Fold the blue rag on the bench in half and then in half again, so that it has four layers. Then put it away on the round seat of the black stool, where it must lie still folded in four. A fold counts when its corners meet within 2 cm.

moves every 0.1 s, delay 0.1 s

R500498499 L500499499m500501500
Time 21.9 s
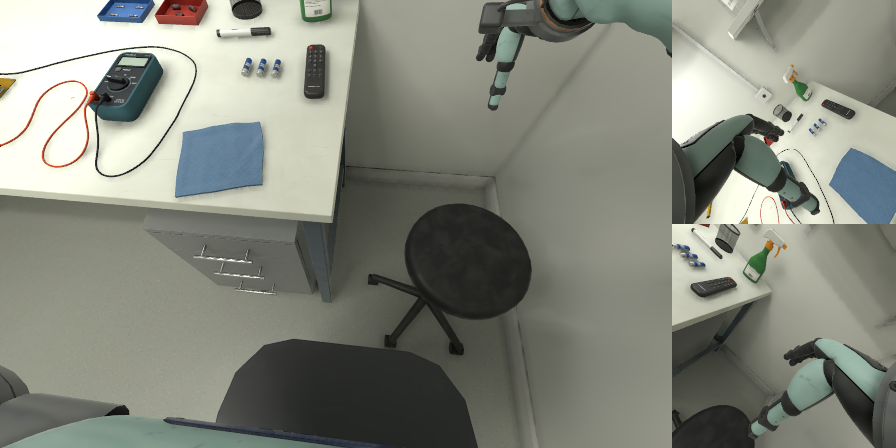C563 R551570342500600500512500599080t513490603i518589604m503590605e610546280 L438527346500600500488500401080t513510603i518411604m503410605e384521285

L501512502500498500500t500494501i500506501m500506500
L501532507499496500500t500489501i500511501m500512500
L501544510498495500500t500489501i500512501m500512500
R500499499 L501547511498494500500t500488500i500511500m500512500
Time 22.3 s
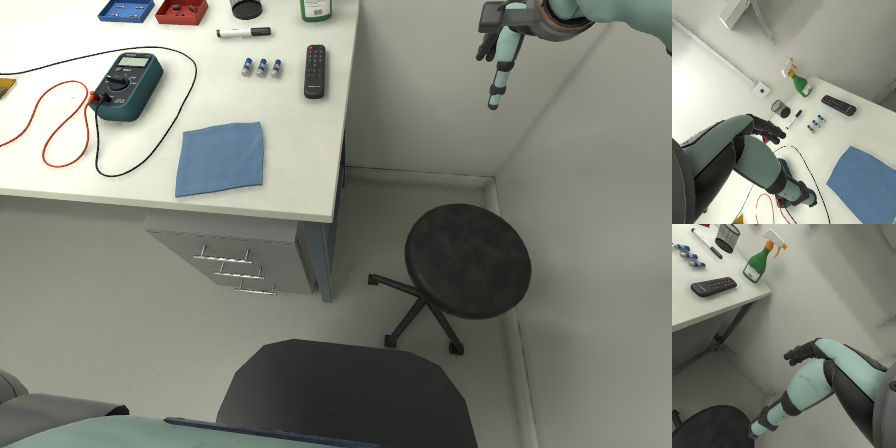C563 R551569342500600500512500599080t513490603i518589604m503590605e610546281 L438539349500600498493498400067t513501605i518421606m504421605e382525286

L501548511498494500500t500489500i500511500m500512500
L502548511498494500500t500488500i500511500m500512500
L502547511498494500500t500498500i500503500m500504500
L502547511498494500500t500487499i500506499m500503499
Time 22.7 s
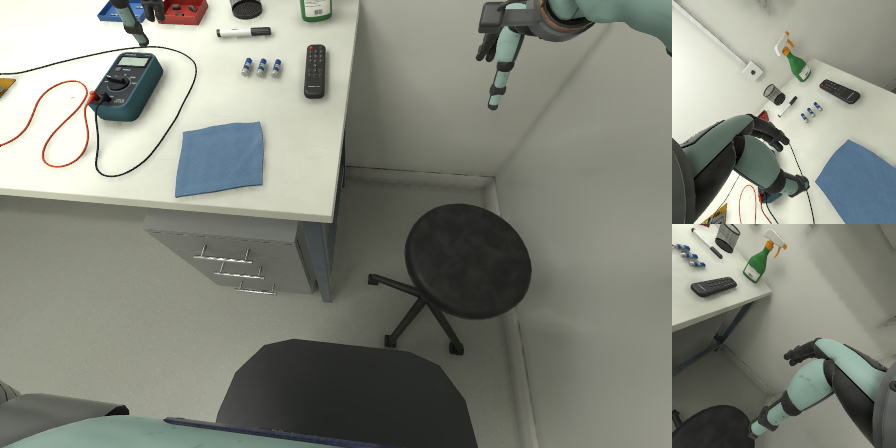C563 R551569342500600500512500599080t513490603i518589604m503590605e610546280 L439558354500600495501495400044t513490605i518433606m504433605e382531287

L501547511499494500500t500499500i500503500m500503500
L501547511499494500500t500496500i500504500m500504500
L501546511499495500500t500492499i500506500m500503500
L500544511499497500500t502475493i500516496m500508498
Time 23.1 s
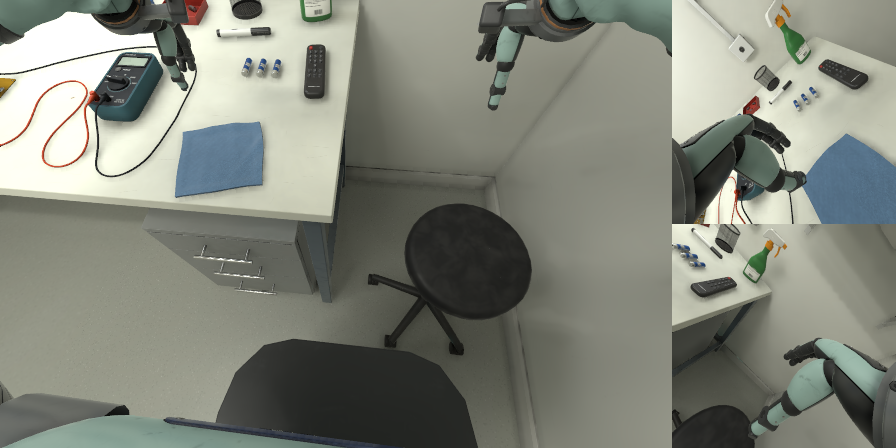C563 R551569342500600500512500599080t513490603i518589604m503590605e610546280 L439580360501600492510492401036t513485605i518437605m504436605e384541291

L499540511500498500500t500495499i500504499m500502499
L498538512t500507501i500495500m500499500
L499527508t499514503i500491502m500497501
L500511503m500498501
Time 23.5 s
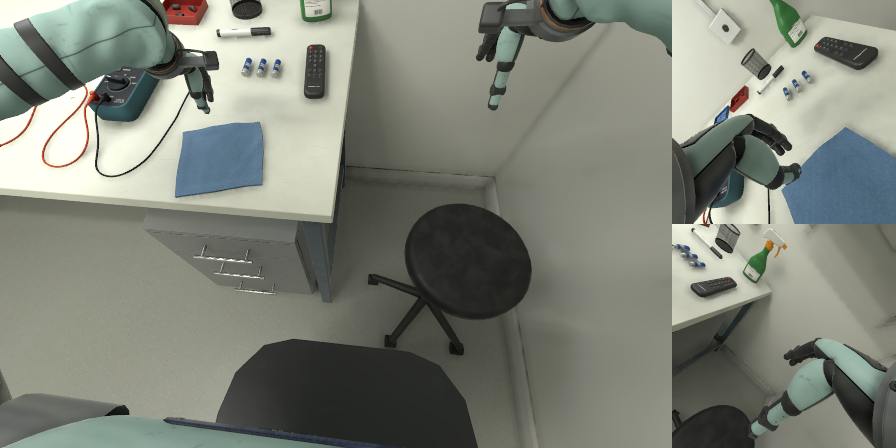C563 R551569342500600500512500599080t513490603i518589604m503590605e610546280 L439599365501600491513491401026t513478603i518441604m504439604e387551293

hold
hold
hold
hold
hold
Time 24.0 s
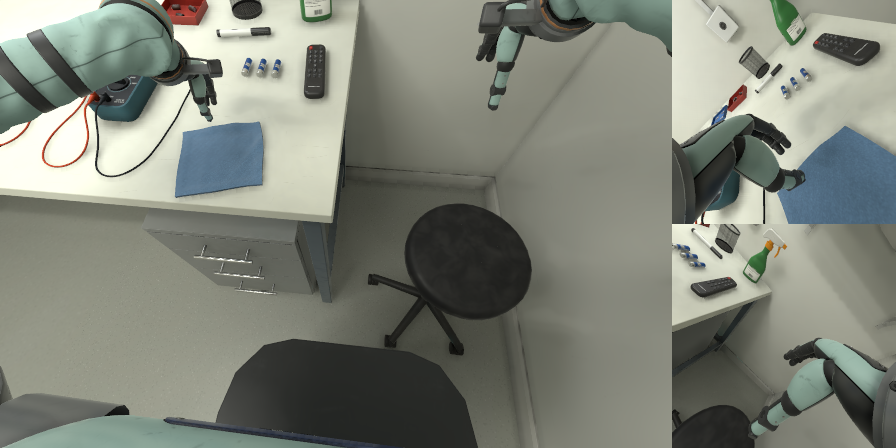C563 R551570342500600500512500599080t513490603i518589604m503590605e610546280 L439600365501600491513491401033t513484604i518438605m504437605e387553294

L501496498
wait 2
L500498499
hold
L500500500
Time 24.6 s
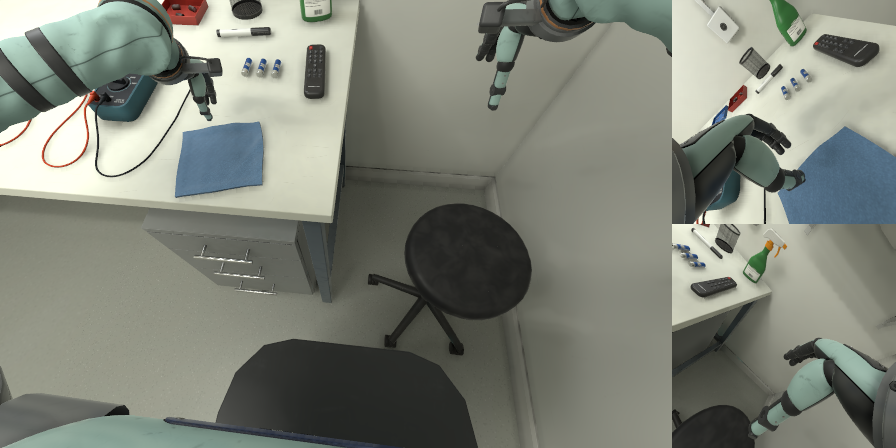C563 R551569342500600500512500599080t513490603i518589604m503590605e610546280 L439600365501600491513491401033t513484604i518438605m504437605e387553294

L502512501502500500500
L503524502504501501500
L502522502503501501500
L501515500
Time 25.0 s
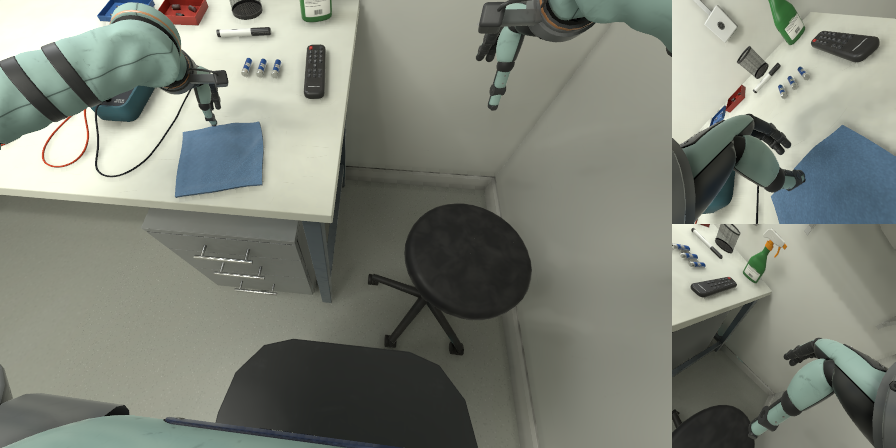C563 R551570342500600500512500599080t513490603i518589604m503590605e610546280 L439605366500600494512494401033t513484604i518438605m504437605e387556294

L500512499501500500500
L500509499
L500505499
hold
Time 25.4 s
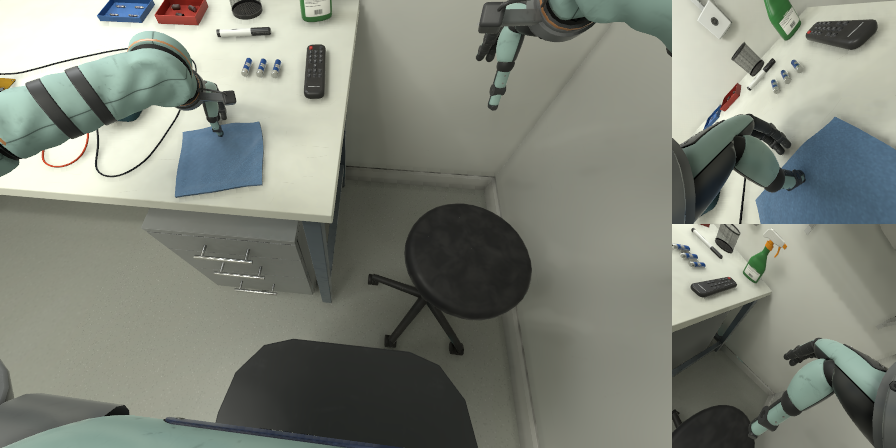C563 R551569342500600500512500599080t513490603i518589604m503590605e610546280 L440612367500600495512495401033t513484604i518438605m504437605e388560293

hold
hold
L501500498t500497500i500501500m500501500
L501500496t501487498i500507499m500504499
L501500496t502475493i500516496m500508498
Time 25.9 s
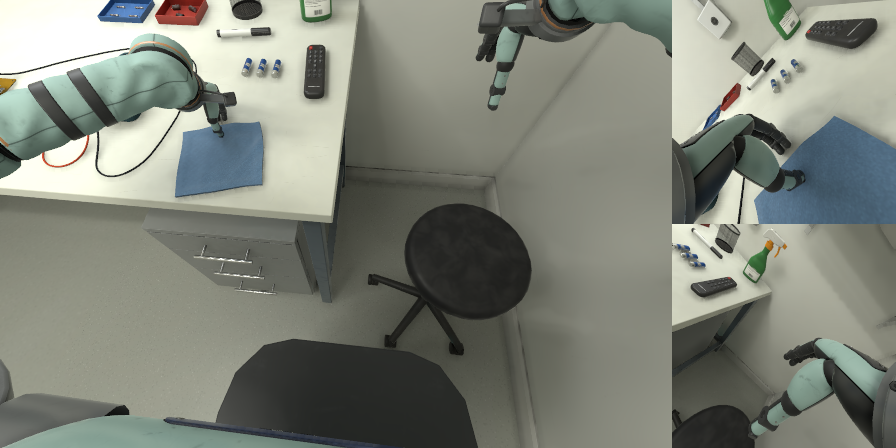C563 R551570342500600500512500599080t513490603i518589604m503590605e610546281 L440612367500600496512496401033t512483604i518438605m504438605e388560294

L500500496t503472490i499519494m500510497
L500499496t504470485i499521492m500512496
L500498496t504476486i499518492m500511496
L501498496t504477487i500519492m500509498
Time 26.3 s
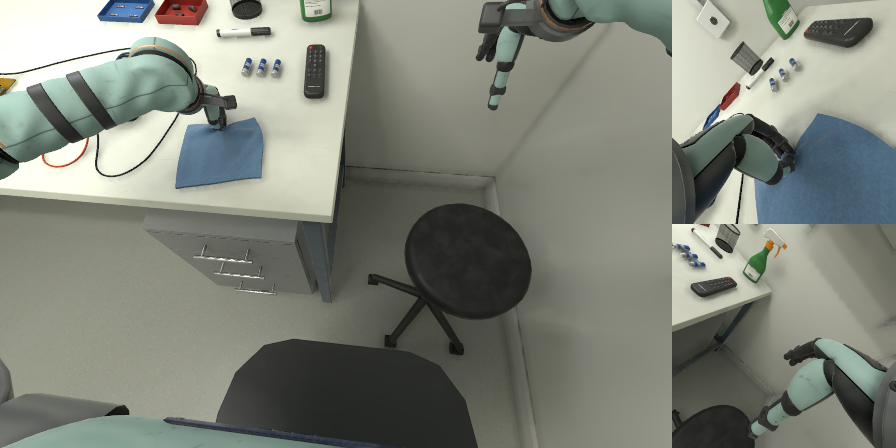C563 R551570342500600500512500599080t513490603i518589604m503590605e610546280 L440612365500600495512495401002t513463599i517450602m504448602e387560293

L501498496t504477486i499520491m500508498
L500499496t504476486i497520491m501509498
L500499497t506475485i500522490m501509497
L501499497t506474484i500522489m501510496
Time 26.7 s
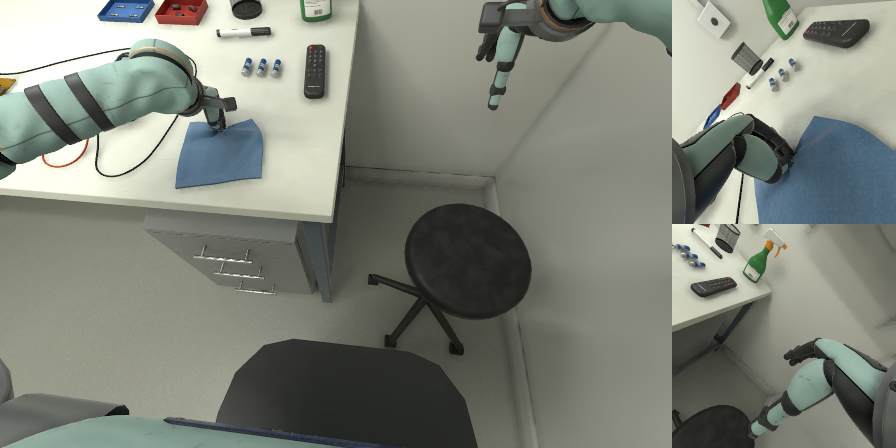C563 R551569342500600500512500599080t513490603i518589604m503590605e610546280 L440612364500600496512496401000t512461600i516451603m503451603e387559292

L501500496t505473483i498522489m500511496
L500500496t505472482i498522488m500512495
L500500496i498523488m501512495
Lt506473482m502512495
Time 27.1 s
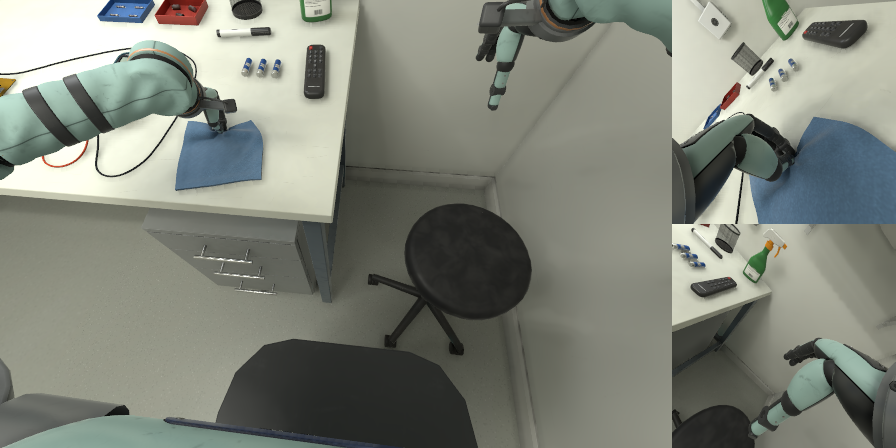C563 R551570342500600500512500599080t513490603i518589604m503590605e610546281 L440612363500600496512496401000t512456599i517459602m502453603e386559292

hold
Lt506478485m501512495
L501497499
L501490498503500500500
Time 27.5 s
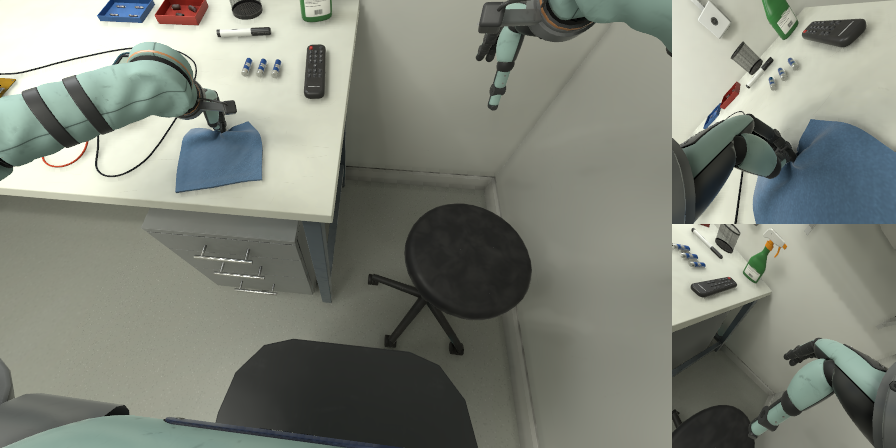C563 R551569342500600500512500599080t513490603i518589604m503590605e610546280 L440612363500600495512495401000t512455599i518462601m505453604e386559292

L500484500505500500500t506477484i498515491
L498482507505500501500m499513494
L498483511505500501500
L500484502508500501500
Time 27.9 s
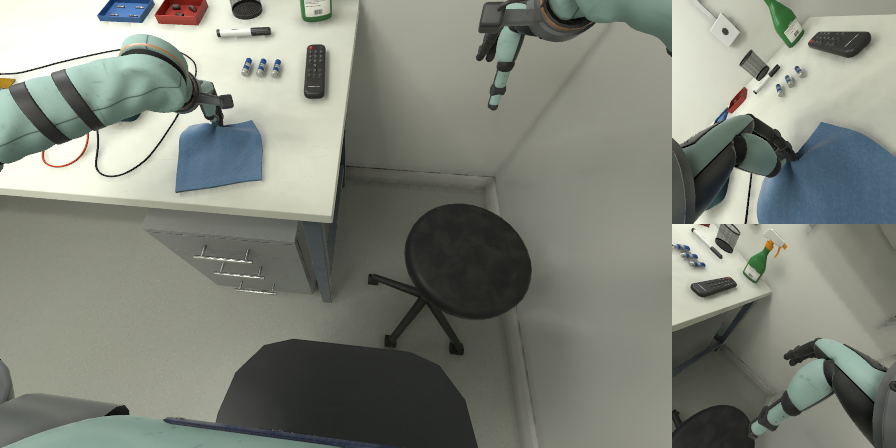C563 R551569342500600500512500599080t513490603i518589604m503590605e610546280 L440606365500600502512502401000t513455599i518462601m505453604e386557292

L502484490512500502500
L503484479515500502500i498516490
L503486475515500502500
L502491484509500501500
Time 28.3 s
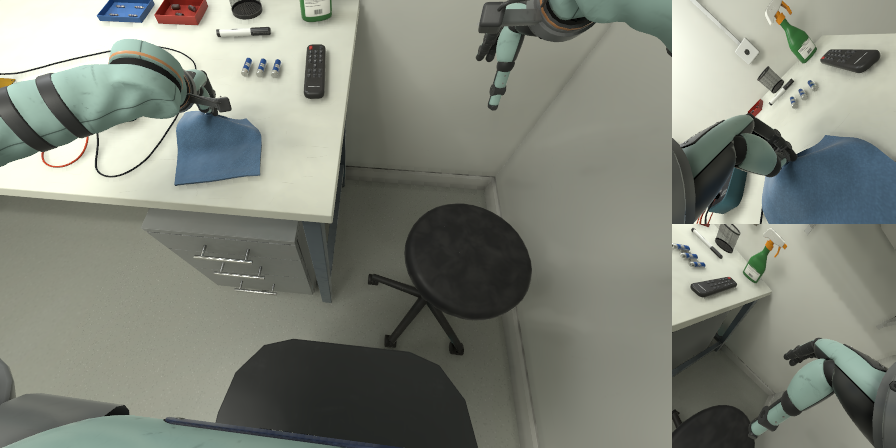C563 R551570342500600500512500599080t513490603i518589604m503590605e610546280 L440600362498598518512518402000t513455599i518462602m505453604e382556288

L502497494
hold
hold
hold
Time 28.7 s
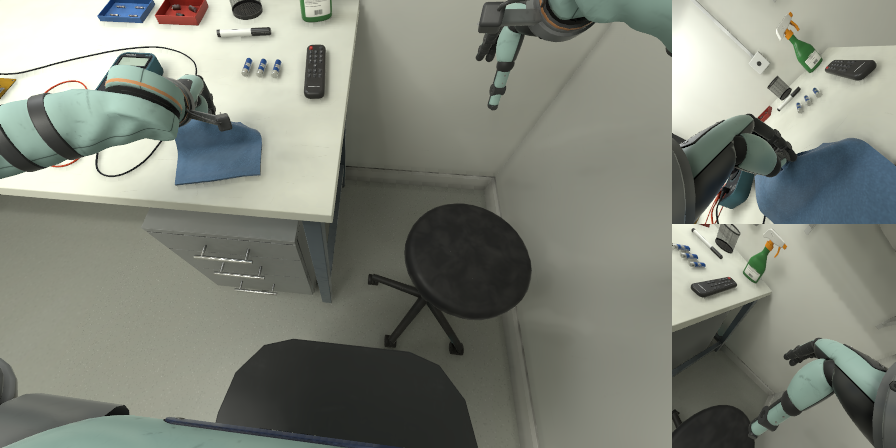C563 R551570342500600500512500599080t513490603i518589604m503590605e610546280 L441599358497597526512526404000t512455599i518462602m505453604e380556286

hold
L499498498
hold
L500499499
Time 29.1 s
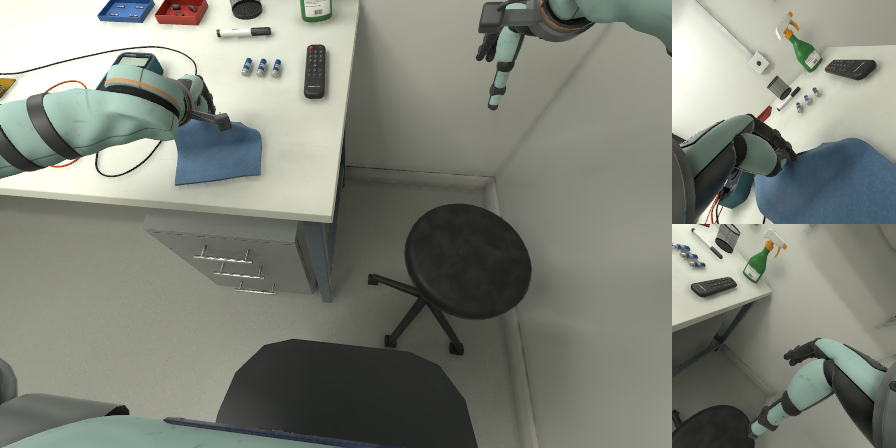C563 R551569342500600500512500599080t513490603i518589604m503590605e610546281 L440599358497597526512526404000t512455599i518462602m505453604e380556286

hold
hold
hold
L501500485506501501500
L502502472511502502500
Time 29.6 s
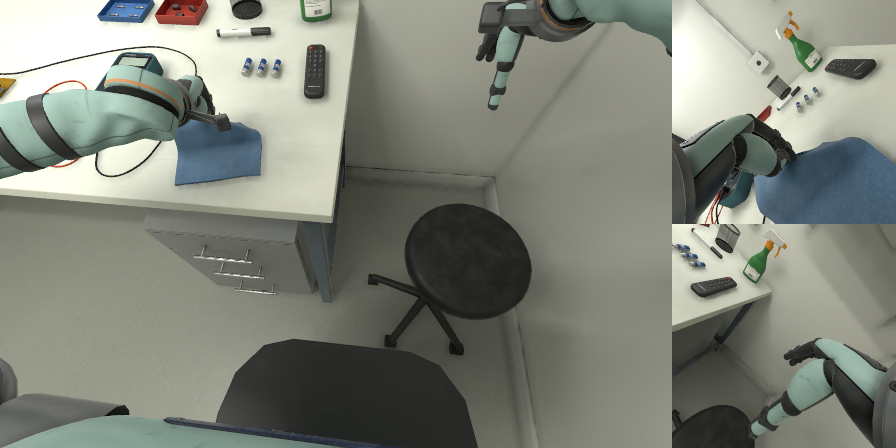C563 R551570342500600500512500599080t513490603i518589604m503590605e610546280 L440599357497596527512527404000t512455599i518462602m505453604e380556285

L503504468512502502500
L503506471511501501500
L503510476508501500500
L503513481506501501500
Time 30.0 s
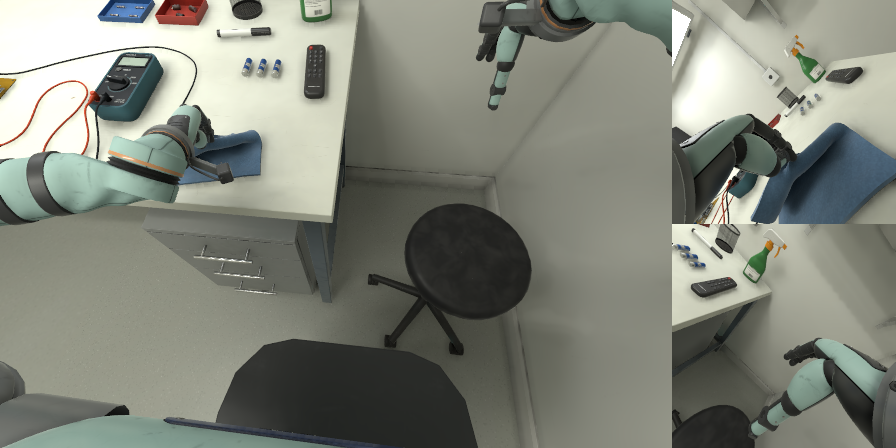C563 R551569342500600500512500599080t513490603i518589604m503590605e610546281 L441602344496590544509544411000t512455599i518462602m505453604e376561278

L502515484505500501500
L502514486505500500500
L501508491503500500500
Lt505477484
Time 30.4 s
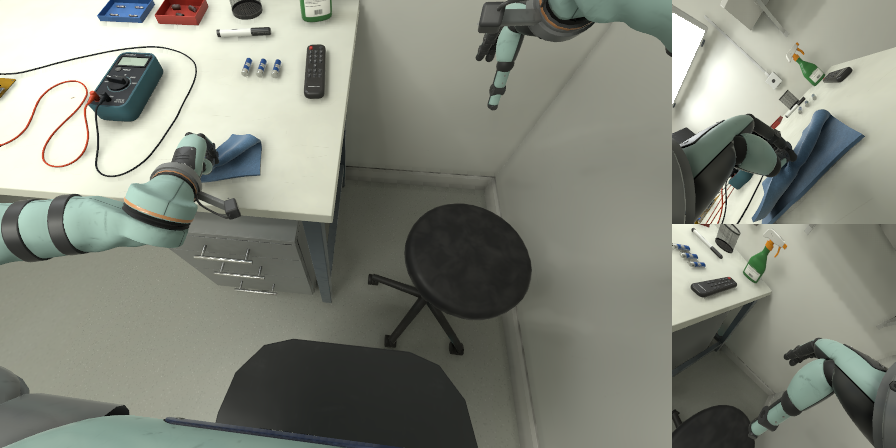C563 R551570342500600500512500599080t513490603i518589604m503590605e610546281 L442608339496587550508550414000t512455599i518462602m505453604e375566275

L501499499t504485491i498510495m499509496
L501499498t501502500i500499500m499503499
L501498495t500520505i501486503m499492501
L501496492t500516505i500489503m499497501
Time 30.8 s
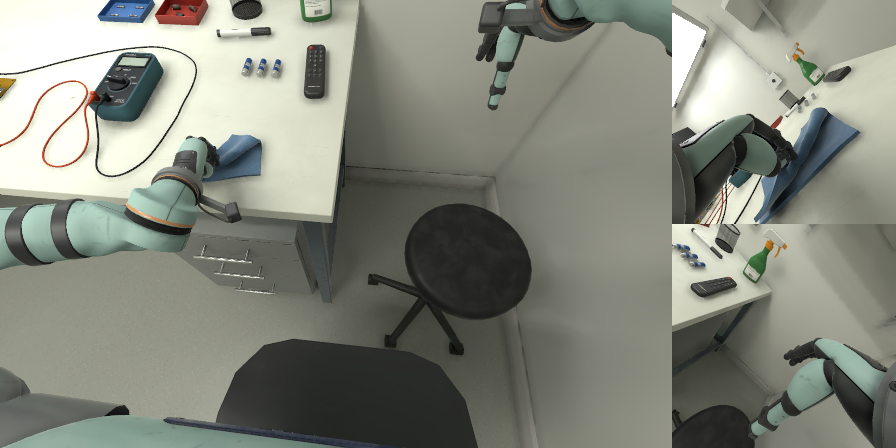C563 R551570342500600500512500599080t513490603i518589604m503590605e610546281 L442608338495587550508550414000t512457600i519459603m504453604e375568274

L501494489t501524505i500487503m499490501e499497500
L501494488t501519502i499487501m500489500e499499498
L501496492i499487500m500488500e500512492
Le502525486
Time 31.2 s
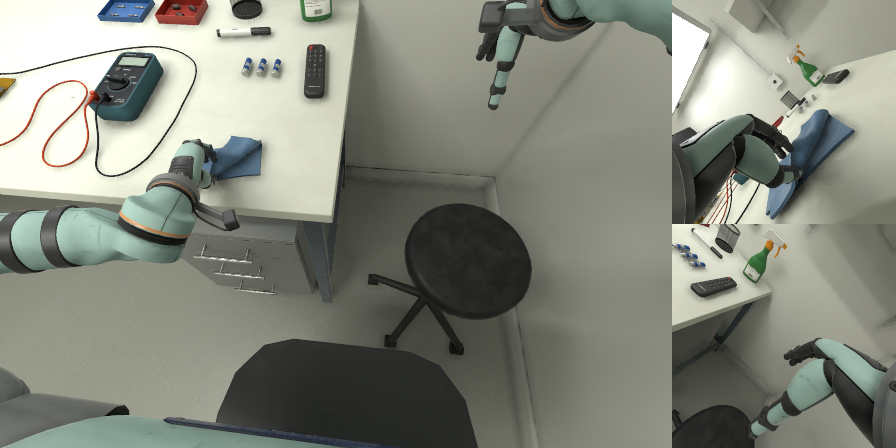C563 R551569342500600500512500599080t513490603i518589604m503590605e610546281 L442606334495587550508550414024t513480605i518444605m503442605e375567273

Le504532482
Le507534480
Le510536479
L500495496t500504500i500496500m500496500e510530482
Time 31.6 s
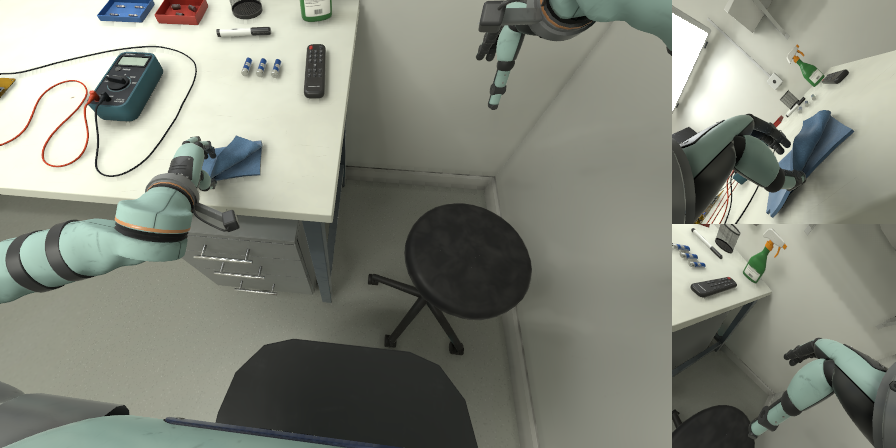C563 R551569342500600500512500599080t513490603i518589604m503590605e610546281 L442606334496587549508549413035t513484605i518437605m503437605e376579265

L505489491501501500500t500505500e519540477
L504486492499503501500t500504500i500496500e533555468
L502486498495508501500t500507500i500493500m500493500e523534481
L503488504493513501500e499498504
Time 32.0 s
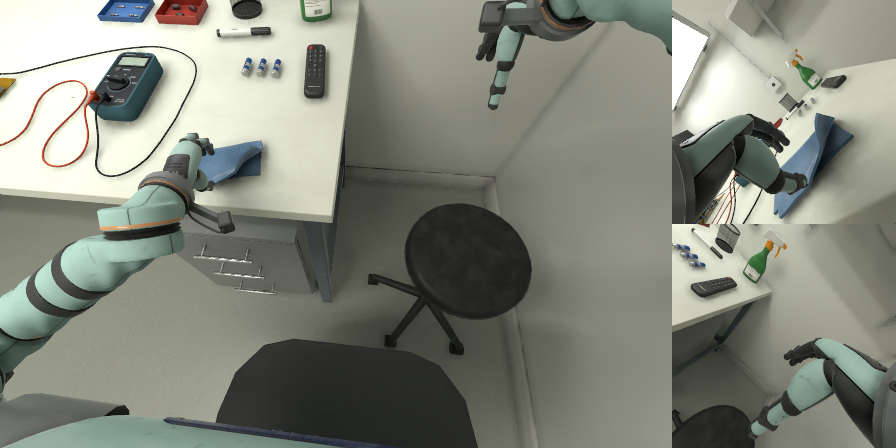C563 R551569342500600500512500599080t513490603i518589604m503590605e610546281 L443602332498589546502546411045t512490605i518432605m503432605e386600253

L506488507492516501500
L505489507492516500500
L503490507492516500500
L502492506492516501500
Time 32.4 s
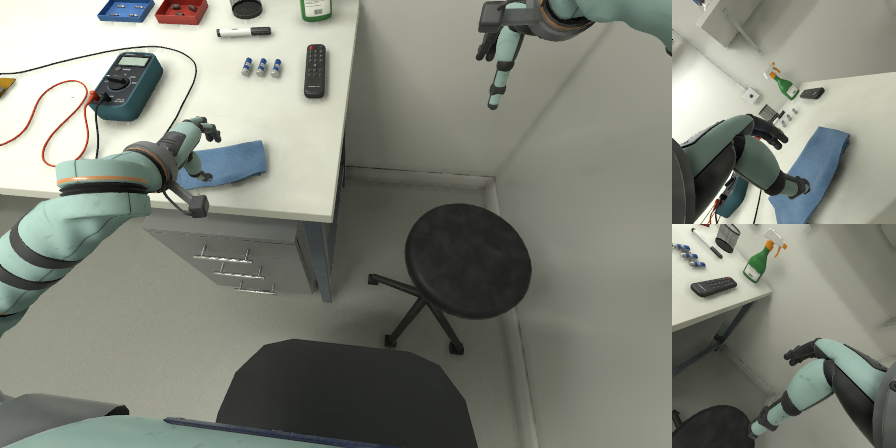C563 R551570342500600500512500599080t513490603i518589604m503590605e610546281 L446598334506593536482536408053t512494605i518428605m503427605e381592258

L501494504494516502500
L500496503496517503500
L499497503497517503500
L498498503497517503500
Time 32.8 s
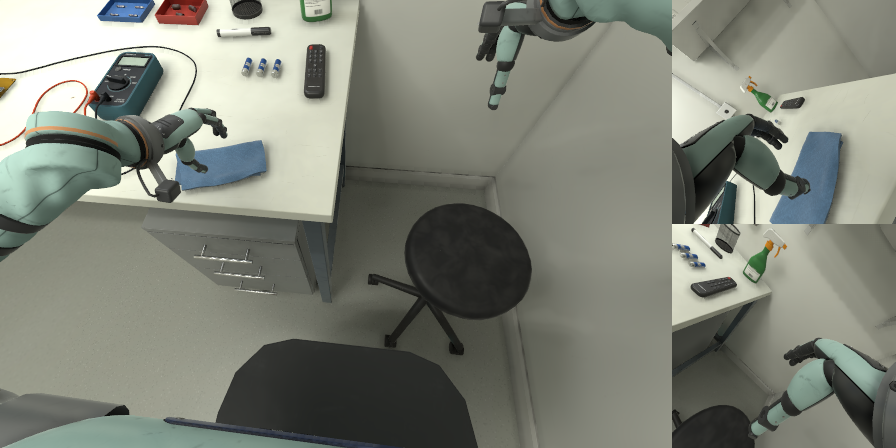C563 R551569342500600500512500599080t513490603i518589604m503590605e610546281 L446597337509596526458527413054t512494605i518427605m503427605e375580262

L498499504497517504500
L498499504497517504500
L497499503496517503500
L497500503496517503500
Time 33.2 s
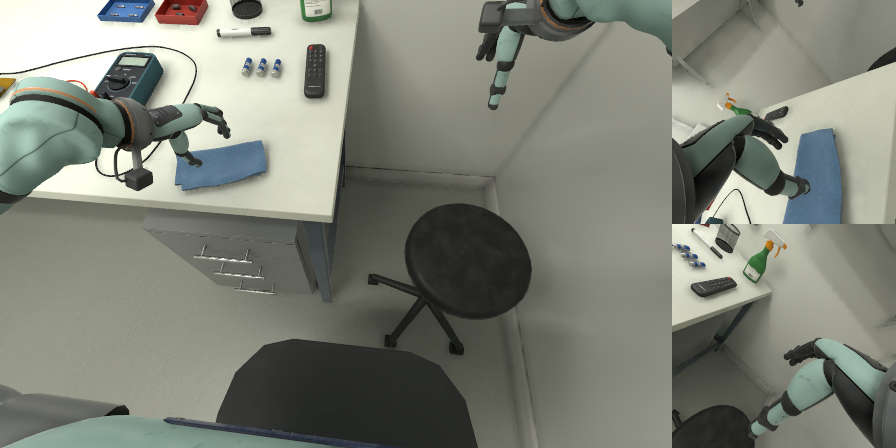C563 R551569342500600500512500599080t513490603i518589604m503590605e610546281 L445597339510598517433519428054t512494605i518427605m503427605e372569265

L497500503497517504500
L497500503497517504500
L498500503497517504500
L498500503497517504500
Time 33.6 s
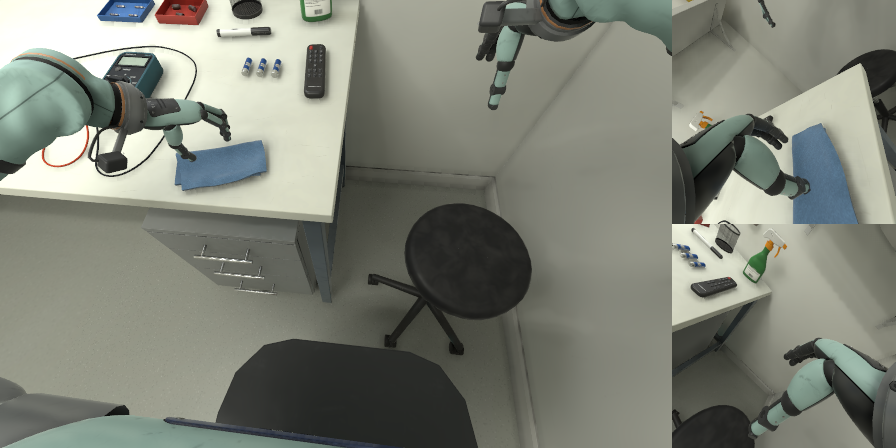C563 R551569342500600500512500599080t513490603i518589604m503590605e610546281 L444598340508599511418513445054t512494605i518427605m503427605e372567268

L497500503497517504500
L497500503497517503500
L498500503497517503500
L498500503497517504500
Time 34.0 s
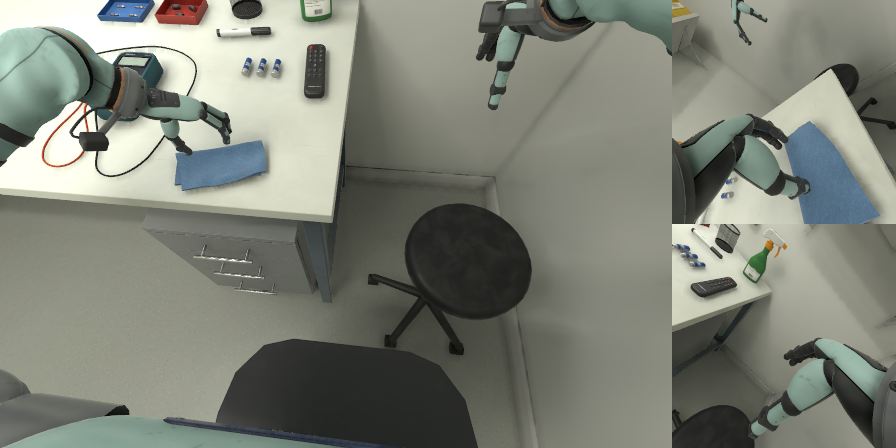C563 R551569342500600500512500599080t513490603i518589604m503590605e610546281 L442599342505600505405506468054t512494605i518427605m503427605e376567275

L498500503497517504500
L498499503498514503500
L499498501499507502500
hold
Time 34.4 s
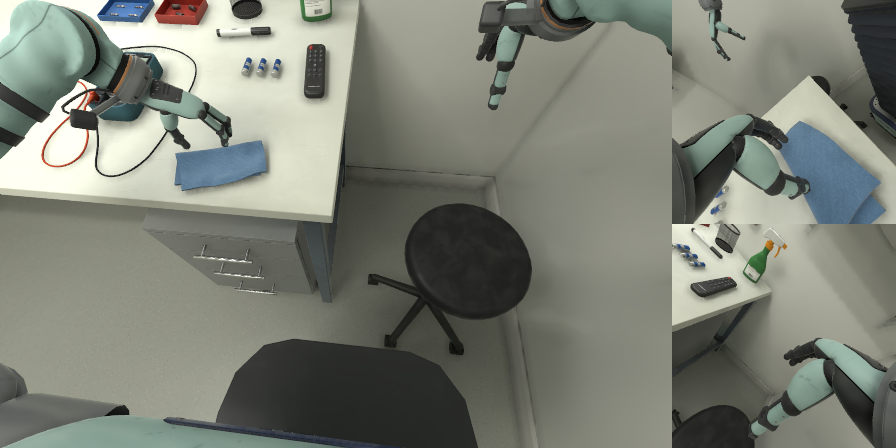C563 R551569342500600500512500599080t513490603i518589604m503590605e610546280 L441599343500600500400500491054t512494605i518427605m503427605e380566282

hold
L501499497501492499500t500495500i500506500m500505500
L502499496502485498500t500489500i500512500m500511500
L502499495503484498500t500488500i500512500m500512500e492505485
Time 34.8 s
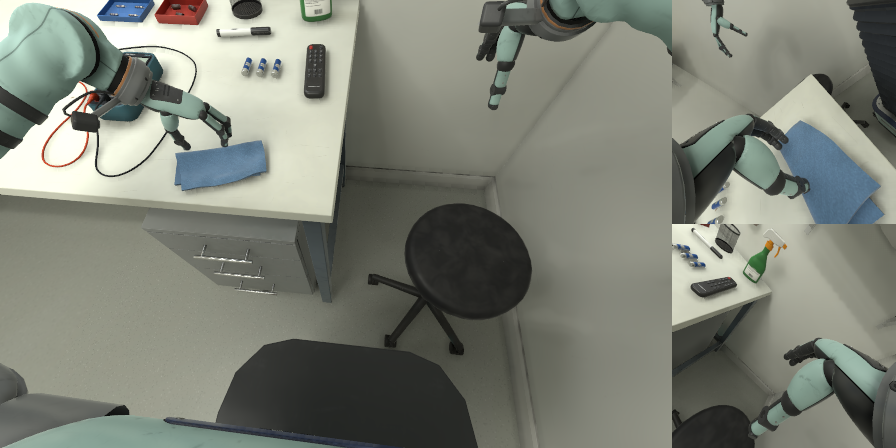C563 R551569342500600500512500599080t513490603i518589604m503590605e610546280 L441599342502600501402502480045t512490605i518433605m503432605e378566279

L502499495504483498500t500496500i500502500m500501500
L502499495503483497500t501483496i500510498m500505498
L502499495503483497500t500498500i500503500m500504500
L502500495503483498500t501492498i500506499m500505499
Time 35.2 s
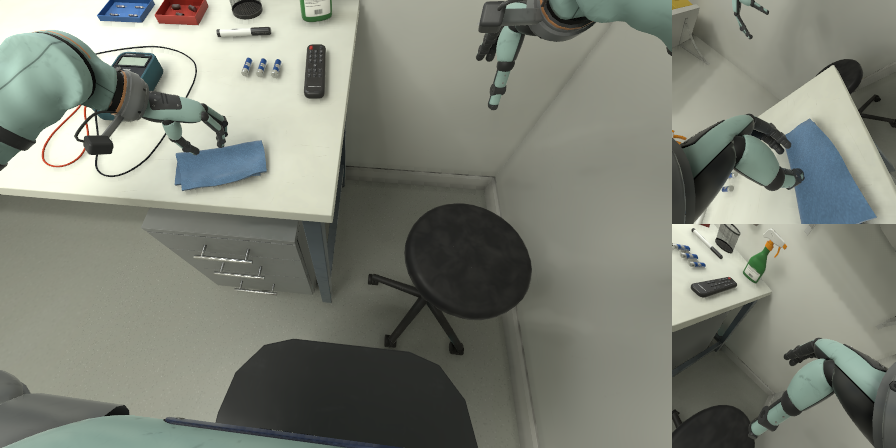C563 R551569342500600500512500599080t513490603i518589604m503590605e610546281 L442599341504600507411507455022t513476603i518443604m503439604e374567272

L502499495503484498500t502481493i499514496m500509498
L502499495503484497500t500499500i500501500m500501500
L502500495503483497500t499508502i500495501m500499501
L502499495503483498500i501491503
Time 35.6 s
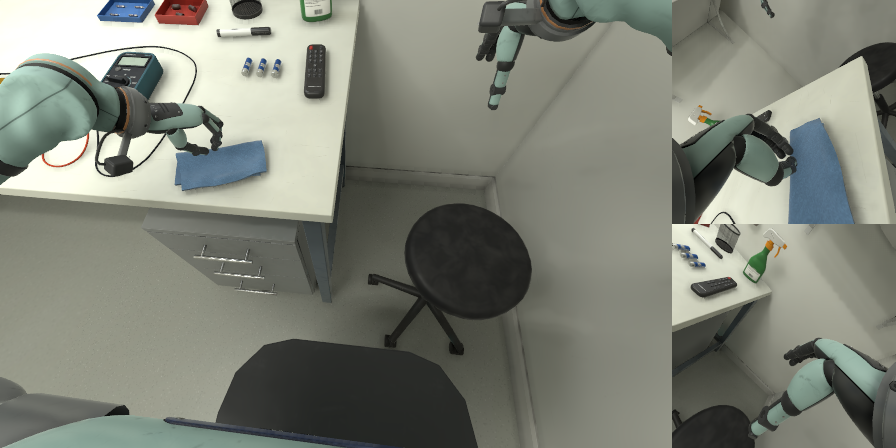C563 R551569342500600500512500599080t513490603i518589604m503590605e610546281 L443600340506599512426513434015t513472603i517446604m503443604e372566267

L503499495503484498500
L503499495503484498500
L502499495503483498500
L503499495503483497500e505517498
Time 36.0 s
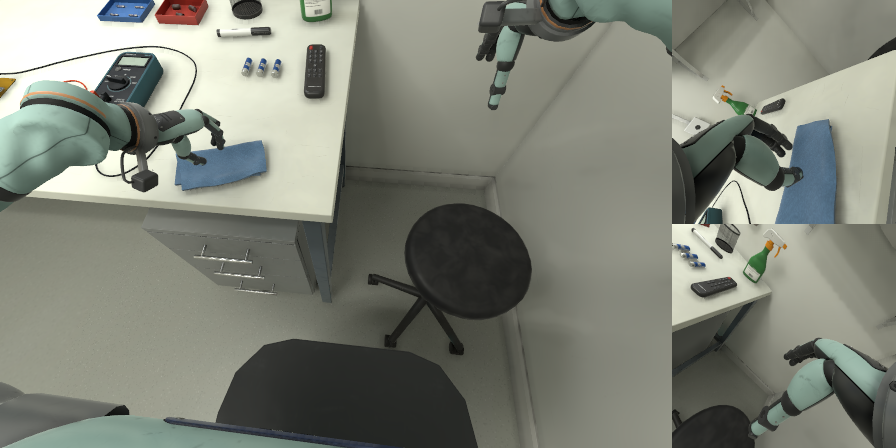C563 R551569342500600500512500599080t513490603i518589604m503590605e610546281 L444600338505598517443517420026t512480604i518442606m503442605e371568265

L503500495503483497500e507520499
L502499495503483498500
L502499495503483498500
L503500495503483498500
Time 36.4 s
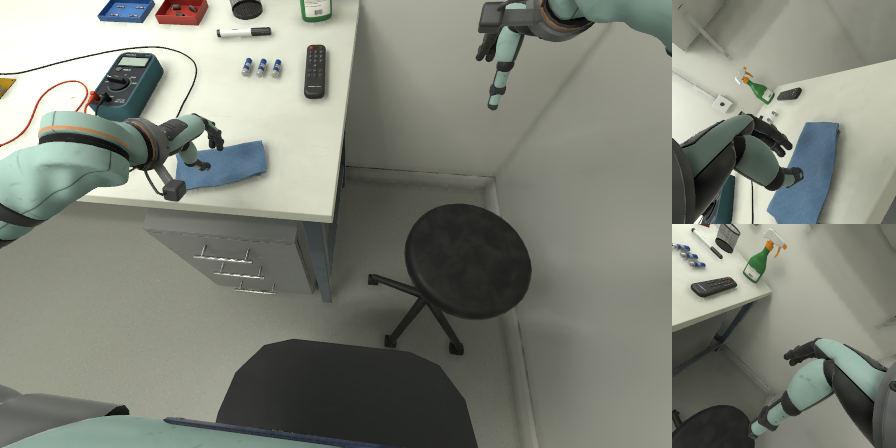C563 R551570342500600500512500599080t513490603i518589604m503590605e610546281 L444600337504597523466523409026t512480604i518442606m503442605e373575264

L503500495502484498500
L502499496503484498500
L503500496503483498500
L503501495503483499500
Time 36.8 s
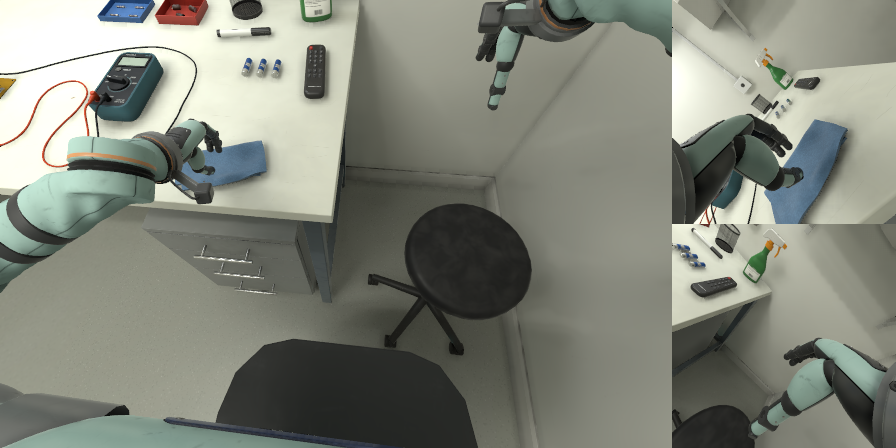C563 R551570342500600500512500599080t513490603i518589604m503590605e610546281 L445601335501596528495528404026t512480604i518442606m503442605e380586267

L502503495504483500500
L502505495504483500500
L502506495504485500500
L502503497502491501500
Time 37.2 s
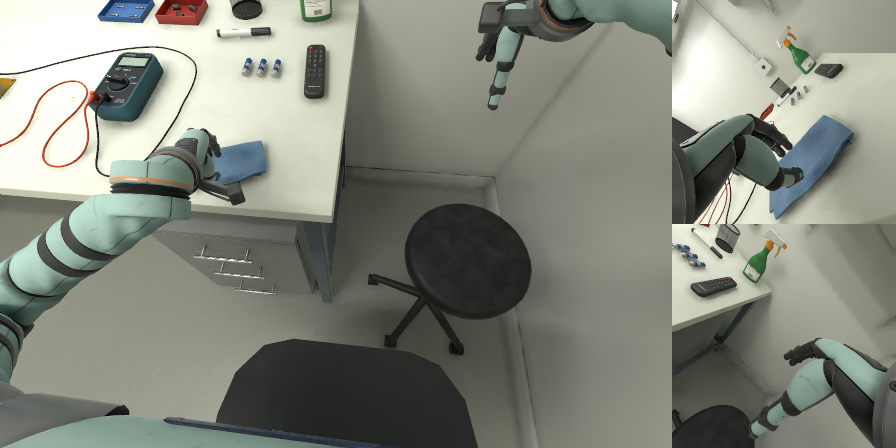C563 R551570342500600500512500599080t513490603i518589604m503590605e610546281 L446603334494594533519534408026t512480604i518442606m503442605e390597267

hold
L500499499500499500500
hold
hold
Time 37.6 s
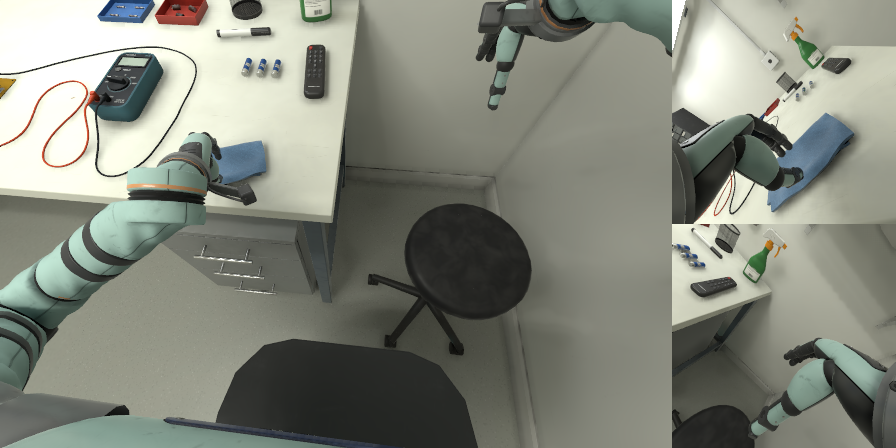C563 R551570342500600500512500599080t513490603i518589604m503590605e610546281 L446604333493594533522534408026t512480604i518442606m503442605e392599267

L501505497495501499500t500502500i500498499m500498500
L501511496491501498500i500498499e501501501
L500511497493501499500i500498500
L500509498497500499500
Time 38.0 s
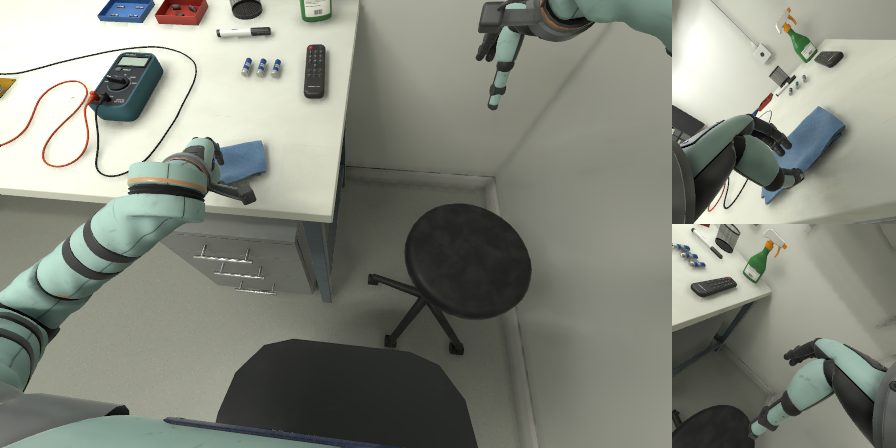C563 R551569342500600500512500599080t513490603i518589604m503590605e610546281 L446607332494597525521526406029t512481604i518440605m503440605e392600267

L500508498
L500507498500500500500
L500504499
Lt500498500i500502500m500502500
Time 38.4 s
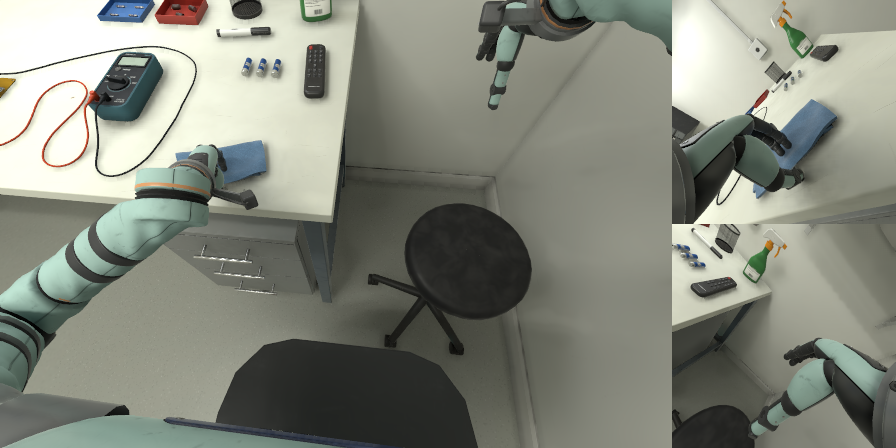C563 R551569342500600500512500599080t513490603i518589604m503590605e610546281 L446611332495597524521525405029t512482604i518439605m503440605e391600266

Lt501493499i499505499
L500501502t502483496i499511497m500505498
L499501503t503472490i499518494m501509497
Lt503472488i500519493m501511496
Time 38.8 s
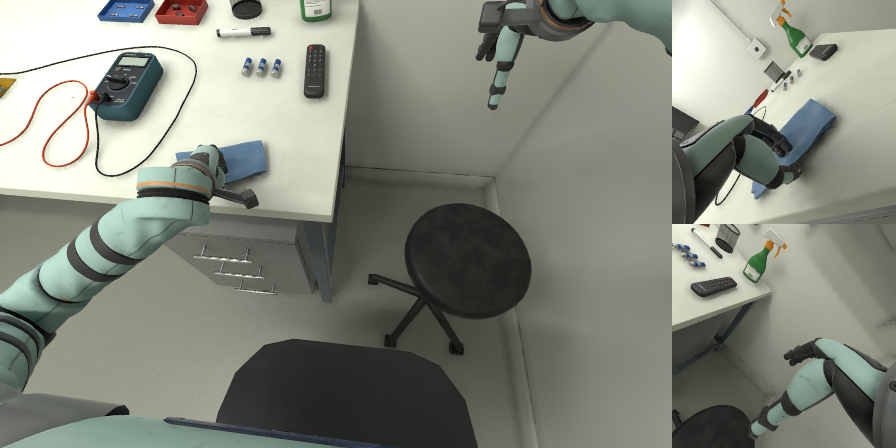C563 R551570342500600500512500599080t513490603i518589604m503590605e610546281 L446612333495597524521524405006t514466601i517450603m503445603e391599266

L500498500t504474486i500519492m500511497
L500498501t503476486i499519492m500509497
Lt504475485i499521491m500508498
L499498502i501522490m500508498
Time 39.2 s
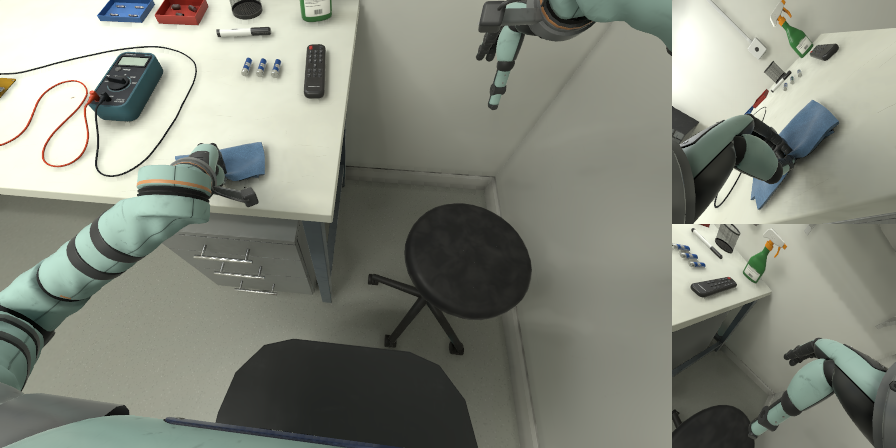C563 R551569342500600500512500599080t513490603i518589604m503590605e610546281 L446611333495597524521525405000t514463601i517450604m504453602e391599266

Lt504474484i499523489m500508497
L500498502t504473484i498523489m501509497
L500498502t504472482i498524488
Lt504471482m501509496
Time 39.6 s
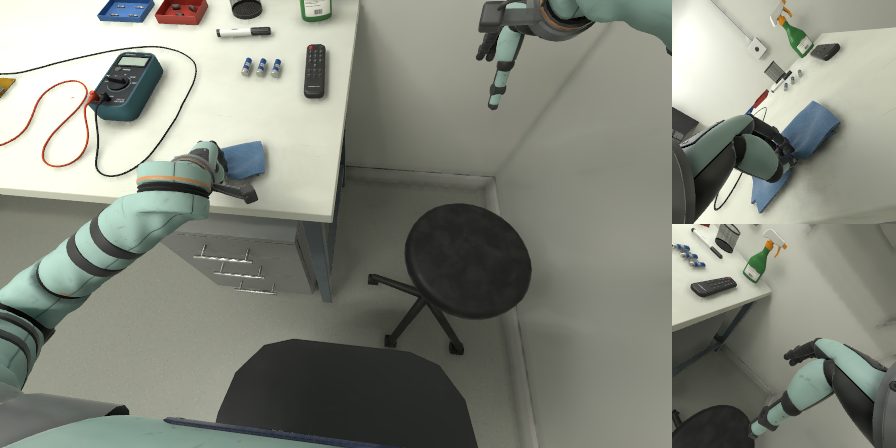C563 R551569342500600500512500599080t513490603i518589604m503590605e610546281 L446611335495597524521524405000t514463601i518451604m504454603e391599267

L499498501t504470481i498525487m500510496
L499498502
Lt504469480i498526486m499510495
hold
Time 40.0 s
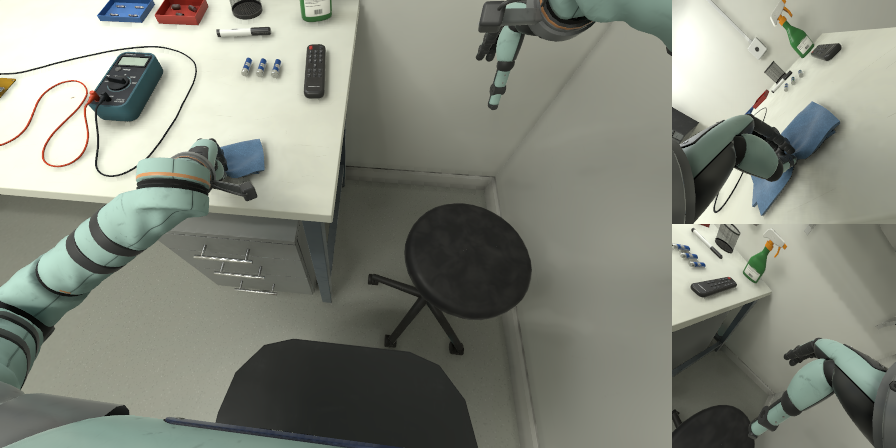C563 R551569342500600500512500599080t513490603i518589604m503590605e610546281 L445611335495597524521524405000t514463602i518451605m504455603e391599267

Lm500510494
L500498499t505468479i498527485m503510495
L500492500
L499485502
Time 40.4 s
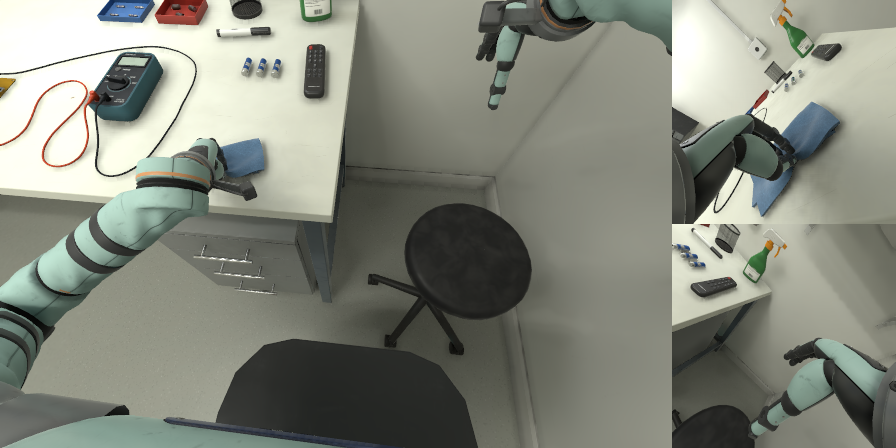C563 R551569342500600500512500599080t513490603i518589604m503590605e610546281 L445610336495597524521525405000t515463602i518451605m506456604e392599268

L497483504499502500500e498491510
L495485506497504500500
L493488507495507499500
L491490507495509499500
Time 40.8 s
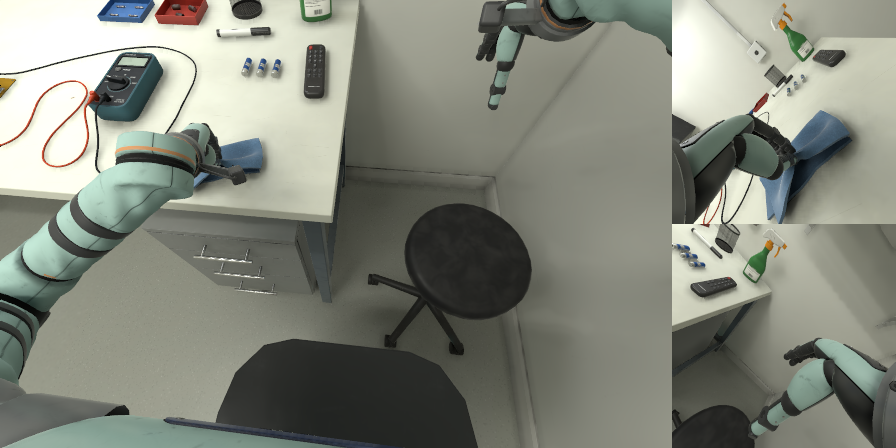C563 R551569342500600500512500599080t513490603i518589604m503590605e610546281 L444604338496598521517521404000t515463602i519452605m507456604e390596271

L494493504497506499500
hold
hold
hold
L500499499
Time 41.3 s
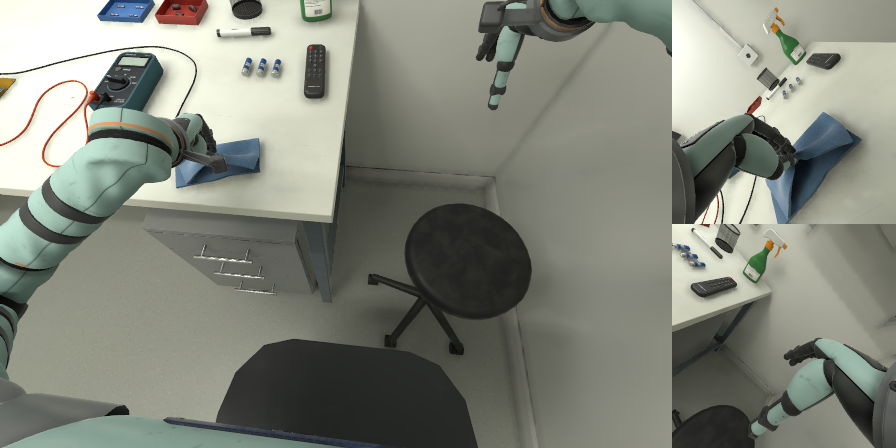C563 R551569342500600500512500599080t513490603i518589604m503590605e610546281 L442603340498599517510517402000t515463602i519452605m507456604e386591271

hold
L500503497497498500500
L500507496493496499500
L500508496491495499500
L499508497491495499500
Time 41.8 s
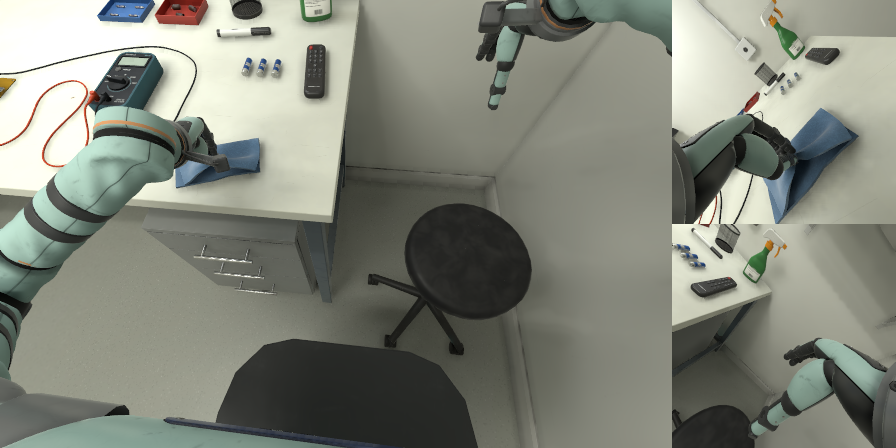C563 R551569342500600500512500599080t513490603i518589604m503590605e610546281 L442605339498599512513512402000t515463602i519452605m507456604e388591272

L499508498493497499500
L500507499495499499500
L500504499
Lt503468479i497527485
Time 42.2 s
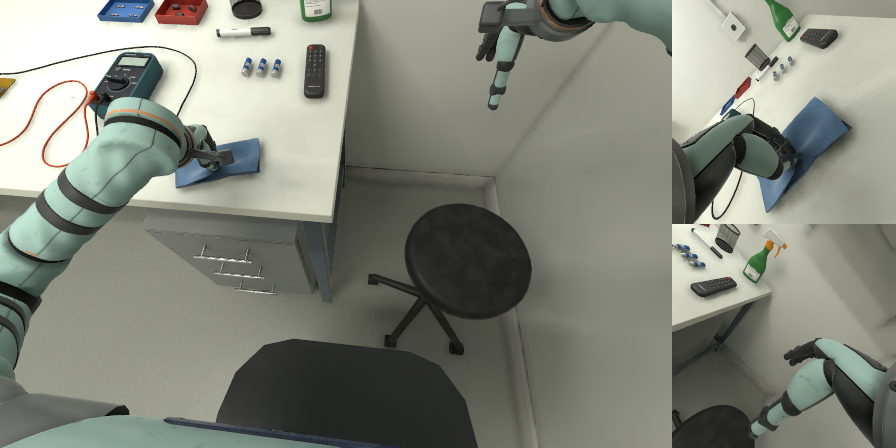C563 R551569342500600500512500599080t513490603i518589604m503590605e610546281 L442609338500600500518500402000t515463602i519452605m507456604e389592274

L501499498t502476486i498521490m497507496
L501498496t499493497i498508497m497501499
L501498495t498510502i500495500m498491501
L501498496t498508502i500499500m499495502
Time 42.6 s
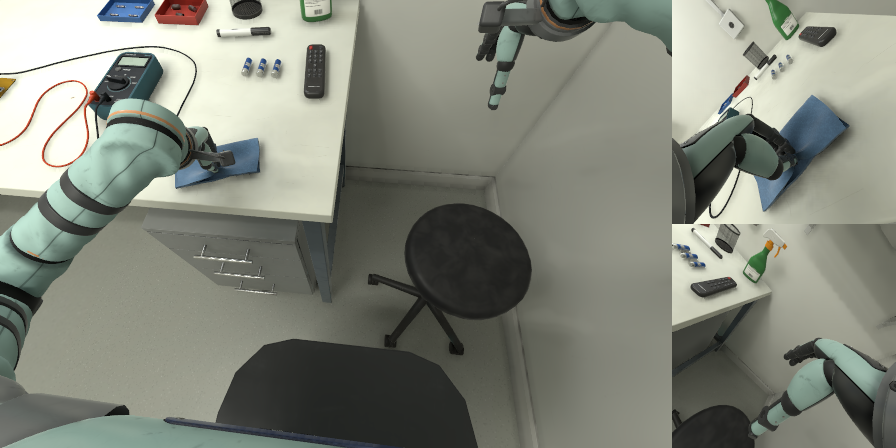C563 R551569342500600500512500599080t513490603i518589604m503590605e610546281 L442610337500600500518500402000t515464603i517451606m504455604e389592273

L501498496t498514502i501493500m499489502
L501498495t499506501i500497500m499497501
L500497495t500508500i500493500m500493500
L500497495t500501500i500499500m500499500
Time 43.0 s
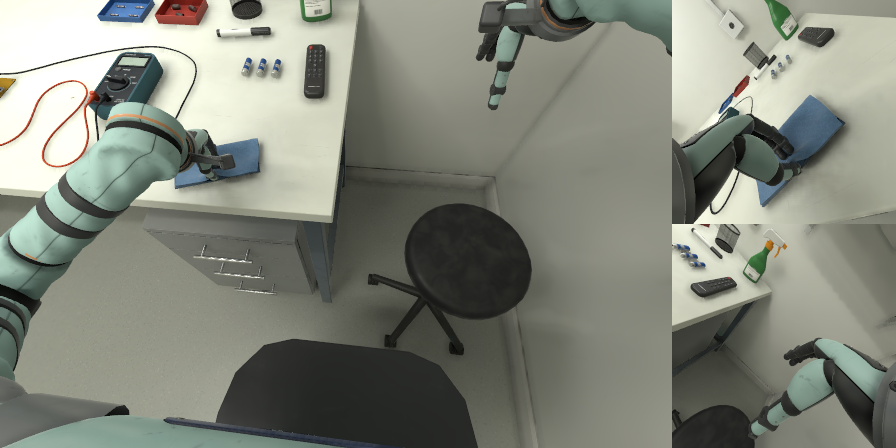C563 R551569342500600500512500599080t513490603i518589604m503590605e610546281 L442609336500600500518500402017t512475605i518446605m503446606e389592273

L501497496t500506500i500494500m500494500
L501496496t500502500i500498500m500499500
L501493497t500507500i500493500m500494500
L500489498t500501500i500499500m500499500
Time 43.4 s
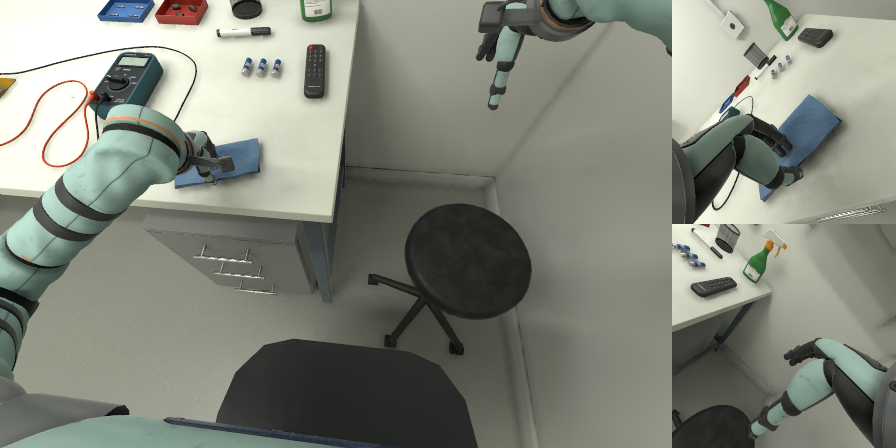C563 R551569342500600500512500599080t513490603i518589604m503590605e610546281 L442609334500600500518501402025t512480605i518442605m503441606e388592273

L500480498t500506500i500494500m500494500
L500473499t500510500i500490500m500490500
L501481499t500512500i500488500m500488500
hold
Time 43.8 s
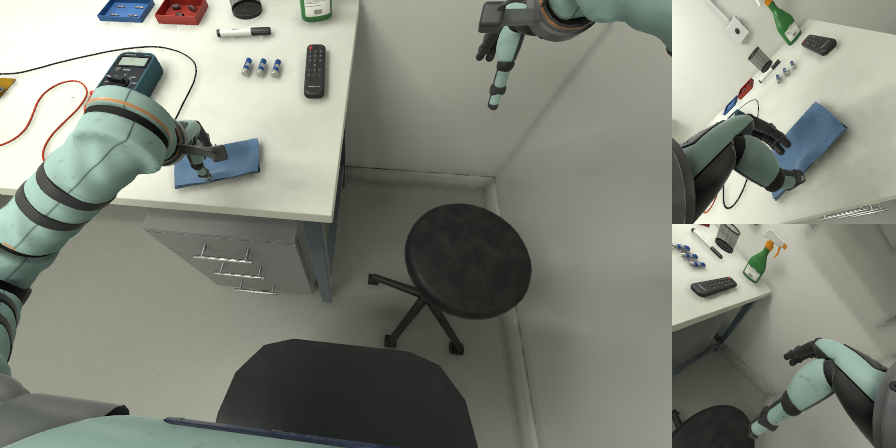C563 R551569342500600500512500599080t513490603i518589604m503590605e610546281 L442600334500600501518501402042t512488605i518433606m503433606e387587277

hold
Li500499500
hold
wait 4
L500499501500507500500
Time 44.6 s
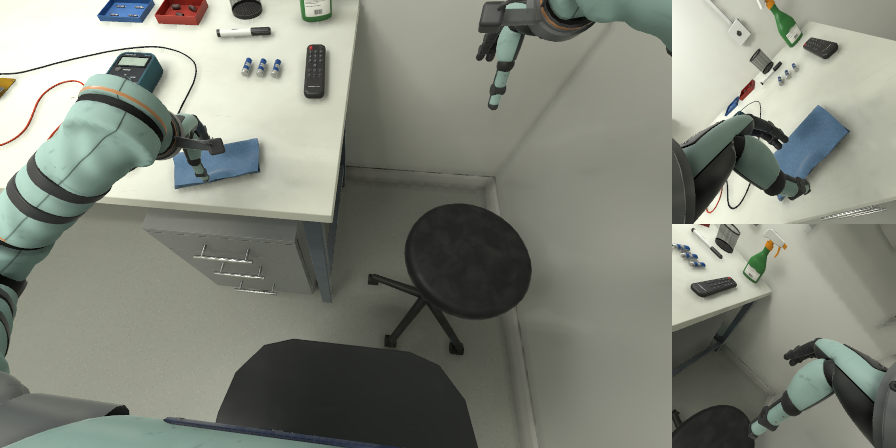C563 R551569342500600500512500599080t513490603i518589604m503590605e610546281 L442600334500600500518500402054t512494605i518427606m503427606e387587277

L500499503500515500500
L500498503500518500500
L499499502500518500500e500507491
L499499502500518500500
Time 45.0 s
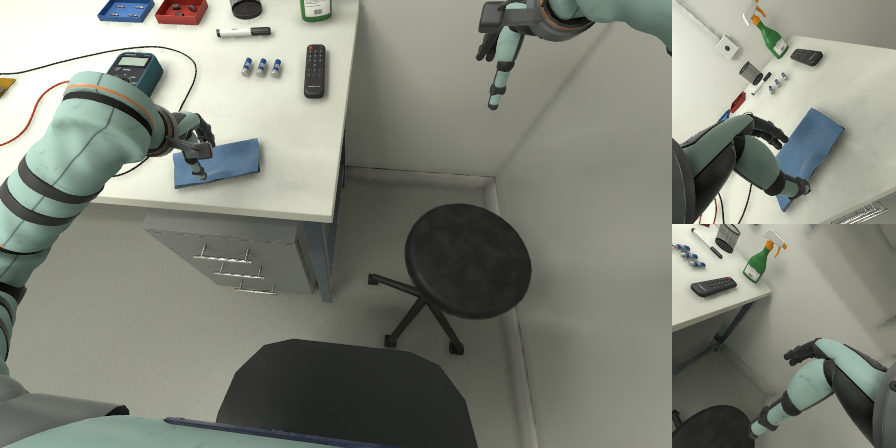C563 R551569342500600500512500599080t513490603i518589604m503590605e610546281 L443600335500600500500500400055t512494605i518427606m503427606e386588274

L500499503500518500500
L500499503500518500500
L499499503500518500500e502505496
L499498502500518500500
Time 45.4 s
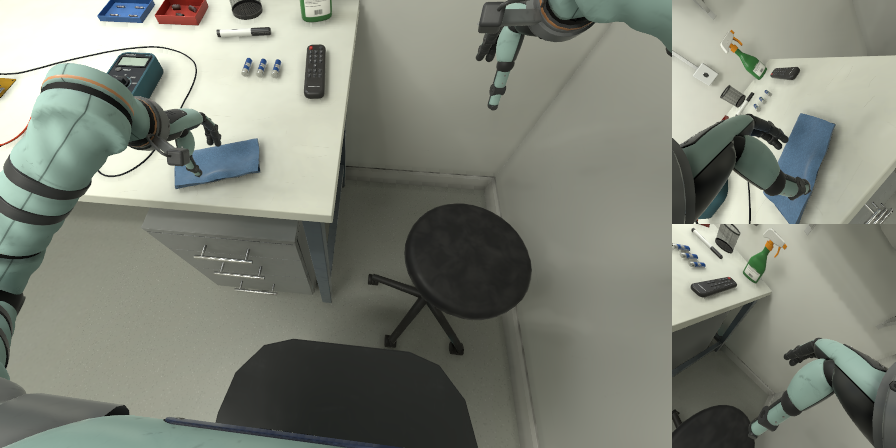C563 R551570342500600500512500599080t513490603i518589604m503590605e610546281 L442600337500600500472500404055t512494605i518427606m503427606e386590272

L500498502500518500500
L500499503501518500500
L499499503501518500500
L499499502500518500500e504502505
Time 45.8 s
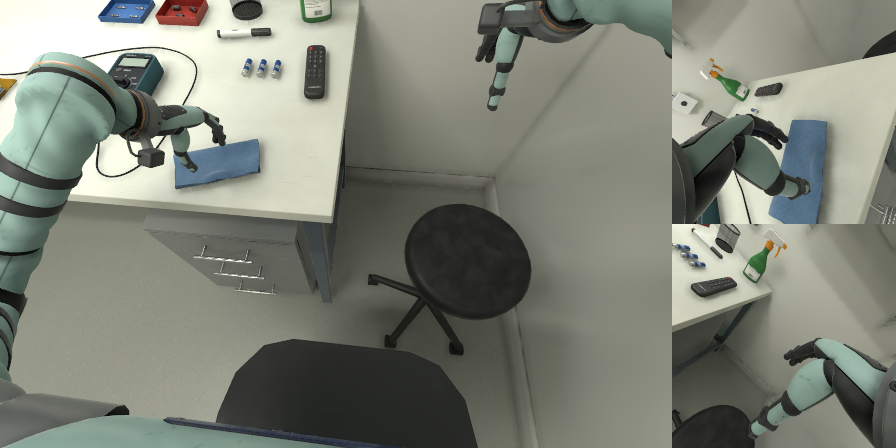C563 R551570342500600500512500599080t513490603i518589604m503590605e610546281 L442600339500600500444500417055t512494605i518427606m503427606e386591271

L500499502500518500500
L500499503500518500500
L500498503500518500500
L500499503500518500500
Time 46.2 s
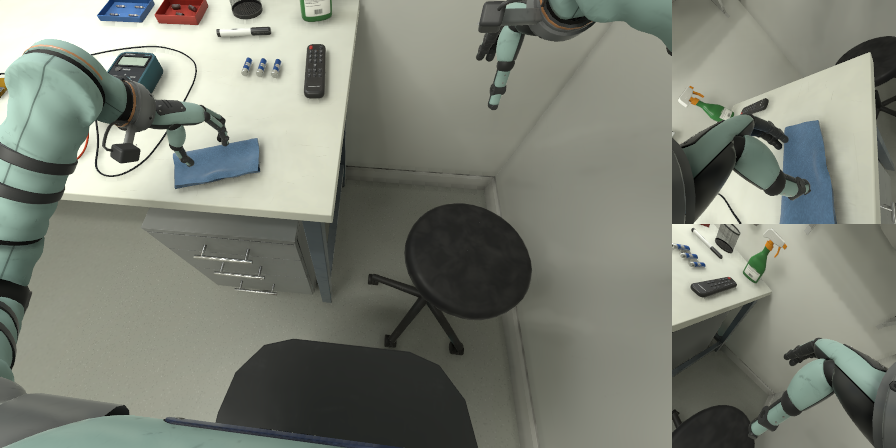C563 R551569342500600500512500599080t513490603i518589604m503590605e610546280 L442600340500600500423500436055t512494605i518427606m503427606e387590273

L499499503500518500500e506498510
L499499502500518500500
L500498502500518500500
L500499502500517500500
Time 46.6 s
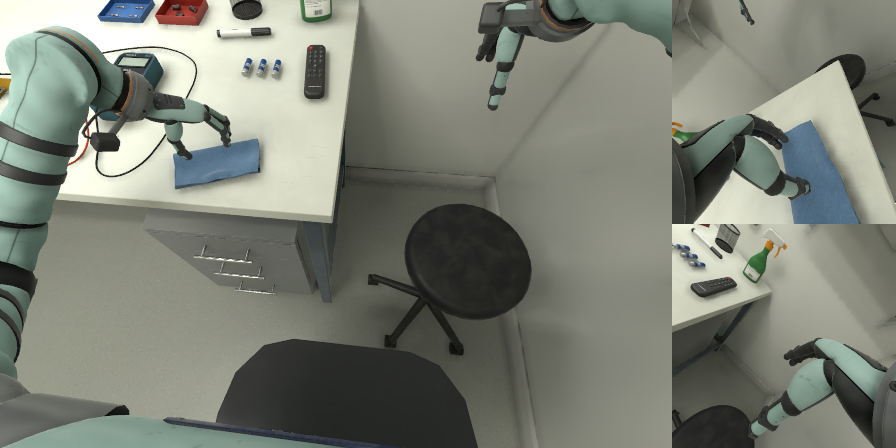C563 R551570342500600500512500599080t513490603i518589604m503590605e610546281 L442601342500600500408500461055t512494605i518427606m503427606e389588278

L500499503500516500500
L500498502500510500500
hold
hold
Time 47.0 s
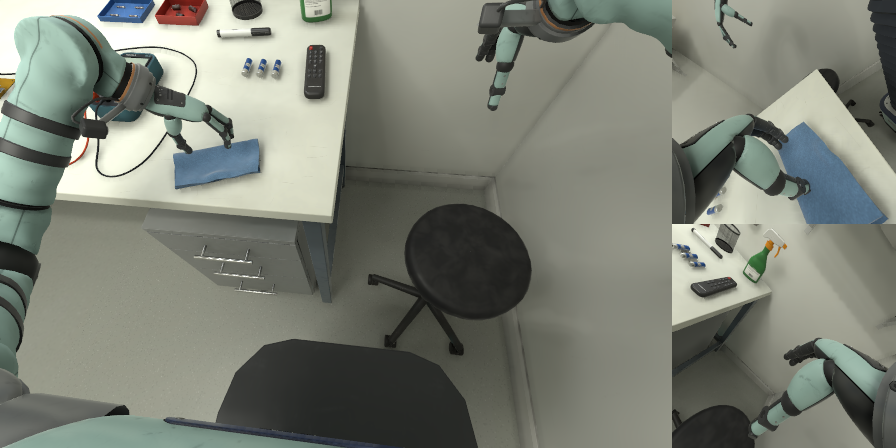C563 R551570342500600500512500599080t513490603i518589604m503590605e610546280 L441601343501600500402501478055t512494605i518427606m503427606e390587281

hold
L499512499500502501500e507510499
L498526499500504501500
L499526499500503500500
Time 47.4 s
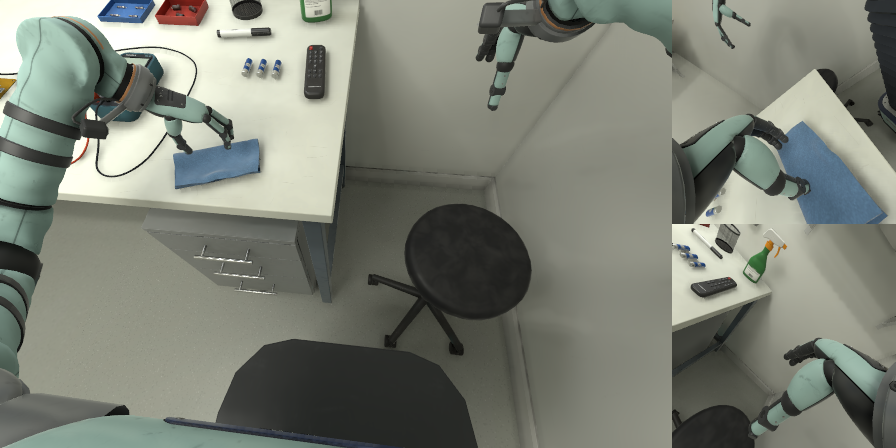C563 R551570342500600500512500599080t513490603i518589604m503590605e610546281 L441605343500600500402500481055t512494605i518427606m503427606e392590280

L500519499
L500509499
hold
L500503499
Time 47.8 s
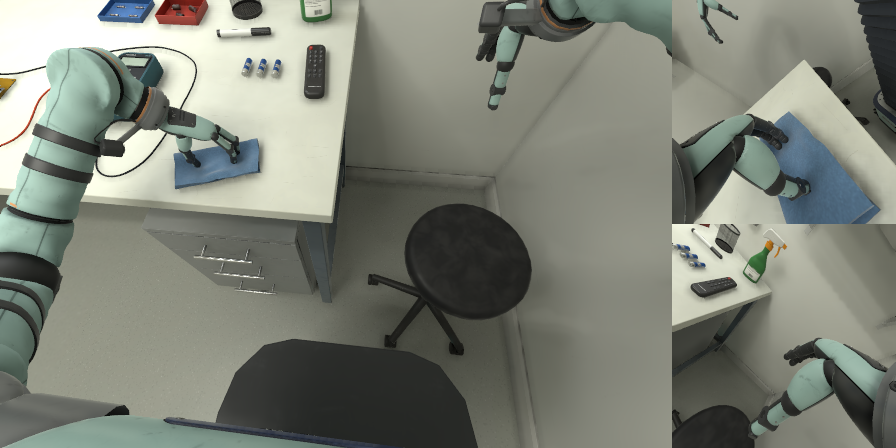C563 R551569342500600500512500599080t513490603i518589604m503590605e610546281 L441611343501600500402501483055t512495604i518427606m503427605e393593279

Lt501483499i500510499m500506499
Lt503467493i499521497m501511498
Lt504457487i499528494m501516497
Lt504466486i500525493m500516497
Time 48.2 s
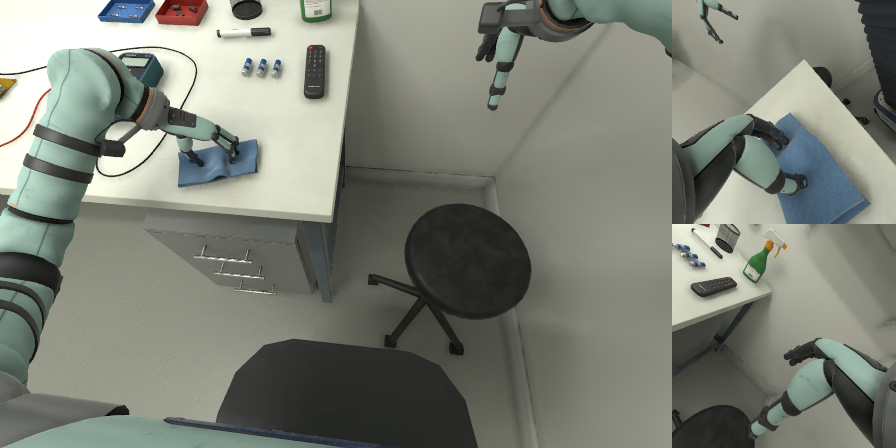C563 R551570342500600500512500599080t513490603i518589604m503590605e610546281 L441611343500600500402500483036t513483604i517435605m503432604e393593279

Lt501486495i500514497m500512499
Lt500493498i500511498m500507500
Lt499499501i500506499m500502501
Lt499511504i500497501m500495502
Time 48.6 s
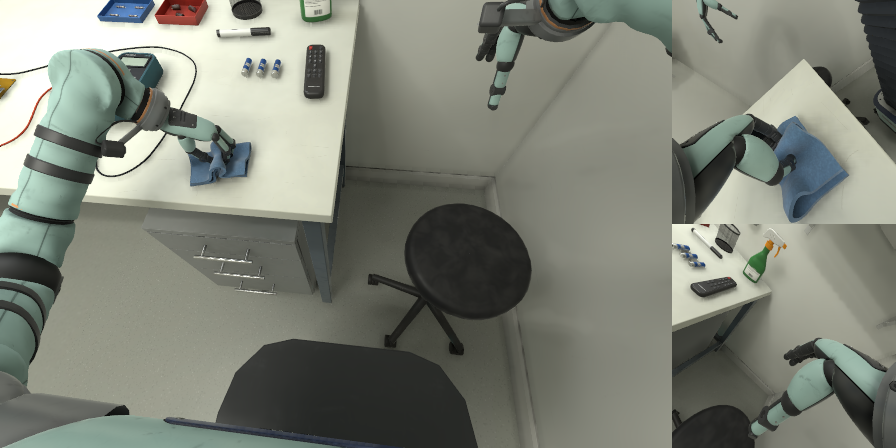C563 R551570342500600500512500599080t513490603i518589604m503590605e610546281 L441611343501600500402501483006t515464600i517446604m504445603e393593278

Lt498519504i500491501m500491502
Lt498520503i500489501m500491501
Lt499518502i501489502m500491502
Lt499514501i501491501m500493501
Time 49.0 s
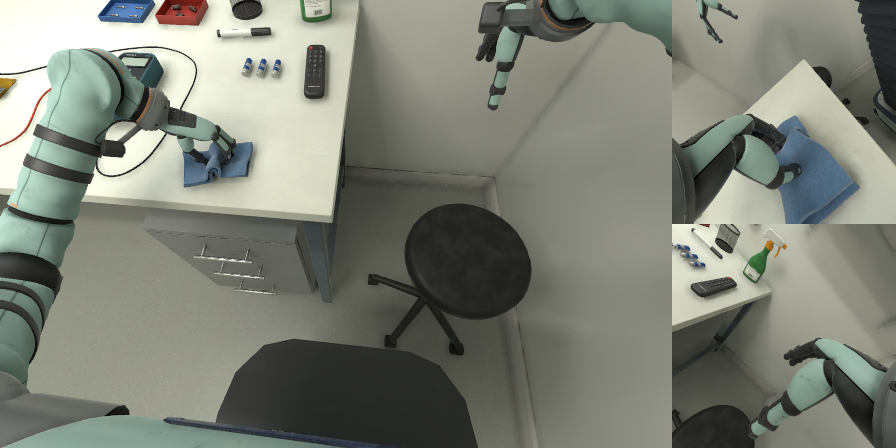C563 R551569342500600500512500599080t513490603i518589604m503590605e610546281 L441611343500600500402500483028t513480604i517440605m504439604e393593279

Lt500511501i501493501m500494502
Lt500501500i500499500m500500501
Lt501490499i500504499m500501500
Lt502474495i499514498m500507499
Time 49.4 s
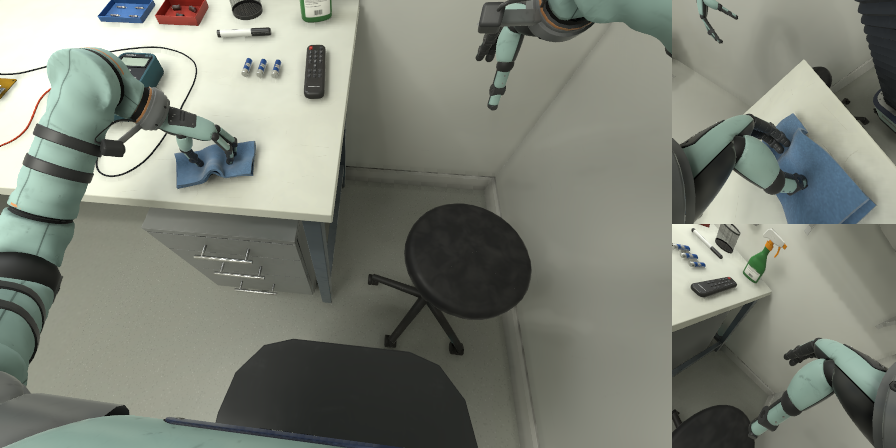C563 R551570342500600500512500599080t513490603i518589604m503590605e610546281 L441611343500600500402500483040t512489604i518436605m504436605e393593279

Lt504462487i499523494m500511497
Lt505462482i499525491m500514496
Lt504474487i500520492m500512497
Lt503478489
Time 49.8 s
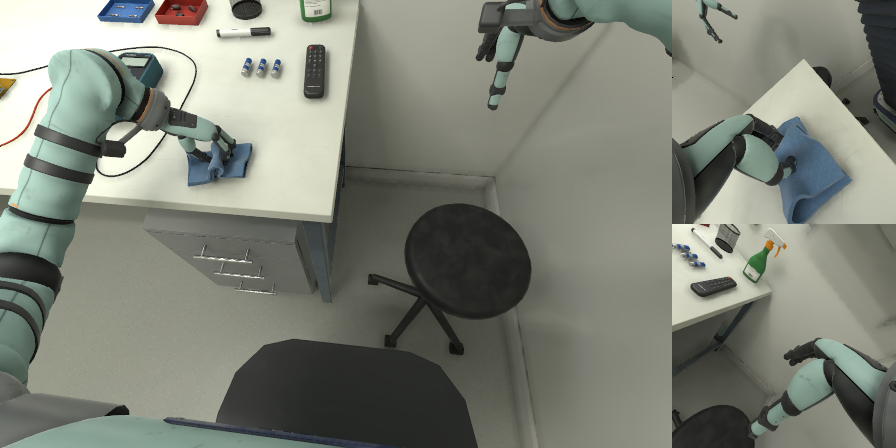C563 R551570342500600500512500599080t513490603i518589604m503590605e610546281 L441612343500600500402500483006t514465600i517448603m503445603e393593278

Lt503477487i498520492m500508498
Lt501475486m500509497
Lt501473484i493521491m501510497
Lt502474485
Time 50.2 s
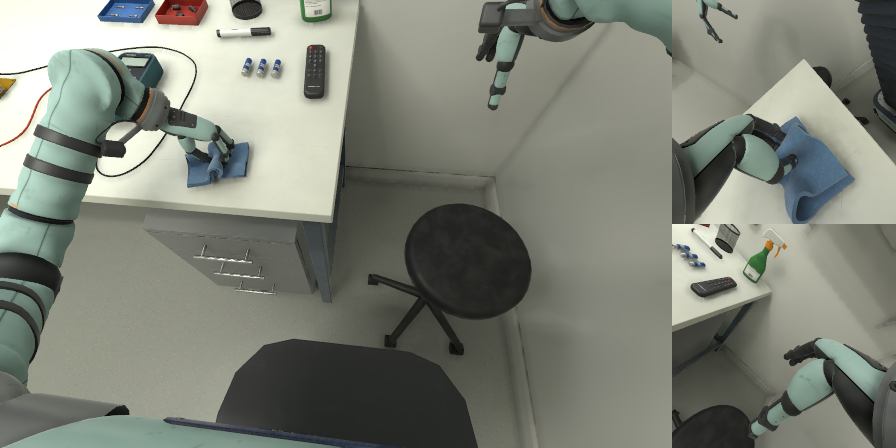C563 R551569342500600500512500599080t513490603i518589604m503590605e610546281 L441611343500600500402500483004t515464601i521448604m503448603e393593278

Lt503472483i497524488m501511496
Li498525488m500511496
Lt504471482i498526488
Lm501511495
Lt504470481i498526487m501512495
hold
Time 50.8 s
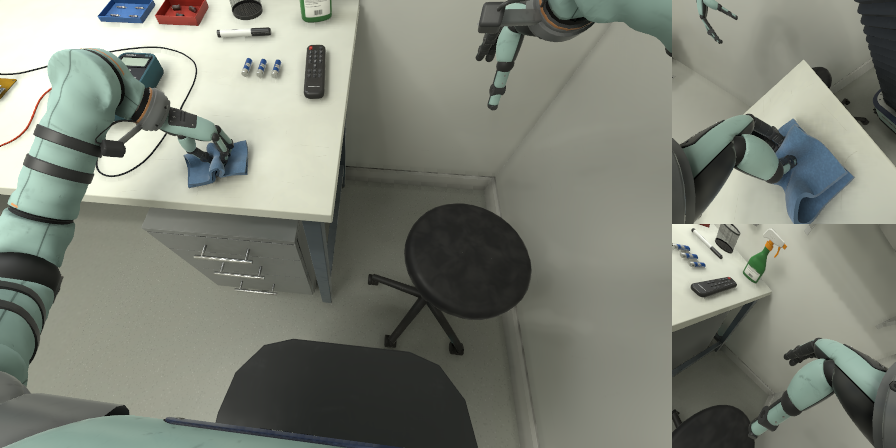C563 R551569342500600500512500599080t513490603i518589604m503590605e610546281 L441611343501600500401501483003t514465602i518449605m502450604e393593279

hold
Lt504469481
L499495500
L499484500i498527486
L500474499500500501500t504469480m502512495
L501468498500500503500e495481512
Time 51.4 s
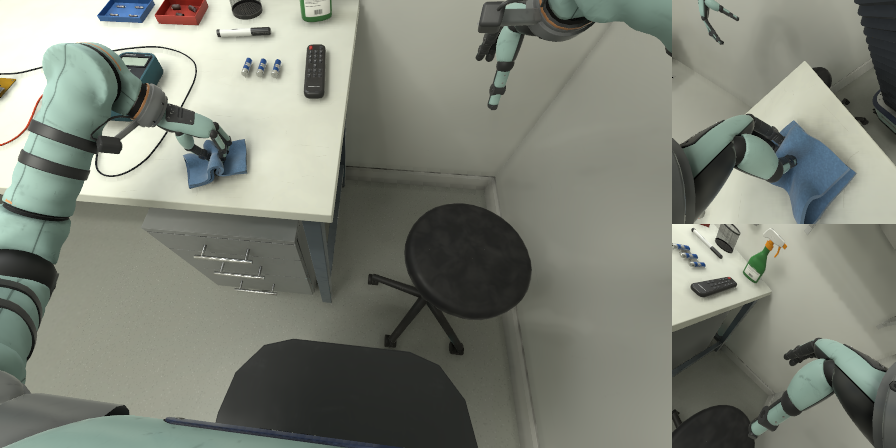C563 R551570342500600500512500599080t513490603i518589604m503590605e610546280 L441607343500600500401500483002t514464602i518448605m502450604e391589280

L503467498499500507500t504468480e496477516
L506468498498500511500i498528486m502512494
L513474496497500513500
L524485493497500513500t504467479i498528485m502513494
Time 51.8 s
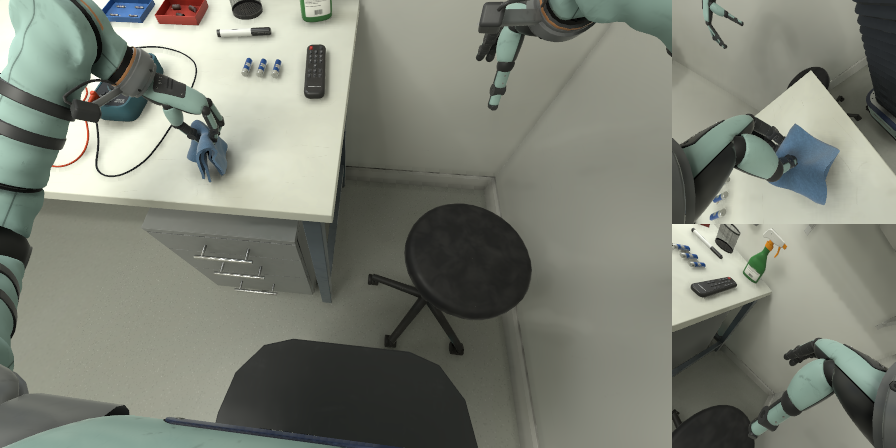C563 R551569342500600500512500599080t513490603i518589604m503590605e610546281 L442595343490599499402490483002t514465602i518449605m502450604e390580286

L531493491498500513500
L533497490498500512500t504467478i498528485
L526498491498500509500
L512498495
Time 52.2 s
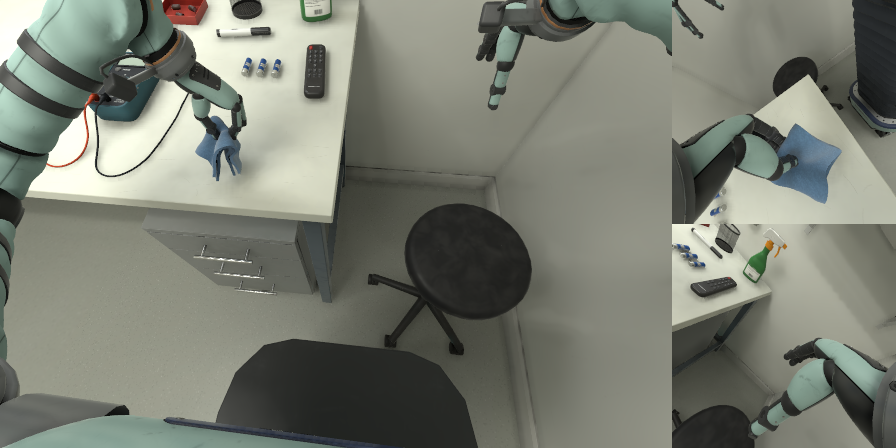C563 R551569342500600500512500599080t513490603i518589604m503590605e610546280 L453591339470595495406469484002t515465603i518449606m505451604e394570295

Lt504466478
hold
hold
Li497529485
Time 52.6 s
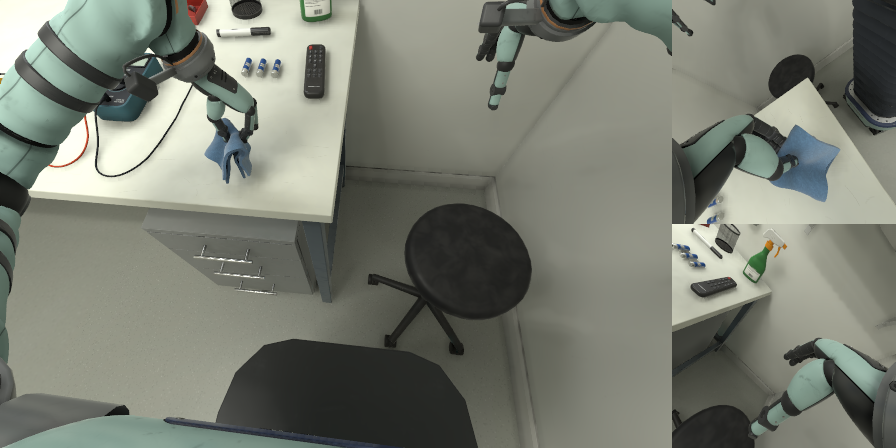C563 R551569342500600500512500599080t513490603i518589604m503590605e610546280 L456591338466594494407466484002t515465603i518449606m505451604e396568297

hold
hold
Lm499513494
Lt504465477
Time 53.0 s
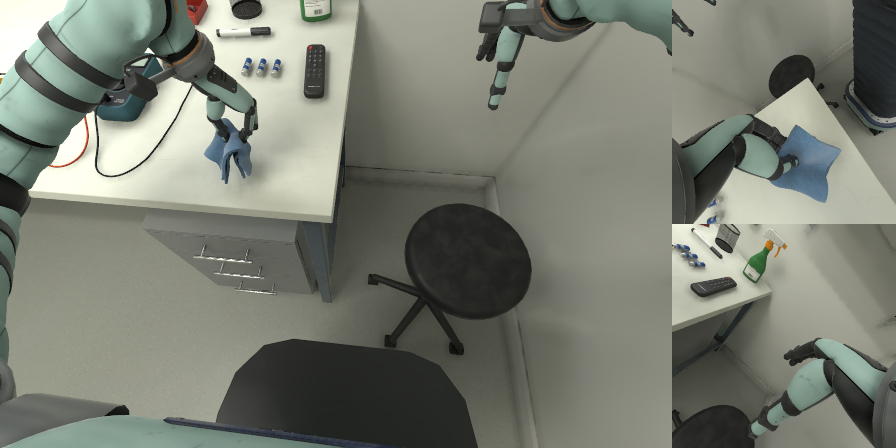C563 R551569342500600500512500599080t513490603i518589604m503590605e610546280 L456591338467594494407466484002t515466603i519449606m505451604e396569297

hold
hold
hold
Li497529484
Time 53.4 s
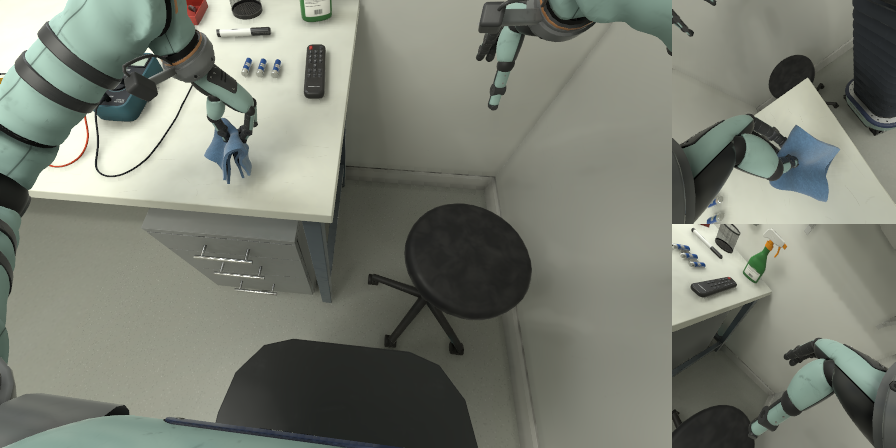C563 R551569342500600500512500599080t513490603i518589604m503590605e610546280 L456591338467594494407466484002t515466603i518450606m501453604e396569297

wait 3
L505509500e508512501
L511519501e513520501
L516519502e516518503
L519515502
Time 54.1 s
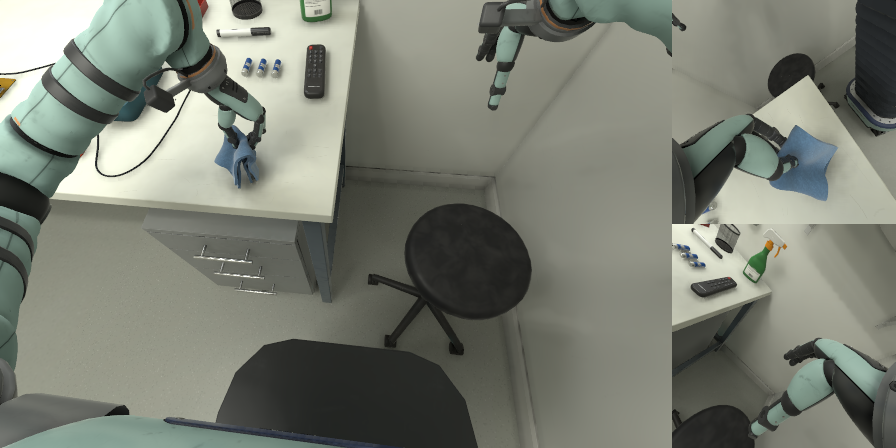C563 R551570342500600500512500599080t513490603i518589604m503590605e610546280 L460598339467594494407466484002t515466603i518450606m501453604e400575298

L521513502
L522512502
L521512502
L519512502
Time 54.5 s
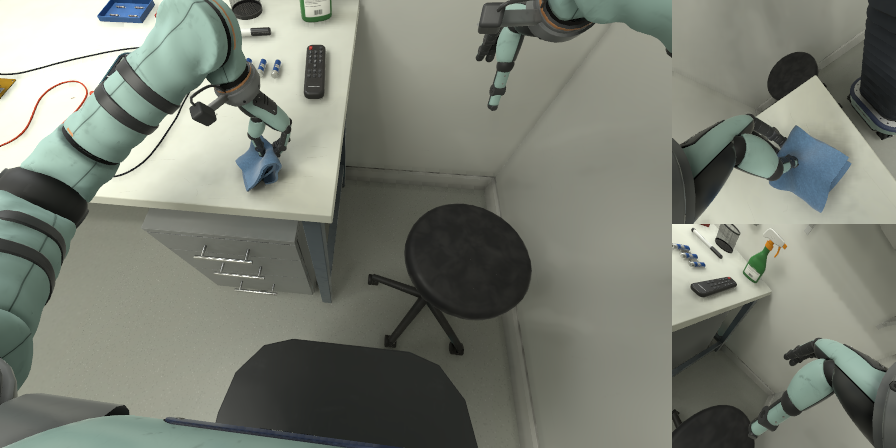C563 R551570342500600500512500599080t513490603i518589604m503590605e610546280 L469604340466594494407466484002t515466603i518450606m501453604e408579300

L516512502
L513511502
L508506500
hold
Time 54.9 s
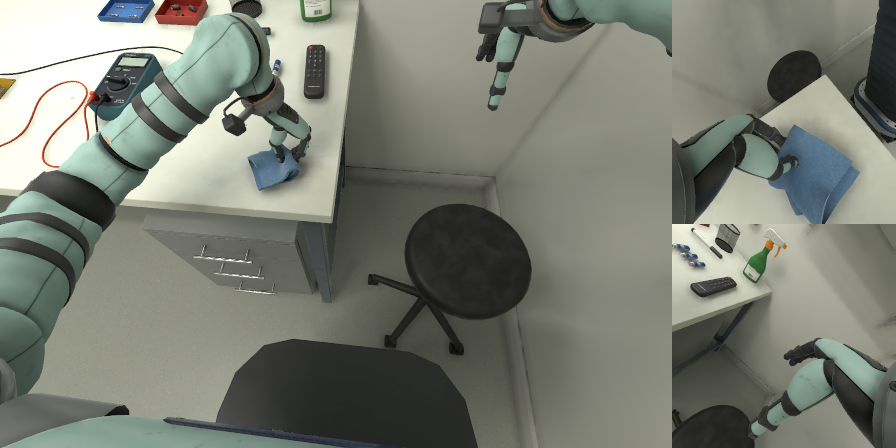C563 R551570342500600500512500599080t513490603i518589604m503590605e610546280 L475609341466594494407466484002t515466603i518450606m501453604e412582301

L501498499t502473486i498522490m503508496
L501498500t500490496i499510496m503503498
L502497500t498510501i499496499m501493500
L504496500t498506501i499501499m501498500
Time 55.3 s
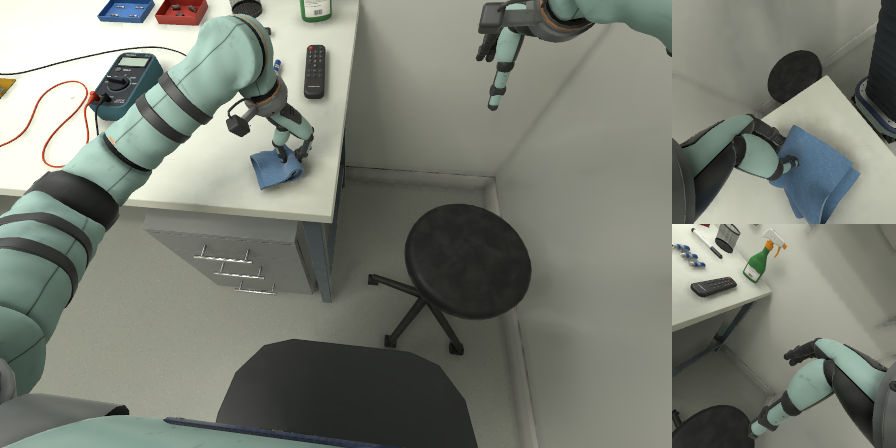C563 R551570342500600500512500599080t513490603i518589604m503590605e610546280 L476609342466594494407466484006t515468604i518448606m503450605e414582301

L505496500t498512501i499496499m501493500e507502502
L504495500t498507501i500498500m501496501
L504493499t498512500i500491500m501492501
L504489499t500512499i500488500m500489500
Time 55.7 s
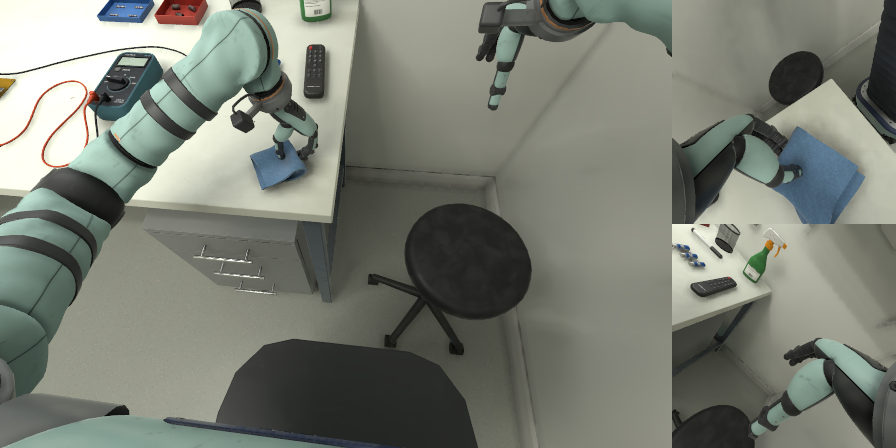C563 R551570342500600500512500599080t513490603i518589604m503590605e610546280 L478608342466594494407466484020t512478605i517445605m504444605e415582302

L504483500t500514500i500485500m500485500
L504477500t501509500
L500472499501500498500m500494500
L495470498501500494500
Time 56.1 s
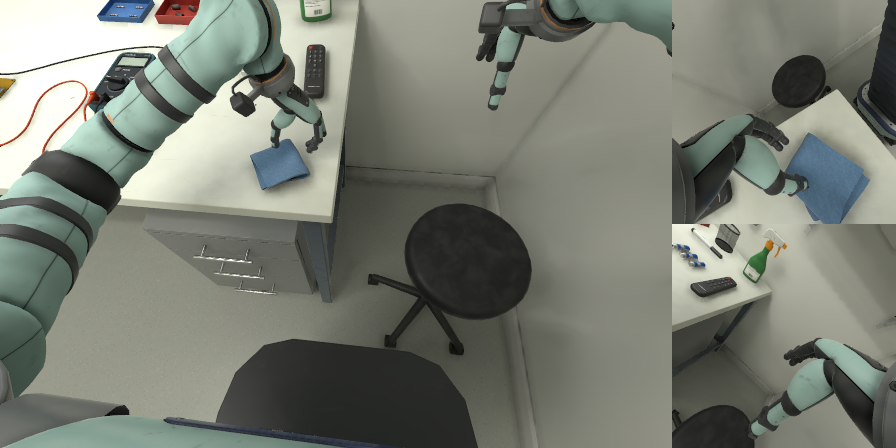C563 R551570342500600500512500599080t513490603i518589604m503590605e610546280 L480600342467594494407466484049t512491605i517430605m504430605e416577305

L489472497501500491500e488497496
L485478496502500491500
L490488497501500494500
L496496499
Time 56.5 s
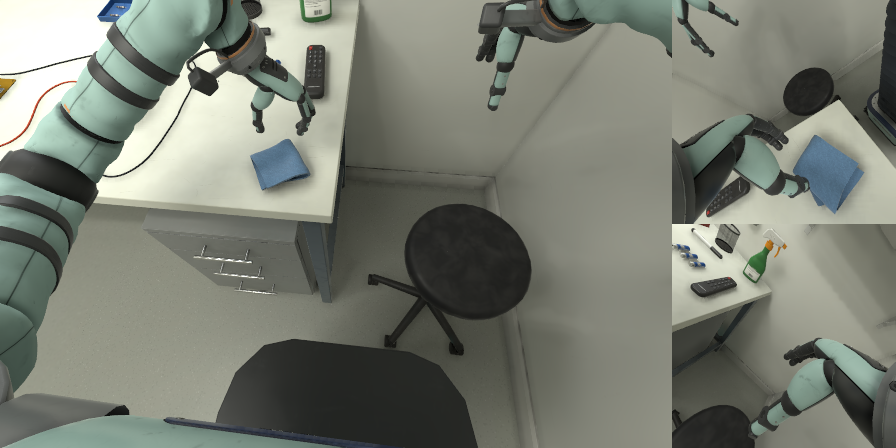C563 R551570342500600500512500599080t513490603i518589604m503590605e610546280 L475589342479598497404479483050t513492605i517429605m504429605e410574303

hold
L501498499500500500500
L500499498501500499500t500496500i500503500m500503500
L493504496502497494500t500494500i500505500m500505500
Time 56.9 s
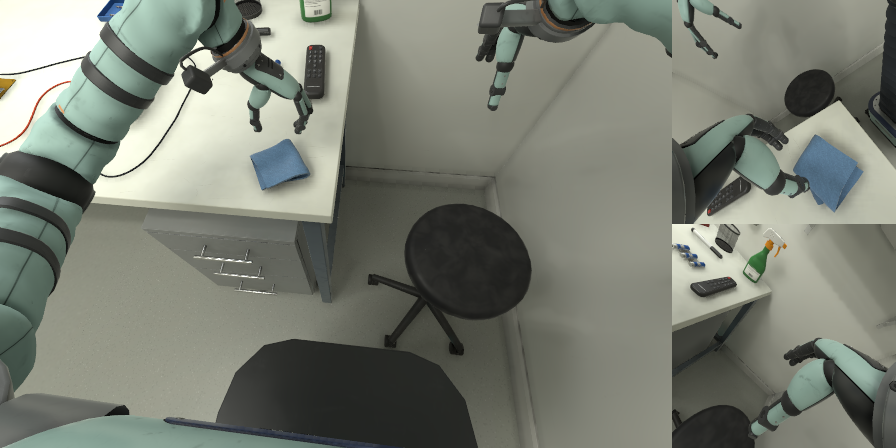C563 R551570342500600500512500599080t513490603i518589604m503590605e610546280 L475590341480598497404480483049t513492605i517430605m504430605e409575303

L486510495503494488500t500494500i500505500m500505500
L483512494504493486500t500499500i500501500m500501500
L483512494505493486500t500489498i500507499m500504499
L483512494505493486500t500499500i500502500m500502500
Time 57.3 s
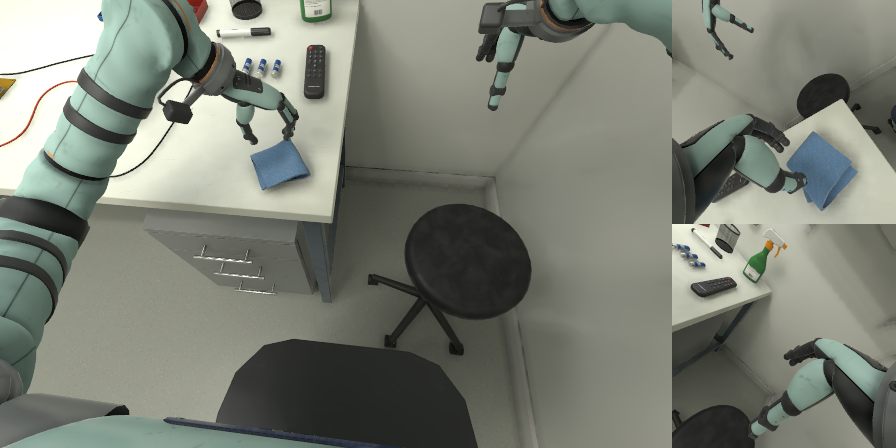C563 R551570342500600500512500599080t513490603i518589604m503590605e610546280 L470594340497600501403498474041t513487605i517434605m504433605e404584295

L484513494504494486500t500491498i500506499m500504499
L485514494504494486500t500503500i500499500m500501500e501533464
L486514494504493487500e505532465
L489513495503495491500t500505501m500499501
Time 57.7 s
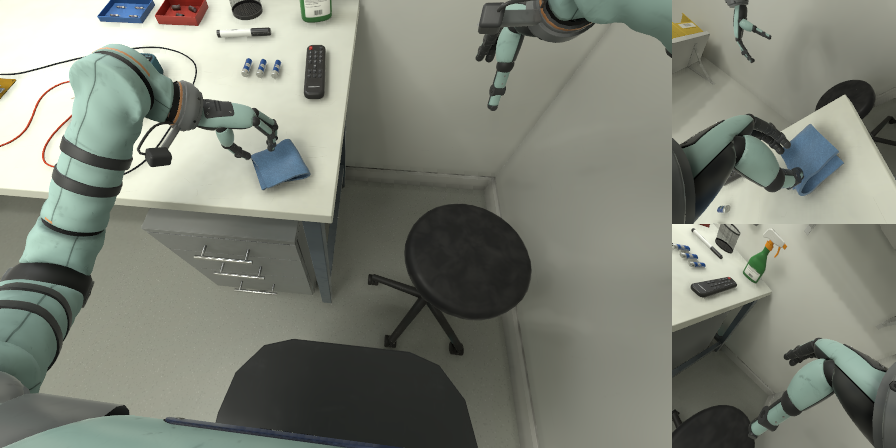C563 R551570342500600500512500599080t513490603i518589604m503590605e610546280 L464600338519598508409521465032t513482604i517438605m504437605e400598279

L494513497502498495500i500499501
L497513498
L499513499
L500512499
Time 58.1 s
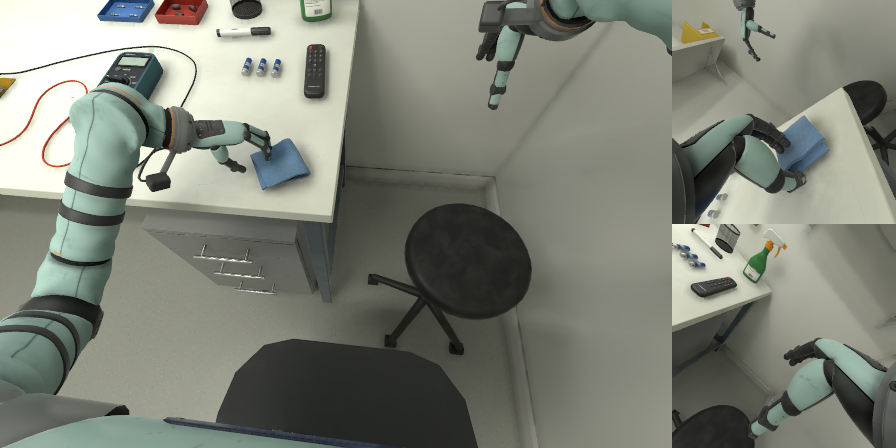C563 R551569342500600500512500599080t513490603i518589604m503590605e610546281 L461607337526596511411528463037t513486604i517436606m504436606e402606268

L501511499
L501506499
Lt500498500i500502500m500502500
L501500499t500494499i500505499m500503499
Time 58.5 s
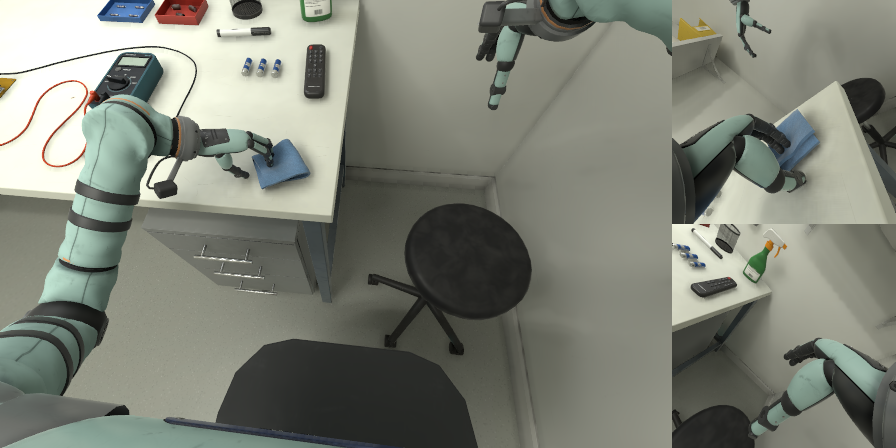C563 R551569342500600500512500599080t513490603i518589604m503590605e610546281 L461610337525596511411528463036t512485604i517436606m504436606e403608267

L502500500t501486498i500510498m500506498
L503499501t502474493i500517495m500509497
L503498500500499500500t503473490i500519494m500511497
L502498500t504470484i499522491m500514496
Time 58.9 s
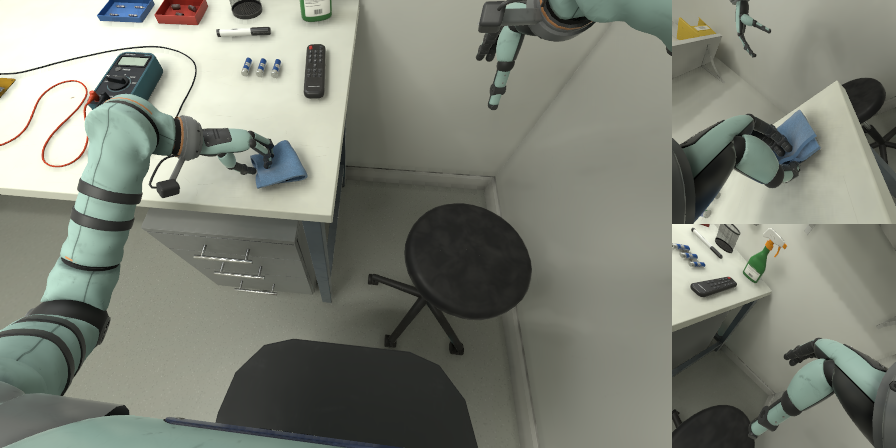C563 R551569342500600500512500599080t513490603i518589604m503590605e610546281 L462610338525596511412528462005t514465600i518450602m504445603e403608267

L502498500t503478488m500511497
L502498500t503480489i498517493m500508498
L502498500t502479488i496518493m500508498
L503498500t502479489i495517493
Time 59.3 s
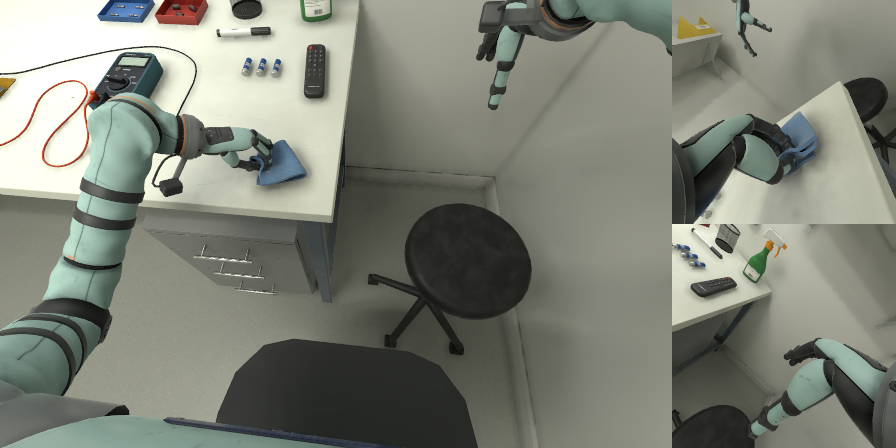C563 R551569342500600500512500599080t513490603i518589604m503590605e610546281 L463610338525596511412528462000t515463600i521452603m503450603e404608268

L503498500t502478488i495518492m501509497
L502498500t502478488
L502498500t503476486i494518491m501510496e506501503
L503498500t503475486i495519491
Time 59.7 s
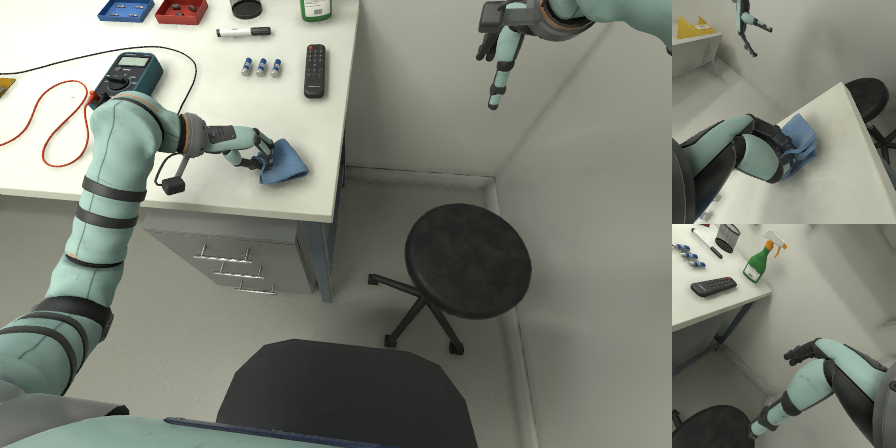C563 R551569342500600500512500599080t513490603i518589604m503590605e610546281 L464610339525596511412528462000t514463601i521453604m504452603e404608269

L503498500t504474484i496521489m500510496
L502499501t505473482i498524487m500511495
L502499501t505472482i498525487m500512495
hold
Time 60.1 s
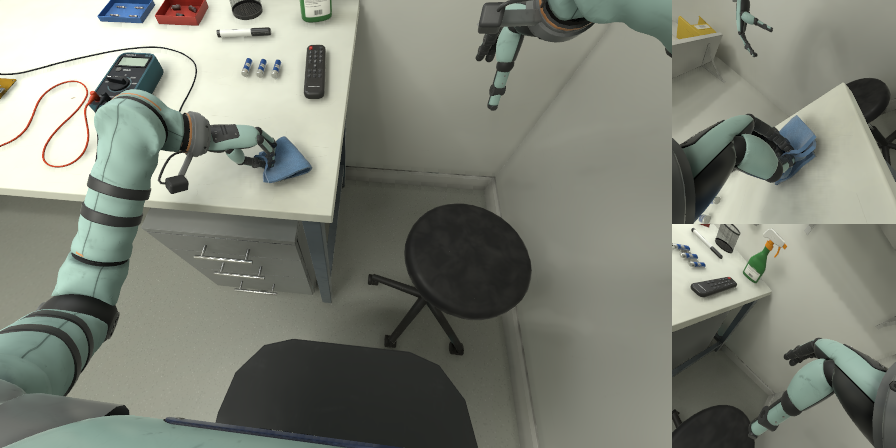C563 R551570342500600500512500599080t513490603i518589604m503590605e610546281 L465610339525596511412528462000t513462601i518452604m503453604e406608270

Lt505471481i498525486
Lt506470480i498526485m503512494
L500498499
L502493500
L504488501
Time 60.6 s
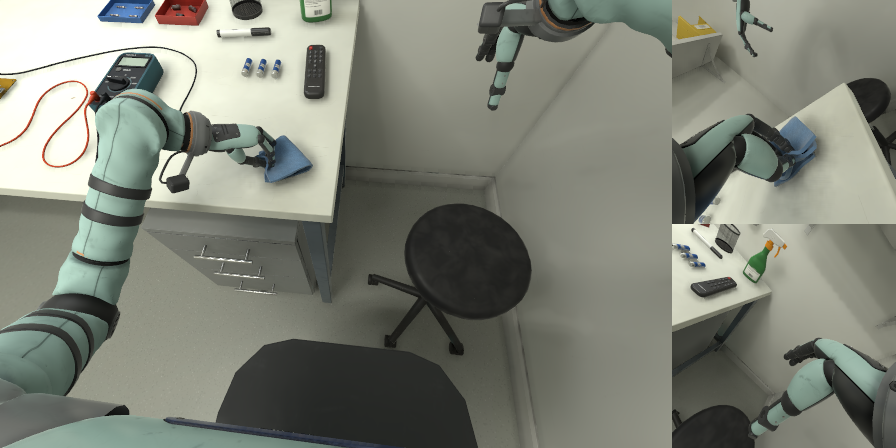C563 R551570342500600500512500599080t513490603i518589604m503590605e610546281 L465609339525596511412528462000t513463601i518453605m501454604e406608270

L505486502m503512494
L506486503500502501500
L506488505499506504500
L505490508497510506500
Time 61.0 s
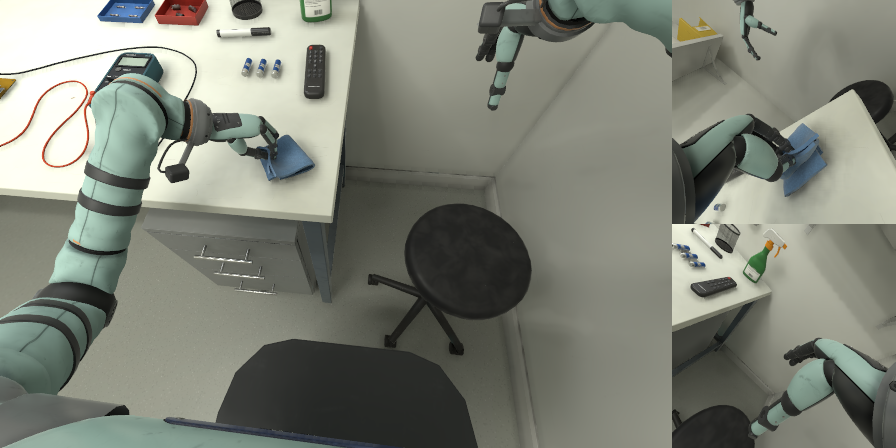C563 R551570342500600500512500599080t513490603i518589604m503590605e610546281 L468604341524597510410526464000t513463601i518453605m503454604e405603277

L504492509497512508500
L503493509498511508500i497526485
L502494505499507505500t505469480
hold
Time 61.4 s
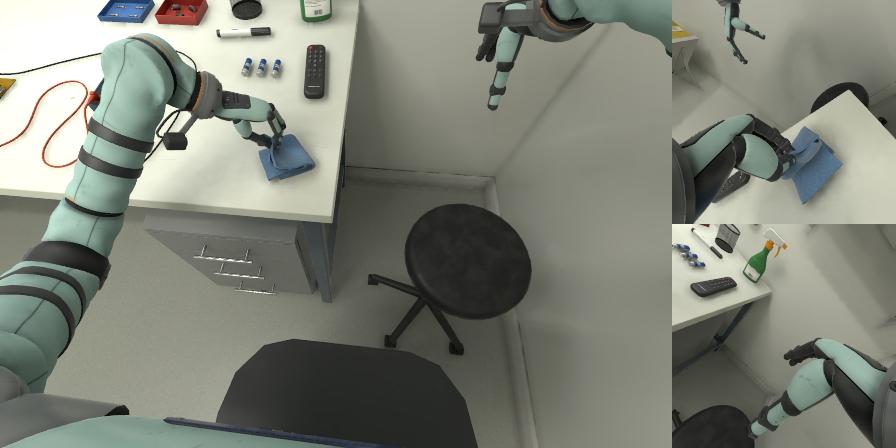C563 R551570342500600500512500599080t513490603i518589604m503590605e610546280 L469601345514599503403514479000t514463601i519453605m503454604e405595287

L500498498500500500500
Li497527485m501513493
hold
L501492499500500501500t505469479
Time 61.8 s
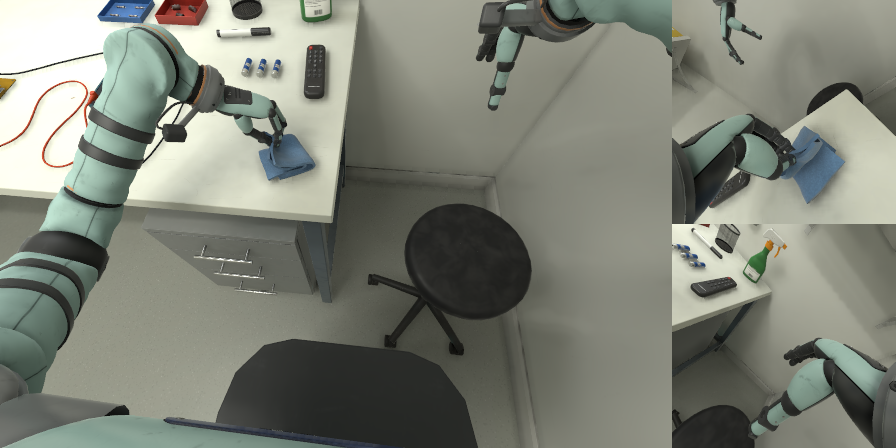C563 R551569342500600500512500599080t513490603i518589604m503590605e610546280 L469601345513599503403514479000t514462602i519453605m503454605e405595287

L501481499499499504500t505468479i497528484e500487512
L499474499499498506500e498480516
L497472498499499506500m503513493e494476516
L493472496499499504500e492476512
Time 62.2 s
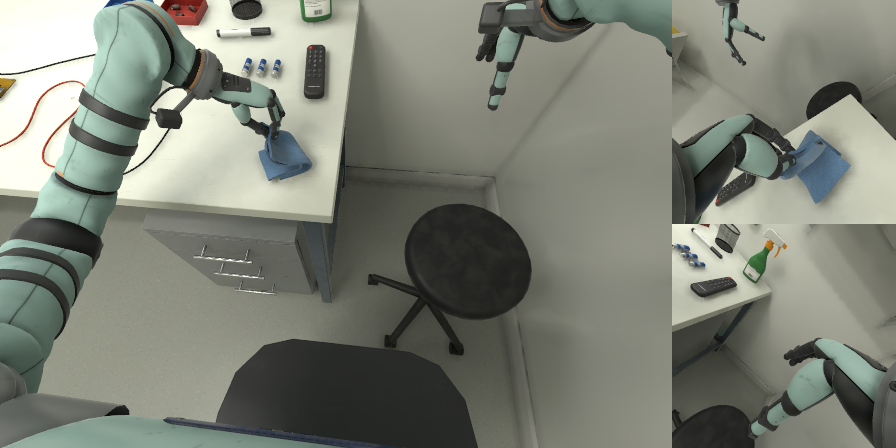C563 R551570342500600500512500599080t513490603i518589604m503590605e610546280 L469595345508600502403508478000t513462602i518453606m501455605e404589291

L489474495499500503500e490479507
L487475495499500502500t505467478e489480505
L486476494499500502500e489481504
L486476494
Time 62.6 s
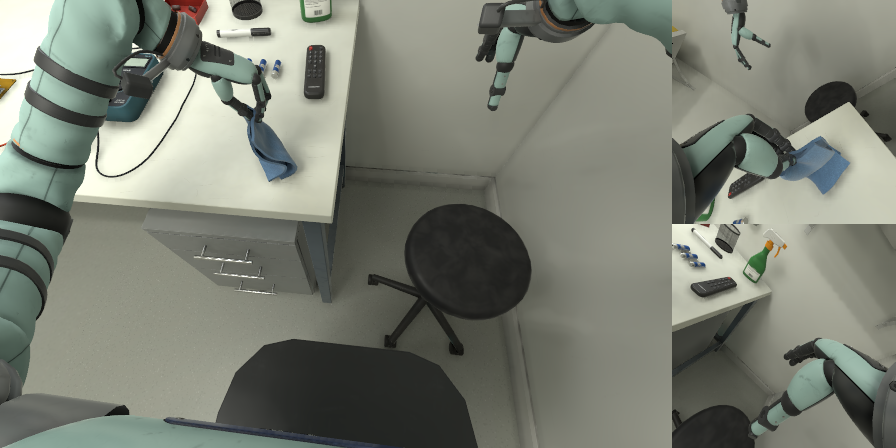C563 R551570342500600500512500599080t513490603i518589604m503590605e610546280 L465584343503600501403503477000t514462602i519453606m503455605e399580295

L486476494499500502500m501514492
L489481495
L495491497
L500497499
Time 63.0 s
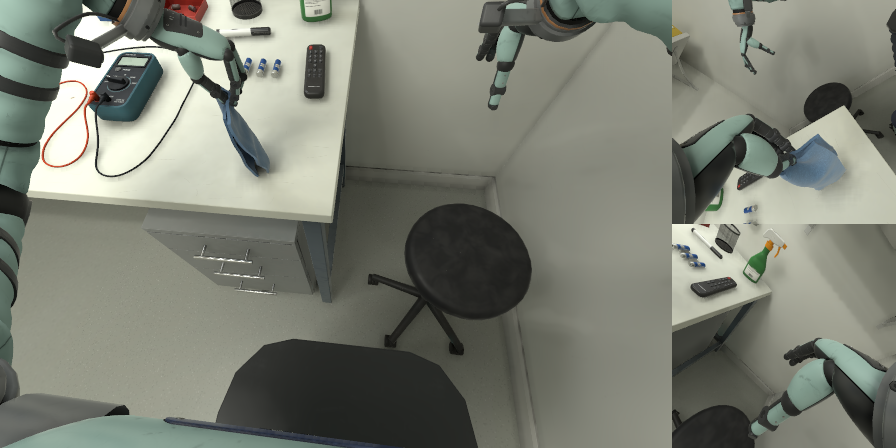C563 R551569342500600500512500599080t513490603i518589604m503590605e610546280 L458574341500600500403500477000t514462603i519453606m503454605e394571295

hold
hold
hold
hold
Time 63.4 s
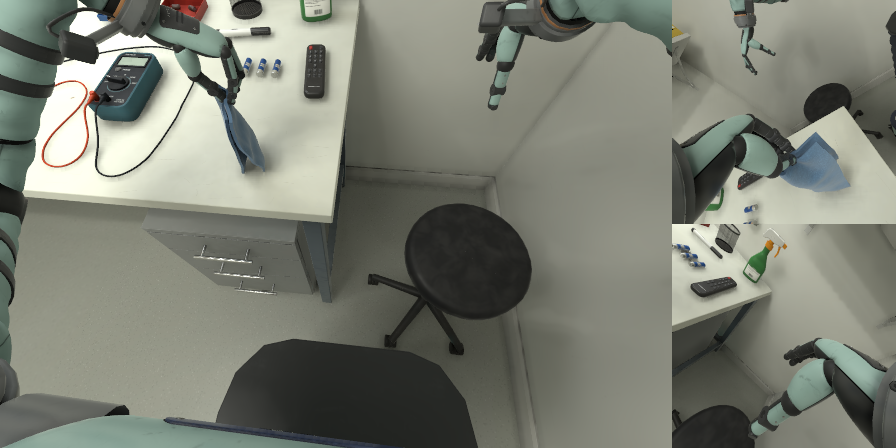C563 R551570342500600500512500599080t513490603i518589604m503590605e610546280 L459574341500600500403500477000t514462603i519453606m503454605e394571295

hold
hold
hold
L500498499
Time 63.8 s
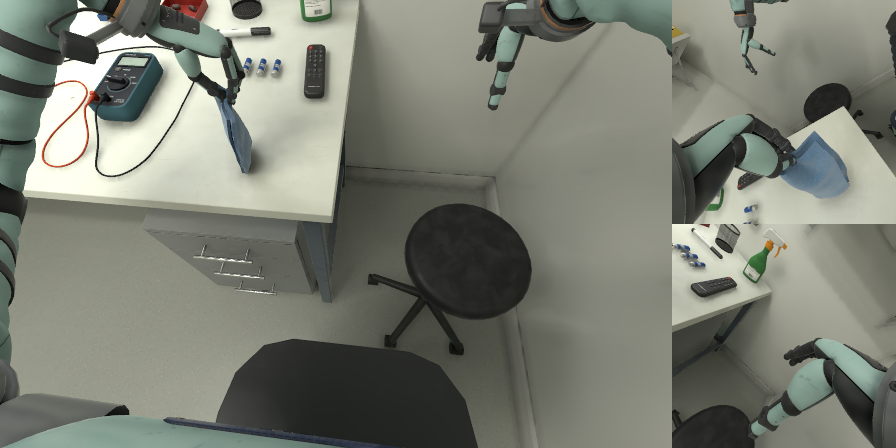C563 R551569342500600500512500599080t513490603i518589604m503590605e610546280 L459574341500600500403500477000t514462603i519453606m503454605e394571295

hold
hold
hold
hold
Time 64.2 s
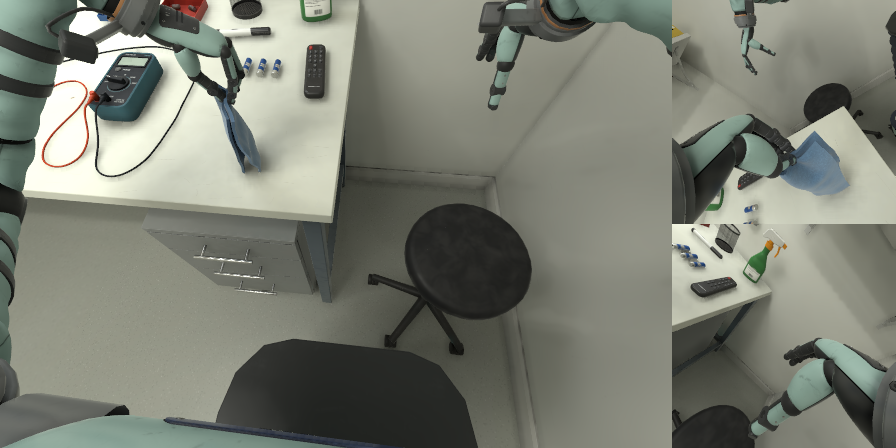C563 R551569342500600500512500599080t513490603i518589604m503590605e610546280 L458574341500600500403500477000t514462603i519453606m503454605e394571295

hold
hold
hold
hold
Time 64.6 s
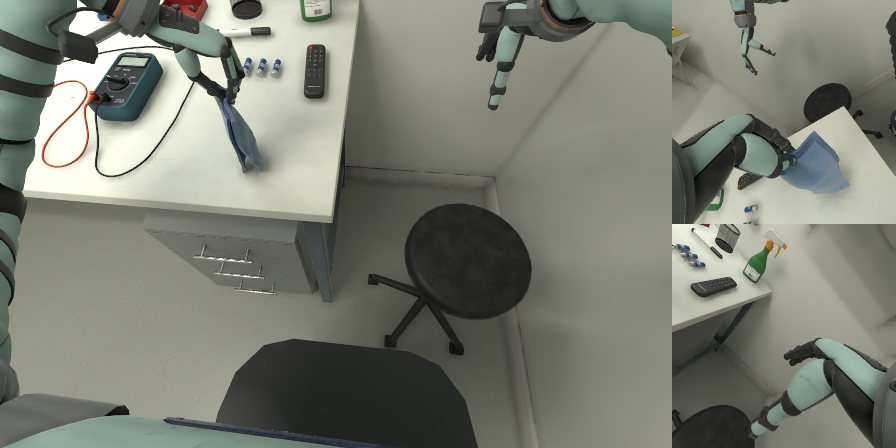C563 R551569342500600500512500599080t513490603i518589604m503590605e610546280 L458574341500600500403500477000t514462603i519453606m503454605e394571295

hold
hold
hold
hold
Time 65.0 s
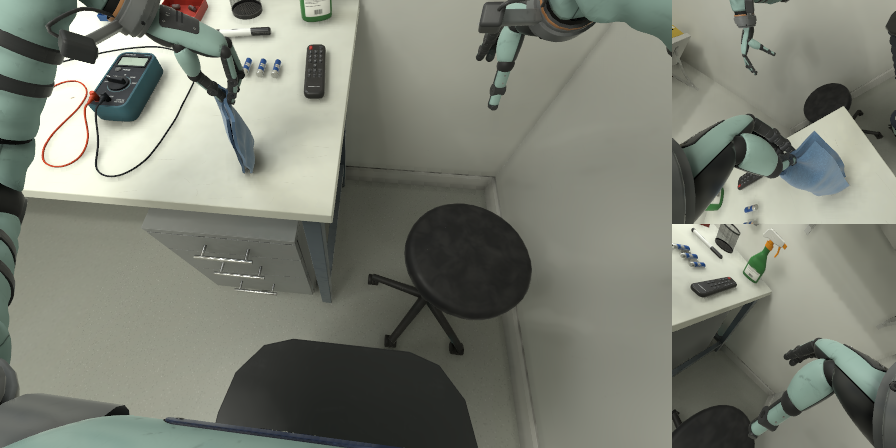C563 R551569342500600500512500599080t513490603i518589604m503590605e610546280 L458574341500600500403500477000t514462603i519453606m503454605e394571295

hold
hold
hold
hold
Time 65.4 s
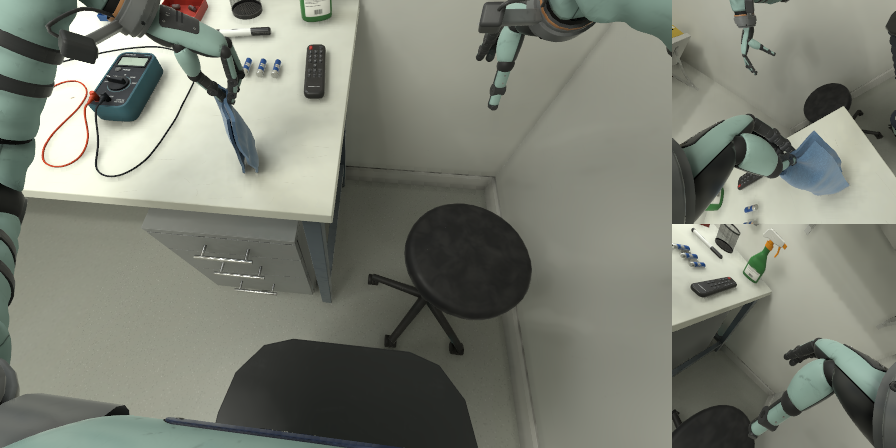C563 R551569342500600500512500599080t513490603i518589604m503590605e610546280 L458574341500600500403500477000t514462603i519453606m503454605e394571295

hold
hold
hold
hold
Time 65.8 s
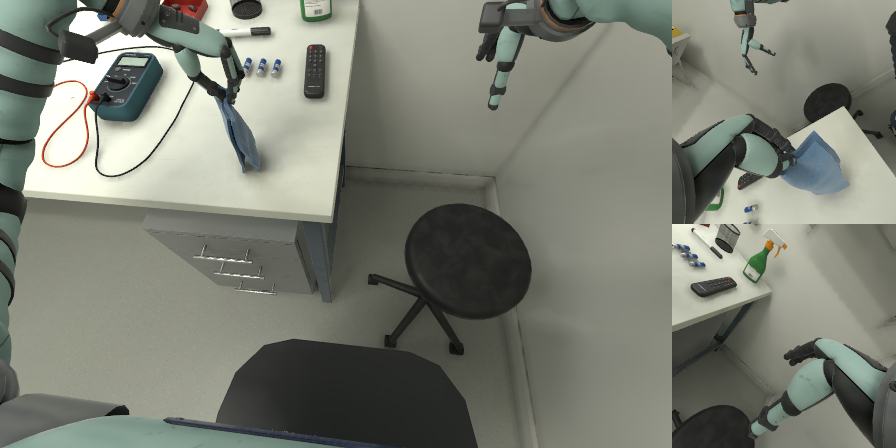C563 R551569342500600500512500599080t513490603i518589604m503590605e610546280 L458574341500600500403500477000t514462603i519453606m503454605e394571295

hold
hold
hold
L507504500
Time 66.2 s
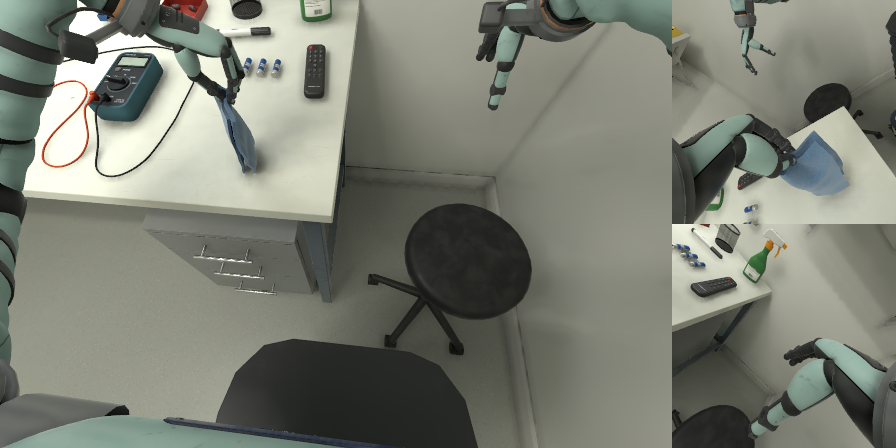C563 R551569342500600500512500599080t513490603i518589604m503590605e610546280 L458574341500600500403500477000t514462603i519453606m503454605e394571295

L514509502
L517510504
L518509504
L518508503
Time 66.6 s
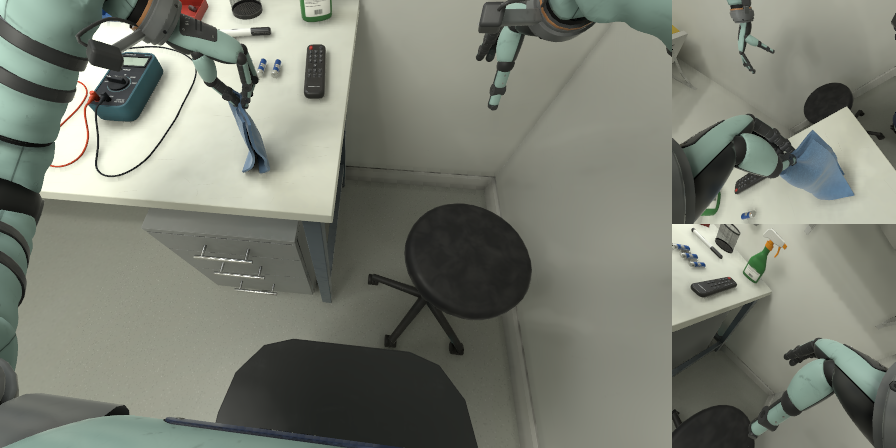C563 R551569342500600500512500599080t513490603i518589604m503590605e610546280 L464578343500600500403500477000t514462603i519453606m503454605e399574297

L519509503e518511507
L519511503e519513506
L519514503e518513504
L519515503e518512503
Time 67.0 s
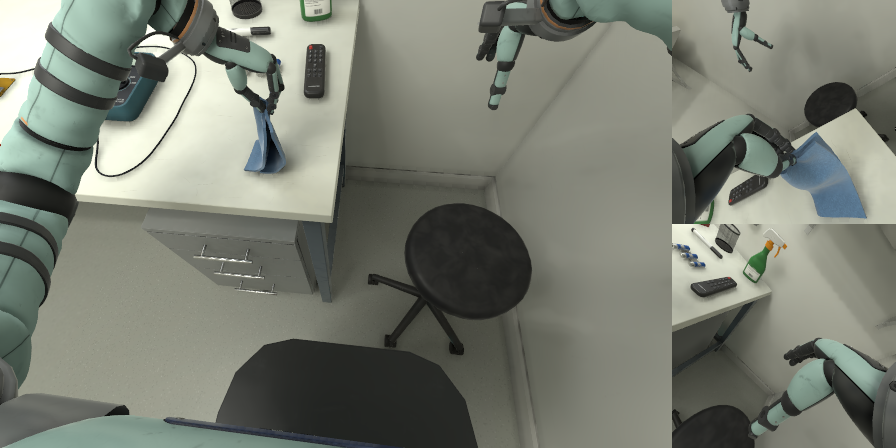C563 R551569342500600500512500599080t513490603i518589604m503590605e610546280 L473583344500600500403500477000t514462603i519453606m503454605e406579299

L519516503i497529483
L518516503
L515516503
L504516500502500496500
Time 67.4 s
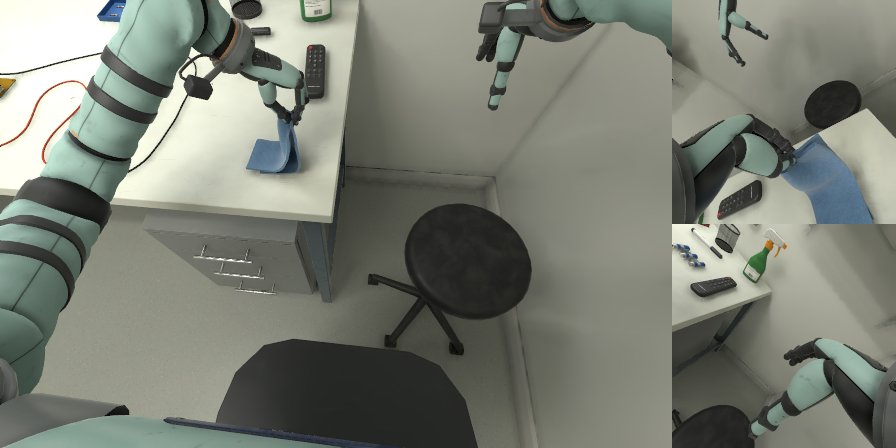C563 R551570342500600500512500599080t513490603i518589604m503590605e610546280 L480590346500600499403500477000t514462603i518453606m503454605e412583300

L493515497503500492500
L486513495503500491500
L485511495502500492500
L490506497
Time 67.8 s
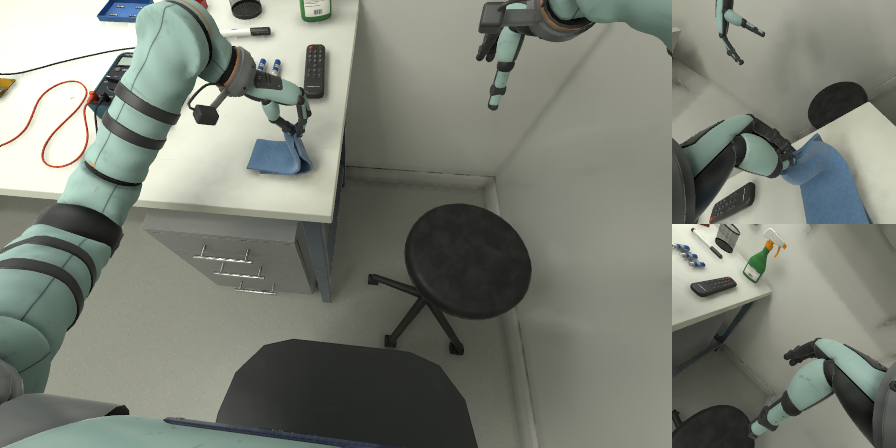C563 R551569342500600500512500599080t513490603i518589604m503590605e610546280 L478598346511599503403511478000t514462603i518453606m503454605e410593291

L497501498500500499500
hold
hold
hold
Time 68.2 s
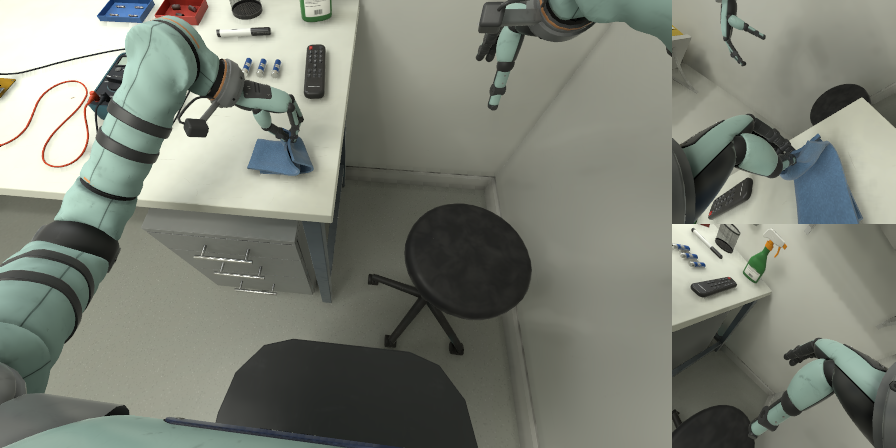C563 R551570342500600500512500599080t513490603i518589604m503590605e610546280 L477599345513599503404514477000t514462602i518453606m503454605e409594290

hold
L493488500500504502500e500492507
L487478501500507504500
L485475501500508504500
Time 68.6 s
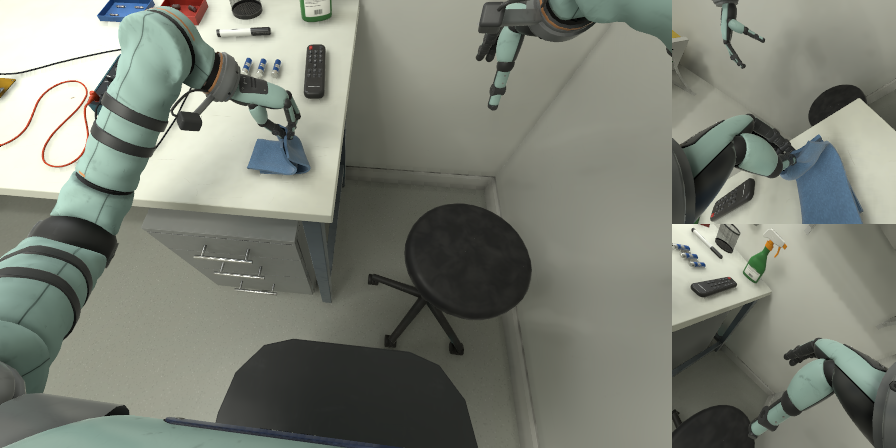C563 R551569342500600500512500599080t513490603i518589604m503590605e610546280 L475596346512599503402512481000t514462603i518453606m503454605e409592292

L484475501499508504500
L484475501499509505500
L485475501499509505500
L487475501499508504500
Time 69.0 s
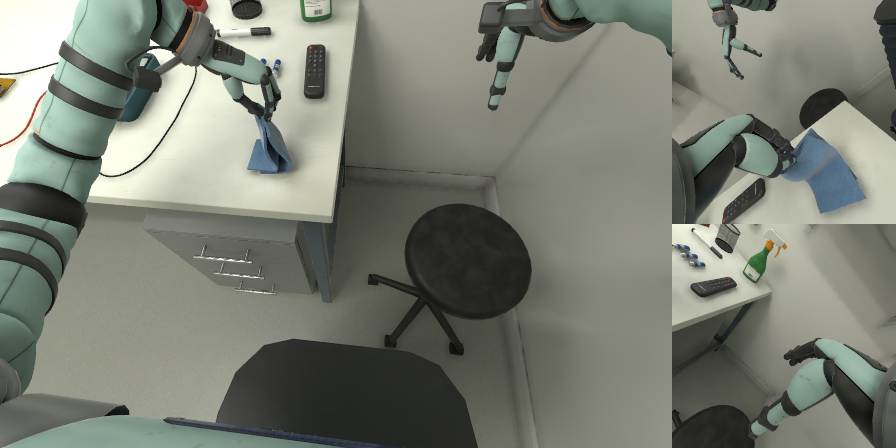C563 R551570342500600500512500599080t513490603i518589604m503590605e610546280 L467584347504600501400504496000t514462602i518453606m503454605e404578298

L490477501500508504500
L500486500500505503500
L510494499
L515498499e513503507
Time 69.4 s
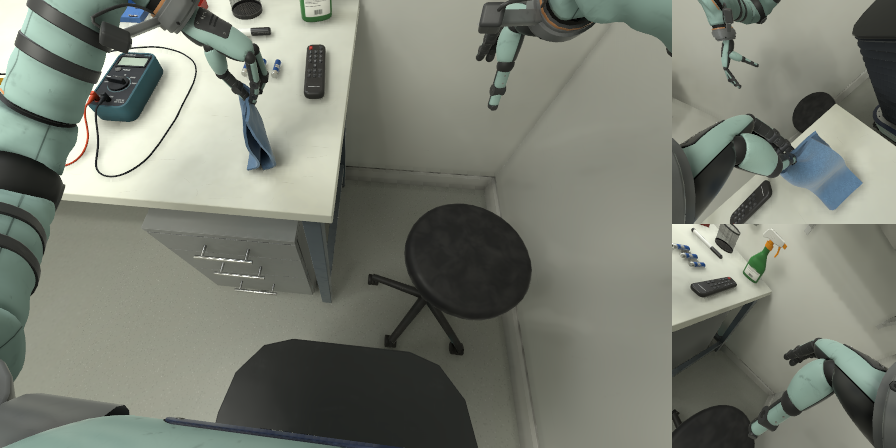C563 R551570342500600500512500599080t513490603i518589604m503590605e610546280 L465579347500600500400500504000t514462602i518452606m503455605e403571301

L516499499
L516499499
L514499499
L509499499
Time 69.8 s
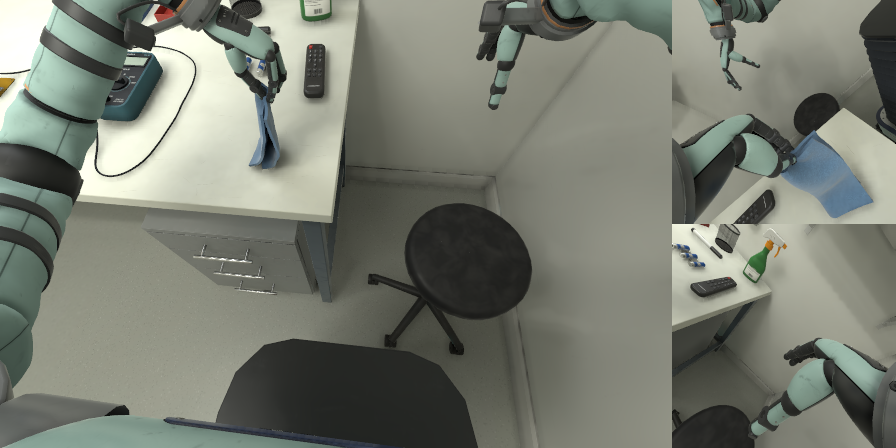C563 R551569342500600500512500599080t513490603i518589604m503590605e610546280 L472578347500600500400500503000t514462602i518452606m503455605e408571303

hold
hold
hold
hold
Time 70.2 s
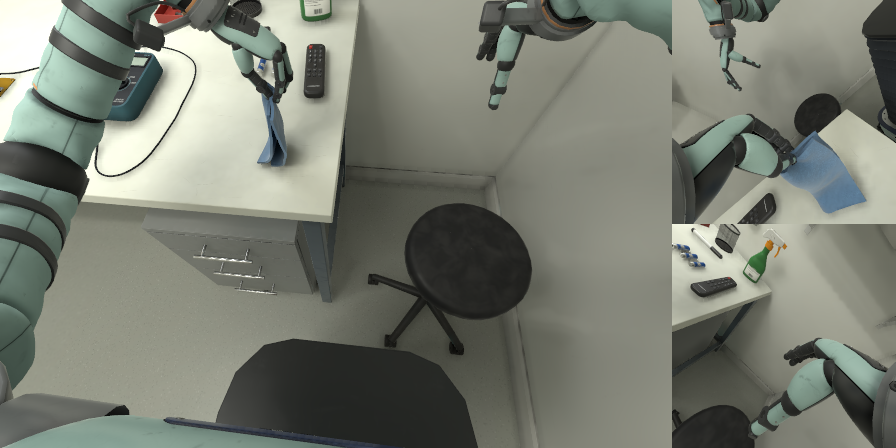C563 R551569342500600500512500599080t513490603i518589604m503590605e610546280 L474579347500600500400500503000t514462602i518453606m503455605e409571304

hold
hold
L508492497500501500500
L516485495500502500500
L520483494500502500500
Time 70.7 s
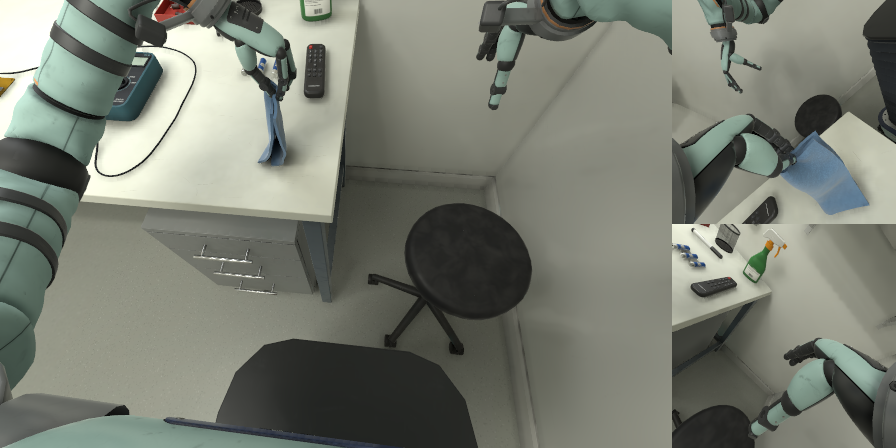C563 R551569342500600500512500599080t513490603i518589604m503590605e610546280 L476576347500600500400500504000t514462602i518452606m503455605e410571305

L521484494500502500500
L524489493500503500500
L527493493500503499500e522499508
L528496493500503499500e524501507
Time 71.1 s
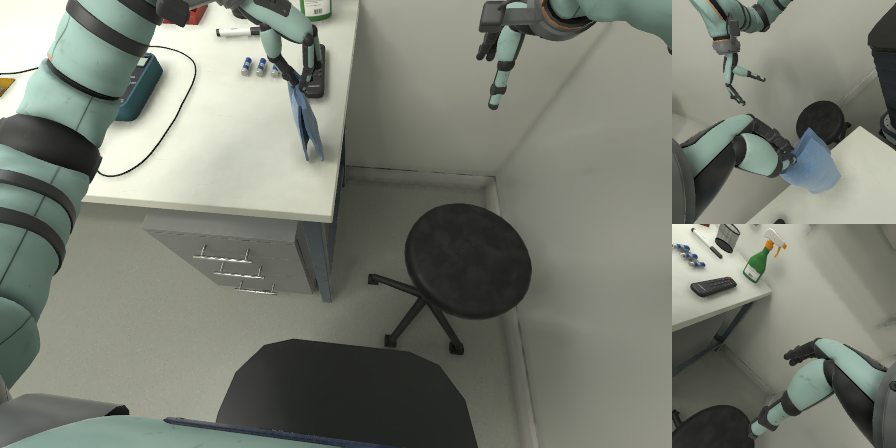C563 R551569342500600500512500599080t513490603i518589604m503590605e610546280 L488571344500600500400500509000t515462602i518452606m503455605e418566309

L529497493500503500500e523500506
L529497493m501514492e524500506
L528498494501502499500
L523499495501502499500
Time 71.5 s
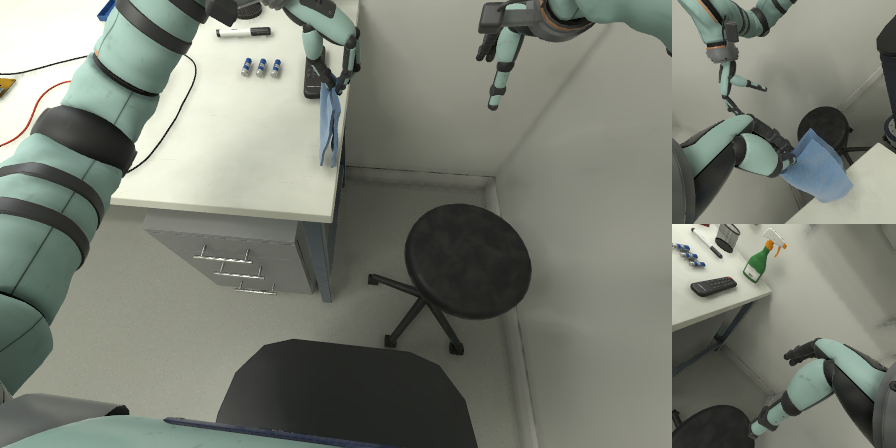C563 R551570342500600500512500599080t513490603i518589604m503590605e610546280 L499571341500600500401500512000t514461602i518452606m503455605e426566311

L517500496500501500500
L513500496
L512500497
L511501498
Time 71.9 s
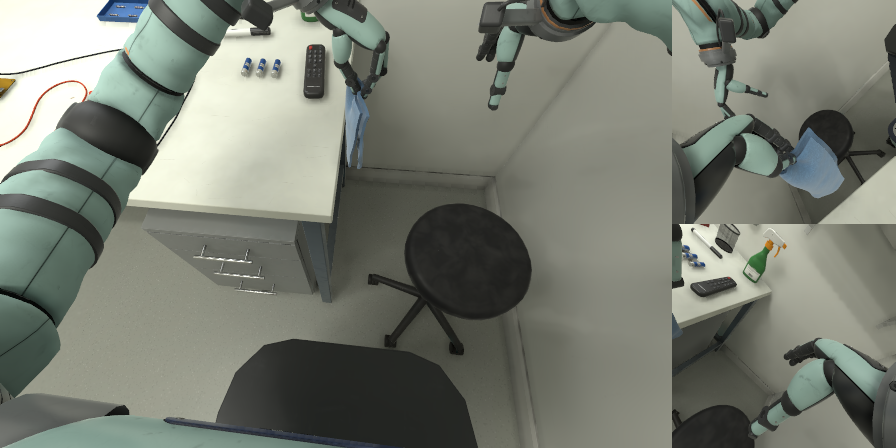C563 R551569342500600500512500599080t513490603i518589604m503590605e610546280 L507571340500600500401500514000t514461602i518452606m503455605e432566313

L510501498
L506500498
hold
hold
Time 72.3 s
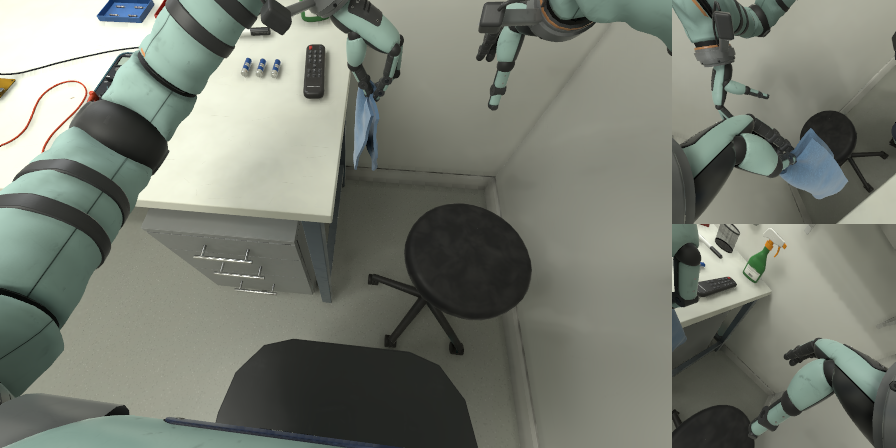C563 R551570342500600500512500599080t513490603i518589604m503590605e609546280 L511572340500600500401500514000t514461602i518452606m503455605e435566313

hold
hold
hold
L499498499
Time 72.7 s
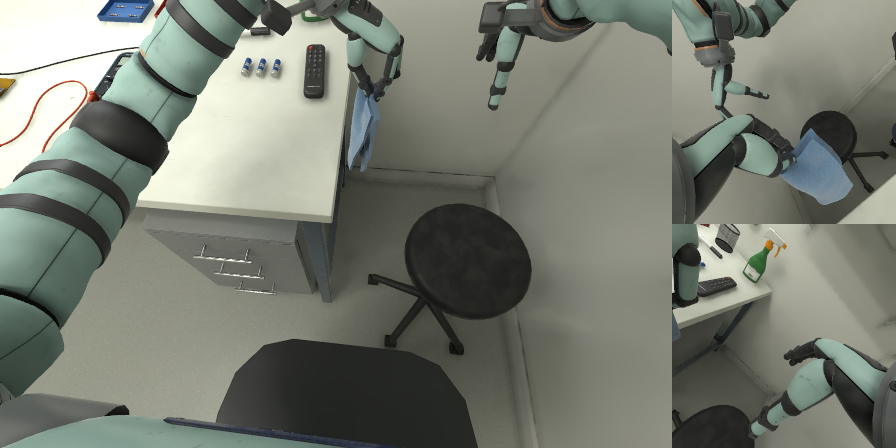C563 R551569342500600500512500599080t513490603i518589604m503590605e610546280 L511572340500600500401500514000t514461602i518452606m503455605e435566313

L498498499
hold
hold
hold
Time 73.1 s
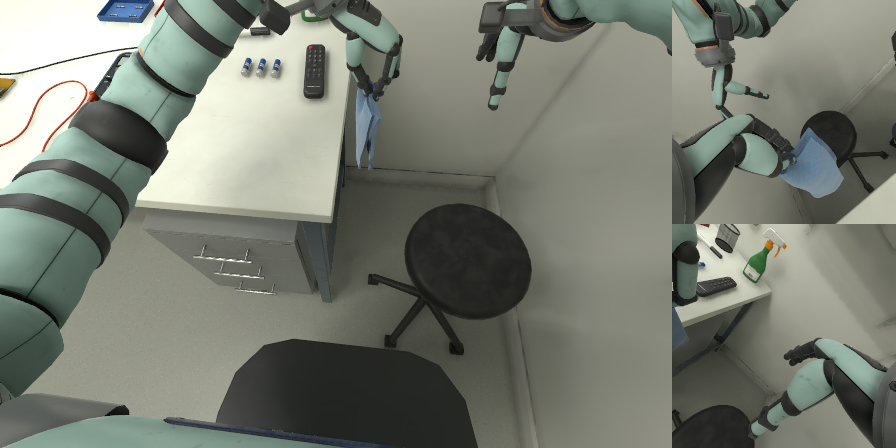C563 R551569342500600500512500599080t513490603i518589604m503590605e610546280 L510572340500600500401500514000t514461602i518452606m503455605e435566313

hold
hold
hold
hold
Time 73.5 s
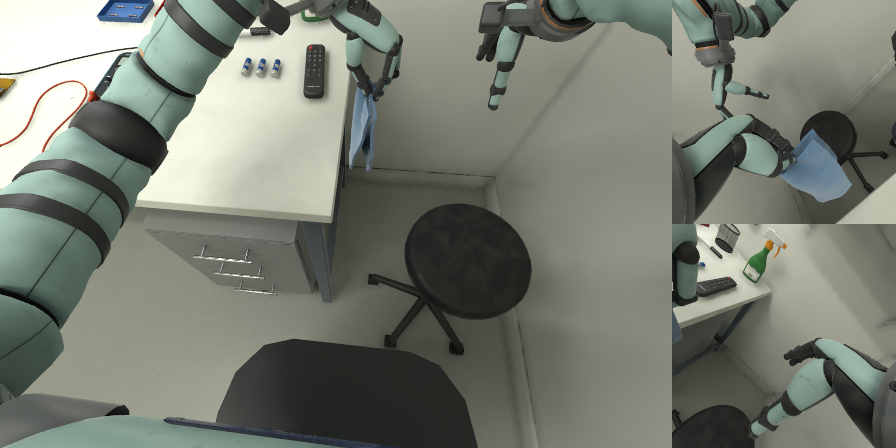C563 R551569342500600500512500599080t513490603i518589604m503590605e610546280 L510572340500600500401500514000t514461602i518452606m503455605e435566313

hold
hold
hold
hold
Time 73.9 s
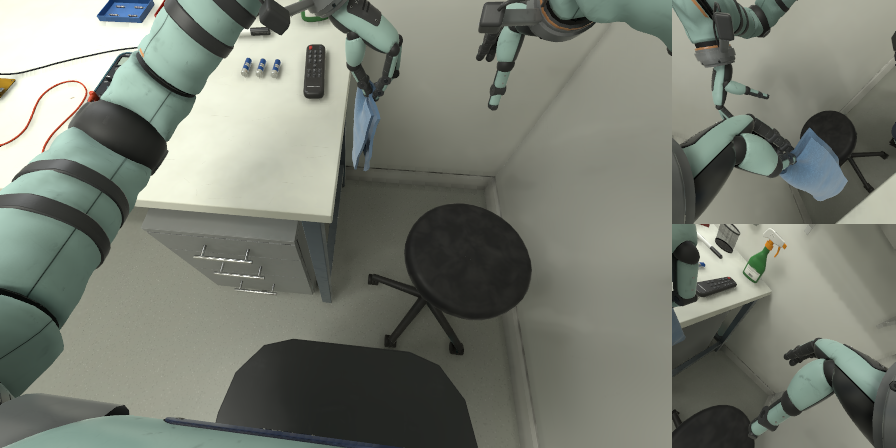C563 R551569342500600500512500599080t513490603i518589604m503590605e610546280 L510572340500600500401500514000t514461602i518452606m503455605e435566313

hold
hold
hold
hold
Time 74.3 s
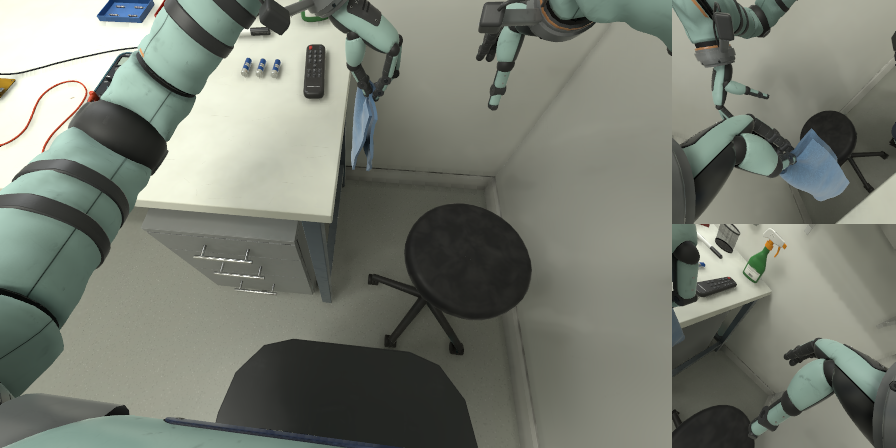C563 R551569342500600500512500599080t513490603i518589604m503590605e610546280 L510572340500600500401500514000t514461602i518452606m503455605e435566313

hold
hold
L498510499
L496521499
L494523500
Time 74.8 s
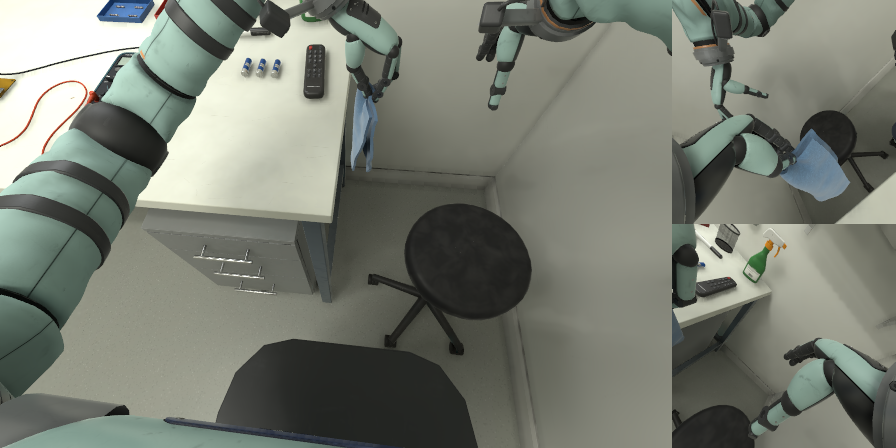C563 R551570342500600500512500599080t513490603i518589604m503590605e609546280 L510576340500600500401500513000t514461602i518452606m503455605e434570312

L491521500
L486514500e493514493
L482506500
L479501501
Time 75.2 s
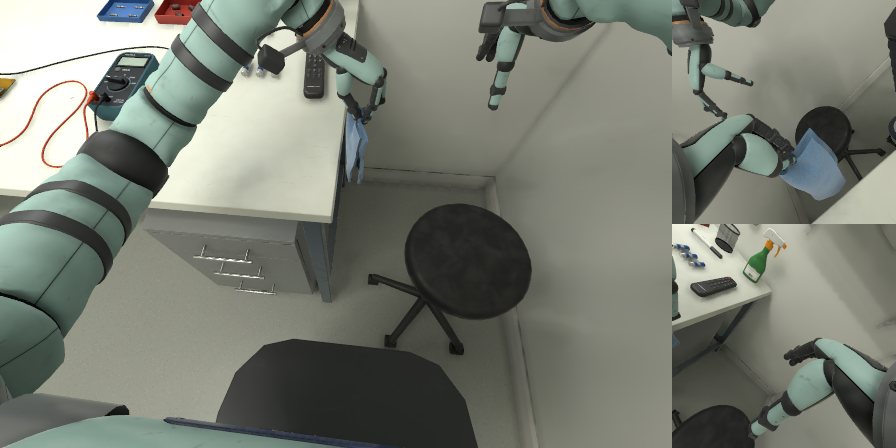C563 R551570342500600500512500599080t513490603i518589604m503590605e610546280 L505584340500600500401500513000t514461602i518452606m503455605e430576309

L478499501
L478499501
L478499502
L478499502
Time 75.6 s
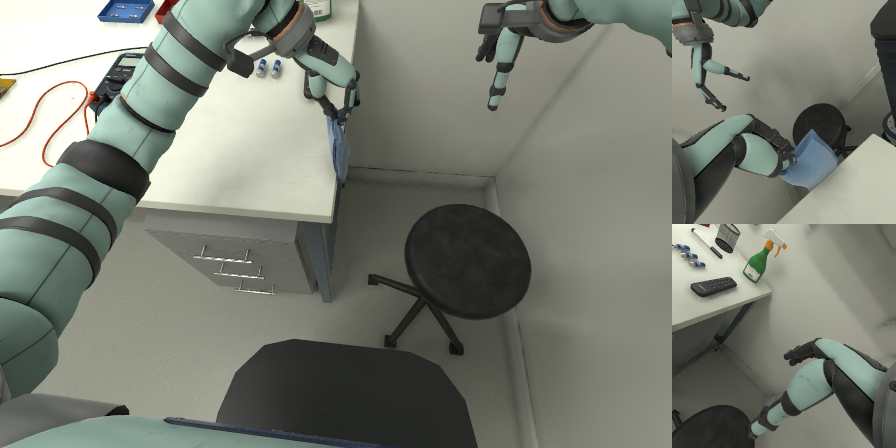C563 R551570342500600500512500599080t513490603i518589604m503590605e610546280 L497585341500600500401500513000t514461602i518452606m503455605e424576308

L478499501
L479499501
L479499501e489502496
L478499501e490502496
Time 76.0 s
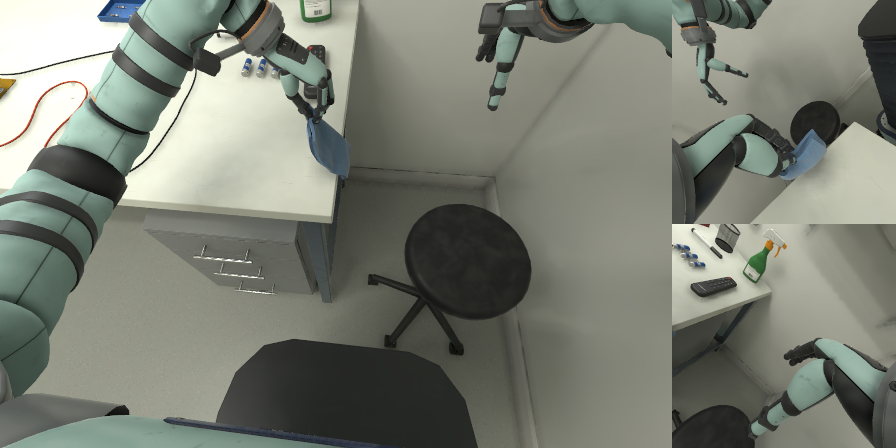C563 R551570342500600500512500599080t513490603i518589604m503590605e610546280 L487585343500600500401500514000t514461602i518452606m503455605e417576306

L478498501
L478500501
L479502501
L479505501
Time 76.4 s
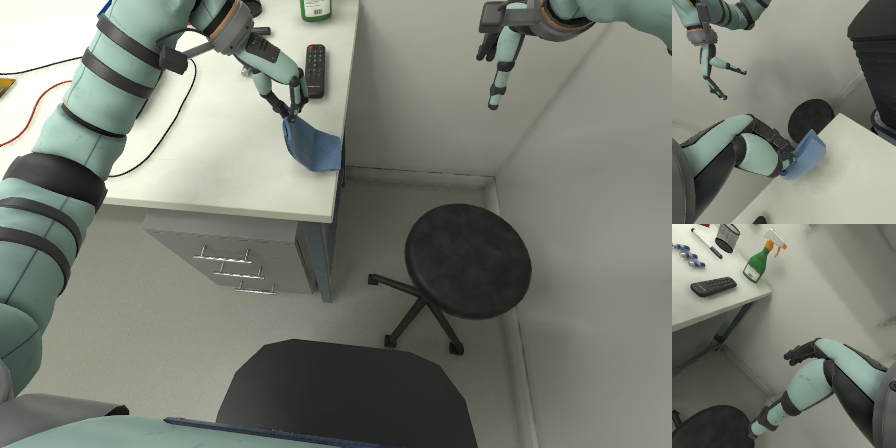C563 R551569342500600500512500599080t513490603i518589604m503590605e610546280 L476585344500600500401500513000t514461602i518452606m503455605e410576303

L479508501
L479509502
L479509502
L480510501i497530483
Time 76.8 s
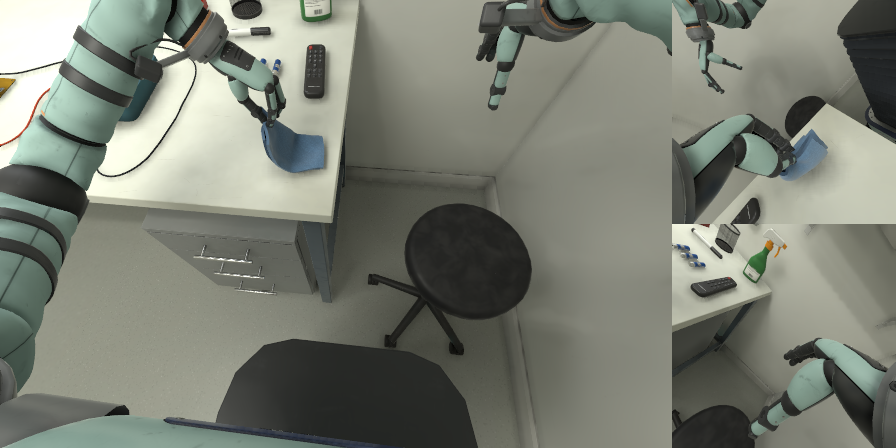C563 R551569342500600500512500599080t513490603i518589604m503590605e610546280 L468589345500600500401500513000t514461602i518452606m503455605e406577300

L483511500500500501500e497508493
L495512499501500505500
L509513498501500508500
L517513497501500509500
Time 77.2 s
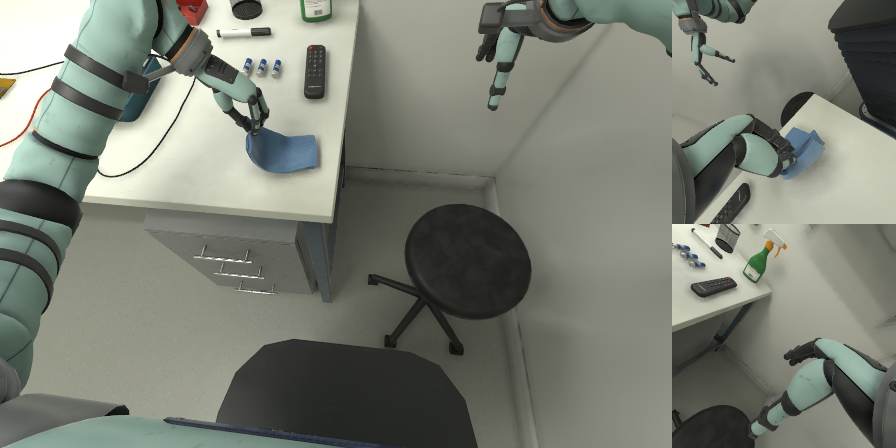C563 R551570342500600500512500599080t513490603i518589604m503590605e610546280 L462594346497600500401497514000t515461602i518452606m503456605e404580297

L518510497501500508500
L511505498501500505500
L503500499501500502500
hold
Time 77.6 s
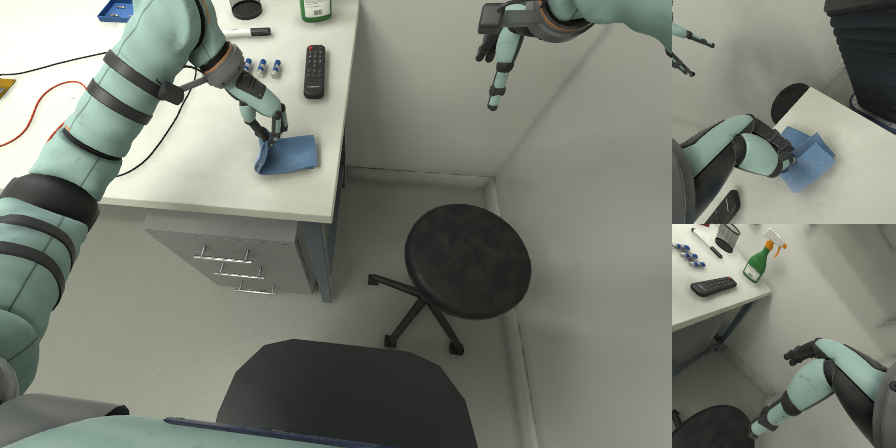C563 R551570342500600500512500599080t513490603i518589604m503590605e609546280 L468599345486599501402486514000t515461602i519453606m503456605e408580299

hold
hold
L507500502500496500500
L515501506500492501500
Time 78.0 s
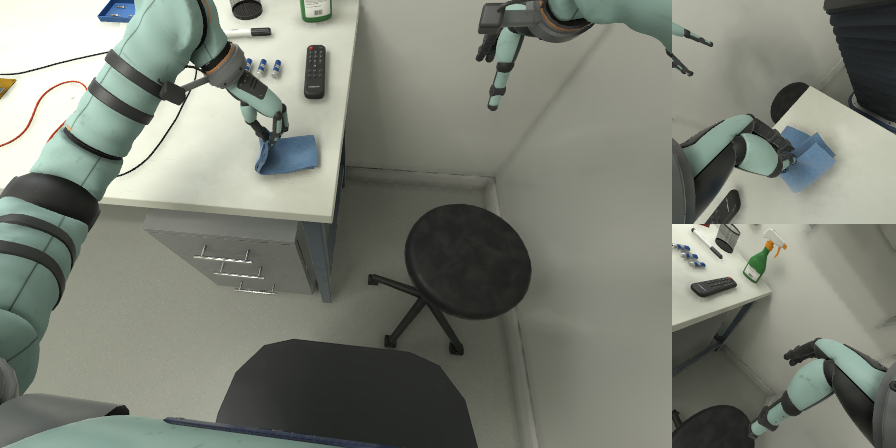C563 R551570342500600500512500599080t513490603i518589604m503590605e610546280 L468599345486599502402486514000t515461602i519453606m503456605e408580299

L517501507500490502500
L517502507501490502500
L515504505501493500500
L512506503501495499500
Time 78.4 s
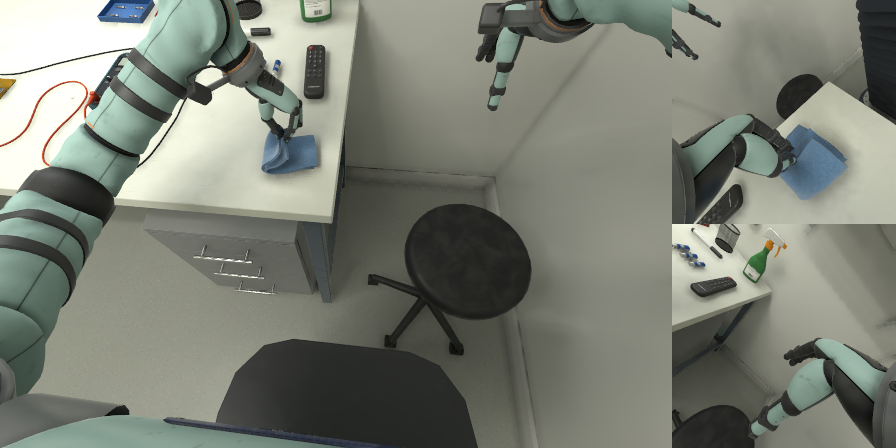C563 R551570342500600500512500599080t513490603i518589604m503590605e610546280 L475601348483599500401483500000t515461602i519453606m503456605e413581302

L511508502501496498500
L510509501500498497500
L509509500500499496500e511514496
L508509500501498496500e509513495
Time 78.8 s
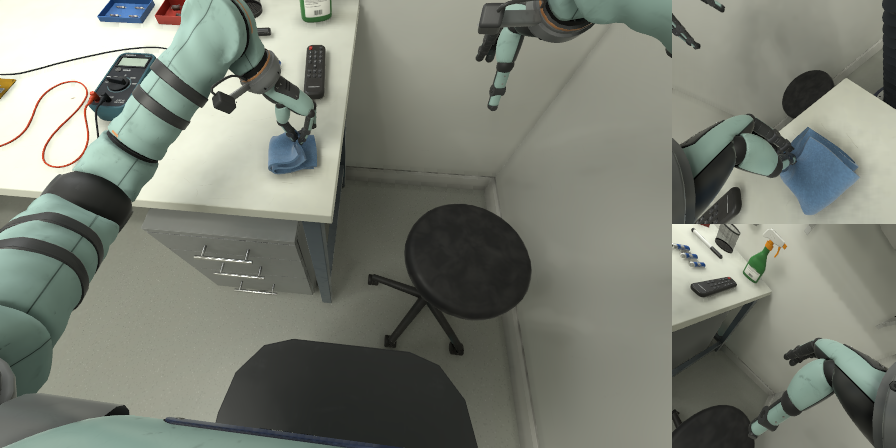C563 R551570342500600500512500599080t513490603i518589604m503590605e610546280 L481605350487599499401487494000t514461602i519453606m503456605e418585301

L505505499e505507497
hold
hold
hold
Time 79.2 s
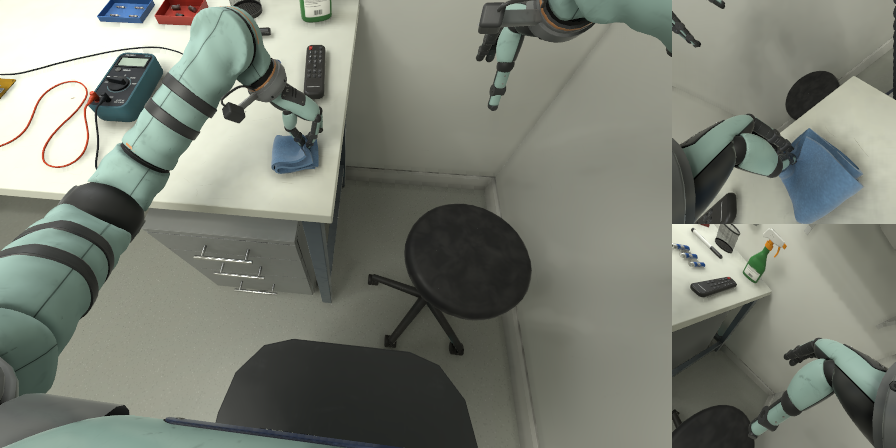C563 R551570342500600500512500599080t513490603i518589604m503590605e610546280 L483607350490599499401490493000t515461602i518453606m503456605e419587300

hold
L500499499
hold
hold
hold
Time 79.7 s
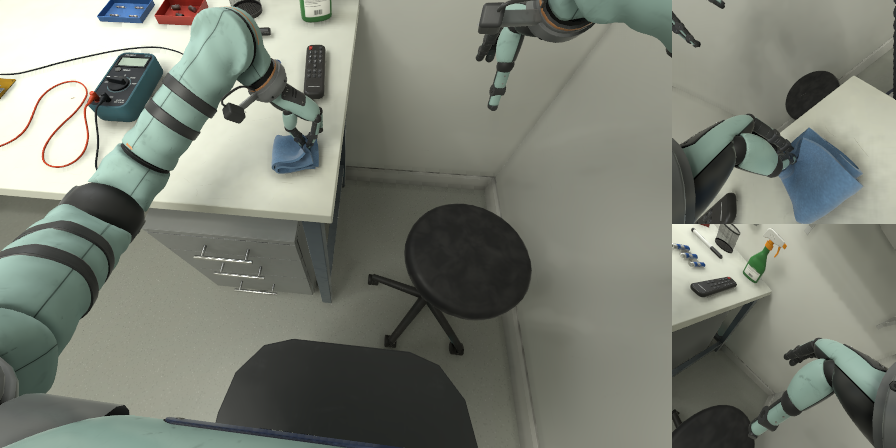C563 R551570342500600500512500599080t513490603i518589604m503590605e610546280 L483608350490599499401490493000t515461602i518452606m503456605e419587300

hold
hold
hold
hold
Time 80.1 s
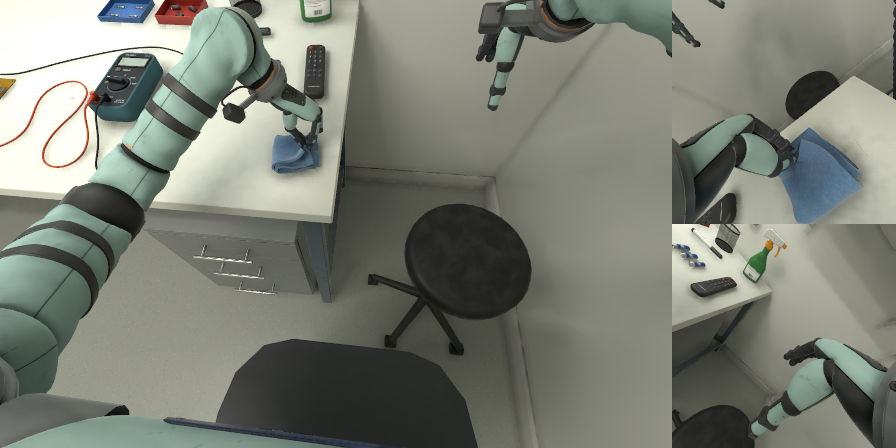C563 R551570342500600500512500599080t513490603i518589604m503590605e610546280 L483608350490599499401490493000t515461602i518452606m503456605e419587300

hold
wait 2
L502493499500500503500
L504489500499500505500
L506492500499500505500
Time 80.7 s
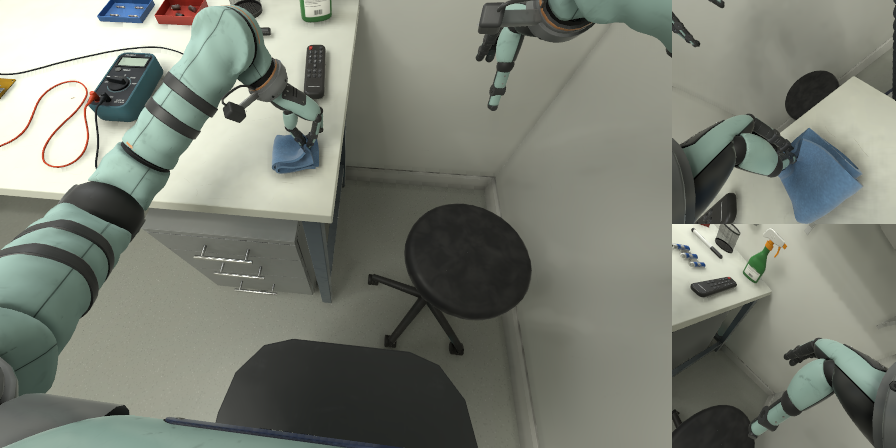C563 R551570342500600500512500599080t513490603i518589604m503590605e610546280 L483606350487599499401487493000t515461602i518452607m503456605e420585302

L507498499500500503500
L505504498
L502506499
L500504499
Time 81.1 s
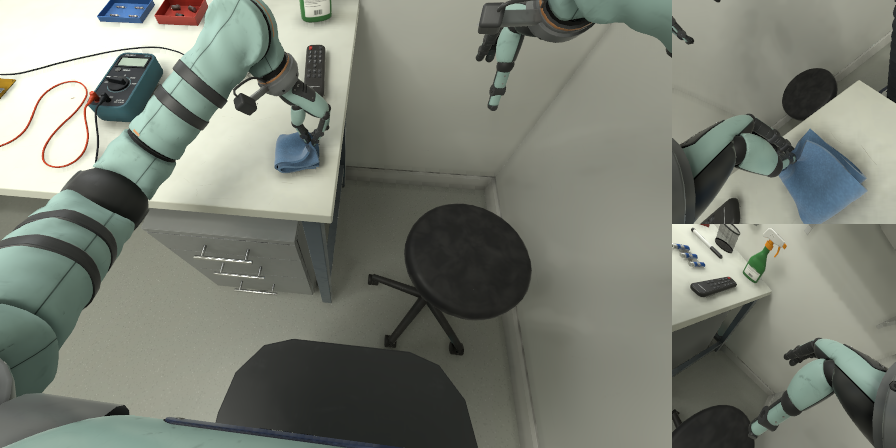C563 R551570342500600500512500599080t513490603i518589604m503590605e610546280 L485607350483599499402483493000t515461602i518452607m503456605e422584303

hold
hold
hold
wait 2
L503499499t502477486i497523488m501509495
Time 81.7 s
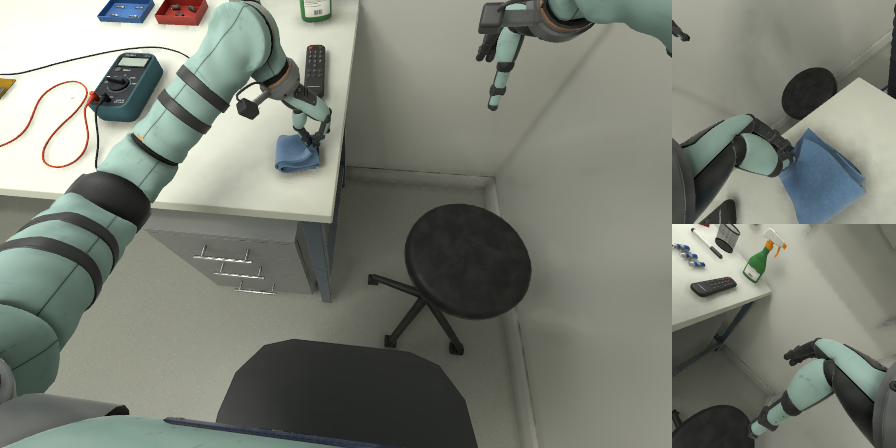C563 R551570342500600500512500599080t513490603i518589604m503590605e610546280 L486608350483599499402483493000t515461602i518452607m503456605e422585302

L506498500500500499500t499493497i499511495m501502498
L506498500501500498500t498512502i499496499m501492501
L505497500501500497500t497508503i499501499m501497501
L504497499500500496500t497516503i498496499m501492501
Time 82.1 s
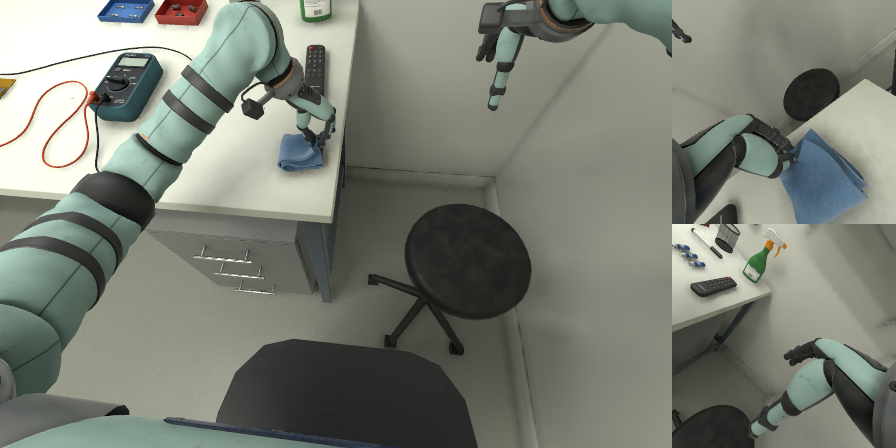C563 R551570342500600500512500599080t513490603i518589604m503590605e610546280 L488608350485599499401485493001t515465603i519450606m503452605e424585303

L504497499500500496500t498509501i499498499m500497500
L504497499501500496500t499509500i500493500m500493500
L504497499501500497500t500500499i500499500m500500499
L504497500500500498500t500504500i500494501m500495500
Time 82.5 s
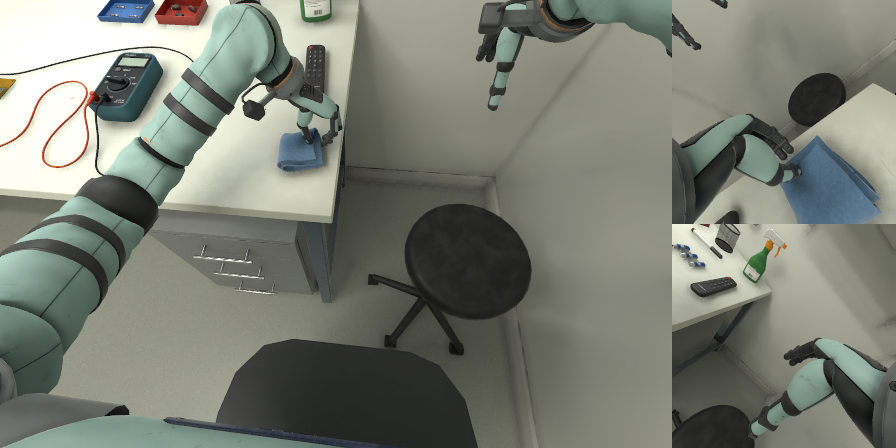C563 R551570342500600500512500599080t513490603i518589604m503590605e610546280 L490607350491600499401491493018t512477605i518446605m503446606e424586302

L504495500500500498500t501501500i500498500m500498500
L503492499t500507500i500492500m500492500
L501489499t500511500i500489500m500489500
L500482499t500511500i500489500m500489500
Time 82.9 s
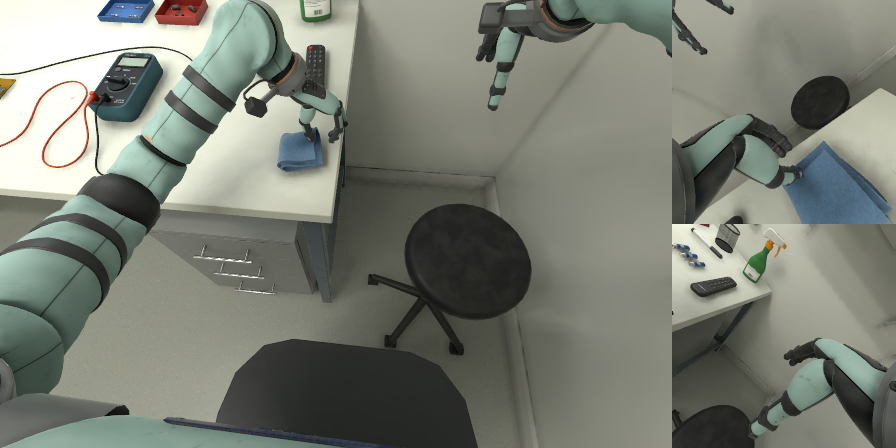C563 R551570342500600500512500599080t513490603i518589604m503590605e610546280 L492605351493600499401493493027t512480605i518441605m503441605e425586302

L499475499
L495472498e499486508
L490472498500499501500
L483474497500499503500
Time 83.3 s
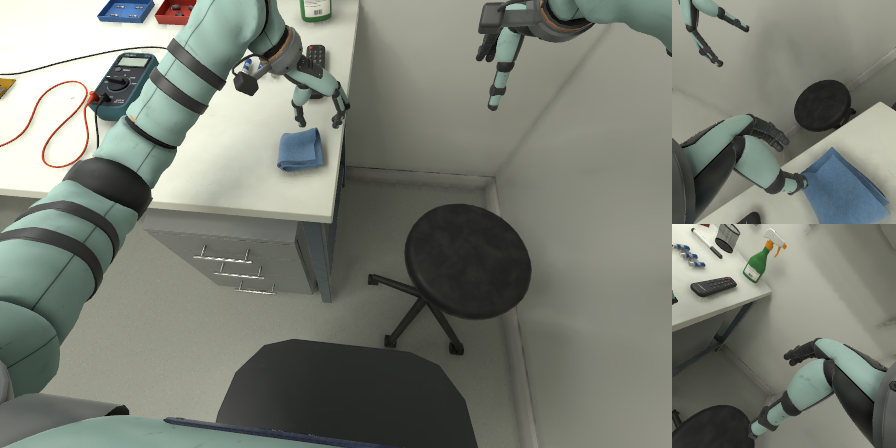C563 R551570342500600500512500599080t513490603i518589604m503590605e610546280 L490595350493600500401493493045t512489605i518432605m503432605e424581305

L477476496500498504500
L475477496499498503500
L476479496499498503500
L485487497
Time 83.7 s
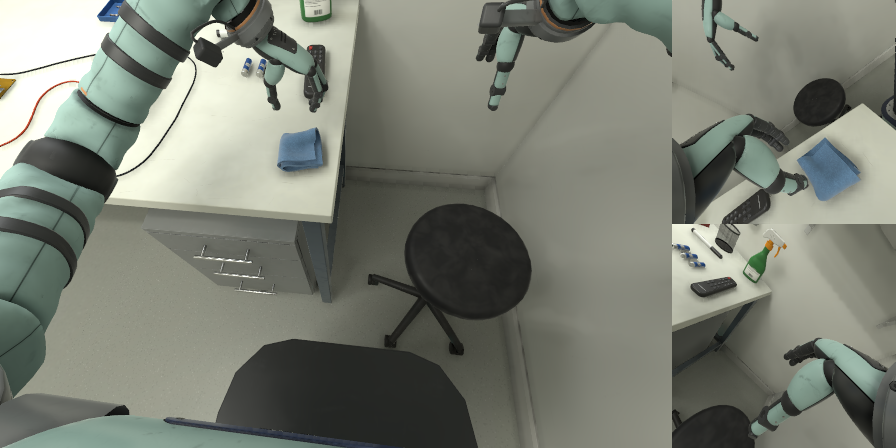C563 R551570342500600500512500599080t513490603i518589604m503590605e610546280 L479583349487599499401487489045t513489605i518432605m503432605e414571307

L495495499
hold
hold
hold
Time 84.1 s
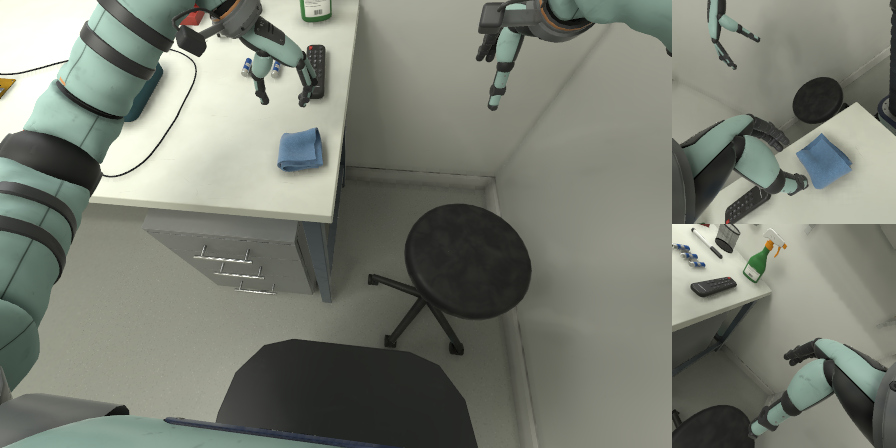C563 R551570342500600500512500599080t513490603i518589604m503590605e610546280 L478583349487599499402486489045t513489605i518432605m503432605e413570307

hold
R479506503498498500500t500505501i500495501m500494500 L480494497
R458514507495496500500t500511501i500489501m500489500 L460490496e475496490
R449516509494495500500t500511501i500488501m500488500 L452489497e473495488
R448515510494495500500t500512500i500489500m500488500 L451489497e473492487
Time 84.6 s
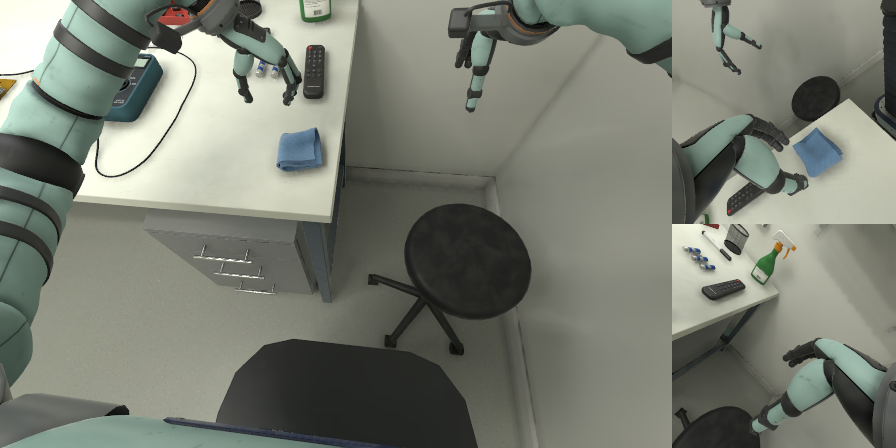C563 R542573344500600496509504600076t513495604i518583606m503584605e602547286 L469581349486599499402486489045t513489605i518432605m503432605e407569304

R450515509494496500500t500505500i500498500m500499500 L453488497e473490486
R452516508494496501500t501519500i500489500m500494500 L454488496e475489486
R452516508494495501500t500503500i500497500m500496500 L455488496e477489486
R452516509494495501500t500512499i500493500m500495500 L455488496e480488486
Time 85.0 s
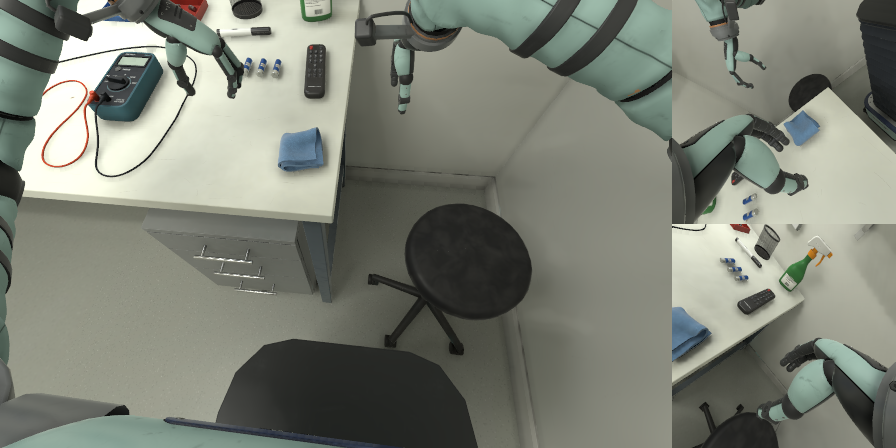C563 R521581348501599485502515599055t513507605i518573606m503576605e585550296 L449576348487599499401487489045t513489605i518432605m503432605e395565297

R452518509495496501500t500495500i500502500 L454489496e481488486
R454518507496496501500 L458489496e484488487
R458520505 L475492497e492493494
R462520504
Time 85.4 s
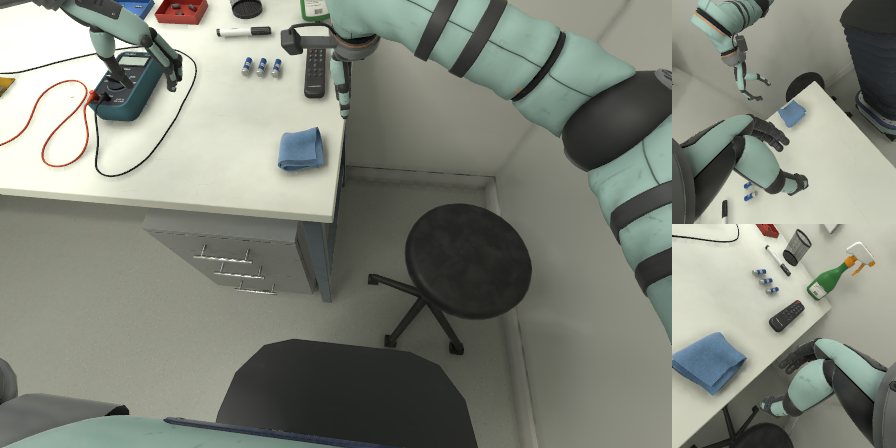C563 R499589352502597476495524597047t513510605i518570606m503571605e563553301 L429572347487599499401487489045t513489605i518432605m503432605e386560290

R464522503
R467520502 L502498499
R480512501
hold
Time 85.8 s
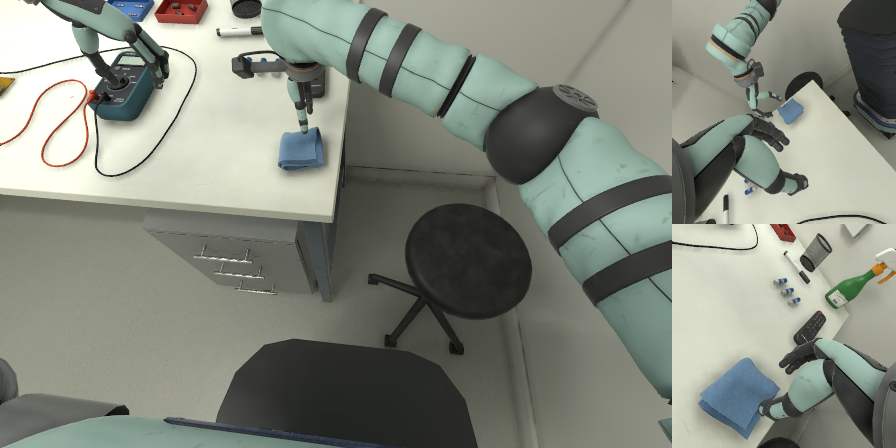C563 R483598354502597475495525597050t513508605i518571606m503571605e545556300 L427571347487599499401487489045t513489605i518432605m503432605e385559289

hold
hold
R501499498500500500500
hold
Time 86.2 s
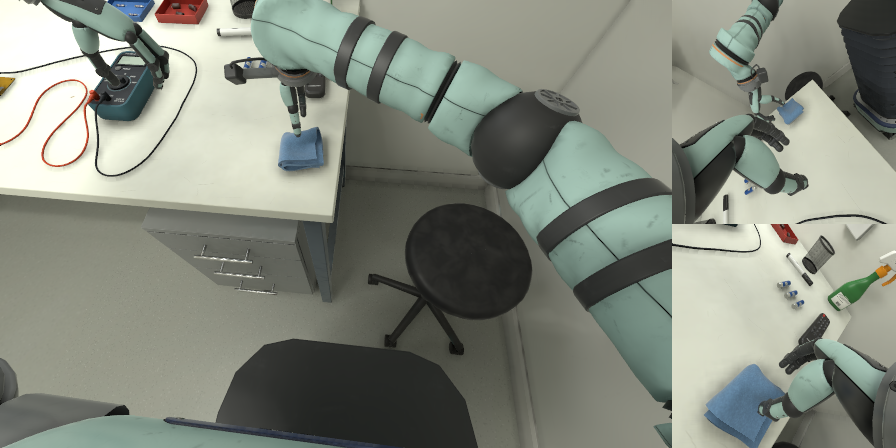C563 R481599355501597476495524597051t513508605i518571606m503571605e544556300 L427571347487599499401487489045t513489605i518432605m503432605e385559290

L501499499
hold
L502498498
R502498499
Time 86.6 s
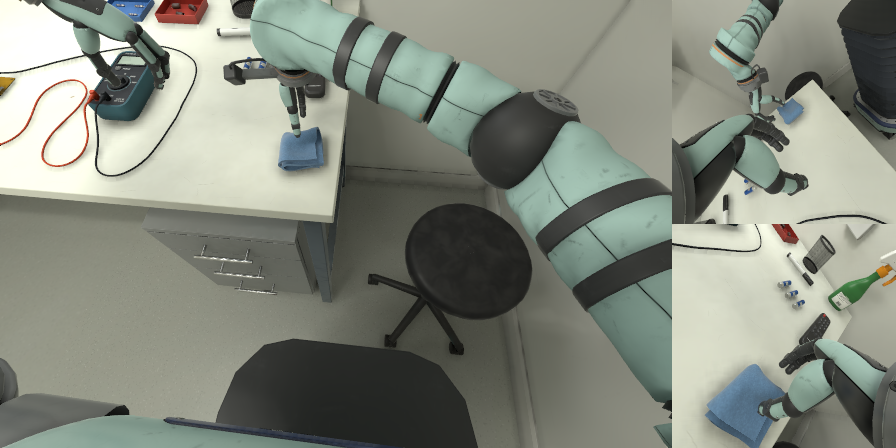C563 R481600355501597476495524597051t513508605i518571606m503571605e544556300 L427571347487599499401487489045t513489605i518432605m503432605e385559290

hold
R501499499
R500507499500499500500
R500514499500498500500
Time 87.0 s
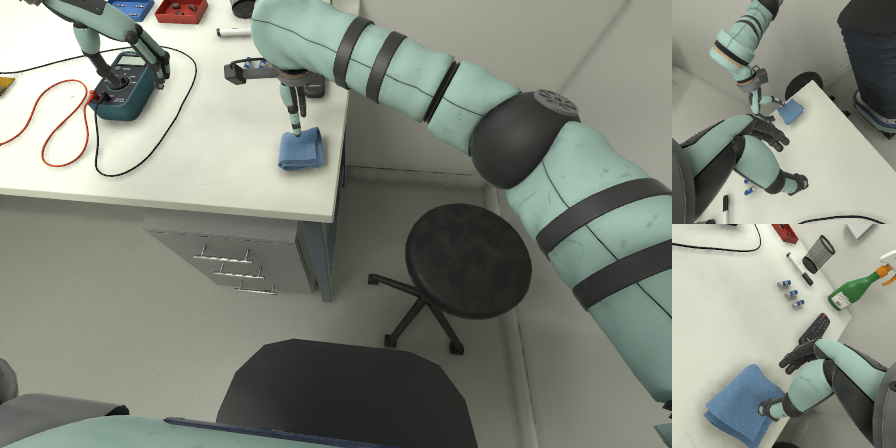C563 R481600355501597476495524597051t513508605i518571606m503571605e544556300 L427571347487599499401487489045t513489605i518432605m503432605e385559290

R501515499
R501514499
R501513499
R501512498
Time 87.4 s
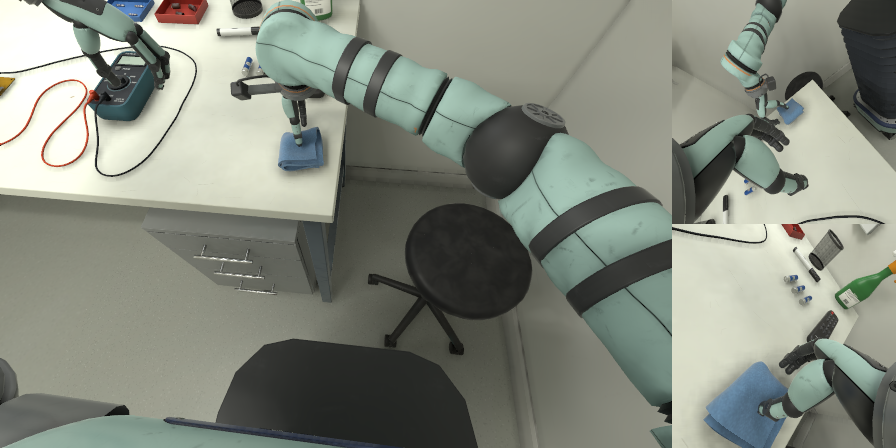C563 R481607355502597476493524597051t513508605i518571606m503571605e543560299 L427571347487599499401487489045t513489605i518432605m503432605e385559290

R501506498
R502501498t500501500i500499500m500498500
R502501497t500503500i500498500
Rt500515498i500491499m500495499
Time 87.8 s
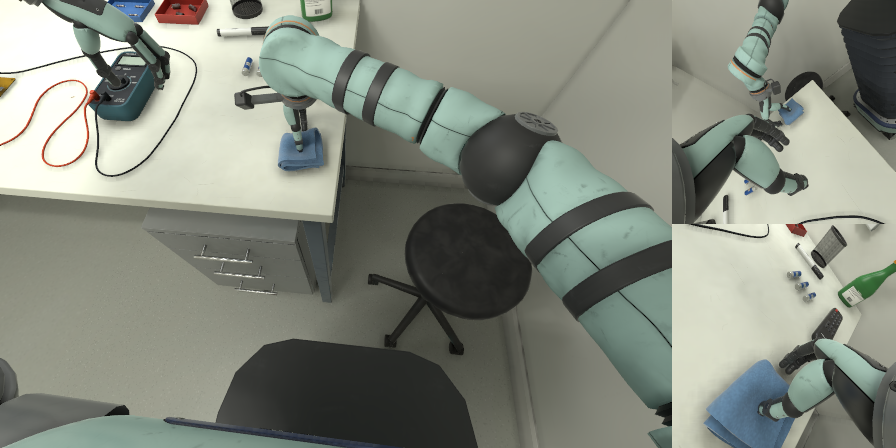C563 R481610355502597476493524597050t513508605i518571606m503571605e543562299 L427571347487599499401487489045t513489605i518432605m503432605e385560290

R502502496t501527494i499481497m500491498
R502502495t502532491i499477495m500487497
R501500495t502525491i500481495m500487497
R501499496t502514495i500489497m500490498 L501498499
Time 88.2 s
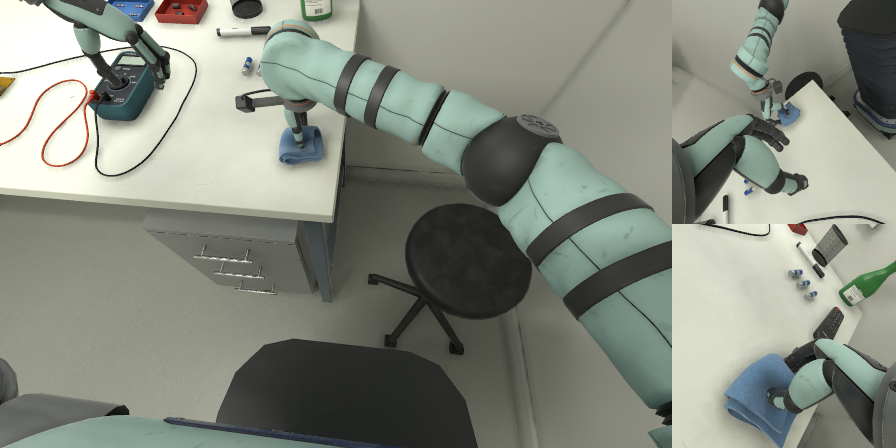C563 R481611354502597476493524597017t513528601i517555603m504562604e544562298 L427571347487599499401487489045t513489605i518432605m503432605e385560290

R501500497t501506499i500493499m500494500
R501500497t500504500i500495500m500497501
R501500496t500502500m500497501
R502501495t500504499i500494499m500496500
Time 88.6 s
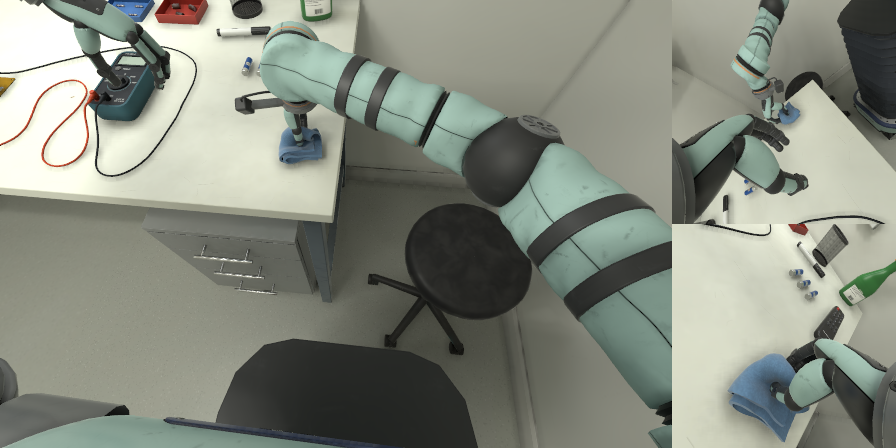C563 R481611353502597476493524597010t514531601i518554604m503555604e544563299 L427571347487599499401487489045t513489605i518432605m503432605e385560290

R502501495t501508498i500491498m500495499
R501501495t501512496i499489497m500494498
R501502495t503524488i499481492m501490496
Rt504529484i499477490m501488495
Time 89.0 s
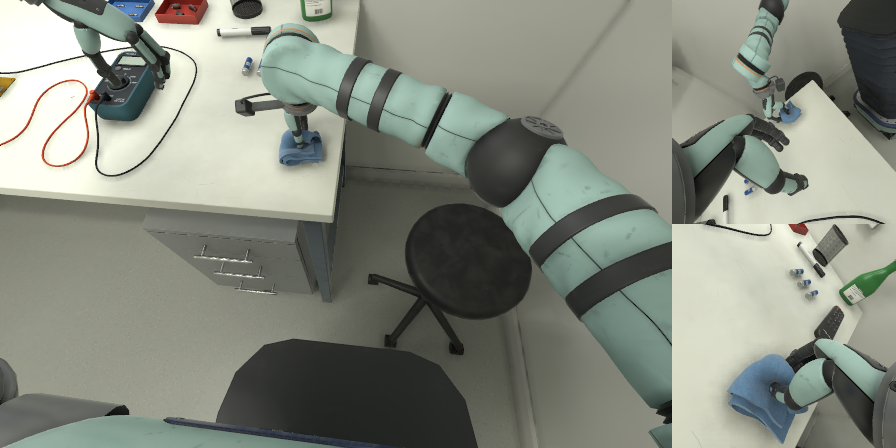C563 R481611353502597476493524597009t514531602i518552604m503553604e545563299 L427571347487599499401487489045t513489605i518432605m503432605e385560290

R501502496t504530483i500477489m501488495
R501502495i500476489m500488495
Rt504530482i500475488m500487495
R502503497t504530482
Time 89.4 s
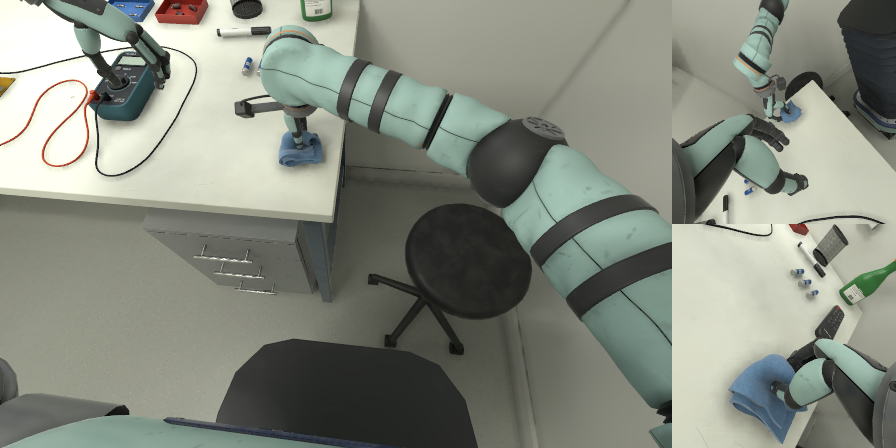C563 R481611352502597476493524597006t514533602i516552604m504551604e546563299 L427571347487599499401487489045t513489605i518432605m503432605e385560290

Rt504531481i500474487
R501501497m500487494
R501493497
R502483497t504532481i499474487m501486494
R505474498i499473487
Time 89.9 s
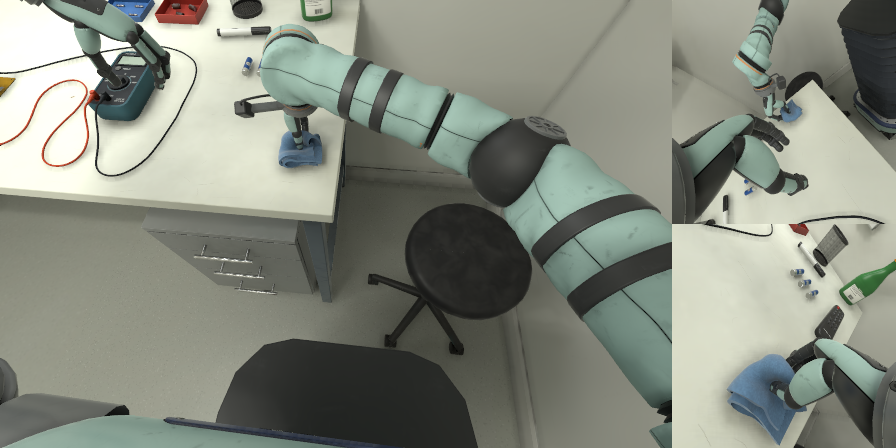C563 R481610351502597476493524597005t514533602i517552605m502549604e546563299 L427571347487599499401487489045t513489605i518432605m503432605e385560290

R508469497t505533480
R511467495m501486493
R513469496t504534479i499473486
R509480497
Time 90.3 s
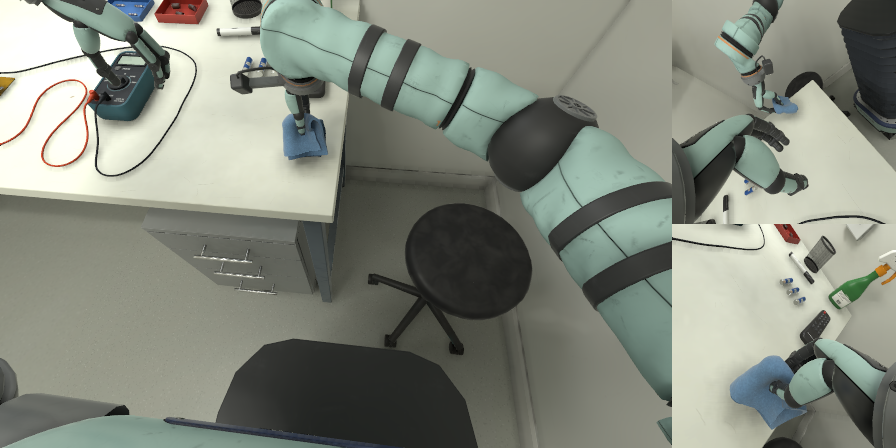C563 R484598350502597476493524597004t514532603i517550605m504549605e550558300 L427571347487599499401487489045t513489605i518432605m503432605e385559290

hold
Rm498486493
hold
hold
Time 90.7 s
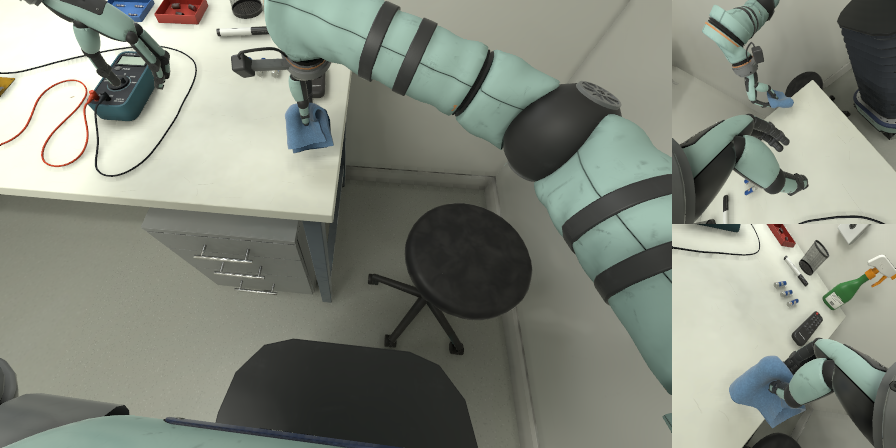C563 R486593350502597476493524597004t515532603i518550605m506548605e552555301 L427571347487599499401487489045t513489605i518432605m503432605e385559290

Rt504535478
R502498498i499473485
R502497498
R502497498
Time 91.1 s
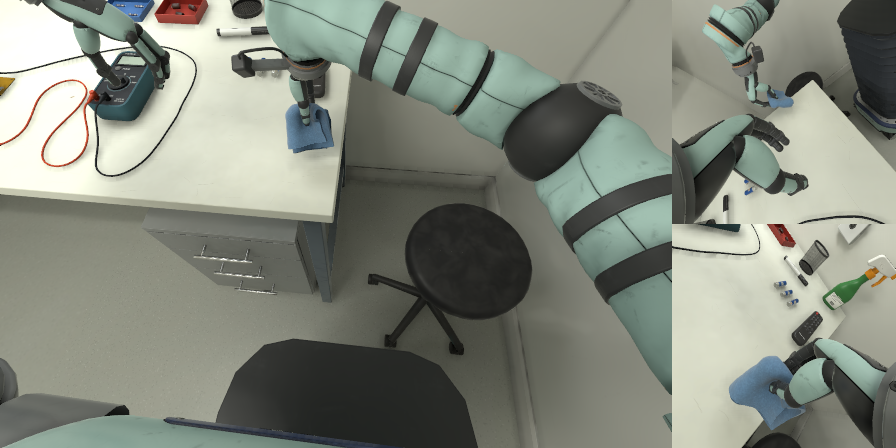C563 R486593350502597476493524597004t514532603i517550605m504548605e552555301 L427571347487599499401487489045t513489605i518432605m503432605e385559290

hold
hold
hold
R523498494
R545497489500501500500
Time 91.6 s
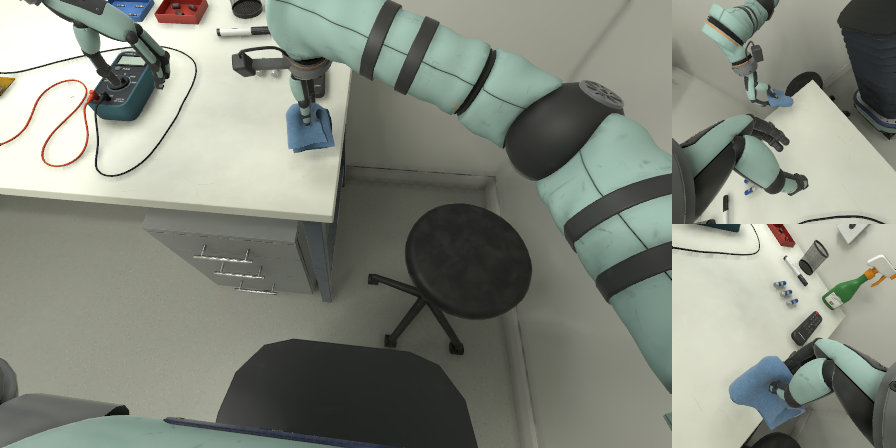C563 R490592349502597476493524597004t514532603i517550605m504548605e557556301 L427571347487599499401487489045t513489605i518432605m503432605e386559290

R554497487
R555498488500501500500
R553498488500502500500
R552498488m500485492
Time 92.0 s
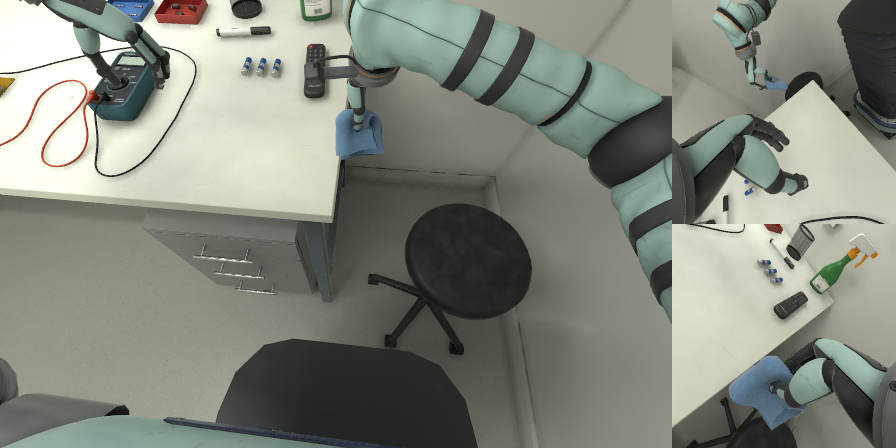C563 R510592344501597477495523597004t514532603i517550605m504548605e574558299 L427571347487599499401487489045t513489605i518432605m503432605e385559290

R552502487
R552507486500501500500
R551512486500502500500
R549519486
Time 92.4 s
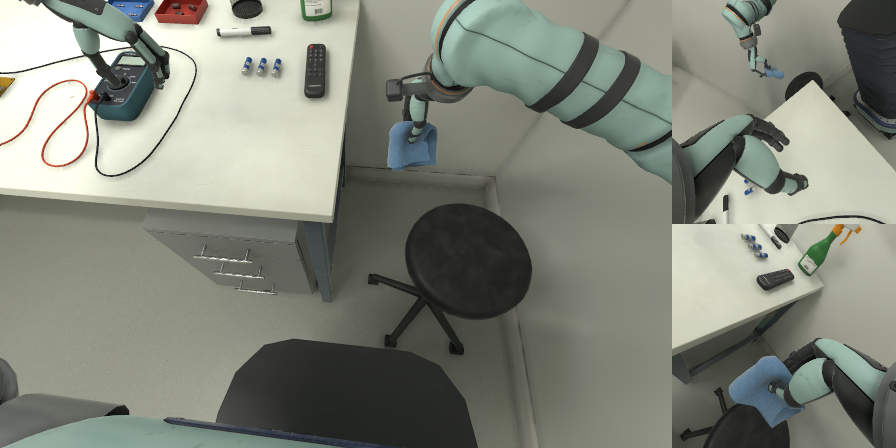C563 R532594338500598478496522598004t516532603i518549605m508548605e595559290 L427571347487599499401487489045t513489605i518432605m503432605e385560290

R544526486
R540531485500501499500
R535535485
R531539485
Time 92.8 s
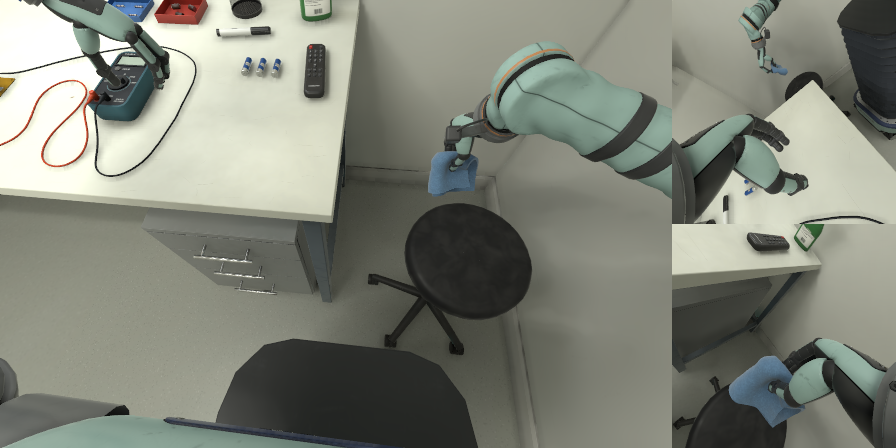C563 R551607332500598478498522598004t515532603i518549605m508548605e610565276 L427571347487599499401487489045t513489605i518432605m503432605e385560290

R529541486e514523469
R528541486m497486493
R528542486
R528542486501501500500
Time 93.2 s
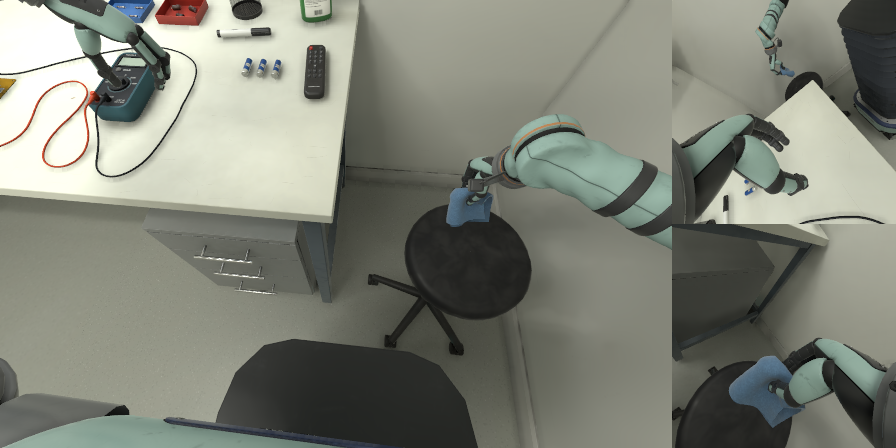C563 R564626326500598478498522597004t516532603i518549605m508548605e617574262 L427571347487599499401487489045t513489605i518432605m503432605e385560290

R528541486
R528541485
R528541485
R528541486
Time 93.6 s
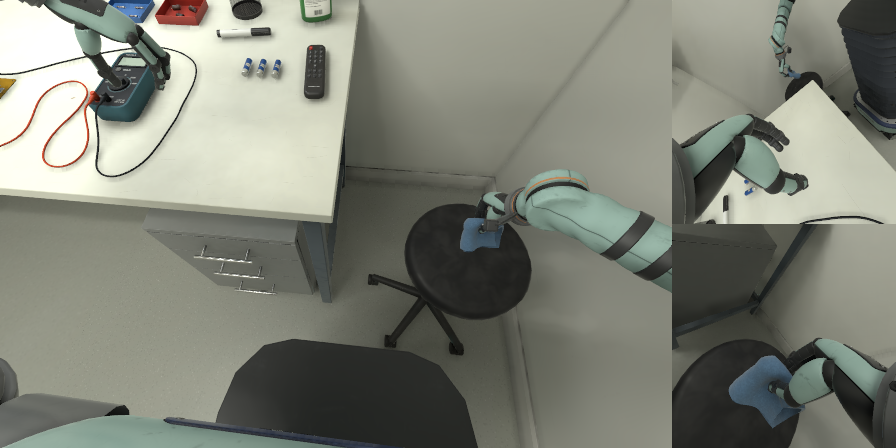C563 R576646320500598478499522598004t516532603i518549605m508548605e621580250 L427571347487599499401487489045t513489605i518432605m503432605e385560290

R528541486501501500500
R526538487
R515523491
R505507496
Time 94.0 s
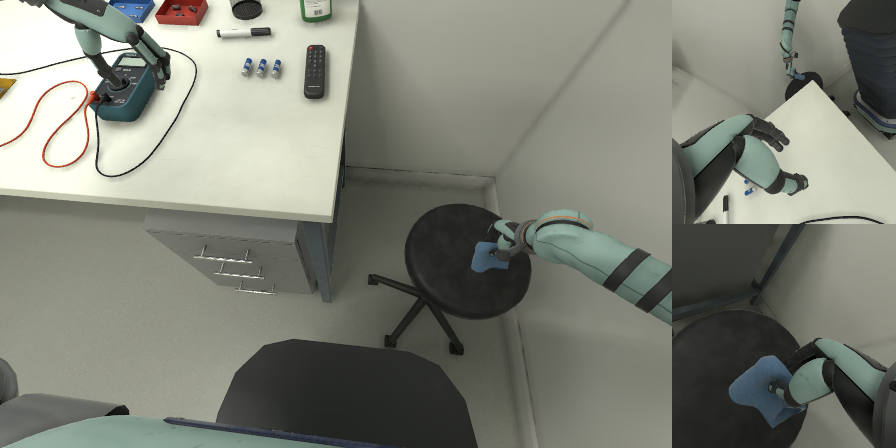C563 R587664315500598479499521598004t516532603i518549605m508548605e621585241 L427571347487599499401487489045t513489605i518432605m503432605e385560290

hold
hold
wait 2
R499498500
R498498501
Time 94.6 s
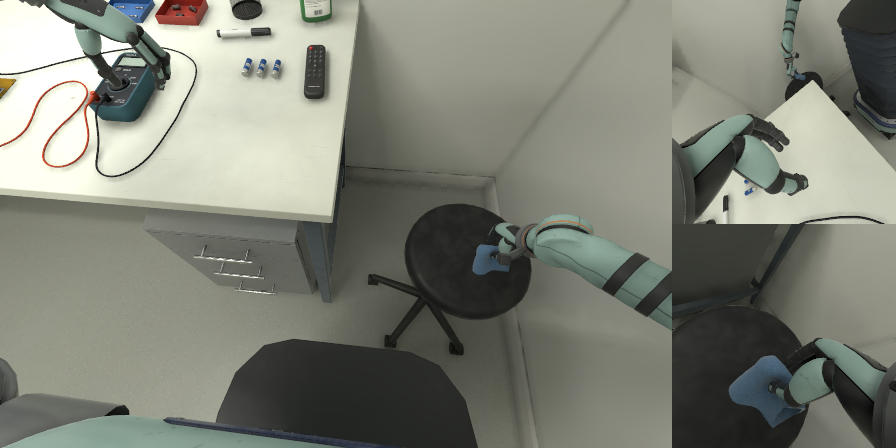C563 R588664314500598479499521598004t515532603i518549605m508548605e621585241 L427571347487599499401487489045t513489605i518432605m503432605e385560290

hold
hold
hold
R498511508
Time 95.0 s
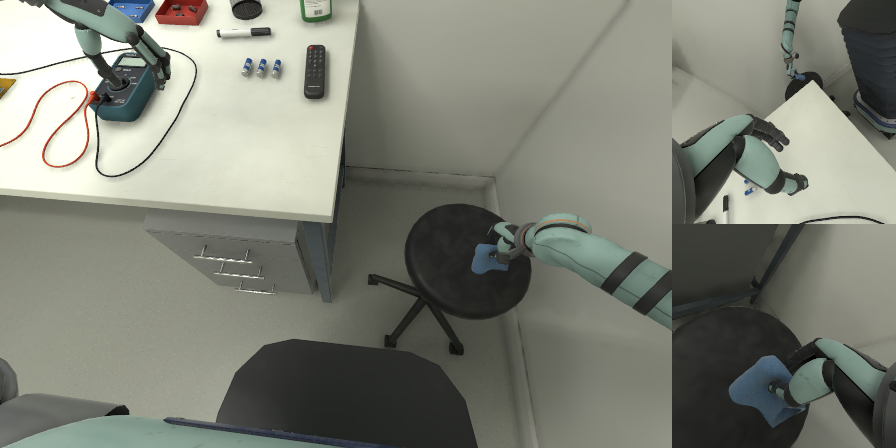C563 R587664315500598479499521598004t515532603i518549605m508548605e621586242 L427571347487599499401487489045t513489605i518432605m503432605e385560290

R496524517
R496524517
R497519514
R499518512
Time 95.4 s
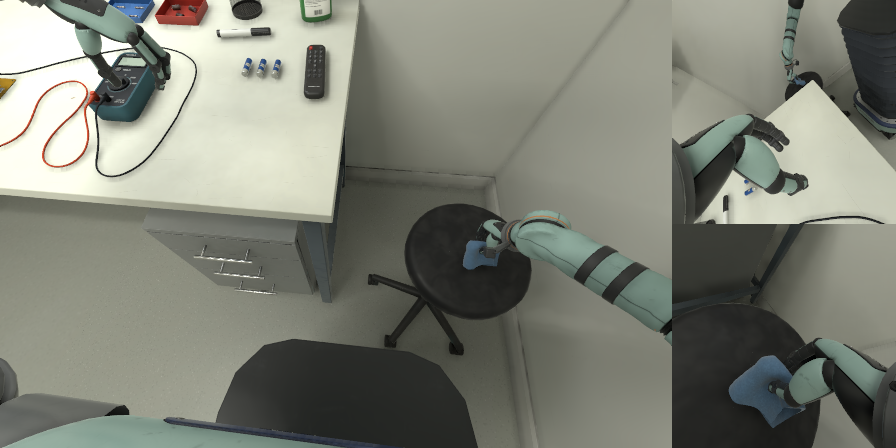C563 R586673321500598478499522598004t515532603i518549605m508548605e615591247 L427571347487599499402486489045t513489605i518432605m503432605e385560290

R500517512
R500517512
R500516511
R500509506
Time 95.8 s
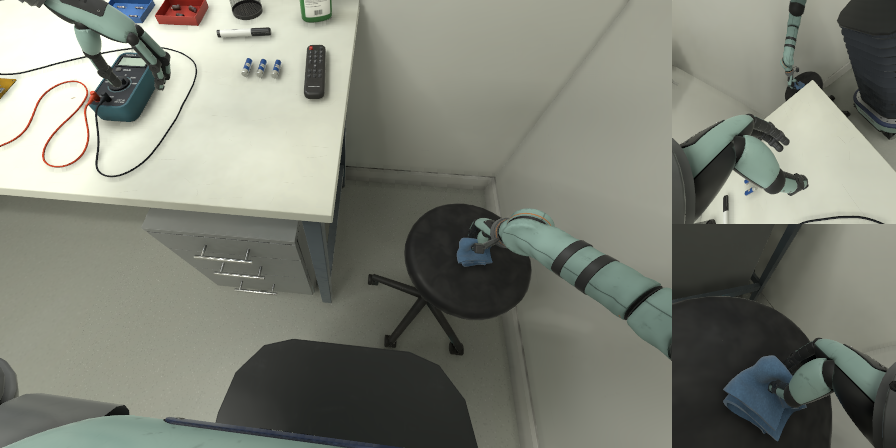C563 R586682328500598479499521598004t515532603i518549605m508548605e607596254 L427571347487599499402486489045t513489605i518432605m503432605e385560290

hold
hold
hold
R500501500t503535480i498474486
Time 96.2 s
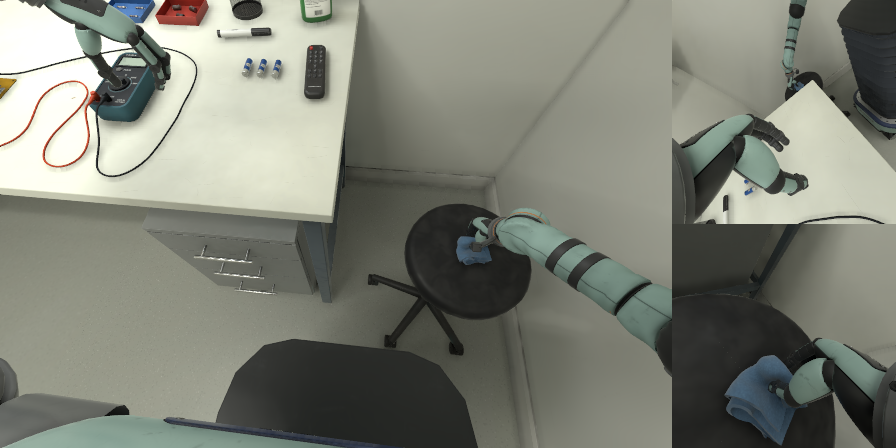C563 R586683328500598479499521598004t515532603i518549605m508548605e607597255 L427571347487599499401487489045t513489605i518432605m503432605e385560290

R500501501t501527486i498480490m496489494
R500500502502500500500t499507497i499495497m496499498
R500499502t498497501i499501500m497501500
R500499502502500500500t498489502i499507500m499508500
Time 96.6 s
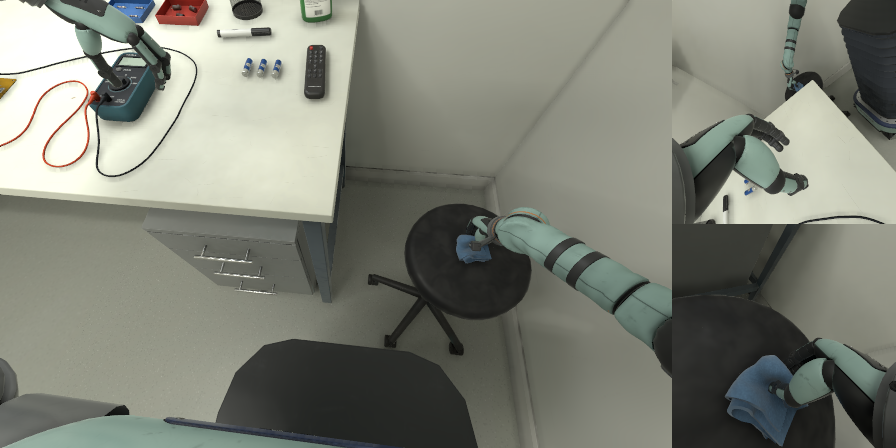C563 R586683330500598480499520598007t514531603i518551605m504550606e606597255 L427571347487599499401487489045t513489605i518432605m503432605e385560290

R500498503503500500500t498493502i500503500m500504500
R500498503503500500500t498489500i500507499m500509499
R500497502503500500500t498494500i500501500m500502500
R500496502t499490499i500505500m500506500
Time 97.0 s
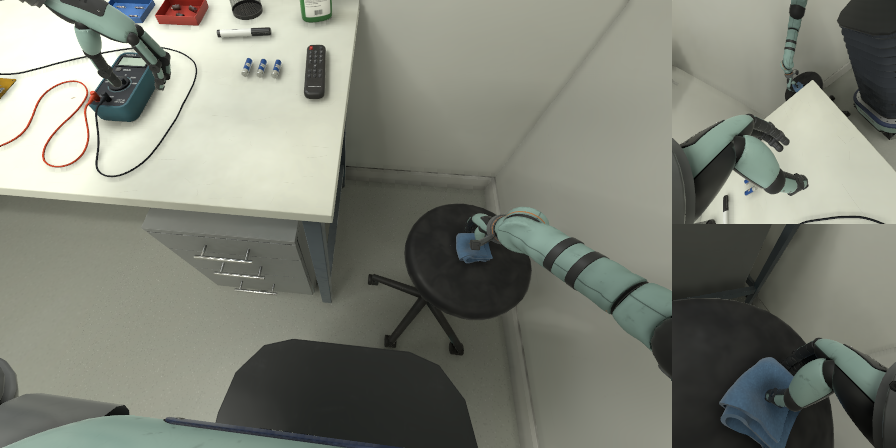C563 R586682331500599484499516599023t513521605i518557605m504557605e606597255 L427571347487599499401487489045t513489605i518432605m503432605e385560290

R500495502502500500500i500502500m500502500
R501491502t500489499i500508500m500507500
R501485500t501487499i500512500m500511500
R500472499t501493500
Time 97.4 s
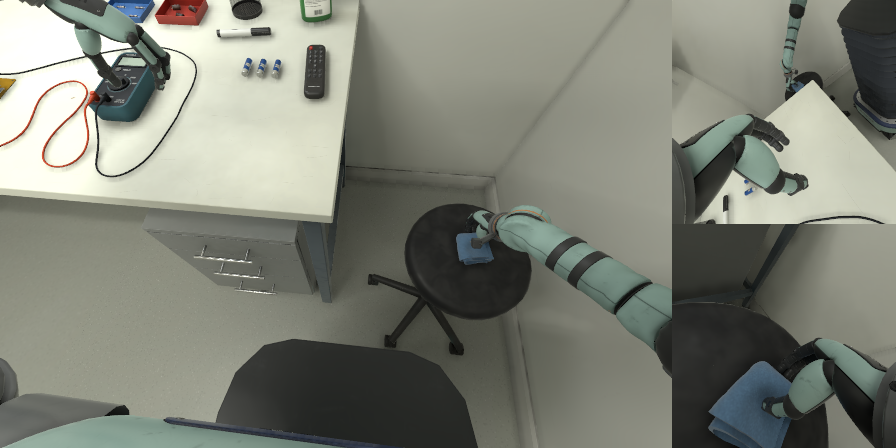C563 R586679332500599486499514599043t512509604i518565605m503565605e607596254 L427571347487599499401487489045t513489605i518432605m503432605e385560290

R500460498t501498501
R500452495t500502501e522477496
R500449492e523473495
R500447490
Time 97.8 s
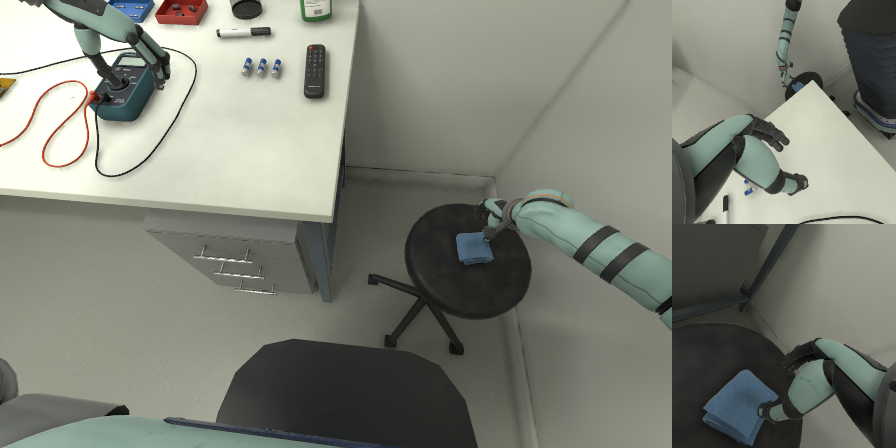C563 R586659331500599487499513599051t512507605i518571605m503571605e617587250 L427571347487599499401487489045t513489605i518432605m503432605e385560290

R500450489
R500469493
R500489497
hold
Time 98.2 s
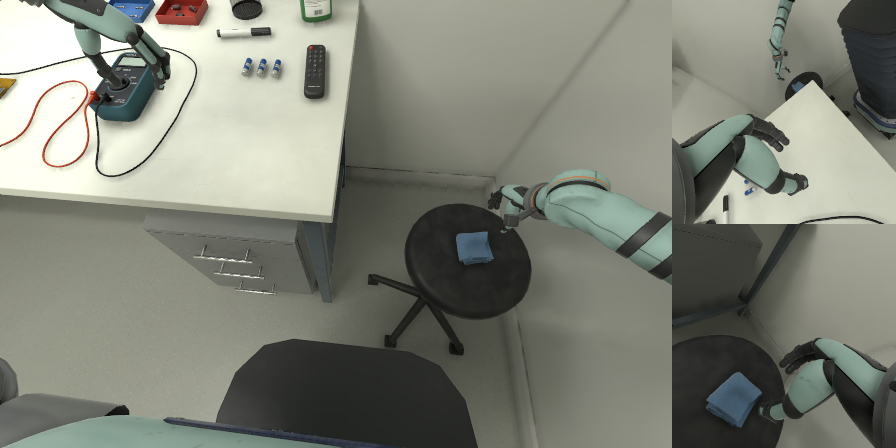C563 R586646328500599486499514599051t512507605i518571605m503571605e622579248 L427571347487599499401487489045t513489605i518432605m503432605e385560290

hold
hold
R499498499
hold
hold
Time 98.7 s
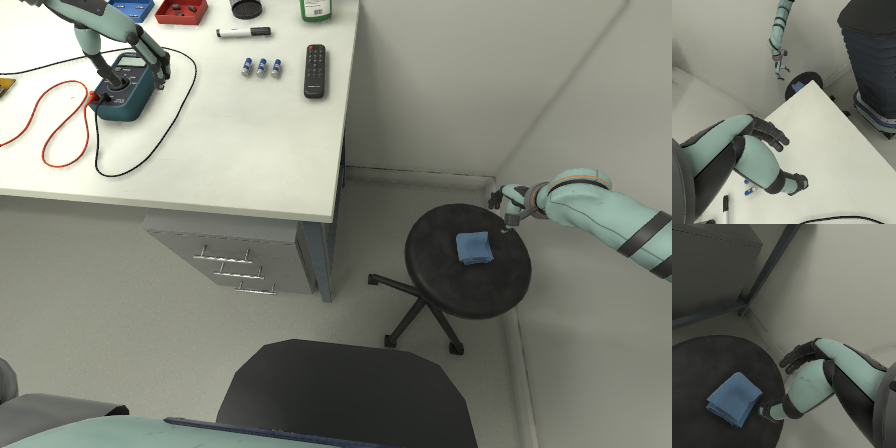C563 R586646328500599486499514599051t512507605i518571605m503571605e622579248 L427571347487599499401487489045t513489605i518432605m503432605e385560290

hold
hold
hold
hold
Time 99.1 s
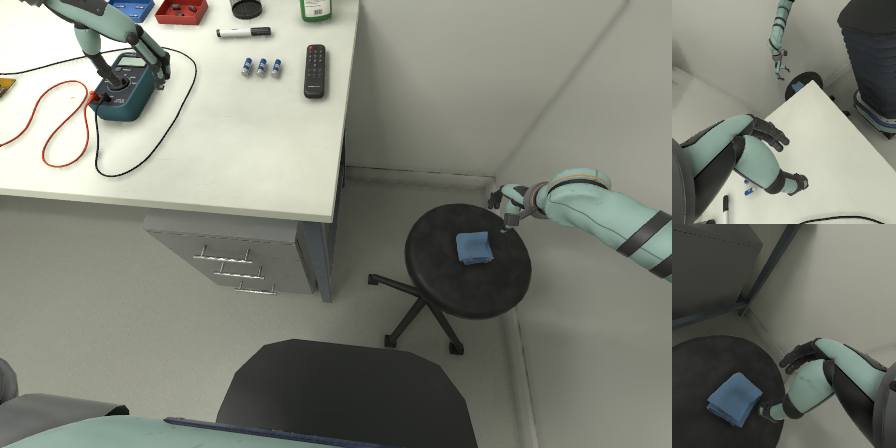C563 R586646328500599486499514599051t512507605i518571605m503571605e622579248 L427571347487599499402487489045t513489605i518432605m503432605e385560290

hold
hold
hold
hold
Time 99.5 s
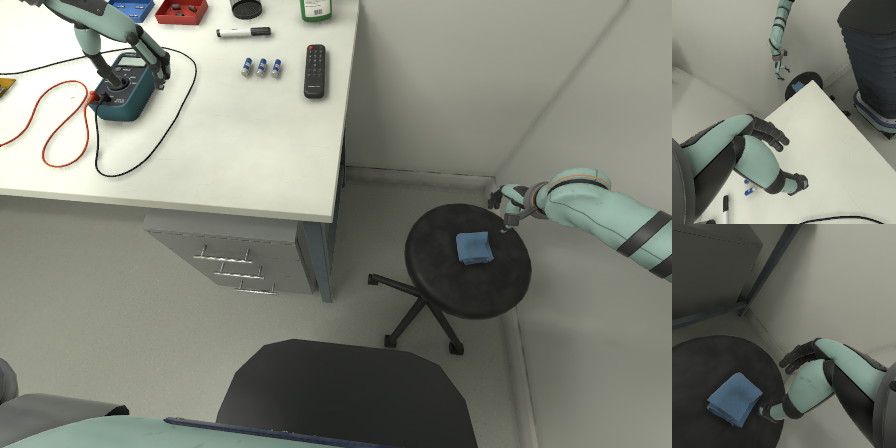C563 R586646328500599486499514599051t512507605i518571605m503571605e622579248 L427571347487599499401487489045t513489605i518432605m503432605e385560290

done
